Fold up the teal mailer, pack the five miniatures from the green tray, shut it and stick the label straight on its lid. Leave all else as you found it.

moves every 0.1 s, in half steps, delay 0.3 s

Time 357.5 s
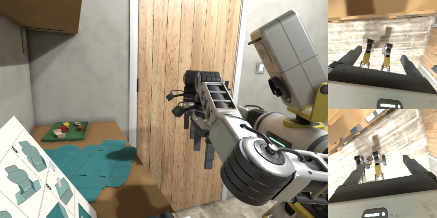C512 R527572456500600500491500600110e549550516 L528571395500600500491500600110e535544329

hold
R500494500 L500494500
R500482500e500482500 L500482500e500482500
R500466500e500466500 L500466500e500466500
R500454500e499456498 L500454500e500456500
R500450500e498456497 L500450500e501454502
R500458500e499460498 L500458500e501460502
R500466500e500466500 L500466500e500466500
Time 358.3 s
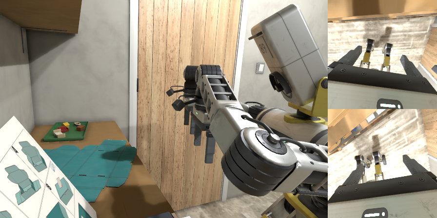C512 R527565456500600500491500600110e549544516 L528564395500600500491500600110e535538329

R500466500e500466500 L500466500e500466500
R500466500e500466500 L500468500e500466500
R500468500e500466500 L500468500e500466500
R500476500e502470503 L500476500e499472498
Re502482503 Le499484498
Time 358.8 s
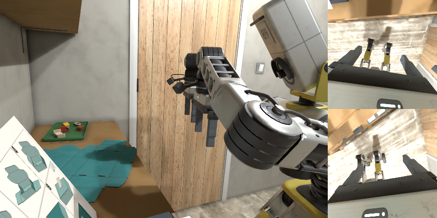C512 R527555456500600500491500600110e549533515 L528554395500600500491500600110e535528329

hold
hold
hold
hold
B500500499
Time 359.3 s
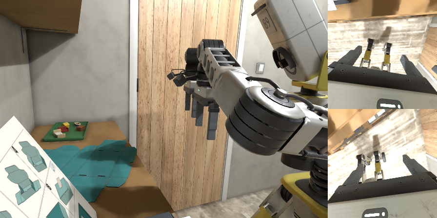C512 R527552456500600500491500600110e549529516 L528551395500600500491500600110e535524328

B499500494
B497500486
B495500476
R501500502 L501500502 B494500467
B492500459
B491501452
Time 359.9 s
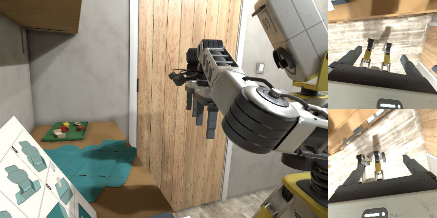C512 R530552459500600500495500600110e555529518 L529551398500600500495500600110e533524332

B489501445
B488501438
R501500502 L501498502 B487500432
B486501428
B485501424
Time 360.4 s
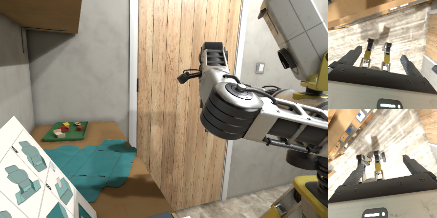C512 R547552474500600500514500599110e584529527 L535551414500600500514500599110e526524348

B485501421
B485501419
B485501419
L500500500 B485501420
R502500499 B485501421
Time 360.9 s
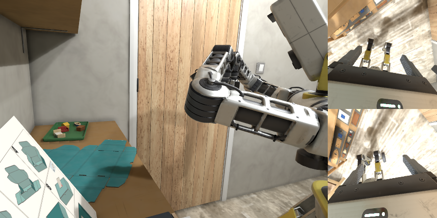C512 R579552490500600500542500591110e629530530 L549551436500600500542500591110e522524376

B485501423
B486501426
B487501431
B488501437
B489501443
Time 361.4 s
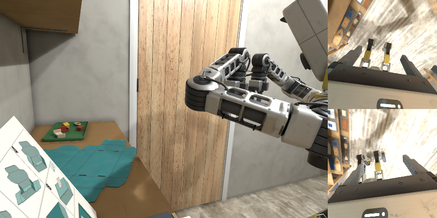C512 R614552496500600500567500574110e674530520 L570551453500600500567500574110e526524404

L499500498 B490501449
R498500501 B491500457
B493500465
R498500501 B495500474
R497500499 B497500482
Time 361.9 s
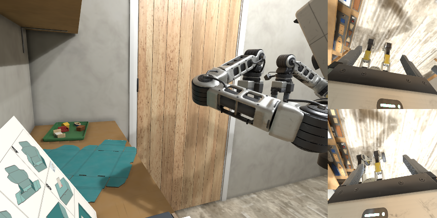C512 R638552493500600500581500559110e702530504 L587551461500600500581500558110e533524421

R497500499 L497500499 B499500492
B503500498
B512500501
B524500500
B535500500
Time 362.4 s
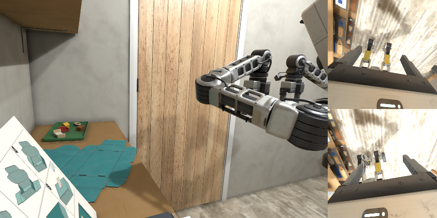C512 R645552492500600500584500554110e709530500 L591550463500600500584500554110e536524426

B544500500
B551500500
B558500500
B563500501
B565500501
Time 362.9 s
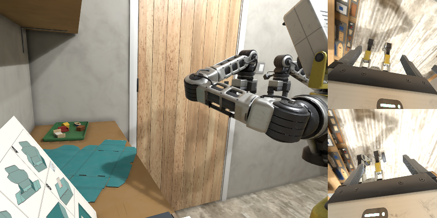C512 R634552509500600500584500554110e698530517 L581550479500600500584500554110e525524443

B566500500
B565500500
B561500500
B556500500
B549500500
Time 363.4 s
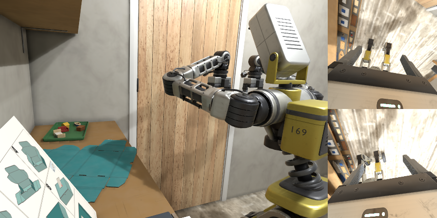C512 R614552539500600500584500554110e678530547 L561551509500600500584500554110e506524473

B541500501
B532500501
B521500500
B510500500
B502500503
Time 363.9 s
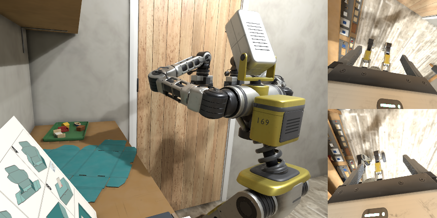C512 R600552560500600500584500554110e665530568 L547551531500600500584500554110e492524494

B499500510
B499500519
B500500529
R498500501 B501500538
B501500546
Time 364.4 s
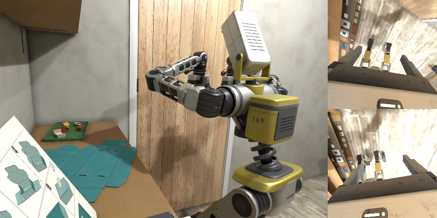C512 R597552562500600500582500557110e660530572 L544551531500600500582500557110e490524493

R497500499 B501500553
L499500498 B500500559
B500500565
B500500571
B500500575
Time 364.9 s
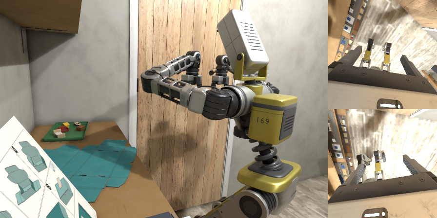C512 R578552561500600500571500571110e639529582 L532551521500600500571500571110e486524473

B500500578
B500500580
B500500581
B500500581
B500500580
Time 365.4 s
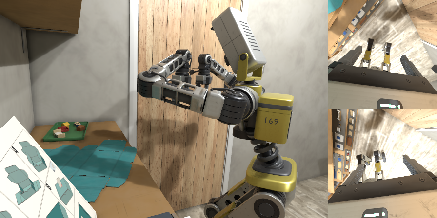C512 R550552553500600500548500588110e602529590 L518551501500600500548500588110e487524442

B500500577
B500500574
L500500500 B500500570
B500500565
B500500558
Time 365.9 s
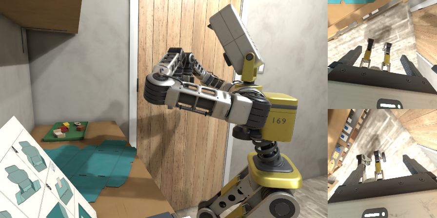C512 R525552536500600500520500598110e564529587 L510551477500600500520500598110e497524411

B500500551
B500500544
B500500536
B500500527
R501500502 B500500517
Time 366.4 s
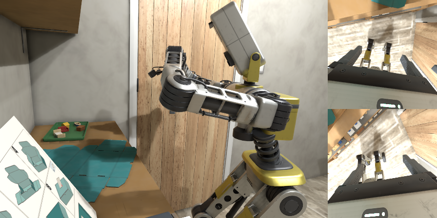C512 R511552519500600500499500600110e538529578 L508551458500600500499500600110e510524392

L499500503 B500500508
hold
hold
hold
hold
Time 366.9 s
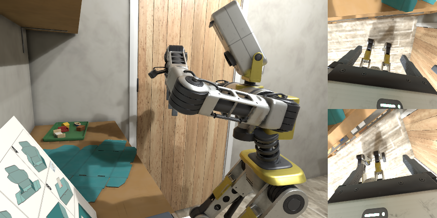C512 R508552515500600500493500600110e532529574 L509551454500600500493500600110e514524387

R497500499
R489500493498502501500
R474500483497506499500
R459502473496508500500
R445504460494512501500
R431508452494516501500
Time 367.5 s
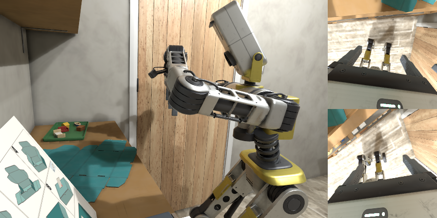C512 R505552513500600499495501600110e530529573 L509551454500600500493500600110e514524388

R421512442494518501500
R412520435495520503500
R406528429496524505500
R405534423498524504500
R407542422500526504500
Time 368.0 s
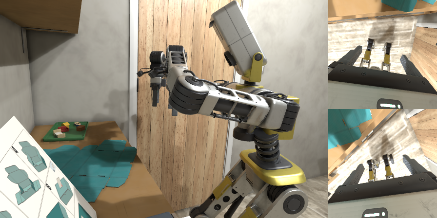C512 R486555499499600494510506599110e517530560 L509551454500600500493500600110e514524388

R411550422504526507500
R418554425506524510500
R427554429509524511500e472516408
R435554436509522511500e480524408
R447552443510518513500
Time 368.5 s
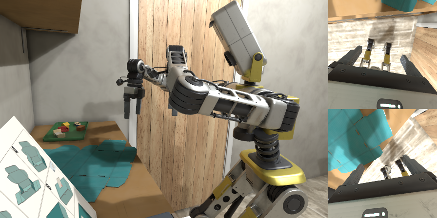C512 R462567478494600497532505595110e506532536 L509551454500600500493500600110e514524388

R456546451510516513500
R464536458510514513500
R472530468509512511500
R479522475508508509500
R487516485504506507500
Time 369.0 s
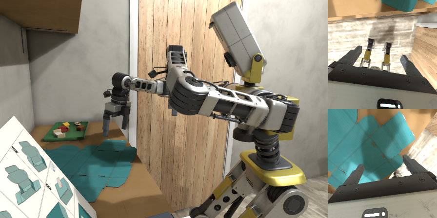C512 R449580463484598508548501588110e503536514 L509550454500600500493500600110e514524388

R495508491
R498502497501500502500
hold
hold
R498500501500500500486 L494502497500500500486
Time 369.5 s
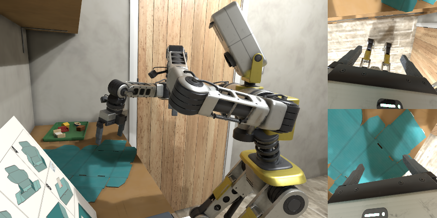C512 R445583459480597512552500585110e503537507 L509551454500600500493500600110e514524388

L463518480499502503500e509486472
R500500500500500500483e499506503 L430532459500502507480e520472450
L417536448501502509500e524474445
R500502500500500500487 L419538447501504509486e517494458
R500500500 L417536448501504509500
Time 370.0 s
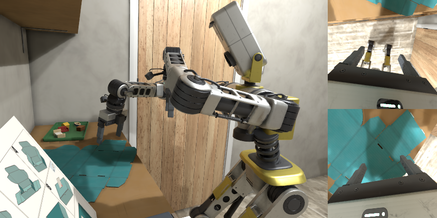C512 R445583459480597512552500586082e503537507 L501554449498600500494500600082e516521382

R500500500500500500486 L415536448501502509487
R500500500 L415538445500502507500
R500500500500500500486 L417538444501502509486
L415538445501502509500
R500500500500500500486 L415536448499504510486
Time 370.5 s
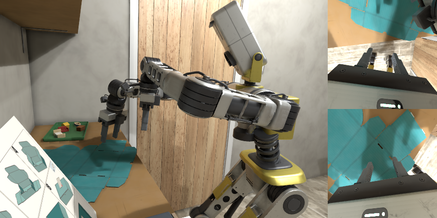C512 R445583459480597512552500586055e503538507 L478564434490600500497500600055e519524374

L403540436499498510500
R500498500498496504487 L414538446500502507486
L415540448500502507500
R500500500498498501486 L415538452501502509486
L414538450499502510500
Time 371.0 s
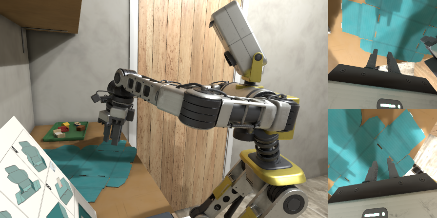C512 R445583459479597513552500585014e503538507 L453576417482598500500500600013e519531372

L421536451499502510500
L451522471
L483506491
hold
hold
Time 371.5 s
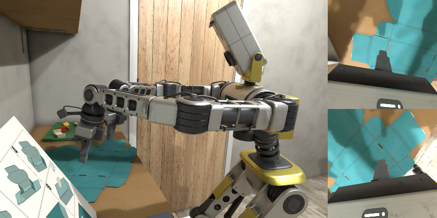C512 R445583459479597512552500586000e503538507 L435584406477597500502500600000e515535380

hold
hold
L499500503
hold
L499500503
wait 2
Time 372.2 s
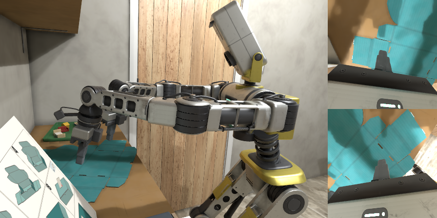C512 R445583459479597512552500586000e503538507 L435584406476597500502500600000e515535380

hold
R502530499 L501526502
R504558500 L503554501
R504570500 L503570498
R503562498 L505564497
R503544498 L504548500
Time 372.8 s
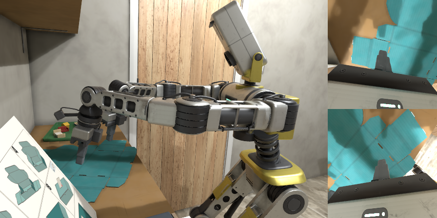C512 R446588459479597512552500586000e503541508 L435587407476597500502500600000e515538380

R503526501 L504528502
R507516508499498498500 L511518507500498500500
R512516516501494497500 L525518516501494497500
R524514537502486496500 L553520532501488497500
R534514555502480496500 L574520545501482497500
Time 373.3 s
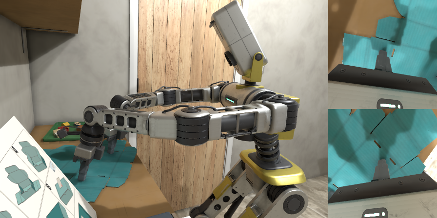C512 R446598459478597512552501586000e503545509 L436598406474597500501500600000e516542378

R539514563502478496500 L588522553501478495500
R540514562502478496500 L592520556501476495500
R541514559501478497500 L590520557500476496500
R542516557501476497500 L588520558500478496500
R539518556503476498500 L589518559500478496500
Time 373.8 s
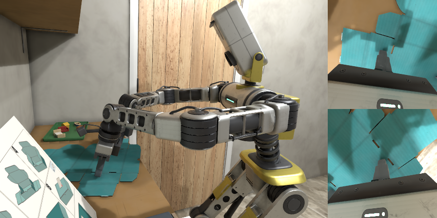C512 R454598469477597508538501593000e504546529 L451598416474596497486499599000e520542370

R537520553504478495500 L585518555501478495500
R526520538 L556518537
R512520521502496496500 L525518516
hold
L507518505500500496500
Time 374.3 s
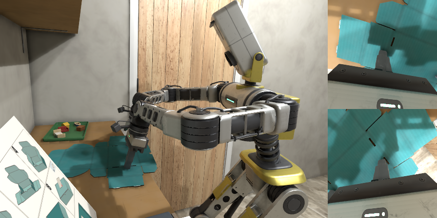C512 R463598482475597503518502598000e509547545 L472598430475596492466499594000e519542371

hold
hold
R502506508 L506504503
R501496506 L504494502
R494496494503506498500 L486494492501504497500
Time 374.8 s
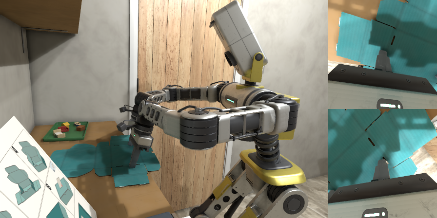C512 R464598482475597503517502599000e509547546 L473598430475596492465499594000e519542371

R487498482500510500500 L468496481500510500500
R484500477500510500500 L462502474500512500500
R484504479500510500500 L463506475500510500500
R490510487500506500500 L478514485500506500500
R498518497 L494518494
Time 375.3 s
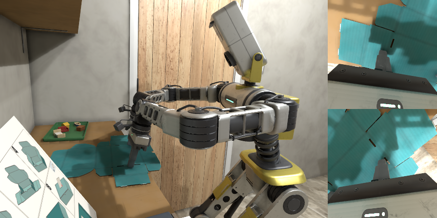C512 R462598481476597505522500598000e508546541 L469597428477597493470500595000e520541370

R501518502500498500500 L507518500500496500500
R504516507502492499500 L520518507499492498500
R511516515501484497500 L545516518500486496500
R517516522501480497500 L563516526500480496500
R515516519501486497500 L546516520500486496500
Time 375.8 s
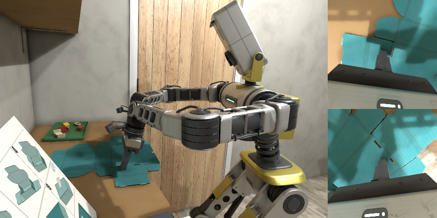C512 R461598478476597505524501597000e507546540 L466598426475597494472499596000e520542370

L521516509
L509516504501498495500
hold
hold
R506492506502496499514 L511476487
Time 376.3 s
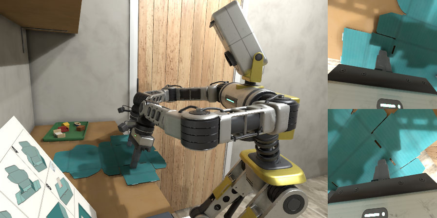C512 R463598481475597502514501599000e509547544 L474598429476597491462499593000e520542370

R512474505503492501518 L509440472503502498500
R520468498501484506500 L466436469516504512500
R527480494501478509515 L426464476531506522500
R529492495499474510500 L400482479538506526500
R531498494499474510514 L391486479540508530500e525518467
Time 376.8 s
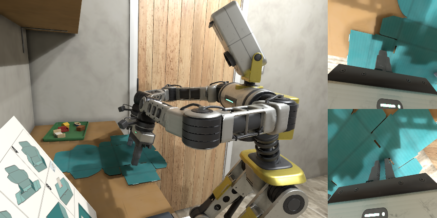C512 R464595481474597502509500600018e509545546 L474590426476597494463497593000e523538364

R532500495499474510500 L392488481540508530500e521526476
R531500494499474510515 L394488480540508530500
R531500494499474510500 L392488481541508532500
R531506494499476510508 L391488482541508532500
R525518495500480507500 L392486481541508532500
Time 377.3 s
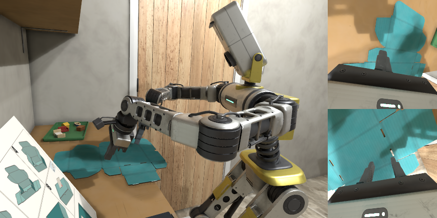C512 R474592479465593493482501598062e513544553 L444585419451581532477453585000e528545358

R519530496500484504500 L402486478537506529500
R510530497499490503500 L436496486524502518500
R504524500 L474508499
R500520500 L491512505
R498520501 L493512504
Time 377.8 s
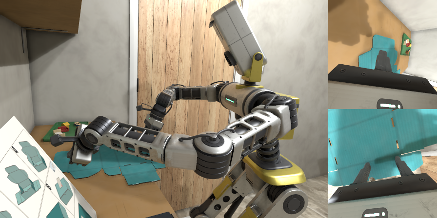C512 R479597478461591486466500594070e515547557 L420581413437553557496425566000e524556366

R498514501
L498502501
hold
hold
hold
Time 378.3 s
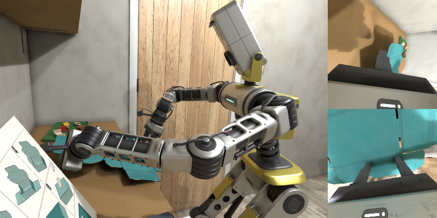C512 R479601478461591485466500594070e516549557 L418583414437551558497424565000e523557368

hold
L500502500
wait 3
L490520515
L476540530500498500500
L465544539
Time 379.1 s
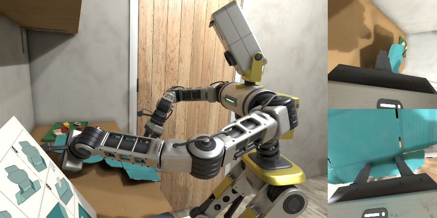C512 R479601478461591485466500594070e516549557 L418584414437551558497424565000e523557368

R500498500 L463536533
R503490501 L478520522
R501478502499498503500 L492506507
R476462495495498515500
R446454487491500528500
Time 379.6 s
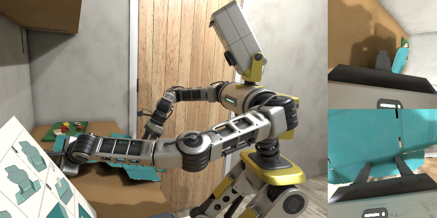C512 R479601478461591485466500594070e516549557 L411593421436551558497424565000e517559384

R431462484487500537500
R428480483484500544500
R436508486483502547500
R449530488484500544500
R473540490491498528500
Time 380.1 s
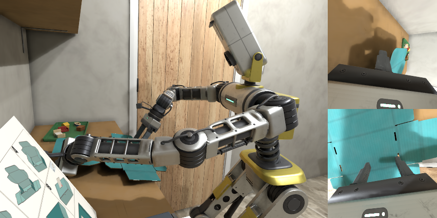C512 R468591476442578478465500594070e517549558 L410593421436551557497424565000e517559384

R494540497497500511500
R502530499
hold
R502526503501500495500
hold
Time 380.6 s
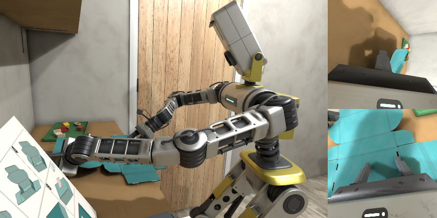C512 R459596473423557471465500594070e519558558 L410593421436551557497424565000e517558384

hold
hold
hold
L516470507497500499500
L535440512495500499500
L546426515495500499500
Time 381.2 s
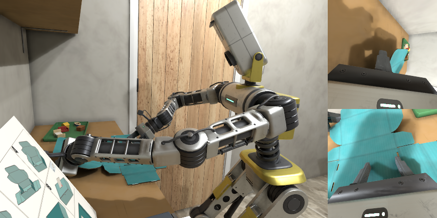C512 R459597473423556471465500594070e519558558 L410593421436551557497424565000e517559384

R505526504 L547424517494500497500
L553422516493500495500
L562426515492500493500
L572432517490500487500
L581438520490502483500
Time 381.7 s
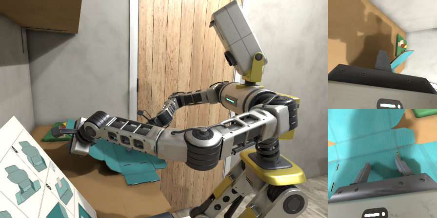C512 R459597473422556471465500594070e519558558 L424572425437557553495429570000e523550366

L586448525493506476500
L589462530497510467500
L592474535499510466500
L593486541498510469500
L596498547502510471500
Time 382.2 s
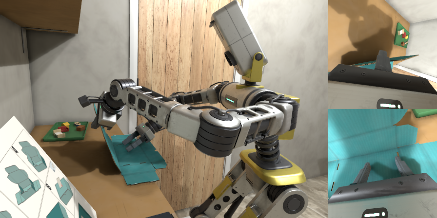C512 R459597473422556471465500594070e519558558 L445559430450570551485435575000e527538359

L596506547505512472500
L560526537514512476500
L513550523522510483500
L484574504511506482500
L477590497490506478500
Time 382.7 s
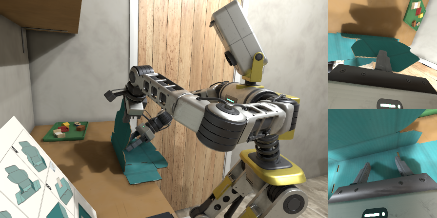C512 R459596473423556471465500594070e519558558 L468559441473578557476437574000e528537358

L479598496476508474500
L479600491472506475500
L493582495480504481500
L508554502491502492500
L519538505
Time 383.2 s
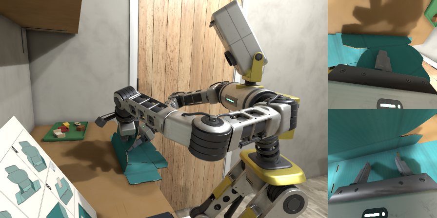C512 R459597473422556471465500594070e519558558 L463584440494586550468451581000e522544366

L520530507
L514522504
hold
L495506487507498505500
L480496465519496512500
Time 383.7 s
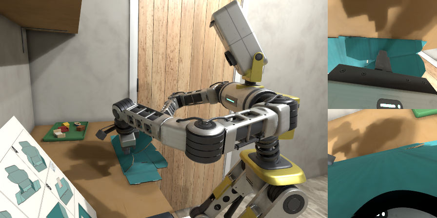C512 R459597473422556471465500594070e519558558 L466589441495587549467453582000e522547366

L474496443525490516500
L480496438530486515500
L487508436524486518500
L482518437515484526500e558518448
L474532450507486524500e539516468
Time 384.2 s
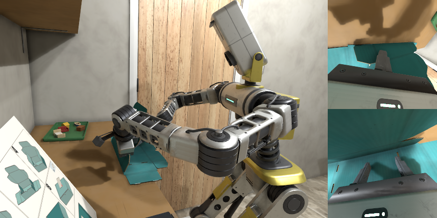C512 R459597473422556471465500594070e519558559 L463589432482576562468436570000e531552356

L467546466502492515500e515520494
L471538482500496507500
L487516494
hold
hold
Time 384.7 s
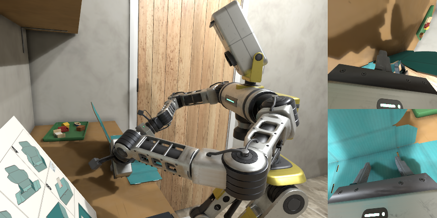C512 R459597473423556471465500594070e519558558 L457597420464568565474426562000e539557350

hold
hold
L497502499
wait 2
L521496504502498499500
L544490509502496499500
L552490514503494498500
L548488523505496497500
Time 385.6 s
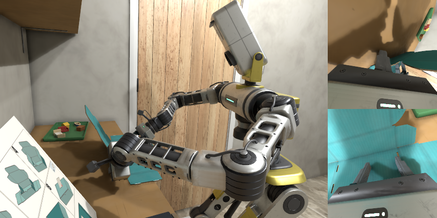C512 R459597473422556471465500594070e519558558 L457597420464567564473426562000e541557349

L534484536503496498500
L521484545498496501500
L504484551488498507500
L488488548474500508500
L475494544462504506500
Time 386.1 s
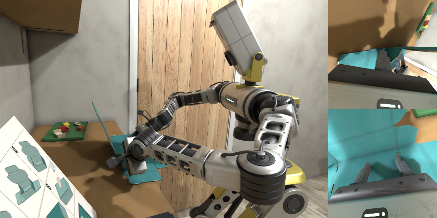C512 R459597473422556471465500594070e519558558 L469593426461566564470425559000e545555345

L465500539455506503500
L455508530463504500500
L458514519478502499500
L497506495506500499500
L540494473530496499500
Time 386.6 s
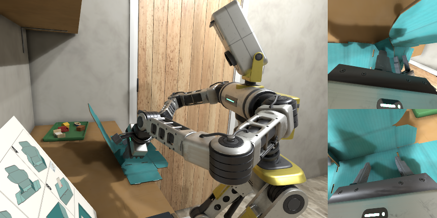C512 R459597473422556471465500594070e519558558 L464591438459581543475445579000e528550359

L550494455543494498500
R504526502504500491500 L543500459543496498500
R502528503509500479500 L554510494508496502500
R500530504512500465500 L570518534468496509500
R501530506516500459500 L574516552450494513500e448486539
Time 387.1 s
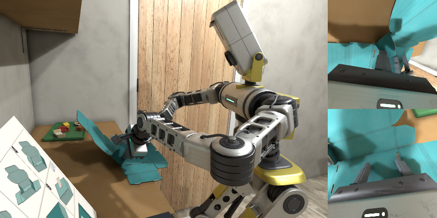C512 R459597473423556471465500594070e519558558 L468591433459572555472432568000e541554348

R504532507517500458500 L573516551448492514500
R503532505516500459500 L572514549448492514500
R503532505516500459500 L571514552447492516500
R503532505516500459500 L563516561454488524500
R503532505516500459500 L551520570462486534500e426490676
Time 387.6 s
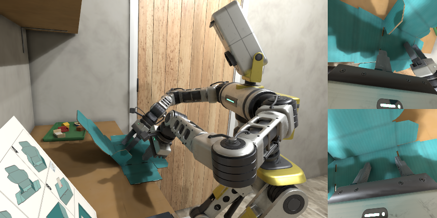C512 R459597473441577477464500593070e513550553 L488595443449581528474454585000e528552359

R505532504516500459500 L542528573467488535500e446470688
R505532504517500461500 L526536566472490532500e475468678
R505532504517500461500 L484550537484494521500e491458609
R505532504514500464500 L447556505e497454539
R505530504509502476500 L457538493499500498500e498470504
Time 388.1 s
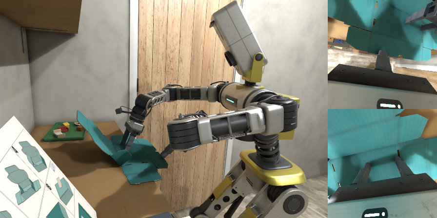C512 R458598473470595488464500593070e507545542 L502600460427568492472481594000e511549405

L485514497
hold
L497502499
L497498499
L497472499e498462504
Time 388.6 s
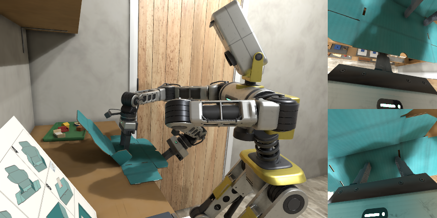C512 R458598473489599496464500593070e505544535 L496609462423563488472484595000e511542410

L496446498e500438500
L491434496502500496500e502438483
L484434493505500493500e501450458
L474444492515504478500
L467458494525508463500
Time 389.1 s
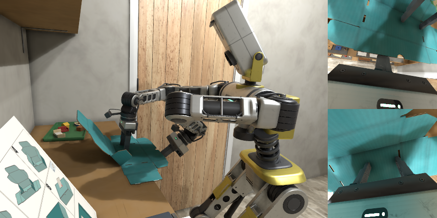C512 R458598473488599495464500593070e505544535 L495602462424564488472484595000e511532409

L457468490528510456500e517504384
L451474487530512455500
L445490481531510457500
L443502482528508461500
L453514486517506477500
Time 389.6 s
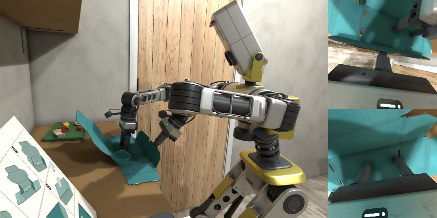C512 R458598472488599495465500594070e505544535 L488590460446584506471475593000e515529383

L464520489
L472522491
L474524492
L479520491
L485516495
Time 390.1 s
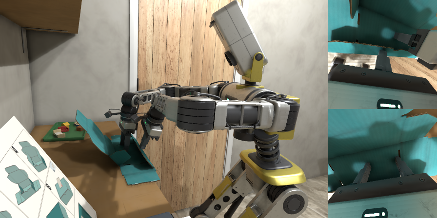C512 R458598472488599495465500594070e505544535 L478591456467592523470467589000e517534375

L506502499498496504500
L529488502497496506500
L546490488
L549500472497500502500
L548514463488498502500
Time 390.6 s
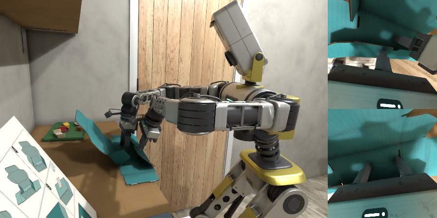C512 R458598473488599495465500594070e505544535 L479591456465591523470466589000e518533374

L547524466480494505500
L545530470473492509500
L543530471470494508500
L537528460473494502500
L529524451477496497500
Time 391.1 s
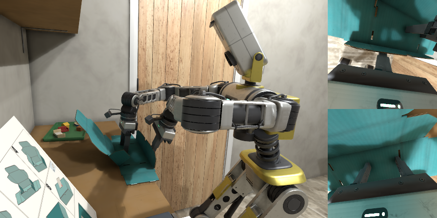C512 R458598473488599496465500594070e505544535 L493592449460591512469474592000e519531372

L517516465
hold
L500502500499498498500
hold
hold
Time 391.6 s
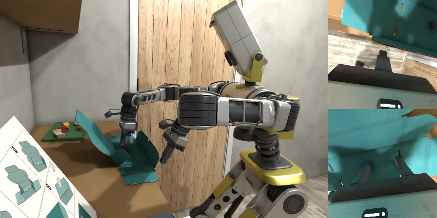C512 R458598473488599496465500594070e505544535 L501598439459591494466491594000e518531373

L479500484505504497500
L462498469509506495500
L454494464512506493500
L455492470516508491500
L452488484524508486500e536500450
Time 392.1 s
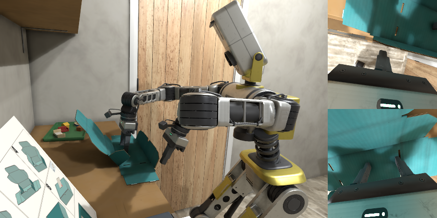C512 R458598473488599496465500594070e505544535 L498598437460592496467490594000e521531368

L449486499529506483500
L450482522529504481500
L459482537523504480500
L474486552517506477500
L490494559511506475500
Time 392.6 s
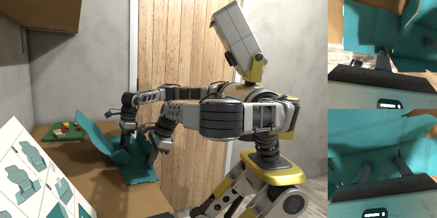C512 R458598473488599496465500594070e505544535 L486595433472594517471474592000e528533358

L509504560507504480500
L518510547505502485500
L501502506502498499500
L482492460496496514500
L488496435492496523500
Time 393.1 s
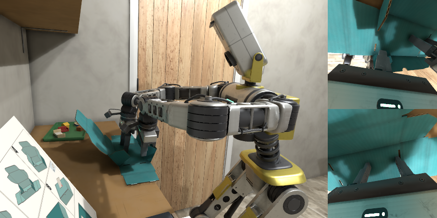C512 R458598473488599496465500594070e505544535 L483593447492595530469469590000e521535368

L503498436489496520500
L507464452480498498500e512462489
L502428471473500474517e483442535
L475432489475502468500
L445458497479502471534
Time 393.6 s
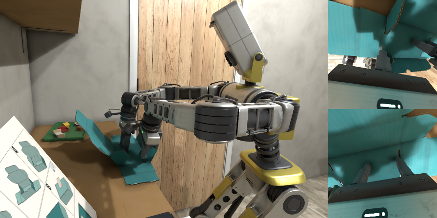C512 R458598473488599496465500594070e505544535 L483591435480595523469472591000e527530360

L426482503483502478500
L423494507487502485500
L451500503
L482502501
L496502500500500500500
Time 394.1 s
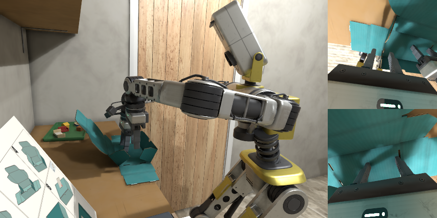C512 R458598473488599496465500594070e505544535 L471578433504600504467497594036e517524380

hold
hold
hold
hold
L496532498503500489496
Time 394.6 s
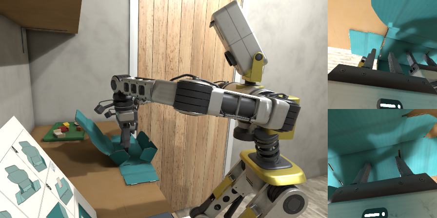C512 R458598473488599496465500594070e505544535 L467578433506600503467500594036e516525382

L497560495505500481490
L501572497505500481500
L503564501505500485487
L500540504
L498514504501500497487
L496500505500500500500
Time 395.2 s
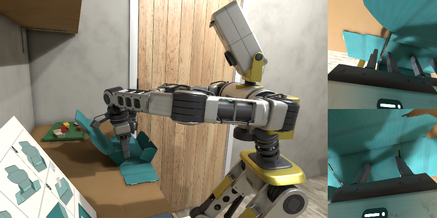C512 R458598473488599496465500594070e505544535 L468591433519598507467500594013e514533385

L497502499498498504500
R506526506 L500508500491498521500
R505524504501500495500 L504512500484498541500
R503522505501502495500 L507516500483500551500
R503520505 L506516499482500549500e513468474
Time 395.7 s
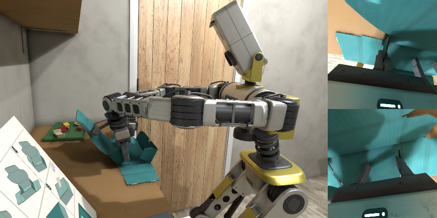C512 R458598473488599496465500594070e505544535 L468593434514599505467500594002e514533384

R503516505501504497500 L506518499482498549500
R503514505 L507516500485498546500
R501514506 L505512501490496527500
R500514507501498497500 L505506504498494508500
R498514508502496499500 L503506505498494501500
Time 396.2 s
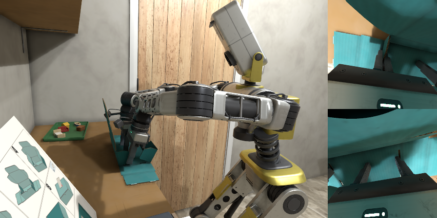C512 R458598473489599496466500594070e505544534 L470598435464592488467500594002e517526378

R498514508502496499500 L503508505499494503500
L500518504
L500526504
L499528503500498500500
hold
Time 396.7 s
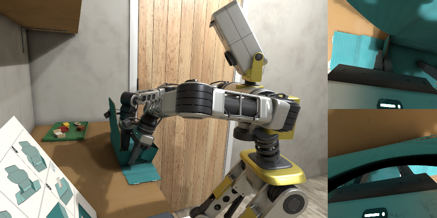C512 R458598473490599496463500593070e505544534 L471598435464592486464500593002e516526379

hold
R497478515498510497492
R494442529493524495495
R491434540483546494500
R491454549476566491505
R490468552474574487500
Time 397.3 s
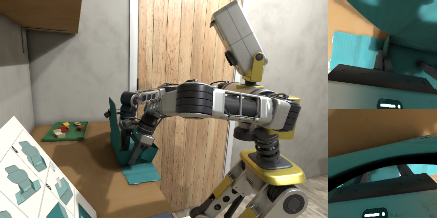C512 R457592476490599494471503596065e506541537 L471598435463592485464500593002e516526379

R490476547474576487508
R490486538477576483500
R488494532479576480508
R490500527482574476500
R491504524483574475509
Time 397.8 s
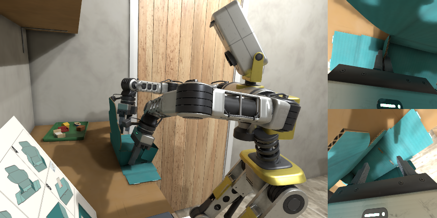C512 R456583488491597479532523592078e511541550 L471598435463592485463500593002e516526379

R489504520483576475500
R488506516482570476509
R480520505489542485500
R474536494497514495500
R480548486
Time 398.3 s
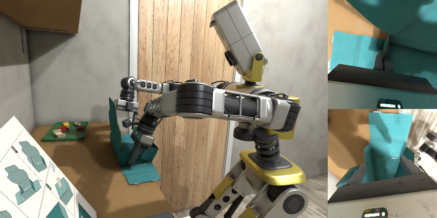C512 R453582494494594468587521544104e514543555 L471598435463592485463500593002e516526379

R492550491500500500480
R508532498500500504500
R523514500501502509472
R523506496501502513500
R516506488502502515479 L501528502
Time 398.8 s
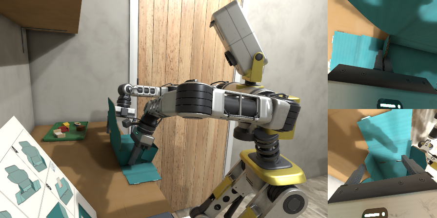C512 R450592493493593465593519531084e513547553 L471598435463592485463500593002e516526379

R510508478501502518500
R506508471499502519478
R502506467497502518500
R497504463497504518481
R493500456495504519500
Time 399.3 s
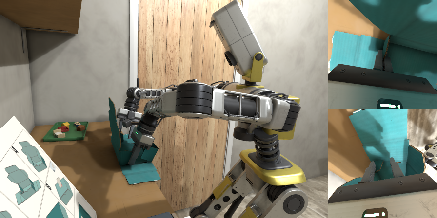C512 R455593490478592466590532529027e517549560 L471598435463592486464500593002e516526379

R486498448494502517500
R473500449495500512500
R470504460499500505500
R491502501501500497500
R516498544503498489500
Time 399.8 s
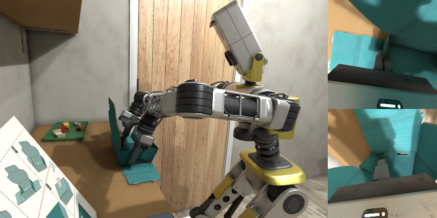C512 R454593478462585463584548525000e515551556 L471598435463592486464500593002e516526379

R511496567505498481500
R496498565506496478500
R491500540504498486500
R495502515501500495500
hold
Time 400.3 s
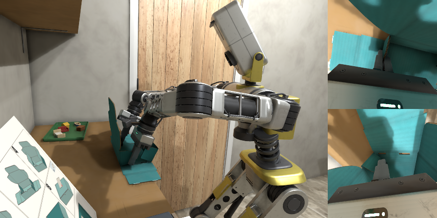C512 R453592486472589466588539528000e517549558 L471598435463592486463500593002e516526379

hold
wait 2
R496504500
R494506501
hold
hold
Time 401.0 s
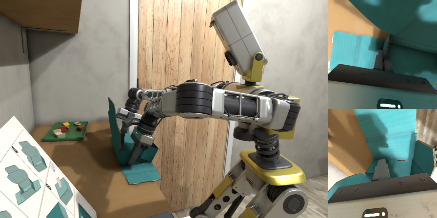C512 R452592488474590466589537529000e516548558 L471598435463592486463500593002e516526379

hold
R521482532507494505500
R543460563514490508500
R559450563518494511500e549466562
R571454547516500512500e550468555
R581470537511502507500e552478551
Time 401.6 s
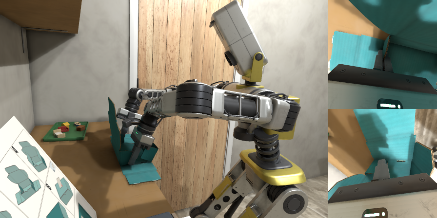C512 R455590493472591469587538532000e521546564 L471598435463592486463500593002e516526379

R585494532506502503500e557490548
R574528520
R551556505
R514580488502500499500
R478580478
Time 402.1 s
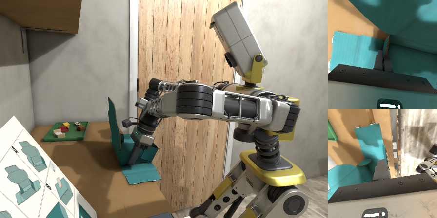C512 R476582504464591478583542537000e535542577 L471598435463592486463500593002e516526379

R456552484499498494500
R449516495495498487500
R444494495492496482500
R447488489490496478500
R457484476490496474500
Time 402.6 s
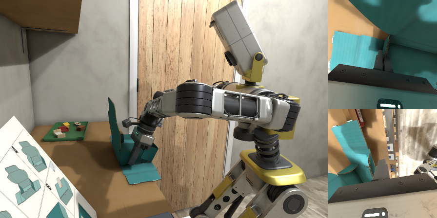C512 R474598501468592478584539537000e530547573 L471598435463592485463500593002e516526379

R467480463489494469500
R482478453492494470500
R500480447497496474500
R516490447504496475500
R529498451508496474500
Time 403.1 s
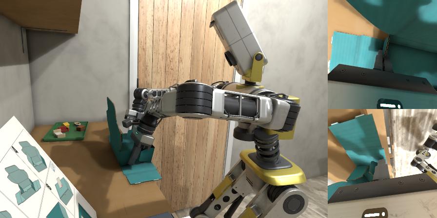C512 R464594495492594468590520539000e518547561 L470598435463592486462499592002e516526379

R544508463507498480500e482494473
R544512480505498488500
R502504503500500500500
R457494522495502512500
R447496544491504521500
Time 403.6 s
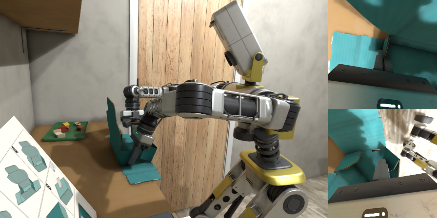C512 R471592483513595472591500542000e512545552 L470598436463592485462500593002e516526380

R459500553491504524528
R475486542496504516500
R489464518501502506540
R499462503509506504540
R508470498518512503540
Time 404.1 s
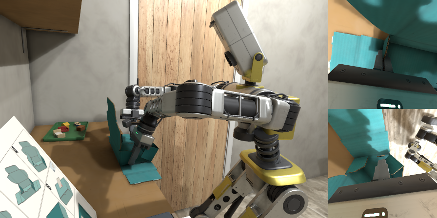C512 R463591492499594467591515539000e517545559 L470598436463592485463500593002e516526380

R514476492526516506540
R515482487529518506540
R513496483524516509540
R510508481518512511540
R505510488509508508530
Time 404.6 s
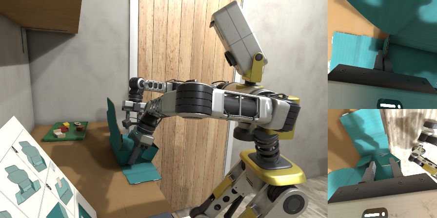C512 R465582492491598482593515532054e515538557 L470598436463592485463500593002e516526380

R501506495
hold
hold
R491516501502496496500
R484526500501494495500
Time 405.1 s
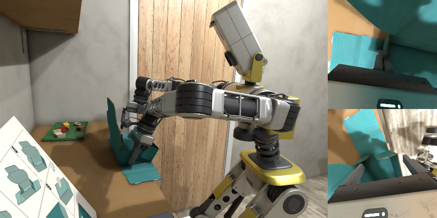C512 R468582489483598494595518526110e513537554 L470598436463592485463500593002e516526380

R474524494501496495500
R468514488501498495500
R476514491
R486520496502500496497 L502526499500502500520
R489518497503500494500 L498516492499500503500
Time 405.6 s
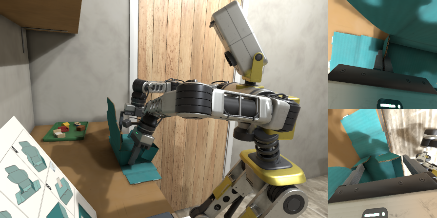C512 R464586488487599495595514529110e511539550 L470598436463592485463500593002e516526380

R491514496503500489492 L495508482498498504518
R491512496505500488500 L494502478497498502500
R491508496505500488495 L498500485
hold
L502500499
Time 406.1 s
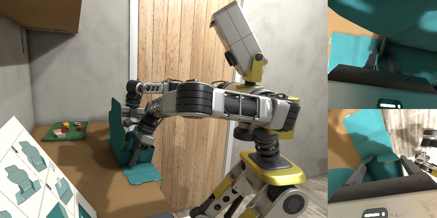C512 R461587487490599496595510530098e509538546 L470597434461591484462500592032e517526379

R501512502501500495500 L513500506
L523502512500500500484
L517504513
L502504511500500500472
L496506509
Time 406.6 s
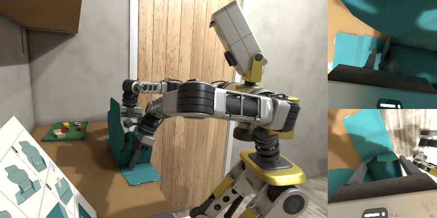C512 R459586486493600497595507530093e508538544 L472597434461591484462500592032e517526378

L496506509
hold
R503510501
R505496501
R508482509501500495497
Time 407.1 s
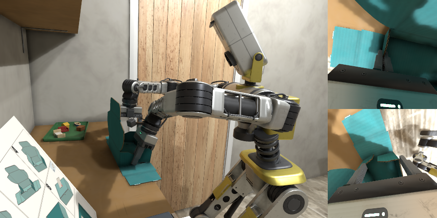C512 R459586486493600497595507530093e508538544 L473597435461591483461500592003e516526380

R498478536
R484488560499500503463
R468508544493496520500 L501504502500502500500
R459524512488494535460
R470536492489494529465 L500516500500502500500
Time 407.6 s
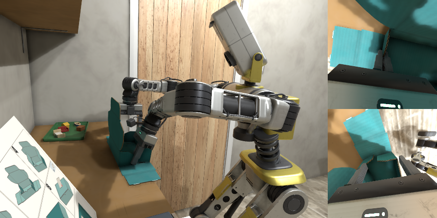C512 R459583491495600498595506530076e510537548 L473597436461591484462500592003e516526380

R488540484496496516500 L498526501
R504534470 L500528500
R513522463
R510512473
R504506495498500501490
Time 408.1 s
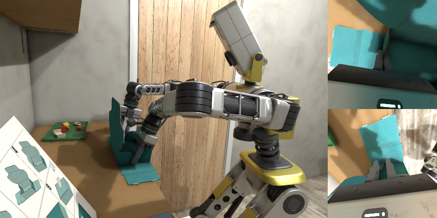C512 R453590493475596490591527532020e512542553 L473597436460590484463500593003e516526380

R504506528493496511500 L500528500
R512506558489494525497e557504583
R537514560483490539500
R561522541478486550495
R571526535477486552500
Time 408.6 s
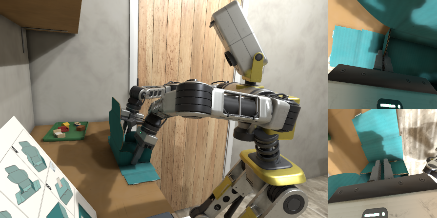C512 R456592493468594487588534533004e518543561 L473598436460590484463500593003e516526380

R566532534478486547500
R532554523486490529500
R497572511494496510500
R484552504
R492520502
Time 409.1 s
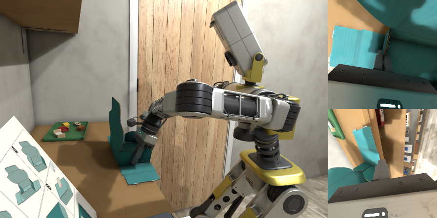C512 R472599505435568466561573531000e546549583 L473598436460590484463500593003e516526380

hold
hold
hold
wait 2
R497500499
hold
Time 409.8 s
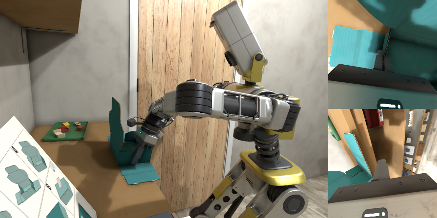C512 R470608505434566464559575530000e545552582 L473598436460590484463500593003e516526380

hold
R498502501
hold
R489504497500498500500
R474506492
R465506488
R462504485
R470492487490504494500
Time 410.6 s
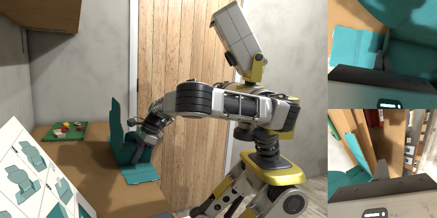C512 R469608505434566464558575531000e544552581 L473598436460590484463500593003e516526380

R484470493474510483500
R493454495462514474500
R492448491456512468500
R487446489461506467500
R480444493473498474500e486470496
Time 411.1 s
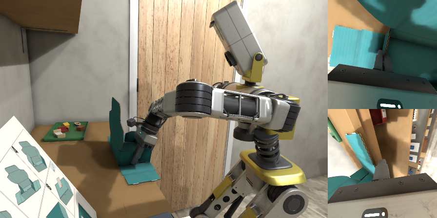C512 R462604502438567458566573519000e540551580 L473598436460590484463500593003e516526380

R480442498486492483500e485474495
R485440502496488489500
R491444501506480494500
R494450497514468504500
R491464492520458514500
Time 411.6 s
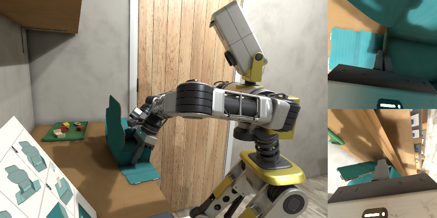C512 R459589500455568442582557502000e537544579 L472597437458590486463497593003e516526379

R490480487525448523500
R491488484525442527500
R491492484522440531500
R491492484522440534500
R493494483520442535500
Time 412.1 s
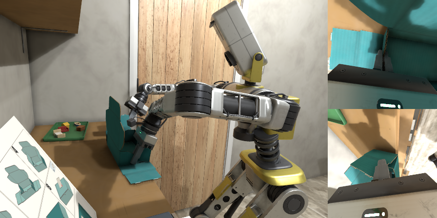C512 R457578499469574440567562541000e531542574 L472597437459590485462498593003e516526380

R493494483518442536500
R493496483518440536500
R493496483516442537500
R494496481515442538500e484496484
R496498484511454531500
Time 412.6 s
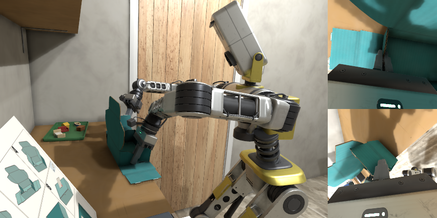C512 R456576495479577439512564576000e525543569 L472597437459590485462498593003e516526380

hold
R498502497
R498502497500500500500
hold
R487502494500496500523
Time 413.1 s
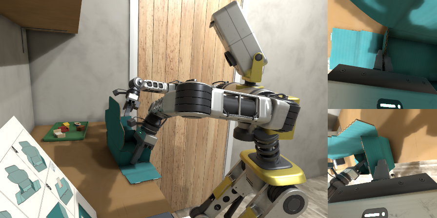C512 R455575491482577439469554578000e522543566 L472597437459590485462499593003e516526380

R471504486499492498500
R464508477501490497532
R467514475501492497500
R479520471500496500515
R492532466499502503500
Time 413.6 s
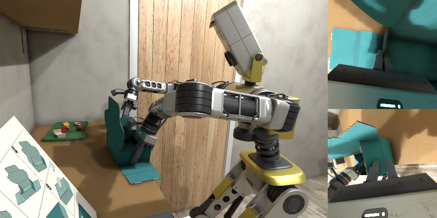C512 R451575490486578438466554577037e518543561 L472597437459590485462499593003e516526380

R498540464503506510500
R497546467510508517500 L504528495500502496500
R496540472518508524496
R494534481522508527500
R490526490521508529493
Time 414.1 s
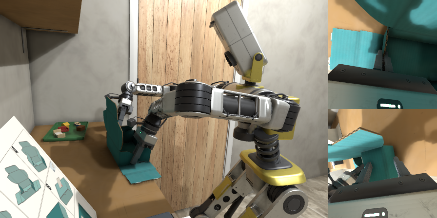C512 R449581482483578440462551577062e516546557 L472597437459590484462500592003e516526381

R489524497521506529500
R490524499521504529490
R487524501522504531491
R487524498518504531490
R485526502516504532500
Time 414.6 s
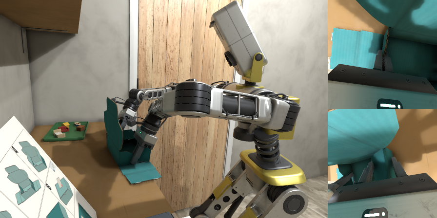C512 R447589479458580457458524587042e516544558 L472597437460590483462500592003e516526381

R488520502512502525474
R487506510
R493498504498498501500
R494494501
R494494501
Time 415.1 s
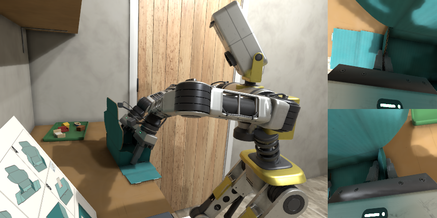C512 R444593480436571470457499590015e516546558 L472597437460590483461501592003e516526381

hold
R495502499500500500496
R495512499
R495520499
R497524499
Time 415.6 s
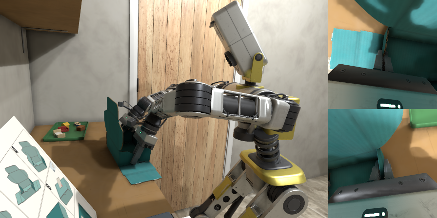C512 R444592480436571469457500590011e516546558 L472598437459590484462499592003e516526381

R497532499
R497540499
R499542498
R499542498
hold
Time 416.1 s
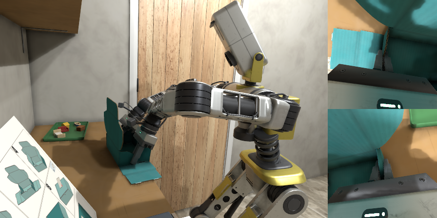C512 R443593481435569468456500590010e517548559 L472598437460590483461500592003e516526381

hold
R499540498502500496495 L496518493502496496515
L491506489502488496513
L491496489502490499500
L492482498503496501500
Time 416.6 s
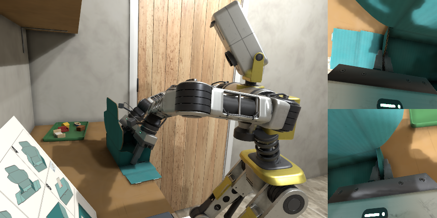C512 R443593481435569469456500590009e516548558 L472598437460590483461500592003e516526381

L508444502504498502500
L522420499507492505491
L539438484520474519500
L555472466532456532495
L558498460539444535500
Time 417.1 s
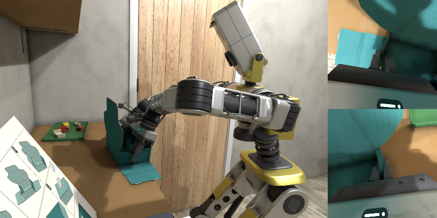C512 R443593480435569468456500590008e516548558 L474589436461590482454498589005e518521379

L555508464538440534500
L552516466536438530500
L549524472537436527500e498528489
L537534500539438528500
L524544534540440530500
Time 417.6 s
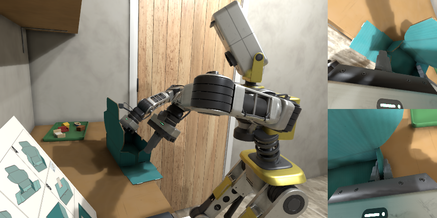C512 R443593480436570468456500590008e516547558 L489583427442580486428457554000e525523365

L514552557542442529500e447540604
L509560560539446528500e452516622
L502576531525466520500e471516590
L497586499512486509500
L496558489
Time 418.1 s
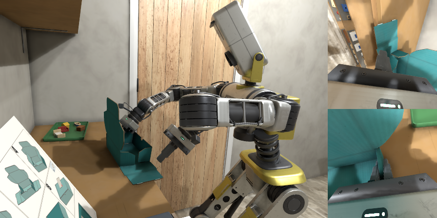C512 R443593480436570468456500590008e516547558 L497594433431569478431428490000e514532384

L497522495
hold
hold
hold
hold
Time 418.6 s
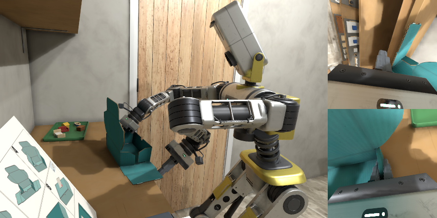C512 R443593480436570468456500590008e516547558 L497607435429566476438425477000e513538388

L496504500
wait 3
R496538498501500497514
R495536496501498497500
R495536496501498497493
R494534497
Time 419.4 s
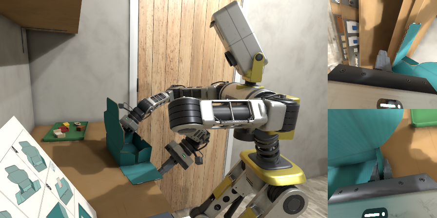C512 R443593480436570468456500590008e516547558 L497607435429566476438425477000e513538388

hold
R493534500499500503497
hold
hold
hold
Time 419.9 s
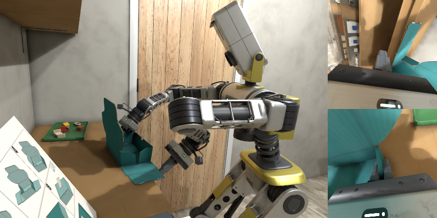C512 R444594480438571468454500589009e516547558 L497607435429566476438425477000e513538388

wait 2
L499478522e497482523
L499452542e495454547
L495444551e496450549
L488448551e500450544
R494528497498498501500 L478456554e504450551
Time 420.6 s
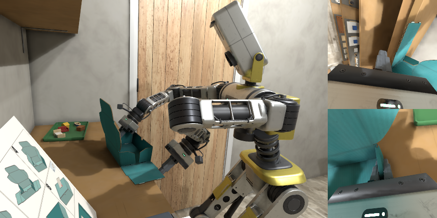C512 R444594480438571468454500589009e516547558 L498604438429566476438425477000e512533393

R493522495498496501500 L466464557e504464544
R493518495 L455472554e503482533
R494514497 L451478544
R495514499498500504500 L465486523
L479494503500500500500
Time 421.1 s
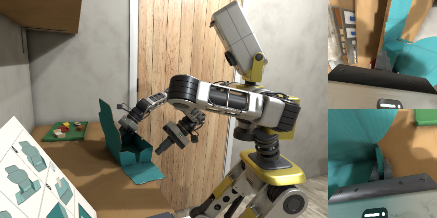C512 R443594479439572467452500588009e516547557 L492591452429566476438425477000e512523404

L484498496
L483498494
R498516497
R498518497
R498522497
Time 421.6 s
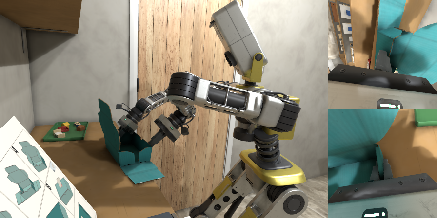C512 R443594479439572468453500588009e516547557 L485588456430567475437426477000e513522405

R498524497
R498528497
R498532497
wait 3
L509474488496506493514
L521448476493516483533
L514450469487530469500
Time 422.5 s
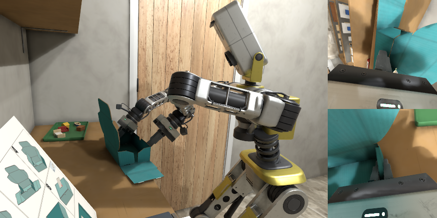C512 R443595479439572467453500588009e515547557 L485588456429567476438425477000e513522404

L498466469481540455531
L490474467484540447500
L486478464489528449520
L482492469506494458500
L477508476520458470516
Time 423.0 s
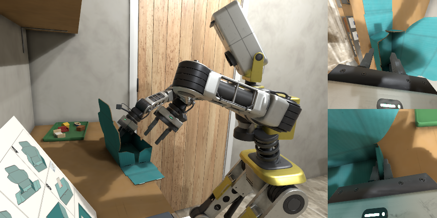C512 R443595479439572467453500588009e515547557 L488577449444581483417444502061e517513387

L476518479526440476500
L477520483526436481513
L477530488520442486500
L481540495517452493500
L487540498510472497500
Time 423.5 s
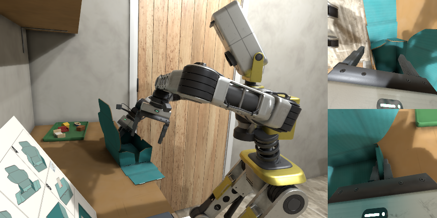C512 R443595479439572467452500588009e515547557 L483577442477597488407475474109e518519380

L491534496504492495500
R496528500 L495522499501500495500
R495522499498502504500 L497514499502500496500
R495520499 L498514501502500496500
R495518499 L496522498501500495497
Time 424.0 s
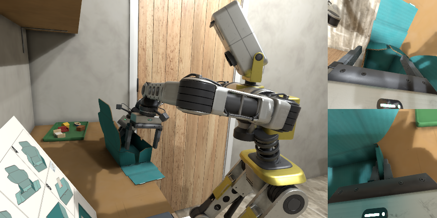C512 R443595479439572467452500588009e515547557 L480586440487599493417485446110e517525379

L493520495502502492500
L492518493505502488491
L487518494506502487500
L487516494506500487496
hold
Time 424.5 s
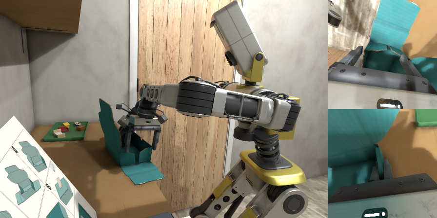C512 R443595479439572467453500588009e515547557 L479586440489599494417487446097e517525379

L493518495
R495520499
R495524499
R495528499
R495532499
hold
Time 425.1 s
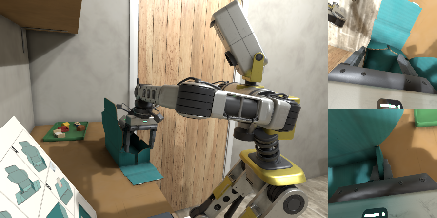C512 R443595479438572468454499589009e515547556 L478586440493600497417492445092e517526379

hold
hold
hold
hold
hold
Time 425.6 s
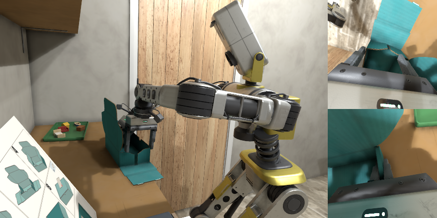C512 R443595479438571468454499589009e515547556 L478586440493600497417492445092e517526379

hold
hold
hold
hold
hold
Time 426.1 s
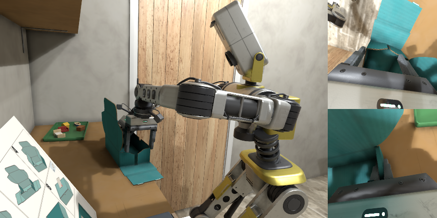C512 R443595479438571468454499589009e515547556 L478586440493600497417492445092e517526379

hold
hold
hold
R494520497498498501504
R494508494
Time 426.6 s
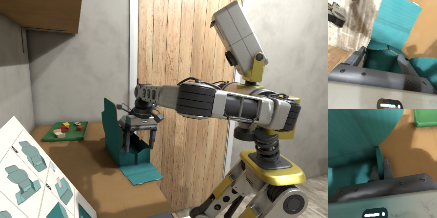C512 R443595479437571468454499589009e515547556 L478586440493600497417492445092e517526379

R494494494
R495486499497498502493 L498518497503502494500
R495484499
R496488498
R498492497
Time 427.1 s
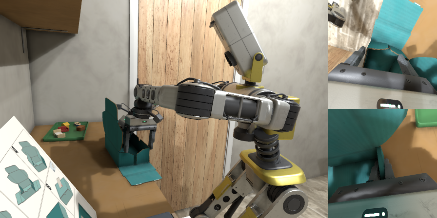C512 R442594478438572468453499588014e515546556 L478586440493600497417492445092e517526379

hold
R499506498496496500504
R499516498
R501522497
R501524497
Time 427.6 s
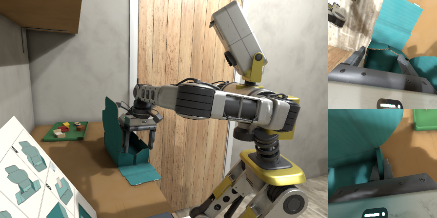C512 R442592478437571469454498589009e515546556 L478586439493600497417493445092e517526379

R502528496500498500500
R503534498
R503536498
hold
hold
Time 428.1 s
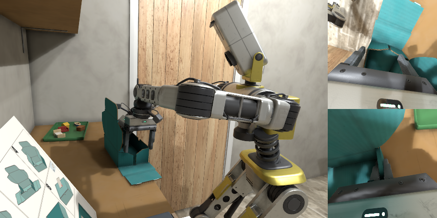C512 R441594478437570467453499588009e515547556 L478586440493600497416493446093e517526379

L503498501
L510482497501500495497
L527478475e516484468
L536490447498500501465e529484442
L504510442489504518500
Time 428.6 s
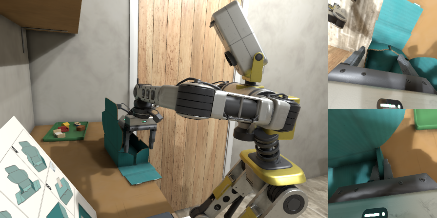C512 R441594478436570467453499588009e515548556 L479584440494600497416494446090e517526378

L464524458481508532460
L460538479484508525500
L472546500492504514500
L475538521
L474522536
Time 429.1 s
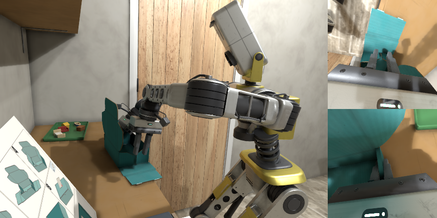C512 R441594478437570467453499588009e515547556 L478587428478597489416475451020e521524370

L483510526
L498504508498500501489
L525502483495504512500
L549504472489506525500
L566512490481510539500
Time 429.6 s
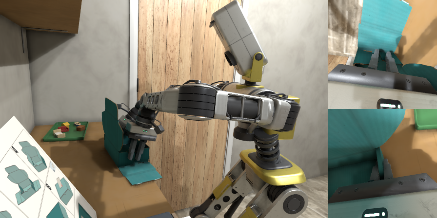C512 R441594478437570467453499588009e515547556 L474592433475596487417472452008e517527376

L573520518475514549491
L575526531474514552500
L569534527478512547500
L540554509487508530500e475538577
L508572491
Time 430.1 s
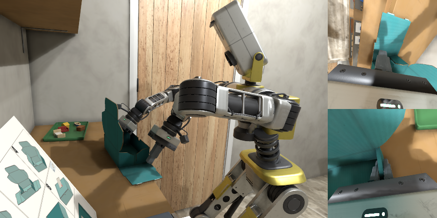C512 R441594478437570467453499588009e515547556 L492596434441576475430436469000e516525382

L495552487
L497520495
hold
hold
L487506494
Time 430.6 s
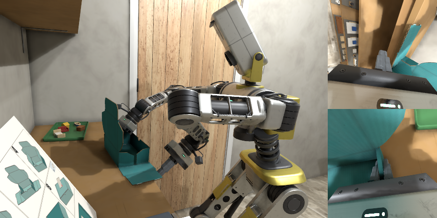C512 R441594478437570467453499588009e515547556 L497607434430566473439425475000e512533392

L474508487
L470508485
L472504488503498501500
L482484492519492505500
L492462498539486512500
L491450501552486514500
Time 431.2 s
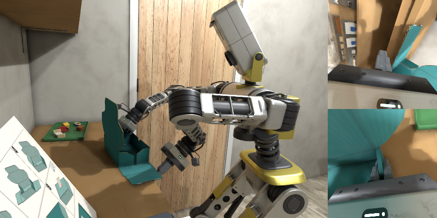C512 R441594478437570467453499588009e515547556 L493609431430566473439425474000e513533388

L486450499554492510500
L483446494544498505500e545472417
L485442490530504499500
L488438491516510496500
R503534501507498500490 L492440491506516494500
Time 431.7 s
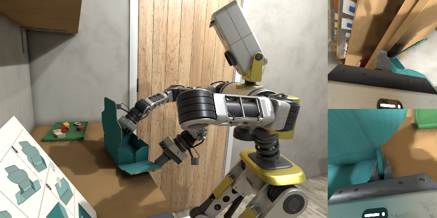C512 R441594478437570466453502588010e515548557 L490598430426567493449437442000e521528368

R504534502508498502494 L493444495494526494500
L490452499483536494500e540452473
R502532503 L487466501470546496500e530454488
L483482503462556499500e523460496
L481490504462560501500e519466501
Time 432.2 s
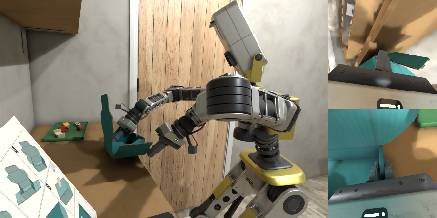C512 R442594478438570464453504588013e515548557 L487582429430571509437444447000e534517356

L481492504461560504500e515468503
L482494505460558507500e509470508
L482494508461558508500e507476508
L482494508462560510500e504492502
L482494508460560511500e501494502
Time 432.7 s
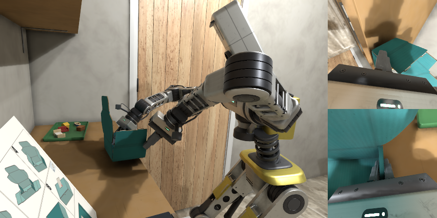C512 R442594477438570465453502588012e515548556 L484577429437575519424435507000e539507356

L483494510461558513500e498498504
L483496510464554514500e497502502
L488498507478534510500
hold
L496500500498502501500
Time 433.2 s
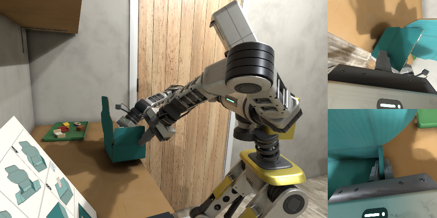C512 R442594477438570465453502588012e515548556 L479575431441577525451442565000e539506357

hold
hold
R500518507 L501506495
R500506507 L504508491
R500504507 L502510492
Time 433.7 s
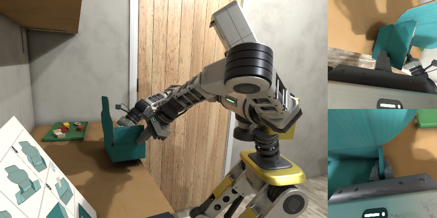C512 R442594477438570465453502588012e515548556 L479575432442577526460445574000e539506357

L500510496
R502510503
R501518502 L500504500
R501526502e498502497
R501532502e498504497
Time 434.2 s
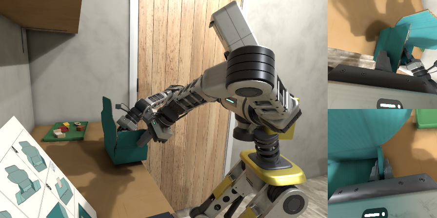C512 R442594478438571466453500588011e515547556 L479577430442577526460445574000e539507356

R502532503501500502500e503514501
hold
R500532504
hold
L496500500502500499524
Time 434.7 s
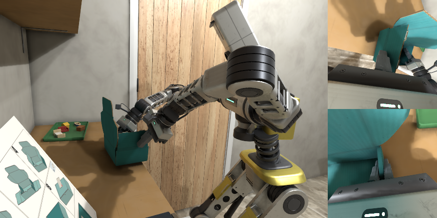C512 R442594477438571466453501588010e515546556 L479577430441577525460445574000e539507356

L479492500501504497500e500508496
L462486499501508497540e497516495
L459492501501508497540
L464502505500506500540
L468520516499502503535
L471536521498498504500
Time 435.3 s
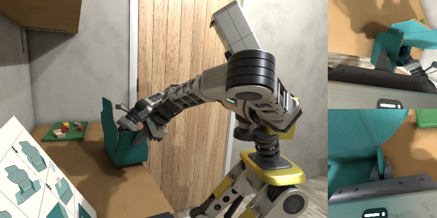C512 R442594477438571467453500588010e515547556 L474575430444578528463446575027e538509355

L472544520488494502500
L474544515476492502496
L480540509467492503500
L488534502464492502489
L489528497462492501500
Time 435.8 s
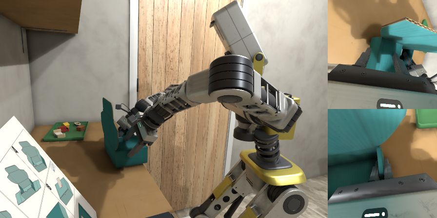C512 R442594477437571468454500589010e515547556 L467583434442579520462452579062e529511364

L490524494462492501491e473486573
L492524493463494503500
L490524490461496504489
L490526487462496506500
L491526489466498508490e478528542
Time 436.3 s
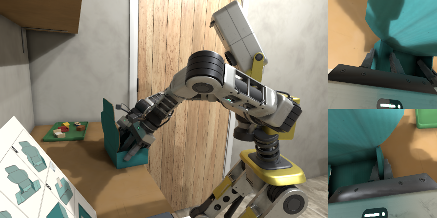C512 R442594477437571467454500589010e514547556 L464590434439579489458480588042e520509383

L497514486480500505475e488526511
L502506483
L502502483
L499498487496498498500
hold
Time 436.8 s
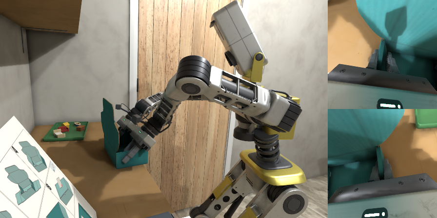C512 R442594478437571468454500589010e515547556 L464592431435570471457498590020e517512391

hold
L495510496
L497520495
L497528495499500498497
L497538495501500497504
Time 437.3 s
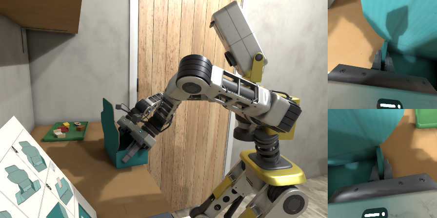C512 R442594477437571468454499589010e514547556 L464592430436570469456500590009e517511391

L498542497
L498544497e490534494
L498540497
hold
hold
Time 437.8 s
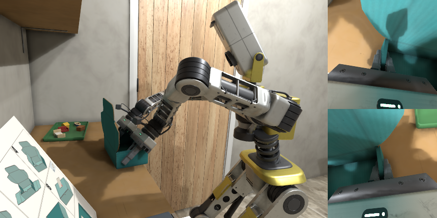C512 R442594477437571468454499589010e514547555 L464594430436571470456499590010e516514391

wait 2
R497520499500500500500 L499522498
R491510492500502500500 L498510497498498501500
R477508472497500499500 L488508479498496501500
R465506451497494499500 L477508460498494501500
R460506442498494501500 L469508451499494503500e502516467
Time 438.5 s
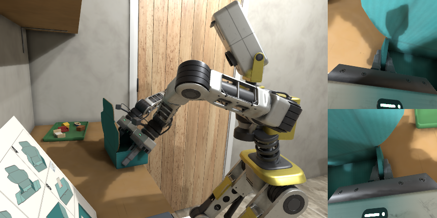C512 R441594477437571469455499589009e514547555 L464595430437571469455500589009e516515390

R464506445499494503511 L473508453499494503514e502526460
R476504463 L480506470499498503511e501520474
R493496488498500501504 L493496488499500503513
R508460509 L508466502
R521422520500504500500 L524430509499500503504
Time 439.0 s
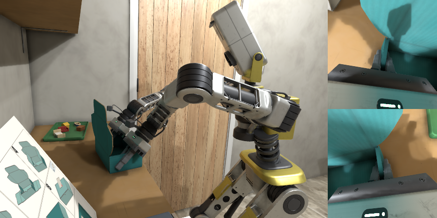C512 R433594465439571465450500587020e508547543 L459595420439572465450500587023e517518383

R536412523498514492500 L540416509
R550428522495528482500 L552426502500498500500
R555448519491538475500 L566446499500496500500
R558464517489544472506 L581460497499494503504
R562472515490546471500 L589466498499494503500
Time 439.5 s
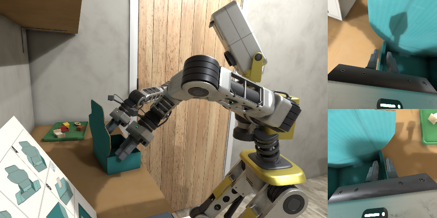C512 R439579469439573468457503590024e510538548 L465580421438571465451500587024e522508379

R565472513490548471500 L591468498498494501500
R567468512490548471500 L590472497498494501500e522466501
R566470515489546469500 L583476496e521468504
R567470512489546469500 L552486498500496500500
R567470512489548469500 L518496499500498500505
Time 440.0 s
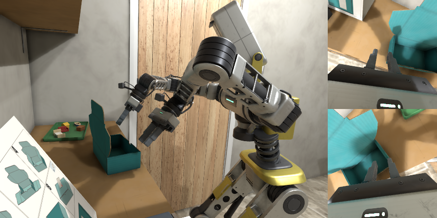C512 R456568473449585484500518598030e510531548 L488569421439569462447499585028e529499377

R567468512489546469503
R567466512489546469500 L500502500500500500497
R567468512490548471497 L500500500
R566470511492548470500e506476503
R568470510489546469500e514462508
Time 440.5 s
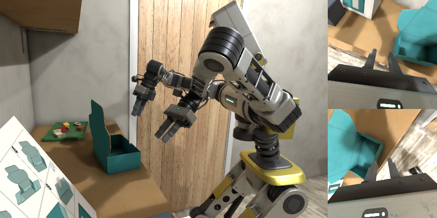C512 R474559477469595493546522586033e511526548 L497567420439569461446499584033e530496377

R567470508490542471500e517464513
R541480504494526481500
R514494501498510492500
hold
hold
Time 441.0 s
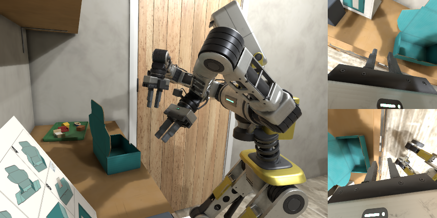C512 R491551480492599492580511558030e514518550 L497567420439569461445499584031e530496377

hold
hold
hold
R502500499 L503500501
hold
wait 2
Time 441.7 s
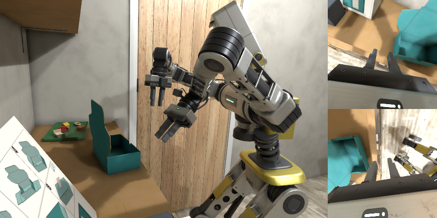C512 R492551480493599492582510557030e514519550 L497567420439569461445499584031e530496377

B500500496
B500500486
B500500472
B500500458
R499502503 L499500503 B500500446
B500500437
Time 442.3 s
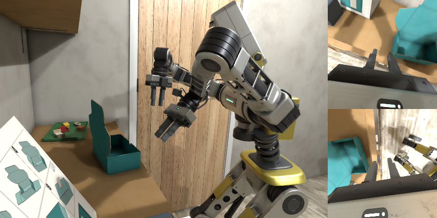C512 R493551484493599492584510553030e518518553 L496567424437569464449499586031e527496380

R501500502 B500500431
B500500428
B500500429
B500500434
B500500441
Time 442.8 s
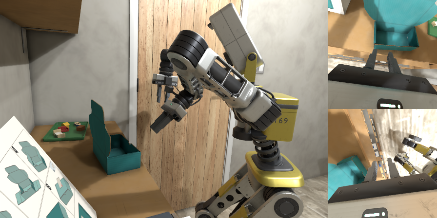C512 R501551508491599494594510532030e542519569 L490567449430569479471499596031e509496399

B500500452
B500500464
B500500479
R499500498 L501500497 B502500492
B510500500
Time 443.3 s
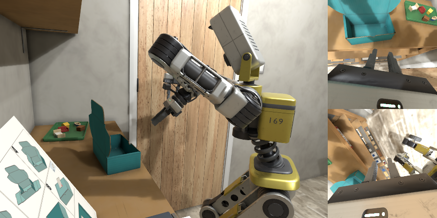C512 R513551526490599496599510512030e565519578 L490567471428569494491499600031e498496418

B524500501
B539500500
B550500499
B557500500
B559500500
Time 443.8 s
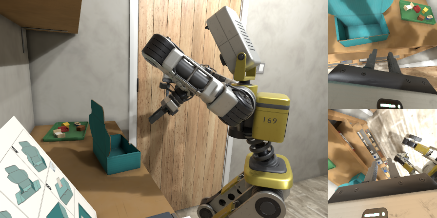C512 R505550530490599496599510510030e558519582 L481566476427569495493499600031e489496423

B555500500
B548500500
B537500500
B523500500
hold
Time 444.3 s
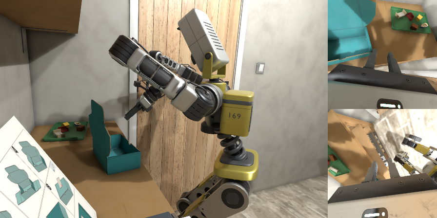C512 R477551543490599496599510510030e531519594 L454567488428569495493499600031e462496435

R503498498 B500500505
B498500513
B500500522
R497502499 B500500531
R499500498 L499500498 B501500539
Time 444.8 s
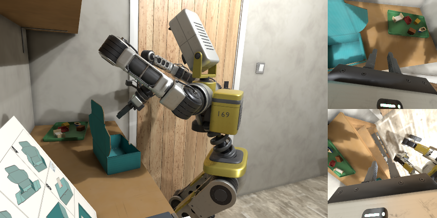C512 R471551544490599496599510512030e523519596 L449567489428569494491499600031e457496436

B501500547
B501500554
L499500498500498500500 B500500561
B500500566
R499500498 B500500571
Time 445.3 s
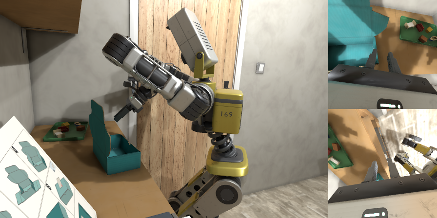C512 R462551530491599495596510527030e505519590 L448567472430569483475499597031e465496421

B500500575
B500500578
L502500499 B500500580
B500500581
B500500582
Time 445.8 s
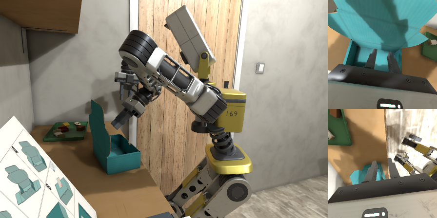C512 R452551503493599492585510552030e477519573 L454567444437569464449499586031e485496400

B500500581
B500500579
B500500576
B500500572
B500500567
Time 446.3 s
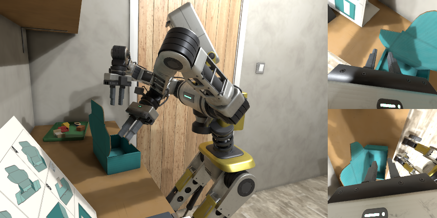C512 R450551472496599491565510576030e453519545 L470567416451569446425499567031e513496383

B500500562
B500500556
L498500501 B500500549
B500500541
R499500503 B500500533
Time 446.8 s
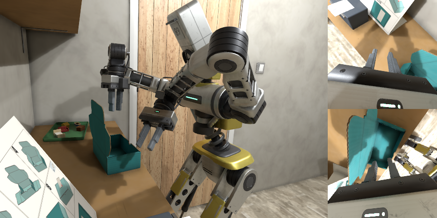C512 R455551446498599490544510589030e440519519 L489567397466569436411499546031e538496376

B500500525
B500500517
L498500501
hold
hold
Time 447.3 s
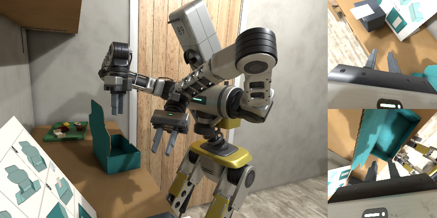C512 R460551436499599490533510594030e436519505 L499567391474569432406499535031e550496375

hold
R500500500
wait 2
R484516541502502499500
R471530581504502500500
R466536598504502500500
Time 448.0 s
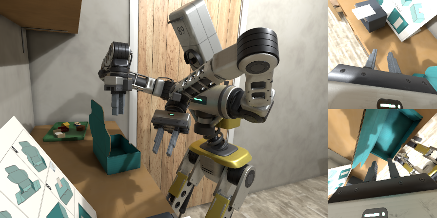C512 R459551436499599490533510594030e436519505 L499567391474569432406499535031e550496375

R469534594504504500500
R467532591
R465532592504502500500
R466534593506504499500
R468536592506504499504
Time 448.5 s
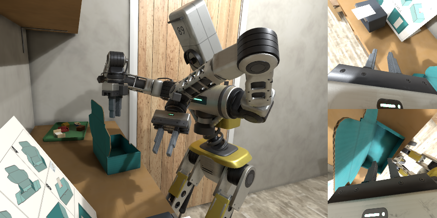C512 R451560459499600492536507593030e435527530 L499567391474569432406499535031e550496375

R468536590
R468534590504502500500
R467534591504504500497
R463536588504506500500
R452534581504508500503
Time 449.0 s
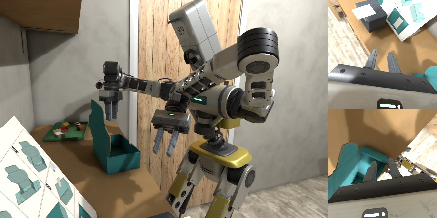C512 R441569484500600496538503592034e445534556 L499567391474569432406499535031e550496375

R437530571504510500508
R420524550504514500500
R409518529502518499505
R399514512500520500500
R395512502501522502506
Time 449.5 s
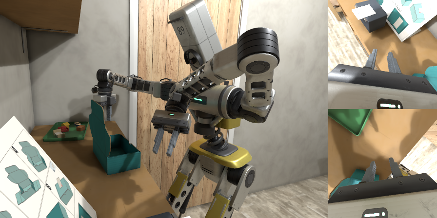C512 R426578504500600500546500589039e455537569 L499567391474569432406499535031e550496375

R397512497501522502500e460496454 Le500500500
R399514496501522502506
R396512495499522503500
R397514497501520502505
R398512494501520502500
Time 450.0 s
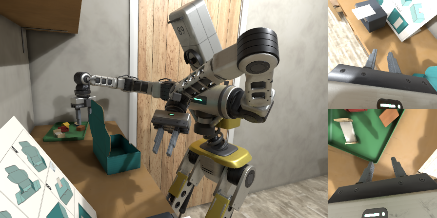C512 R398582506501600500563499578056e447537558 L499567391474569432406499535031e550496375

R404510493499520503500
R439506494499514503500
R478502494
hold
hold
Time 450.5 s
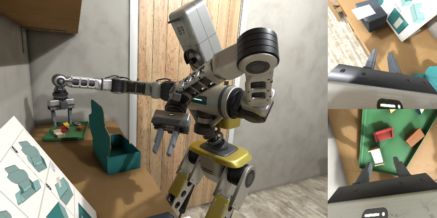C512 R374585506501600500575499566061e437537540 L499567391474569432406499535031e550496375

hold
hold
R499498498
hold
R499498498
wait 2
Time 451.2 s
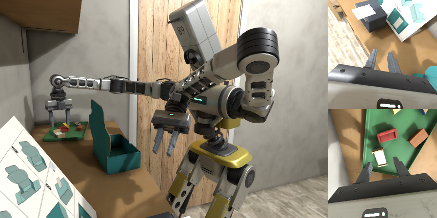C512 R374585505500600500575500566061e437537540 L499567391474569432406499535031e550496375

hold
R497520495500496500493
R493540488500494500500
R495550491
R496546498500498500497
R498536501
R500524500
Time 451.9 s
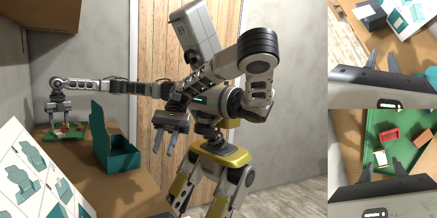C512 R373590503500600500574500568054e436539538 L499567391474569432406499535031e550496375

hold
R501502502
R501500502500500500469
hold
hold
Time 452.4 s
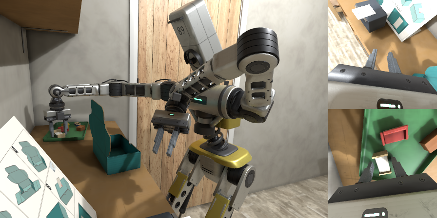C512 R373597503500600500573500568051e436541538 L499567391474569432406499535031e550496375

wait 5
R500502500
hold
hold
R504458500
R514420497500502500500
R544426489500504500500
R575458482500506500500
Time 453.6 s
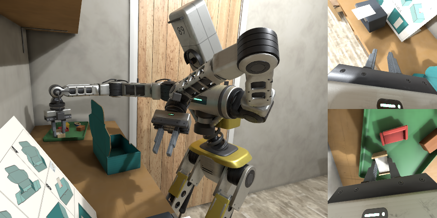C512 R373594503500600500573500568031e436540538 L499567391474569432406499535031e550496375

R593478481500508500500
R601486479499510498500
R602490476498510497500
R601490475500510496500
R602492474501510497500
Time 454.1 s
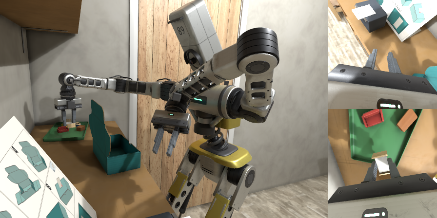C512 R393582499499600500577501564031e442537551 L499567391474569432406499535031e550496375

R602494474499508498500
R602494474499508498500
R599496471499510498500e506492506
R593496461499510498500e495492491
R587496448499508498500e481494471
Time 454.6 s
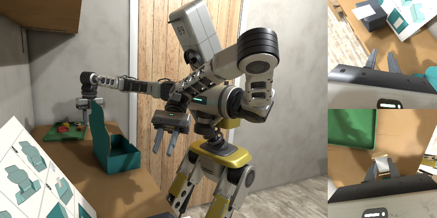C512 R420579493499600500582501557031e447537559 L499567391474569432406499535031e550496375

R579498432501506497500e466494445
R568498422501504497500e458492427
R559498413499504498500e458488415
R550502414498504501500e463490408
R539522427500504500500
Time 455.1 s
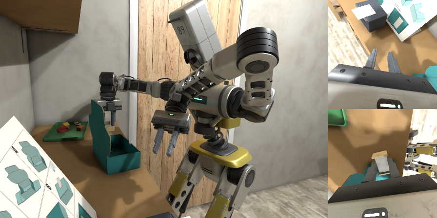C512 R443578478500600501586500551031e441535548 L499567391474569432406499535031e550496375

R529546442
R515574466
R505590485
R501568497
R499534503498500501509
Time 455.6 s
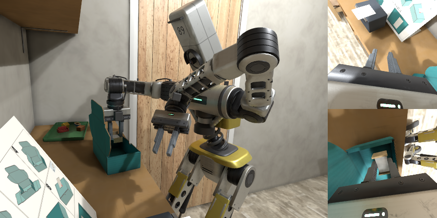C512 R452588460500600501587499549031e434537529 L499567391474569432406499535031e550496375

R499512503
R499502503500500500515
R500500500500500500509
R500500500
hold
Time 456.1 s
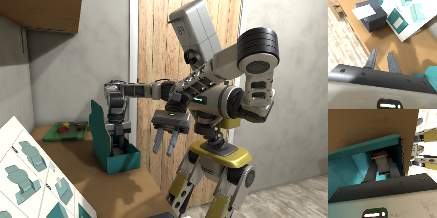C512 R452598460500600500587500549046e434541530 L499567391474569432406499535031e550496375

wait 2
R499456503
R498414508
R490408522500504500500
R480428541502508499500
R467460567502512499500
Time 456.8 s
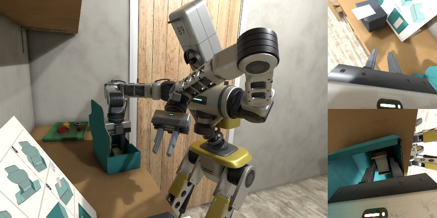C512 R452591460500600500587500549041e434538531 L499567391474569432406499535031e550496375

R457488587500516500500
R452500592500518500500
R450502589500518500504
R442500584500522500500
R435500579502528499500
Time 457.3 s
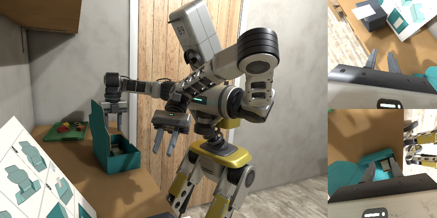C512 R444578477500600500592500539041e442536550 L499567391474569432406499535031e550496375

R427502565502534499500
R420504553501536502500
R410506545501540502500
R406510540501542502504
R403512535501544502500
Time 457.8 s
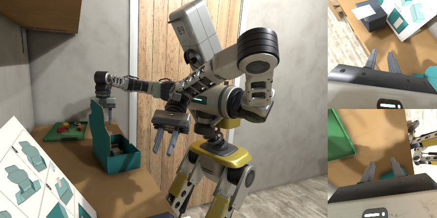C512 R426579497501600500599499514045e451537564 L499567391474569432406499535031e550496375

R403510535500544500500
R403510535500544500500e478494473 Le500500500
R404508537501544502505
R402506538502544503500
R405510539501542502500
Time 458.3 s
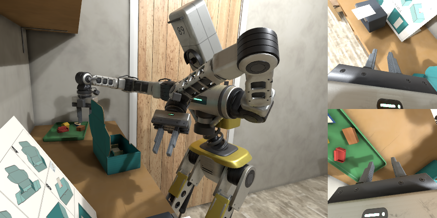C512 R400581508501600500597499474049e447537560 L499567391474569432406499535031e550496375

R409510534501540502500
R414508531501538502500
R440504520501528502500
R474502508501512502505
hold
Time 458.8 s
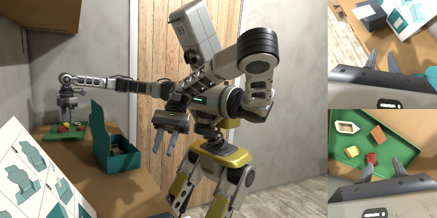C512 R375584518501600500579499439054e439536545 L499567391474569432406499535031e550496375

hold
R499500498501500502497
hold
hold
R498520501500506500491
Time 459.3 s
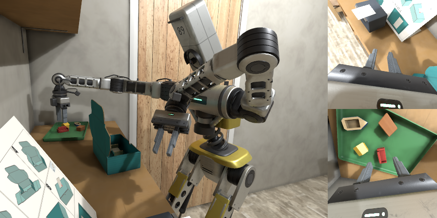C512 R369584520501600500573500432058e438536542 L499567391474569432406499535031e550496375

R499542503500510500500
R499550503500508500500
R501546502498504501497
R500536500
R500524500
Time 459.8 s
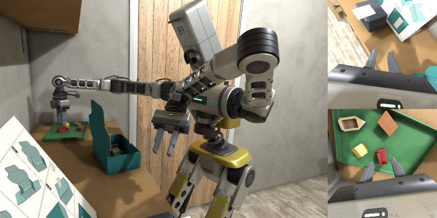C512 R369590521500600500570500429047e438539542 L499567391474569432406499535031e550496375

hold
hold
hold
R500500500500500500469
hold
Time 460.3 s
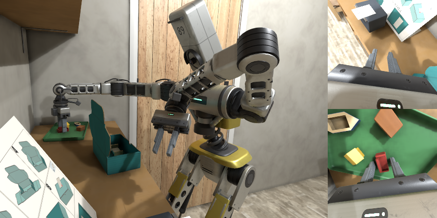C512 R369597521500600500569500428044e438541543 L499567391474569432406499535031e550496375

hold
hold
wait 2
R502456499500498500500
R509418495500494500500
R541426483500480500500
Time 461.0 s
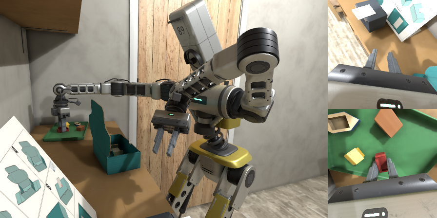C512 R369597521500600500569500428025e438541543 L499567391474569432406499535031e550496375

R575458471502466499500
R593478465502460499500
R599486459499458498500
R600490457498456497500
R601494458499454498500
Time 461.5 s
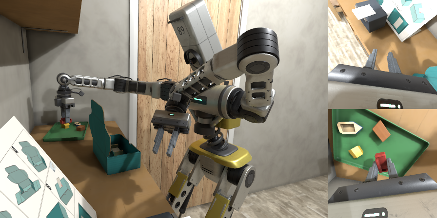C512 R380582516499600501581501442025e443537554 L499567391474569432406499535031e550496375

R602496457501454497500
R602498457501456497500
R602498460499456498500
R602496460499456498500
R598496450501460497500
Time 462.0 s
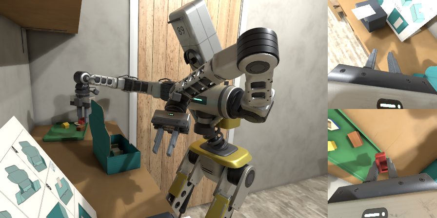C512 R407580505499600500598501479025e450537563 L499567391474569432406499535031e550496375

R592496440501462497500
R581496428499466498500e467490459 Le500500500
R571496415498472497500e456486440
R561498410499478498500
R556500405499480498500
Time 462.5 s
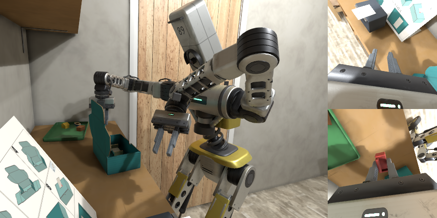C512 R433579492499600501599501517025e448536560 L499567391474569432406499535031e550496375

R552498406499482498500
R550498407500482500500
R552500406500482500500
R550506407499484498500
R543522418497486499500e490502406
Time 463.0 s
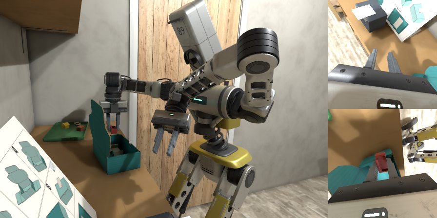C512 R449578468500600500593500536025e435534534 L499567391474569432406499535031e550496375

R532542435498488501500e496512429
R517574465e499528462
R504592486
R499570498
R498534501500500500508
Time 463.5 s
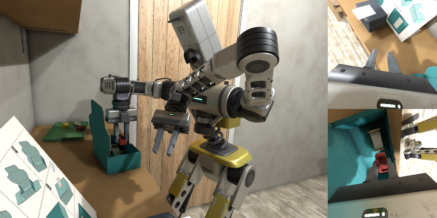C512 R461585446500600500587500549025e433537512 L499567391474569432406499535031e550496375

R498510501
R498502501500500500515
R500502500500500500509
hold
hold
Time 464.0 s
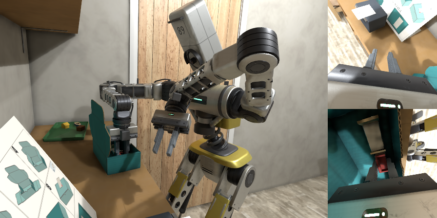C512 R461597446500600500587500549038e433541512 L499567391474569432406499535031e550496375

hold
hold
R503454501
R502412503
R490406522500498500500
R474428547500496500500
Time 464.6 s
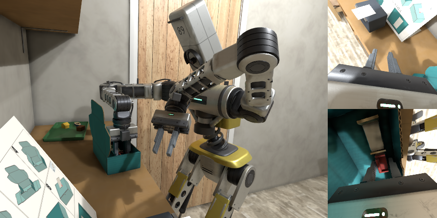C512 R461597446500600501587499549034e433540512 L499567391474569432406499535031e550496375

R460460571500496500500
R452486585500496500500
R450498593500494500500
R446500595502494499504
R443502593502492499500
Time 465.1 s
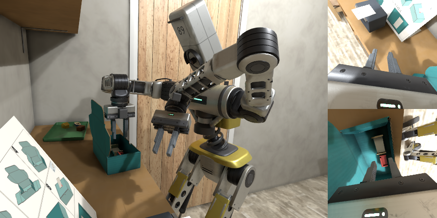C512 R453578460500600500586500551034e434534529 L499567391474569432406499535031e550496375

R439502586500492500500
R433504580500490500500
R426506577501488502503
R421506571501488502500
R417508564502486499503
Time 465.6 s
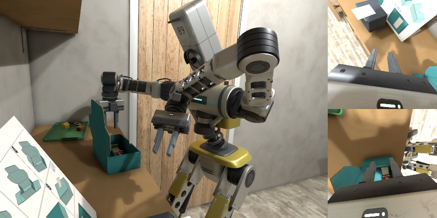C512 R439578482500600499582500557038e444537555 L499567391474569432406499535031e550496375

R416508562502486499500
R415508565501486502504
R415508565501484502500
R417506564501484502504
R415506560501484502500
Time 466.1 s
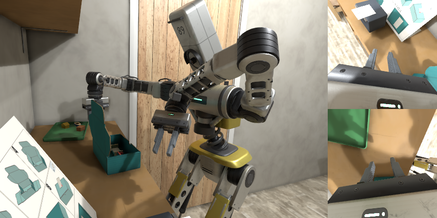C512 R416580500501600500575499566049e450537563 L499567391474569432406499535031e550496375

R415508558501484502503
R415508558500486500500e485494481 Le502500499
R415506558500486500504
R415504560499484503500
R417508561501484502504
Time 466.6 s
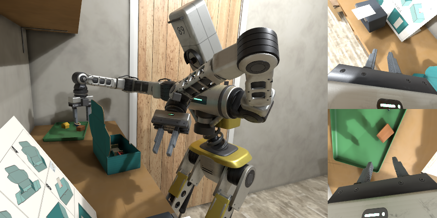C512 R393582517501600500564499577055e448537561 L499567391474569432406499535031e550496375

R426506552501488502500
R440504539501490502500
R445504534501490502500
R460504523
R481502506
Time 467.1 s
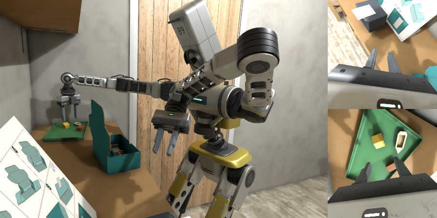C512 R372584533501600500554500584063e441536549 L499567391474569432406499535031e550496375

R495498499502498503500
hold
hold
hold
hold
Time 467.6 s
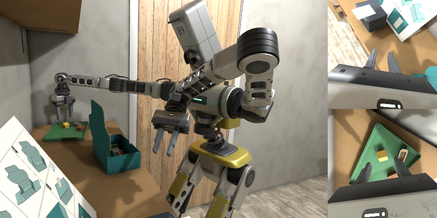C512 R366584537500600500551500586063e438536542 L499567391474569432406499535031e550496375

R498508501506496510491
R499516503513492523500
R502528503513494523496
R503546501507496517500
R501554497503496510497
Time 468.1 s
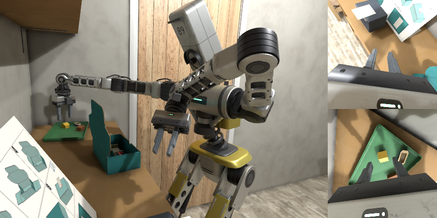C512 R366587538489599506548500588052e441537549 L499567391474569432406499535031e550496375

R502538499502498503500
R500518500500500500469
R500506500
R500504500
hold
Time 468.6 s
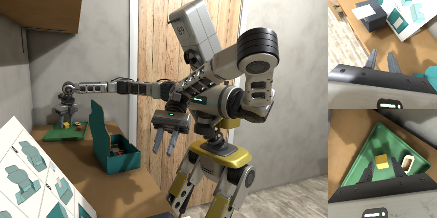C512 R366596538483598509546500589029e444540554 L499567391474569432406499535031e550496375

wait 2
R502460496500498500500
R508420491500496500500
R537424472500488496500
R565456453500480493500
R581480444500474493500
R589490442499472491500
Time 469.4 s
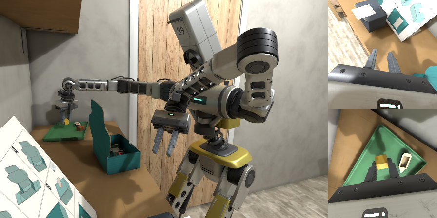C512 R368585536483598508544500590029e445537556 L499567391474569432406499535031e550496375

R590494439498470492500
R590496437498470492500
R590496437498472489500
R590494437498472489500
R590494437499470491500
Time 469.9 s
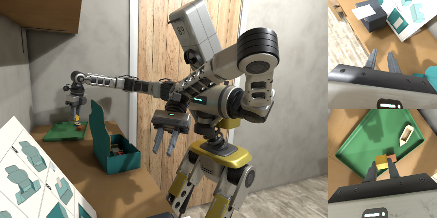C512 R390580521487599504520498598029e452537565 L499567391474569432406499535031e550496375

R590494437499470491500
R588496436499472491500
R588498436499472491500
R587498434498472492500e481494474
R580496431499474494500e474490467 Le498496501
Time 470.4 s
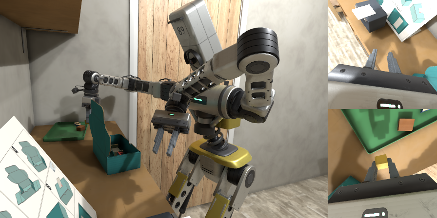C512 R414579504493600502493498600029e452537565 L499567391474569432406499535031e550496375

R569496423498476497500e465490451
R557496414497478502500
R548498408496482505500
R539502404495486507500
R534502402496488509500
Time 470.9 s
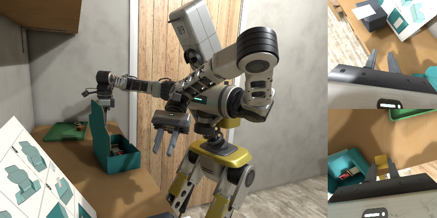C512 R435578485497600500469499595029e444535554 L499567391474569432406499535031e550496375

R531498401494488510500
R531498401494488510500e476488401
R530502404494490510500e484486403
R528522417494492510500
R522546434495492507500
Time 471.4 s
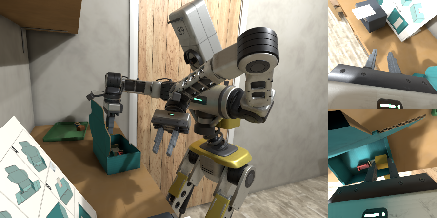C512 R446577459489599495457500590029e434533528 L499567391474569432406499535031e550496376

R514574464
R505588488
R500566500
R499534503500500500509
R499512503500500500500
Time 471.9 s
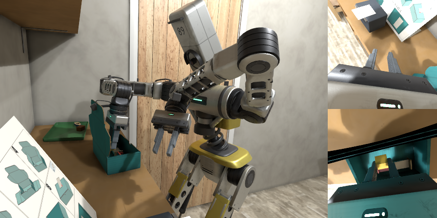C512 R452590441483598491451499587029e433539513 L499567391474569432406499535031e550496375

R498504501500500500515
R498502501500500500509
hold
hold
hold
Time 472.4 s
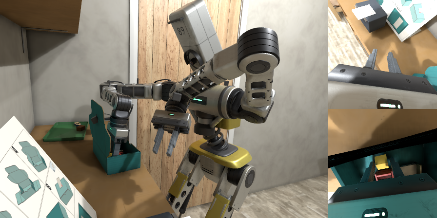C512 R452597442483598491451500587044e433541513 L499567391474569432406499535031e550496375

hold
R499454498
R498412501
R495408519501504497500
R486430545501508495500
R477460573502512492500
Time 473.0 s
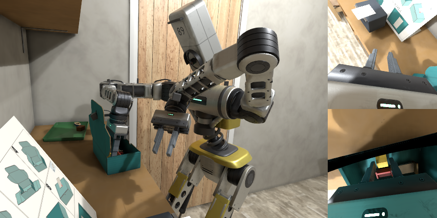C512 R452587442483598491451500587039e433537513 L499567391474569432406499535031e550496375

R472486592506514490500
R470498600506516490500
R468500601506516490500e529500603
R467502600505516488500
R466502598505518488504
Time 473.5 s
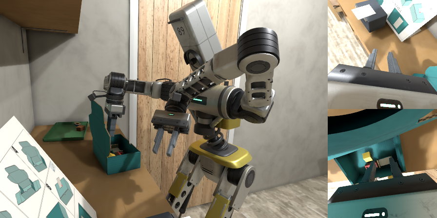C512 R445577462490599495462501592039e435534534 L499567391474569432406499535031e550496375

R461504596504522491500
R454502593503526494500
R445502589502530496500
R438504584502534496500
R432506578502536499500
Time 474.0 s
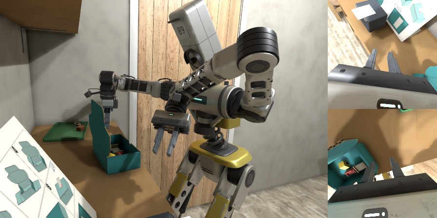C512 R435578488499600499480501598043e447536559 L499567391474569432406499535031e550496375

R430508575500538500504
R429508573500540500500
R429508573503542501503
R428510571503542501500
R428510571501540502500
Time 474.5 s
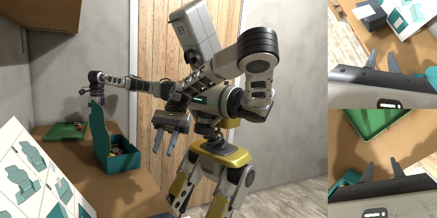C512 R416579510501600499515501599047e456537569 L499567391474569432406499535031e550496375

R427510574501540502500
R427510574501540502505
R430510575501540502500
R430508575501540502500
R428508576501540502500
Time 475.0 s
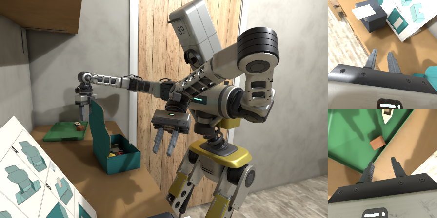C512 R396582530501600500551500586054e456537569 L499567391474569432406499535031e550496375

R430508568500538500500
R455506542501524502500
R484502512501508502505
hold
R498498497501498502497
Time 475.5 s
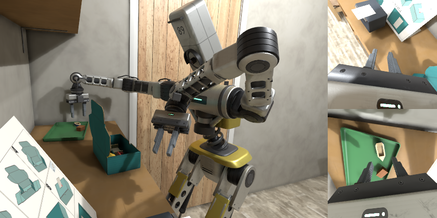C512 R379584548501600500577499564054e449538562 L499567391474569432406499535031e550496375

hold
hold
hold
R501512502513502511494
R502526503525504520492
R503544505522502518500
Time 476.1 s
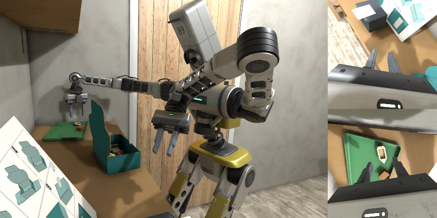C512 R379584548500600500577500564056e449538562 L499567391474569432406499535031e550496375

R499554503510502510497
R498546501
R500526500501500502469
R502510499
R500506500
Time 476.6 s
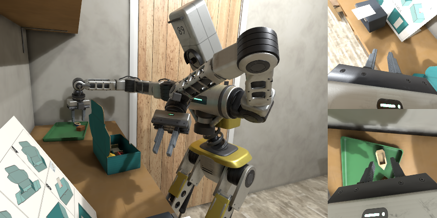C512 R379594548488598515578500562045e453539566 L499567391474569432406499535031e550496375

hold
hold
hold
R502464499501498497500
R508426493501494497500
R532430468498484497500
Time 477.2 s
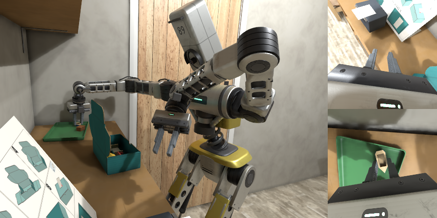C512 R379595548487598515578501563027e453539566 L499567391474569432406499535031e550496375

R555458443497472495500
R565480428498464492500
R570492425498460492500
R574496423498460492500
R574494423497460490500
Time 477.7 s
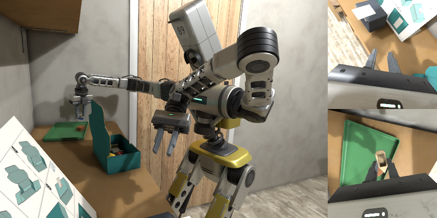C512 R391582536489599511562498579027e456537569 L499567391474569432406499535031e550496375

R574494423497460490500
R574494423495460491500
R574494423496460493500
R574492421498460492500
R573492419497460490500
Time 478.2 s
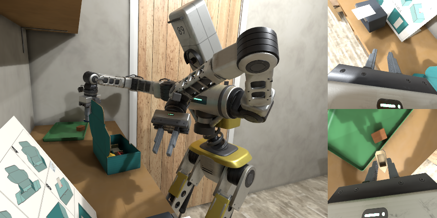C512 R409580517492600506532497595027e457537571 L499567391474569432406499535031e550496375

R573492419497462490500
R574494421498464492500
R571496418498466497500e462496455 Le500500500
R560496412497470499500
R550494407497474502500
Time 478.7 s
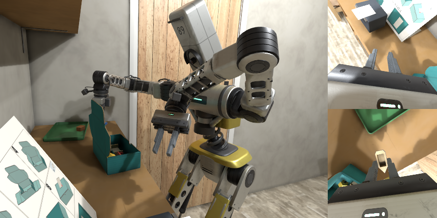C512 R429578496497600502496498600027e450538563 L499567391474569432406499535031e550496375

R545498405495478503500
R540500405496480505500
R539500404495482507500
R537500400496484509500
R538498402496486509500
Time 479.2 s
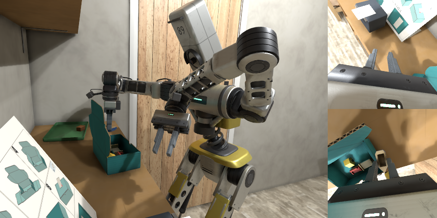C512 R443577471495600498472500596027e438537542 L499567391474569432406499535031e550496375

R538498405496486509500e486492395
R536498406496484509500e495486399
R534502407496484509500
R530522420497486506500
R523546440496490505500
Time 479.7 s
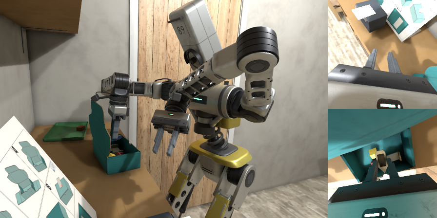C512 R454577445487599494458500591027e433536513 L499567391474569432406499535031e550496375

R513574470
R504588495498498501500
R500566504
R499534503500500500508
R500512500
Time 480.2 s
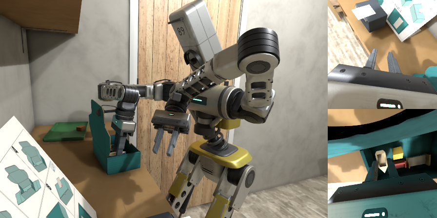C512 R459592432484598491451500587027e434542500 L499567391474569432406499535031e550496375

R500504500500500500514
R500502500500500500509
hold
hold
R500500500
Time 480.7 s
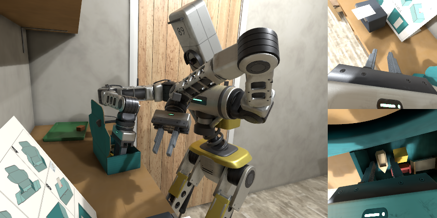C512 R459596432483598491451500587036e434545501 L499567391474569432406499535031e550496375

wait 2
R499456498
R497414502
R490408522501502497500
R480428546501504495500
R469460571503508494500
R463490588505510493500
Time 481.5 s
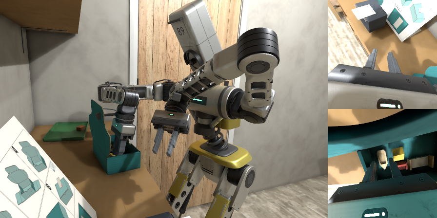C512 R459584433483598491451500587036e434538502 L499567391474569432406499535031e550496375

R460502599506510490500
R459502602506510490500
R461502601506510490500
R462502598506510490505
R459502597504512491500e537496601
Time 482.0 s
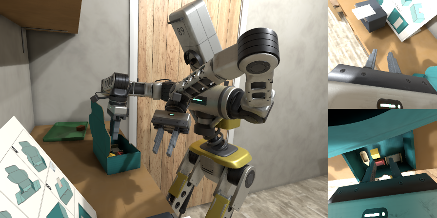C512 R449577455490599495458501591036e434537528 L499567391474569432406499535031e550496375

R455502595503514494504
R448504590503516494500
R441506582504518495506
R435508579503520498500
R429510577502524499506
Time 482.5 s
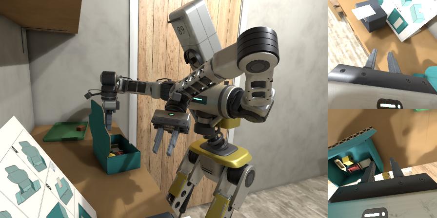C512 R438578481498600499469501595042e444538554 L499567391474569432406499535031e550496375

R425512575500526500500
R424512573500524500506
R424512573501524502500
R423512574501524502506
R423514574501526502500
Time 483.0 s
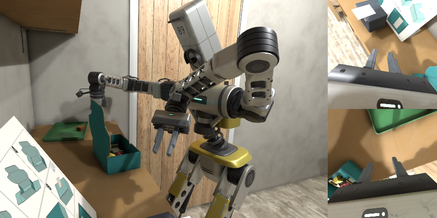C512 R418580502501600500490500599060e452537565 L499567391474569432406499535031e550496375

R423512574501526502506
R423512572501524502500
R430512563500522500500
R456506539501514502500
hold
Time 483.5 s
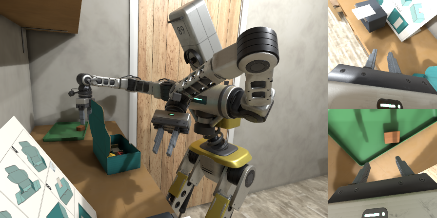C512 R397584523501600500514500599072e453538566 L499567391474569432406499535031e550496375

R499500498
R501500497500500500500
hold
hold
hold
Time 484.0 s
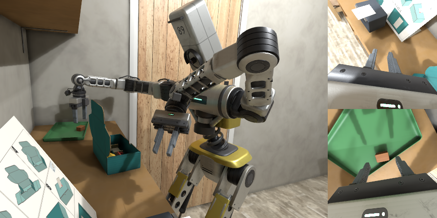C512 R390585529500600500522500598072e452538565 L499567391474569432406499535031e550496375

hold
R495512499503500517491
R490524499507500533489
R493542500507500528500
R496552498503500514497
R499544498501500506500
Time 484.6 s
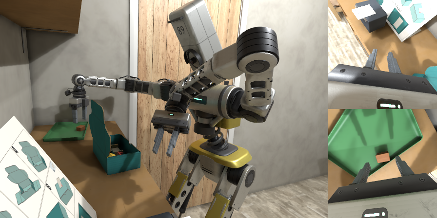C512 R389587529492600502522500598061e455538568 L499567391474569432406499535031e550496375

R500524500499500503472
R499510503
R500504504
hold
hold
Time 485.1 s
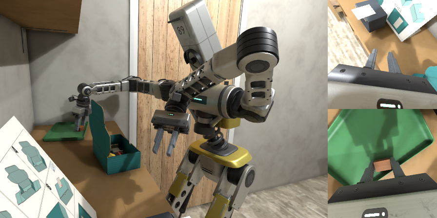C512 R388596529481598504522500598043e456538570 L499567391474569432406499535031e550496375

hold
R503460501501498497500
R510420497501496497500
R541422479500486496500
R572452461501476490500
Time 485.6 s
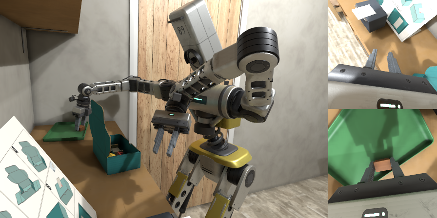C512 R388593529482598504521500598043e457537570 L499567391474569432406499535031e550496375

R590474453500472488500
R597486449499470487500e512500514
R599488448499468487500e507504508
R597488444501468486500
R594490439500468488500
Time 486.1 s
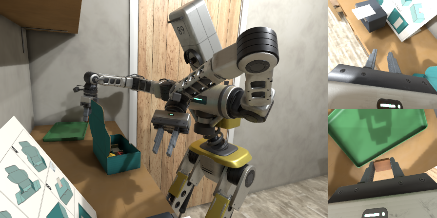C512 R407580520488599501501499600043e460536573 L499567391474569432406499535031e550496375

R588494433499470491500
R574496421499474494500
R558498409499478498500
R542500400498480504500e437502435
R528500396495484507500e438498425 Le494494501
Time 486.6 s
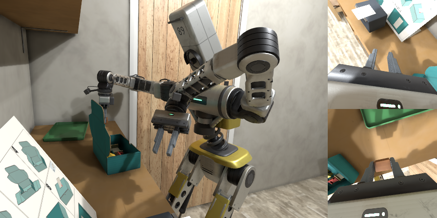C512 R431578503496600500473499596043e456537570 L499567391474569432406499535031e550496375

R518498395493486508500e440500415
R515498394494488510500e444504410
R513500394494488510500e451504403
R514504395494488510500e460502403
R515522409496490509500e472506419
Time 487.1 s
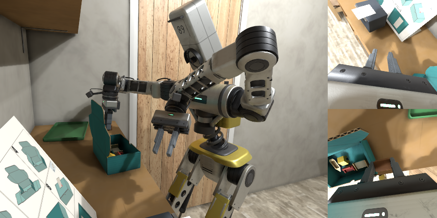C512 R439578475490599496459500591043e440538548 L499567391474569432406499535031e550495376

R513544430497492506500
R506574462498494504500
R499590491
R498568504
R500534504500500500508
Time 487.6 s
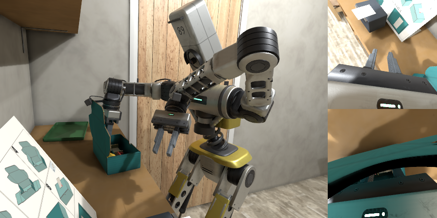C512 R442590453483598491451499587043e434541528 L499567391474569432406499535031e550496376

R501512502
R500504500500500500514
R500502500500500500509
hold
hold
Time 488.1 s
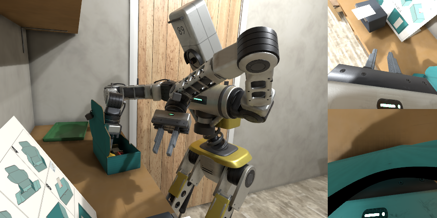C512 R442597454483598491451500587057e434545529 L499567391474569432406499535031e550496376

R498492501 L500498500503498501505
R498456501 L505494501513484502500
R498418501499502498500 L510488501523470503500
R509400504498510497500 L510486501530462504500
R522400506496520498500 L508486502531462505500
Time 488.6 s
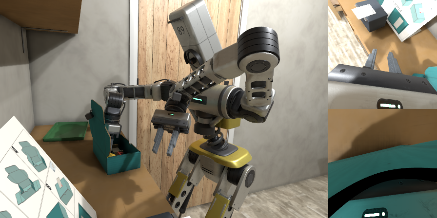C512 R442590454483598491451500587052e434544529 L500566391479573435404496527036e551496375

R541412511494534494500 L509486504531462505500
R556424514493546492500e498460489 L509484504530462504505
R562428515492550491500e503442494 L509484504530462504500
R562428515492552491503e506436494 L507484505529462506500
R564428514491552489500e511432496 L507486505529462506500
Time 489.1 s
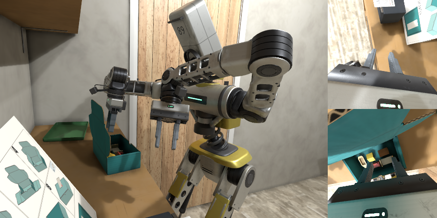C512 R450568456485598490474506596052e434533527 L502562392494587451401489493040e557498371

R565430513491552489500e513434495 L507486505530462504504
R564430514491552489496e515442489 L507484505530462504500
R563432513491552489495e515446487 L506484506530462504503
R562434511491552489500e518446487 L506484506531462505500
R563434510492552491500e524440489 L506482506529462506500
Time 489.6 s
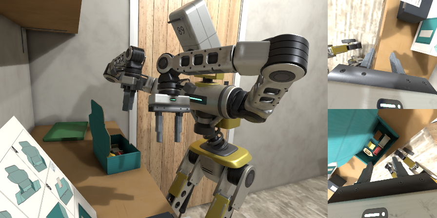C512 R469546461489599488528515595050e437516525 L504557393503598480413493452048e563500367

R563430513492552491500 L504480507528462505500
R557432511492548491500 L501482506527466503500
R534458508494530494500 L499490503517478502500
R513486502 L500498500505492501506
R500500500499502498500
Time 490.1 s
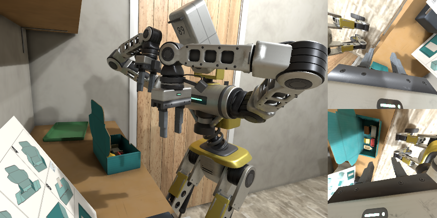C512 R484529464491598485566517573050e443500522 L505553395501600505432505427048e571504364

L500500500500502500496
hold
L500500500500500500500
hold
hold
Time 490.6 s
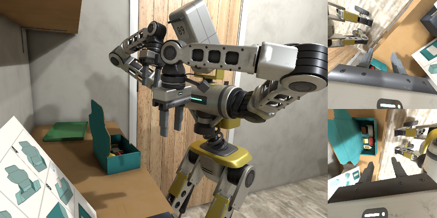C512 R485528464491598484570517570050e444499522 L505552395500600508435507425050e571504364

B500500495
B500500483
B500500466
B500500450
R499500503 L498500501 B500500440
B500500437
B500500439
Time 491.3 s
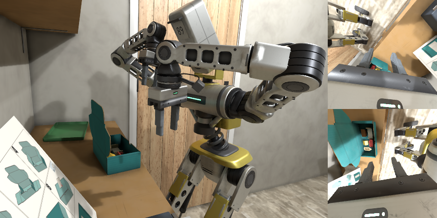C512 R485528469490598485574517565050e449499532 L499552399501600508429506429050e560504363

B500500447
B500500460
B500500477
L502500499 B496500492
R501500497 B485500500
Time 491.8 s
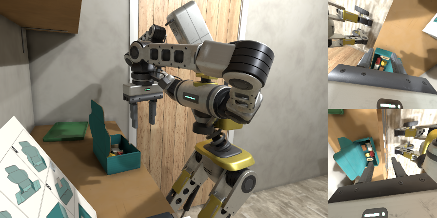C512 R484528485487598487587517547050e462499553 L482552412503600508416506447050e536504364

B469500502
B458500501
R504498502 B458500500
B469500500
B485500500
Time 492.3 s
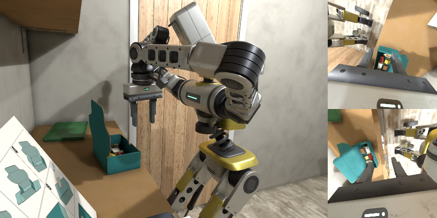C512 R494528490487598488588517545050e473499558 L491552418503600508414507449050e545504368

L496502498
hold
hold
hold
hold
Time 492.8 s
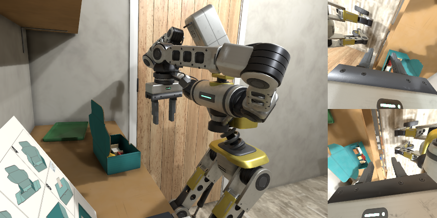C512 R502528493487598488588517545050e481499561 L499552421503600508414506449050e553504371

hold
R460504482 L475500489
R418510462502498499504e478518478 L453500478498502501500
R398514455503498498500e485508478 L444504475
R398512455e488504475 L445504476499502503500
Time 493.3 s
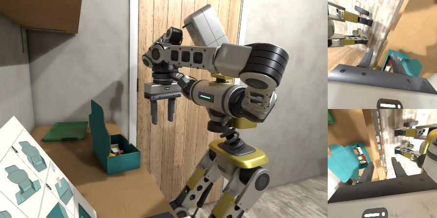C512 R499528492487598488588518545050e480500561 L497552420503600508414506449050e552505371

R401508455501500502500e483508466 L448504477
R400510454503498501500e480512456 L448504477
R401510453e481510451 L447504475499502503500
R404510453501498502500 L448504477
R402510454502498503500 L447504480499502503500
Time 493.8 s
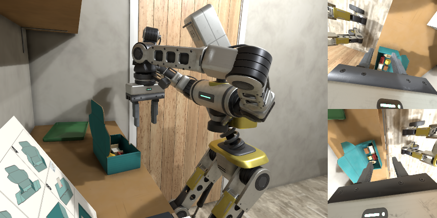C512 R472531479489599491587515546054e475502552 L483553414502600507414505450050e544506375

R398512455504498502504 L445504481
R396514456 L442506492
R401514453501500502497 L442506503
R420520437 L443506510
R447524424 L447506508
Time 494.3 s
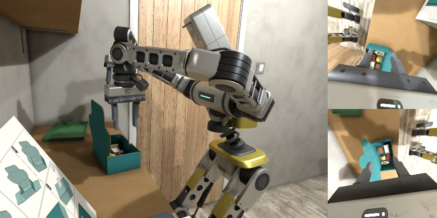C512 R445534467489599493587513548058e471505535 L468554409501600507413504451050e534508381

R475516448 L467504503
R492504482 L489502502
R499498498
R499500498500498500500
R499500498
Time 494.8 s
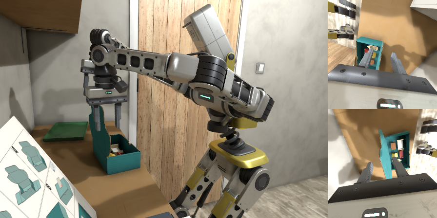C512 R433538454488599493587514548056e473508517 L457556410501600507413504451050e526510388

R502500499500500500500
hold
hold
hold
hold
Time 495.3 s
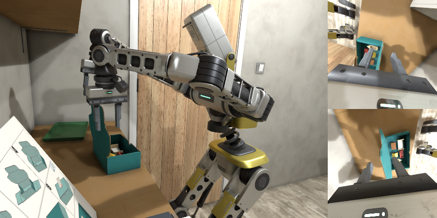C512 R433538454488599493586514548056e473508517 L457556410500600507413503451050e526510388

R499500498
hold
R499500498
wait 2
R496530500500500500490 L499522503499500503490
R491558501501500497474 L498542504498500504476
R492562502506500490500 L498544501
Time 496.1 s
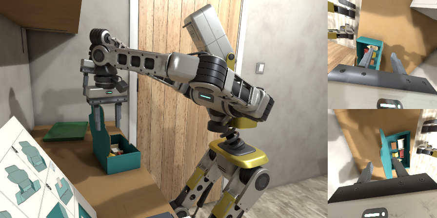C512 R433538454488599493586514548056e473508516 L457556410500600507413503451050e526510388

R498546501509500483486 L500532500498500501463
R502526499508498486500 L502516499
R502512499506498490485 L500504500500500500483
R500504500503500494500 L500500500
R499506498
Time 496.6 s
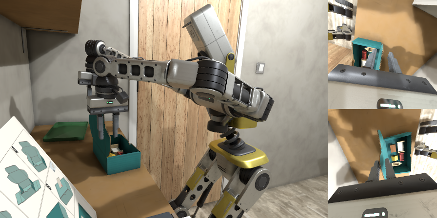C512 R432550454496600498587504549015e471514513 L457564410499600505413501451012e526514386

R500506500494502513500
R501506502485502527500
R501508502481500536500
R501508502478500542500
R502508503474502547500e495496593
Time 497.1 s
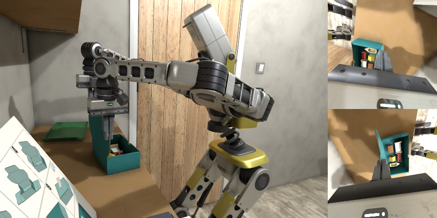C512 R432551454490599495587511549002e470514519 L457564410499600505413501451002e526514386

R503510505472502548500e500498585
R502510503472502548500
R502510503473502550500
R502510503473502550500
R500510504472500548500
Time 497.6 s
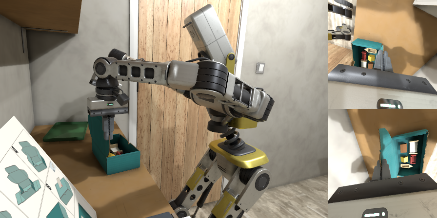C512 R433551455455586475574552542002e468513541 L457564410498600505413501451002e526514386

R499510503474500547500
R501510502474502547500
R503508501479502535500
R500502500498502501500
R496500498515502470514
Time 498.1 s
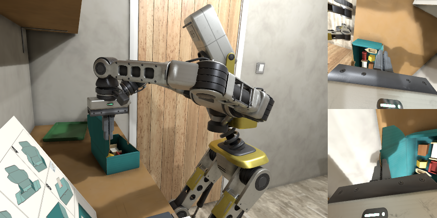C512 R434553455424547456541588524002e468521551 L457564410498600505413501451002e526514386

R495500499523502459505
R495500503523502459511e507462480
R496498505522502458500
R492496507522502458511
R489496513522500458500
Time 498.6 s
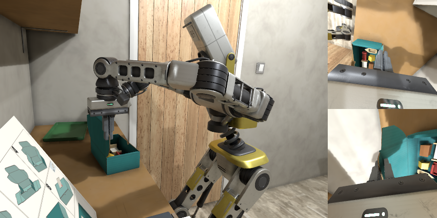C512 R433553455430559460551581530006e469516548 L457564410498600505413501451002e526514386

R485492522523500459510
R475492542521500460500
R471494549520500459500
R475506540519498457500
R486514520515498462500
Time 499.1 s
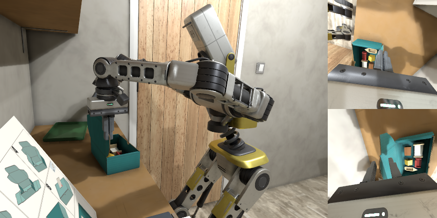C512 R430552459459588477577547543035e469512541 L457564410499600505413501451002e526514386

R492512507509500479500
R497502502504500495504
hold
R500500500500500500497
hold
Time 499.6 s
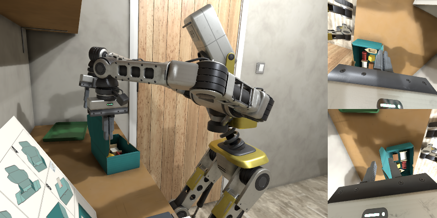C512 R425553466487599489586516548035e468514533 L457564410499600505413501451002e526514386

hold
R493510504507500484500
R488522507513500467493
R492530502510500473500
R500534500504500491493
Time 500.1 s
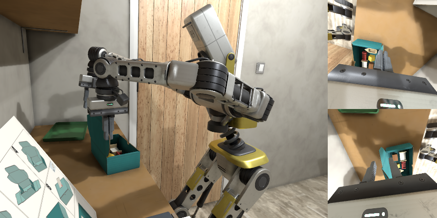C512 R425553467489599490586515549036e468515530 L457564410499600505413501451002e526514386

R501534502500500500500
R500534500498500501478
R500522500500500500500
R503512501500502500500 L500500500500498500500
R508512502501520502500 L504500502501480502500
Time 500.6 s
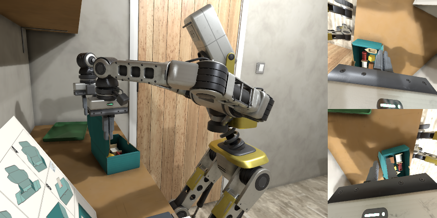C512 R424562467504600496587499549008e467519525 L457564410499600505413501451002e526514386

R515512505499540503500 L511500507499460503500e517480493
R517514506498550504500 L513500511499450505500e520478491
R519514505496552505500 L514502513499448505500
R521516504495552503500 L513502515500448507500
R520516502493552504500 L514504517499448510500
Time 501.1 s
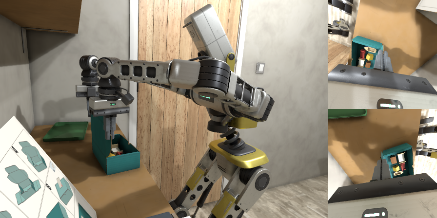C512 R426562468500600494595502531002e467519531 L459564412495600503424499435002e529511385

R522518501491552505500e504492535 L513504518499448510500
R522518499491552505500 L512504516500448512500
R522520499490552506500 L510506517501450513500
R522520499488550507500 L508506518501450513500
R521522497487550505500 L506506519503450514500
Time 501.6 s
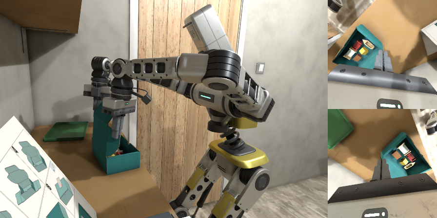C512 R432563469490599489598508483002e467516541 L463565416486599497464492407002e534506383

R521522497486550503500 L506506519503450514500
R520524495484550504500 L505508518504450516500e503476514
R520524495482548505500 L504508519505452518500
R517524493481548504500 L504508519505452518500
R516524491480546505500 L504508519506452519500
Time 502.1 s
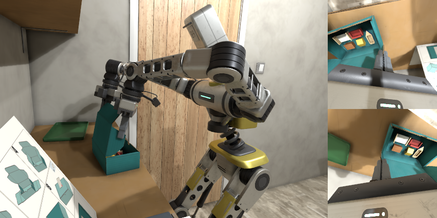C512 R437565469476596484579509439002e469515548 L465567421474596488511491401002e536501385

R517526493477542508500 L504510519507456524500
R519530496475536512500 L505514518503464529500
R517538502477520525500 L511522512491480533500
R518544508480504537500 L517528509479494535500
R517548513483494542500 L519532505473502537500
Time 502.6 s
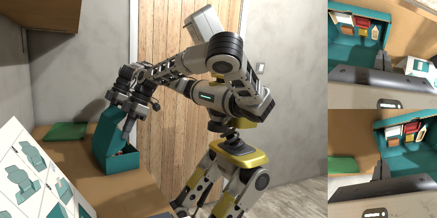C512 R442567467460589477547499412002e470515552 L466570426460589478551502414002e535496390

R514548513486490540500e498536520 L516532504472506532500e466500549
R508536509492494523500 L509522504483506519500e476502535
hold
R501514502
L501502502503502498500
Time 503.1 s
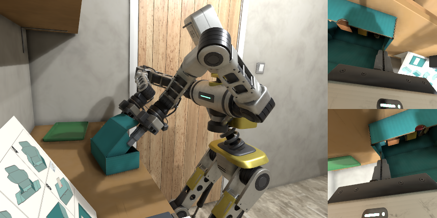C512 R446575470432562461548498412002e470523559 L470577428433563461551501414002e528494401

hold
hold
L499500503503502498514
L499500503503502498510
L500498500
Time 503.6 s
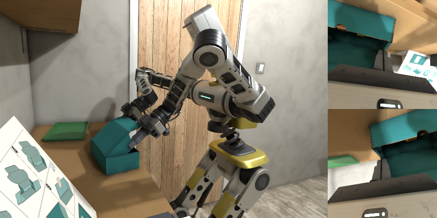C512 R446576470431561461548498413002e470523559 L470577428432562461551501414002e528494401

L508492502
L517482509500500500500
L521478513
L522478510502500499500
L527482482516506496500
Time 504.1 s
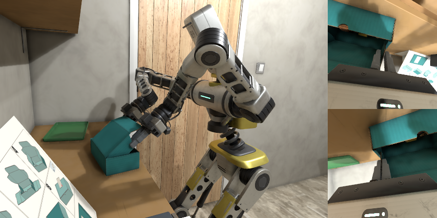C512 R446576470432561461549498413002e470523559 L472575429432563462550502413012e530492400

L531484454533514490506e601502382
L520480447539516480500e617524371
L498472457536512470507e595542400
L474464467531508462500e548534447
L460460475525506456510
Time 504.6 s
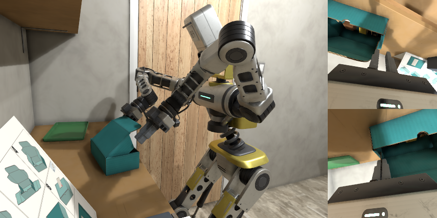C512 R447576470432562461549498413002e470523559 L479570423435574481544515411018e549493382

L446472494518506455500
L432488514512504456509
L422506533503502461500
L419518548496500470509
L421524555492500474500
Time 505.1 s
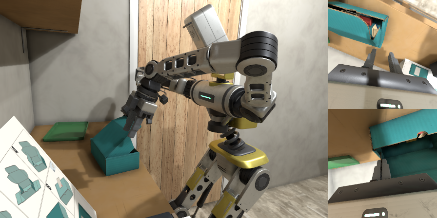C512 R447576470432562461549498413002e470523559 L465562420472596502547516413044e545498379

L424524553492500477500
L447534560494498485500
L475548572496498493500
L495544556498500497500
R498508501502502496514 L503526526500500500505
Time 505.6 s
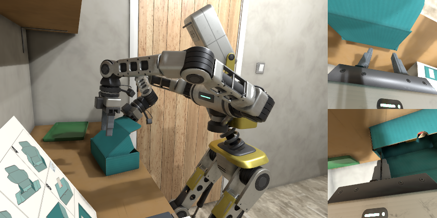C512 R446576470432562461549498413002e470523559 L448568433493600498549502413053e518507405

R498508501502502496510 L505510504
L503504501500500500497
R498500501
hold
R507492505
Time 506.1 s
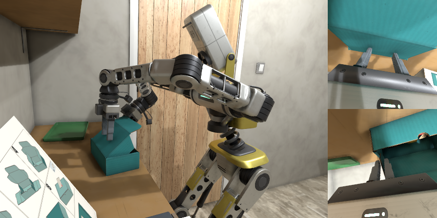C512 R446578470432563462548498412012e470523559 L448574441494600497549501413058e515510409

R519482510
R523478512
R523480512
R513484518499496494500
R497486527494492485500
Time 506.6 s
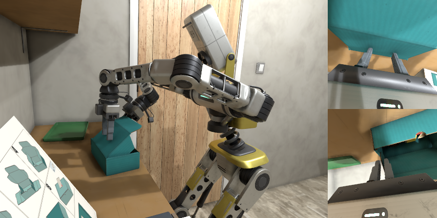C512 R449574472432563462548498412012e471522561 L448574441494600497549501413055e515510409

R488490535491490480500
R486490536490490478500
R488490535490488478500
R488488535493488479506
R489474520507478492500 L506512503
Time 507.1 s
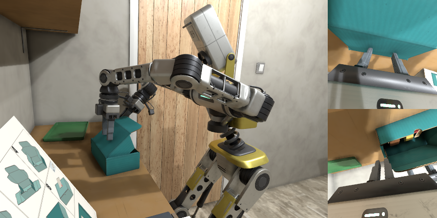C512 R449571479444569454553487416012e478523576 L448574441494600497549501413055e515510409

R490454499526464508505e501466490 L513522506
R493440488539454519500e489450469 L516532507
R493438488542452522505e487450461 L516534507
R495442487542452522500e488452459 L505514501
R497444483542452522503 L490480494500500500505
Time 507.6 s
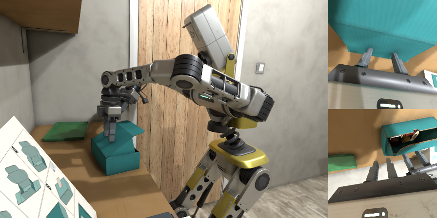C512 R446561482458577452572496431023e482519580 L450577442494600497549501413055e515510408

R505454476541452520500 L473464485504500502500
R513470470539450519500 L464468477512500505500
R522486458538448518500 L463482473521500509500
R527500447538448518504 L465490472527500510506
R533508442537446516500e488468426 L466494473529502511500
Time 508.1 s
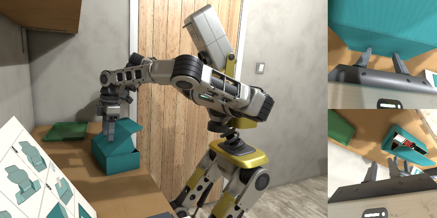C512 R447548477461585465592532476031e479507567 L446574440492600501549505413060e515511408

R534510443537446516500 L464494474529502514500
R539516439531454514500 L476494482520500511500
R544526431525464511500
R534522451515478505500
R514510480505492501504 L499500503
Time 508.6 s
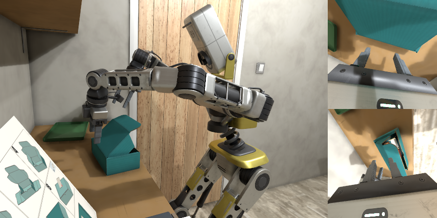C512 R458550460462590477582544537035e476499547 L437572433482595525546531417066e516517399

hold
hold
R500500500500500500497
hold
hold
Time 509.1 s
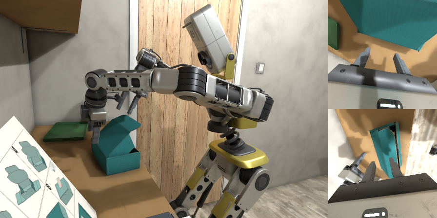C512 R461552455462590479578544544039e475498539 L437571433482595525546531417066e516518399

R499504498 L500522500
R499506498 L501546502500498500500
R499508498500498500500 L502556503
R499508498 L505552504500498500500
R499508498500498500500 L507552505e499516494
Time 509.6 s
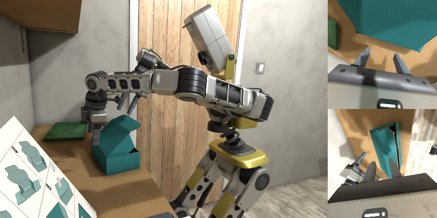C512 R461553455462590479578543544036e475499538 L437576434482595525547531417066e516520398

R500508500 L508550502e498510497
R505514501 L509532504e501506495
R509524504498500501504 L510510506
R507530505
R505532504500500500504
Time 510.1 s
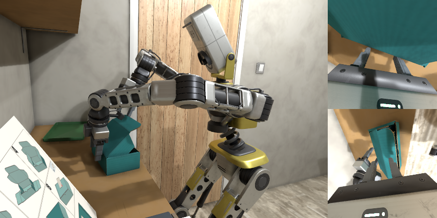C512 R461556455462590478578544545036e475500538 L439589435481595525547531418066e516523397

R501534502
R496534498500500500504
R490532494e495508491
R483528491
R486516492500500500500
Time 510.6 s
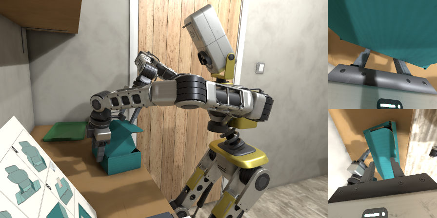C512 R462564455462590478578544545048e473503538 L440589435481595525547531418066e516523396

hold
R495502499
hold
R495504499499500503504
R491514496499498503500
R487524494498496501489
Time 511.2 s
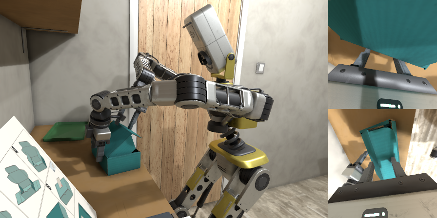C512 R460568454463590478578543546049e472504536 L439589435481595525548531418066e516523396

R483524491
R483522491
R490524494
R496528498501500502503
R501530502
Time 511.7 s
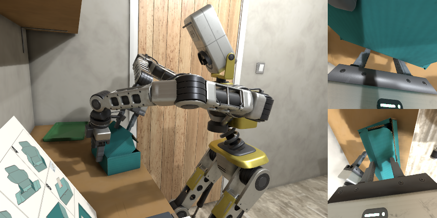C512 R458572453463590477577543547043e471507535 L439589435481595525548531418066e516523396

R505526504
R502518503498500501500
hold
hold
hold
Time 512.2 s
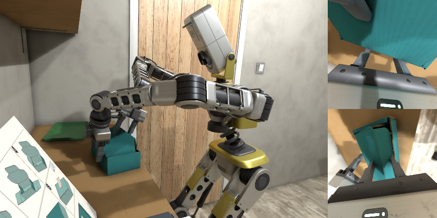C512 R459579453463590477577544547047e470509534 L439589435481595525548531418066e516523396

R504506502502500499500
R509512508502500496510
R516522512506500490500 L501502502502500499500
R519528512510500485517 L499502498500498500500
R519530512513500479500 L498500497500496500500
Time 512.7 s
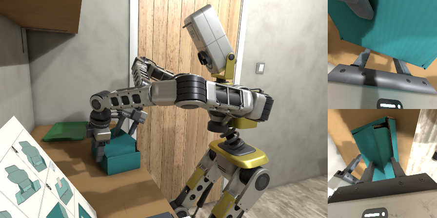C512 R459579454463590477577543548046e470510535 L440589435481595525548531418066e516523396

R515530510516500475511 L498500497
R511524507511500482500
R506514503505500493500
R504510502
R501512502
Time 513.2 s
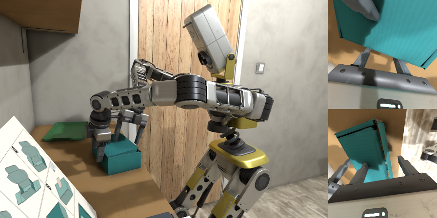C512 R463586456478597486582526551086e468513533 L439589435481595525549531419066e516523396

hold
hold
hold
hold
hold
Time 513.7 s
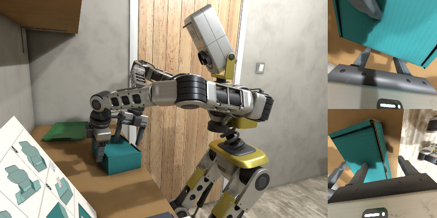C512 R464587457478597486582526551086e468514533 L439589435481595525549531419066e516523396

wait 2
R498476508e505486509 L503462494
R493442516e512470521 L507424484
R486422529 L515412470
R482432538 L522426462
R485462527 L515458473
R494488510 L506486490
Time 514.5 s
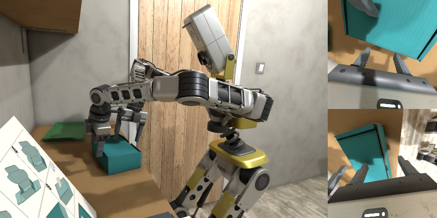C512 R463579459479597487582525551085e470509538 L441579432481595525549531419066e520517393

hold
hold
B500500501
B500500510
B500500526
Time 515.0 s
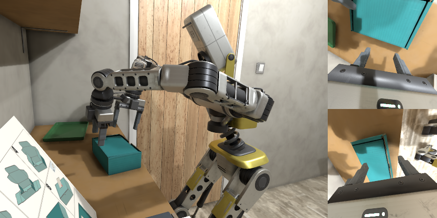C512 R460572464479597487582524551085e471508542 L443571428481595525549531419066e522514391

R501500497 B500500543
L501500497 B500500556
R501500497 L501500497 B500500561
B500500559
B500500551
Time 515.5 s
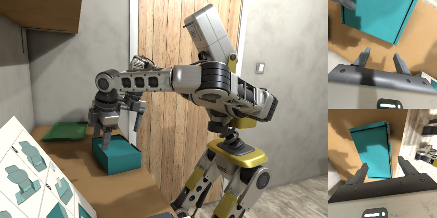C512 R465572448481597485574524562085e465508530 L453571410478595522560531426066e534514386

B500500538
B500500520
R499500503 L499500503
L498500504
hold
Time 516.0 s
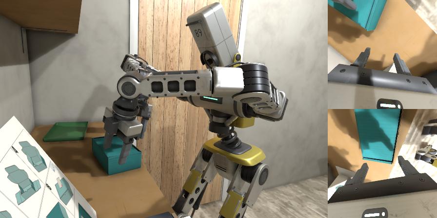C512 R472572433484597482565524572085e460508511 L466571394474595519570531436066e552514381

R500500500
hold
hold
R483494519500526496492 L530506469508494514495
R465490539498552492484 L562510439516488528490
R461488545498560492500 L577510426519484533500
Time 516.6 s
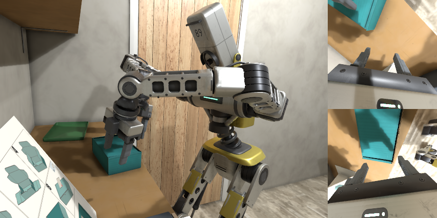C512 R472572434484597482565524572085e460508512 L465571395475595519570531436066e551514381

R461488548499560491491 L572510429519484533495
R459488549498560489500 L572510429519484533500
R458490547498560492492e502494540 L574510428518484531496
R461490548499560491500 L574510428518486531500
R460486546499560491492 L571510427519486533495
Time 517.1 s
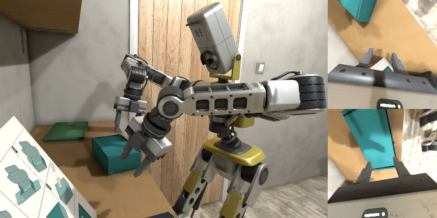C512 R462569444484598489592519534060e459508522 L482573379449582526565557450051e585523364

R461488545499560491500 L574512423519484533500
R462488547498560492492 L575510422518484531495
R462490547498560492500 L576506424518486531500
R461490548499560491492 L577506426519486533495
R461490545499560491500e505500529 L576506424519486533500
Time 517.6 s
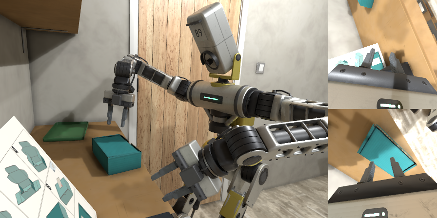C512 R450566458489599496595510472036e459508533 L504576356421554528547584473037e615537365

R463488544499560491492e507498528 L574506416518482531500
R464488541499560491500e506502527 L546506435516486528497
R466490540498556492500e504506523 L514510455510488522500
R477496525500534496500e503502514 L498508476505494513500
R493498508499512498500
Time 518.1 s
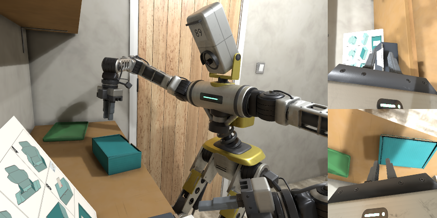C512 R441563469495600499569503428020e460509541 L523578338406526524525597492029e627543369

hold
hold
hold
hold
hold
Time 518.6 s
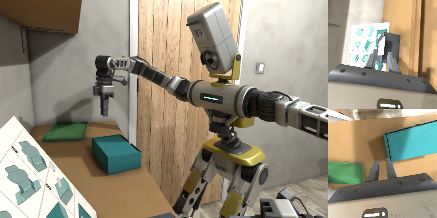C512 R437562474498600498552499415020e461509543 L523579334404517521517598496029e625545369

L501500502
hold
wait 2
L484502504500502500500
L471504510500504500500
L465504511500504500500
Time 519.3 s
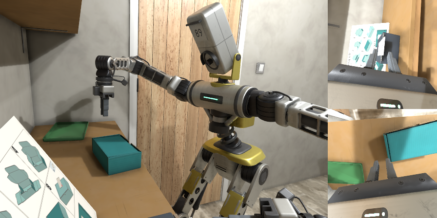C512 R437562474498600498552500415020e461509543 L523579334404518521517598496029e626545369

L468504512500504500500
L481504506
L494502501
hold
L500500500500500500490
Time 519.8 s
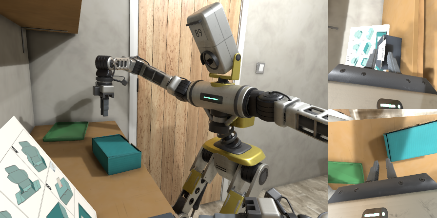C512 R437562474498600498552500415020e461509543 L516580336405517525517598496029e620546367

hold
hold
hold
L500500500500500500491
hold
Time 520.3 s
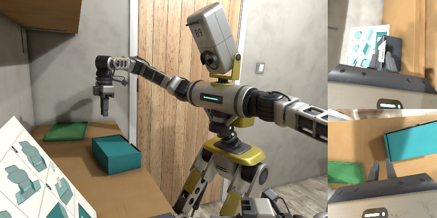C512 R437562474498600498552500415020e461509543 L515580336405518524517598495019e620546367

L500500500500500500490
hold
L504498502
L528480512
L555462524
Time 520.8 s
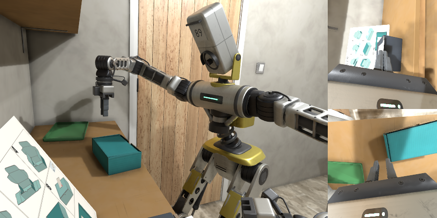C512 R437562474498600498552500415020e461509543 L515580336405517524517599496001e620546367

L564444528
L553440532
L524452546500500500500
L495468563503498501500
L470484572503496501500
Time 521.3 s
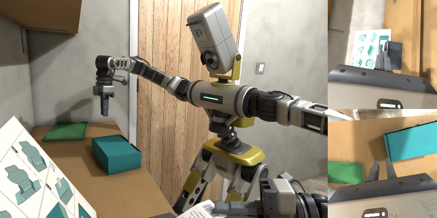C512 R437562474498600498552500415020e461509543 L527569342405518524517598496000e634541373

L458496575503496501500
L451502572
L450504570503498501500
L453504571503496501500
L453502571502496499500
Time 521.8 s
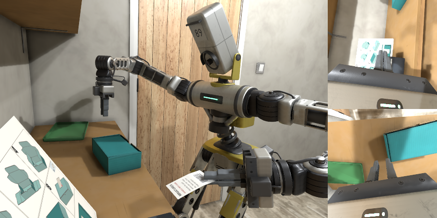C512 R437562474498600498552500415020e461509543 L519565361404517521517599498000e638539375

L453502571502496499500
L453502571503496501500
L453502575503496501500
L451502576502496499500
L451502576502496499500e439544482
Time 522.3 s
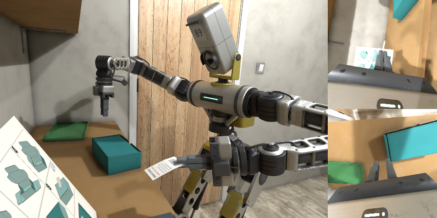C512 R437562474498600498552500415020e461509543 L506566380403516518517599501000e630543371

L450502574503496501500e434554485
L452506573503496501500
L452500573501496502500
L454502572502496499500
L455500570502496499500
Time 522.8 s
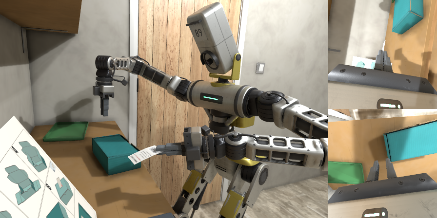C512 R437562474498600498552500415020e461509543 L491567403402516515516599504000e613554366

L453500571503496501500
L453502571503494501500
L451500572
L450500574502496499500
L452502573503496501500e405528543
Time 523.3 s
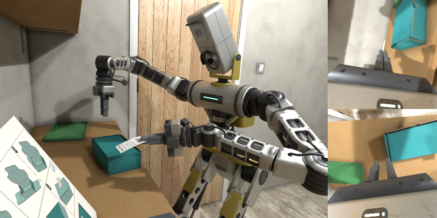C512 R437562474498600498552500415020e461509543 L479567420402515511516598506000e588566368

R501502495 L454502572503496501500
R508506470 L454502572503496501500
R516514440 L453510571502496499500
R520518426 L464536550
R522520425 L478556531
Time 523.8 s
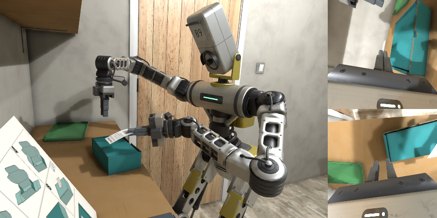C512 R438562471498600498553500415020e460509541 L466567440401515508516598509000e563575380

R520520426 L492542514
R519520425500500500500
R520518426 L500502500
R520516431e506498434
R513510458
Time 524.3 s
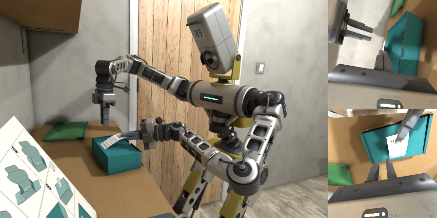C512 R443568451498600499552500415020e459508522 L460576448401515507516598509000e557581388

hold
R500500500
hold
R500502500500500500505
R501512502 L499504503
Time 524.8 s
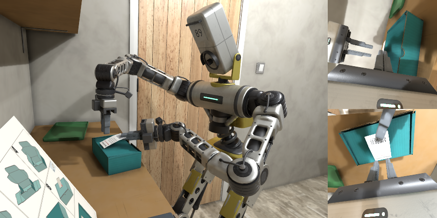C512 R446570442498600499552500415020e460508513 L460576448401515507516598509000e558581388

R499522503 L499508505501502502500
R499526503 L500512504
R501524502 L501512502
R502524499 L500512500
R503528498500502500500 L500510500
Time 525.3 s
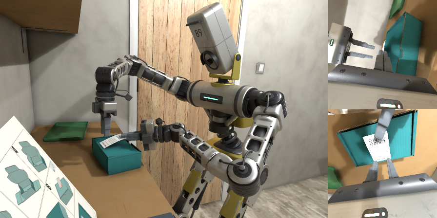C512 R446574442498600499552500415025e459509513 L460577449401515508515598510000e558582389

R502534499 L501506497
R500538500
R498532501 L500500500
R497522499 L500500500500500500514
R497516499 L500498500500500500509
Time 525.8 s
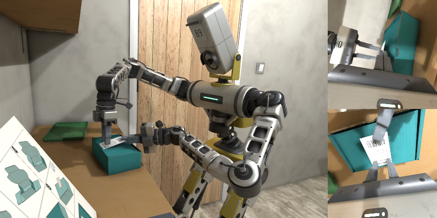C512 R447582442498600499552500414025e458513512 L460579449401515508515598510000e559583389

L498496501500500500511
L498496501
hold
hold
L497500499
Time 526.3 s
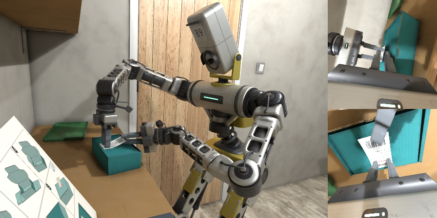C512 R447583442498600498552500414025e457513512 L460579449401515508515598509015e559583389

hold
hold
hold
hold
hold
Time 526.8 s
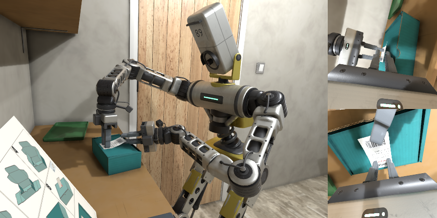C512 R447583442497600498552500414025e457513512 L460578449401514508515598509015e559583389

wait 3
L528500493500500500505
L558496488500500500511e535498473
L562484480e538490466
R498514501 L554470474501500497512
R501506502 L551462468
R507498505 L550460467500500500512
R528496516 L548458468
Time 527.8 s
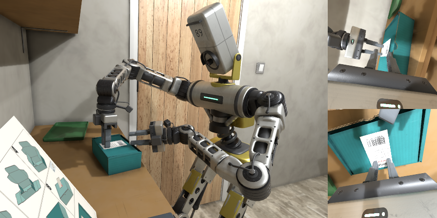C512 R447583441497600498552500414025e457513512 L471576446401515508515598509038e566581383

R543494526 L545458470
R530500520 L529474481
R510510506
R499514498
R499510498
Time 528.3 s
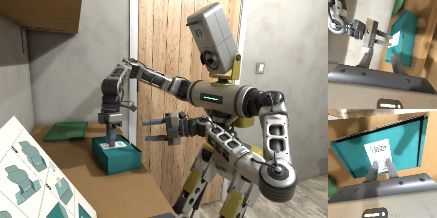C512 R453583445498600499552500414025e457512516 L484565438401515508516598509050e576574374

R500504500
R506496503
R527494515
R543496524e505484520
R533502518e504486516
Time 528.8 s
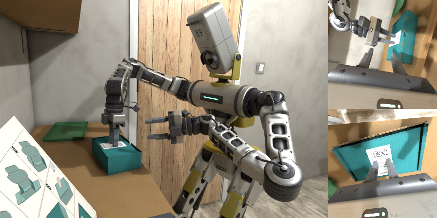C512 R453584446498600499552500414025e457512516 L485565438401515508516598510050e576574374

R511508507
R501512502
R501512502
R501502502
R498488501502500499503
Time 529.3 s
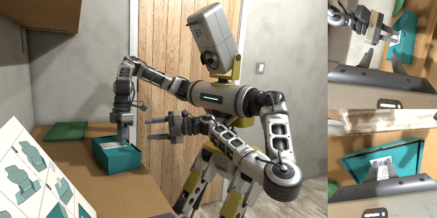C512 R460584449498600499552500414025e458510519 L485565438401515508516598510050e576574374

R496462500
R491436501500500500515
R478430506
R467434510500500500517
R460438511
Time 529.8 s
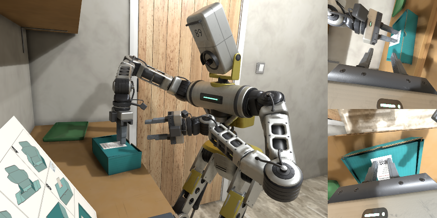C512 R459579449498600499552500414041e459507521 L485565438401515508516598510050e576574374

R460446511
R476468507
R492490502
hold
hold
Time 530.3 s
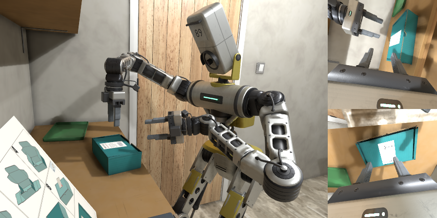C512 R450562452498600499552500414060e460504524 L485565438401515508516598510050e576574374

hold
hold
R501502502 L502498499
hold
hold
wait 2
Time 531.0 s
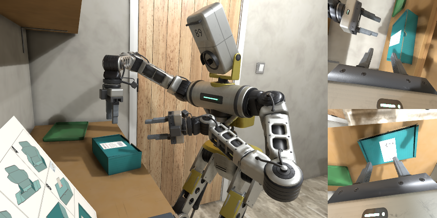C512 R450562452498600499552500414060e460504524 L485564438401515508516598510050e576574374

hold
hold
hold
hold
hold
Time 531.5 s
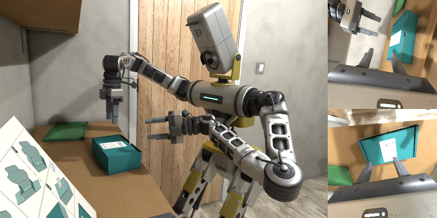C512 R450562452498600499552500414060e460504524 L485564438401515508516598510050e576574374

hold
hold
hold
hold
hold
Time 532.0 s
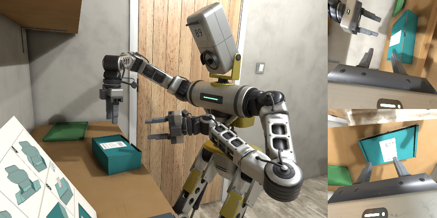C512 R450562452498600499552500414060e460504524 L485564438401515508516598510050e576574374

done
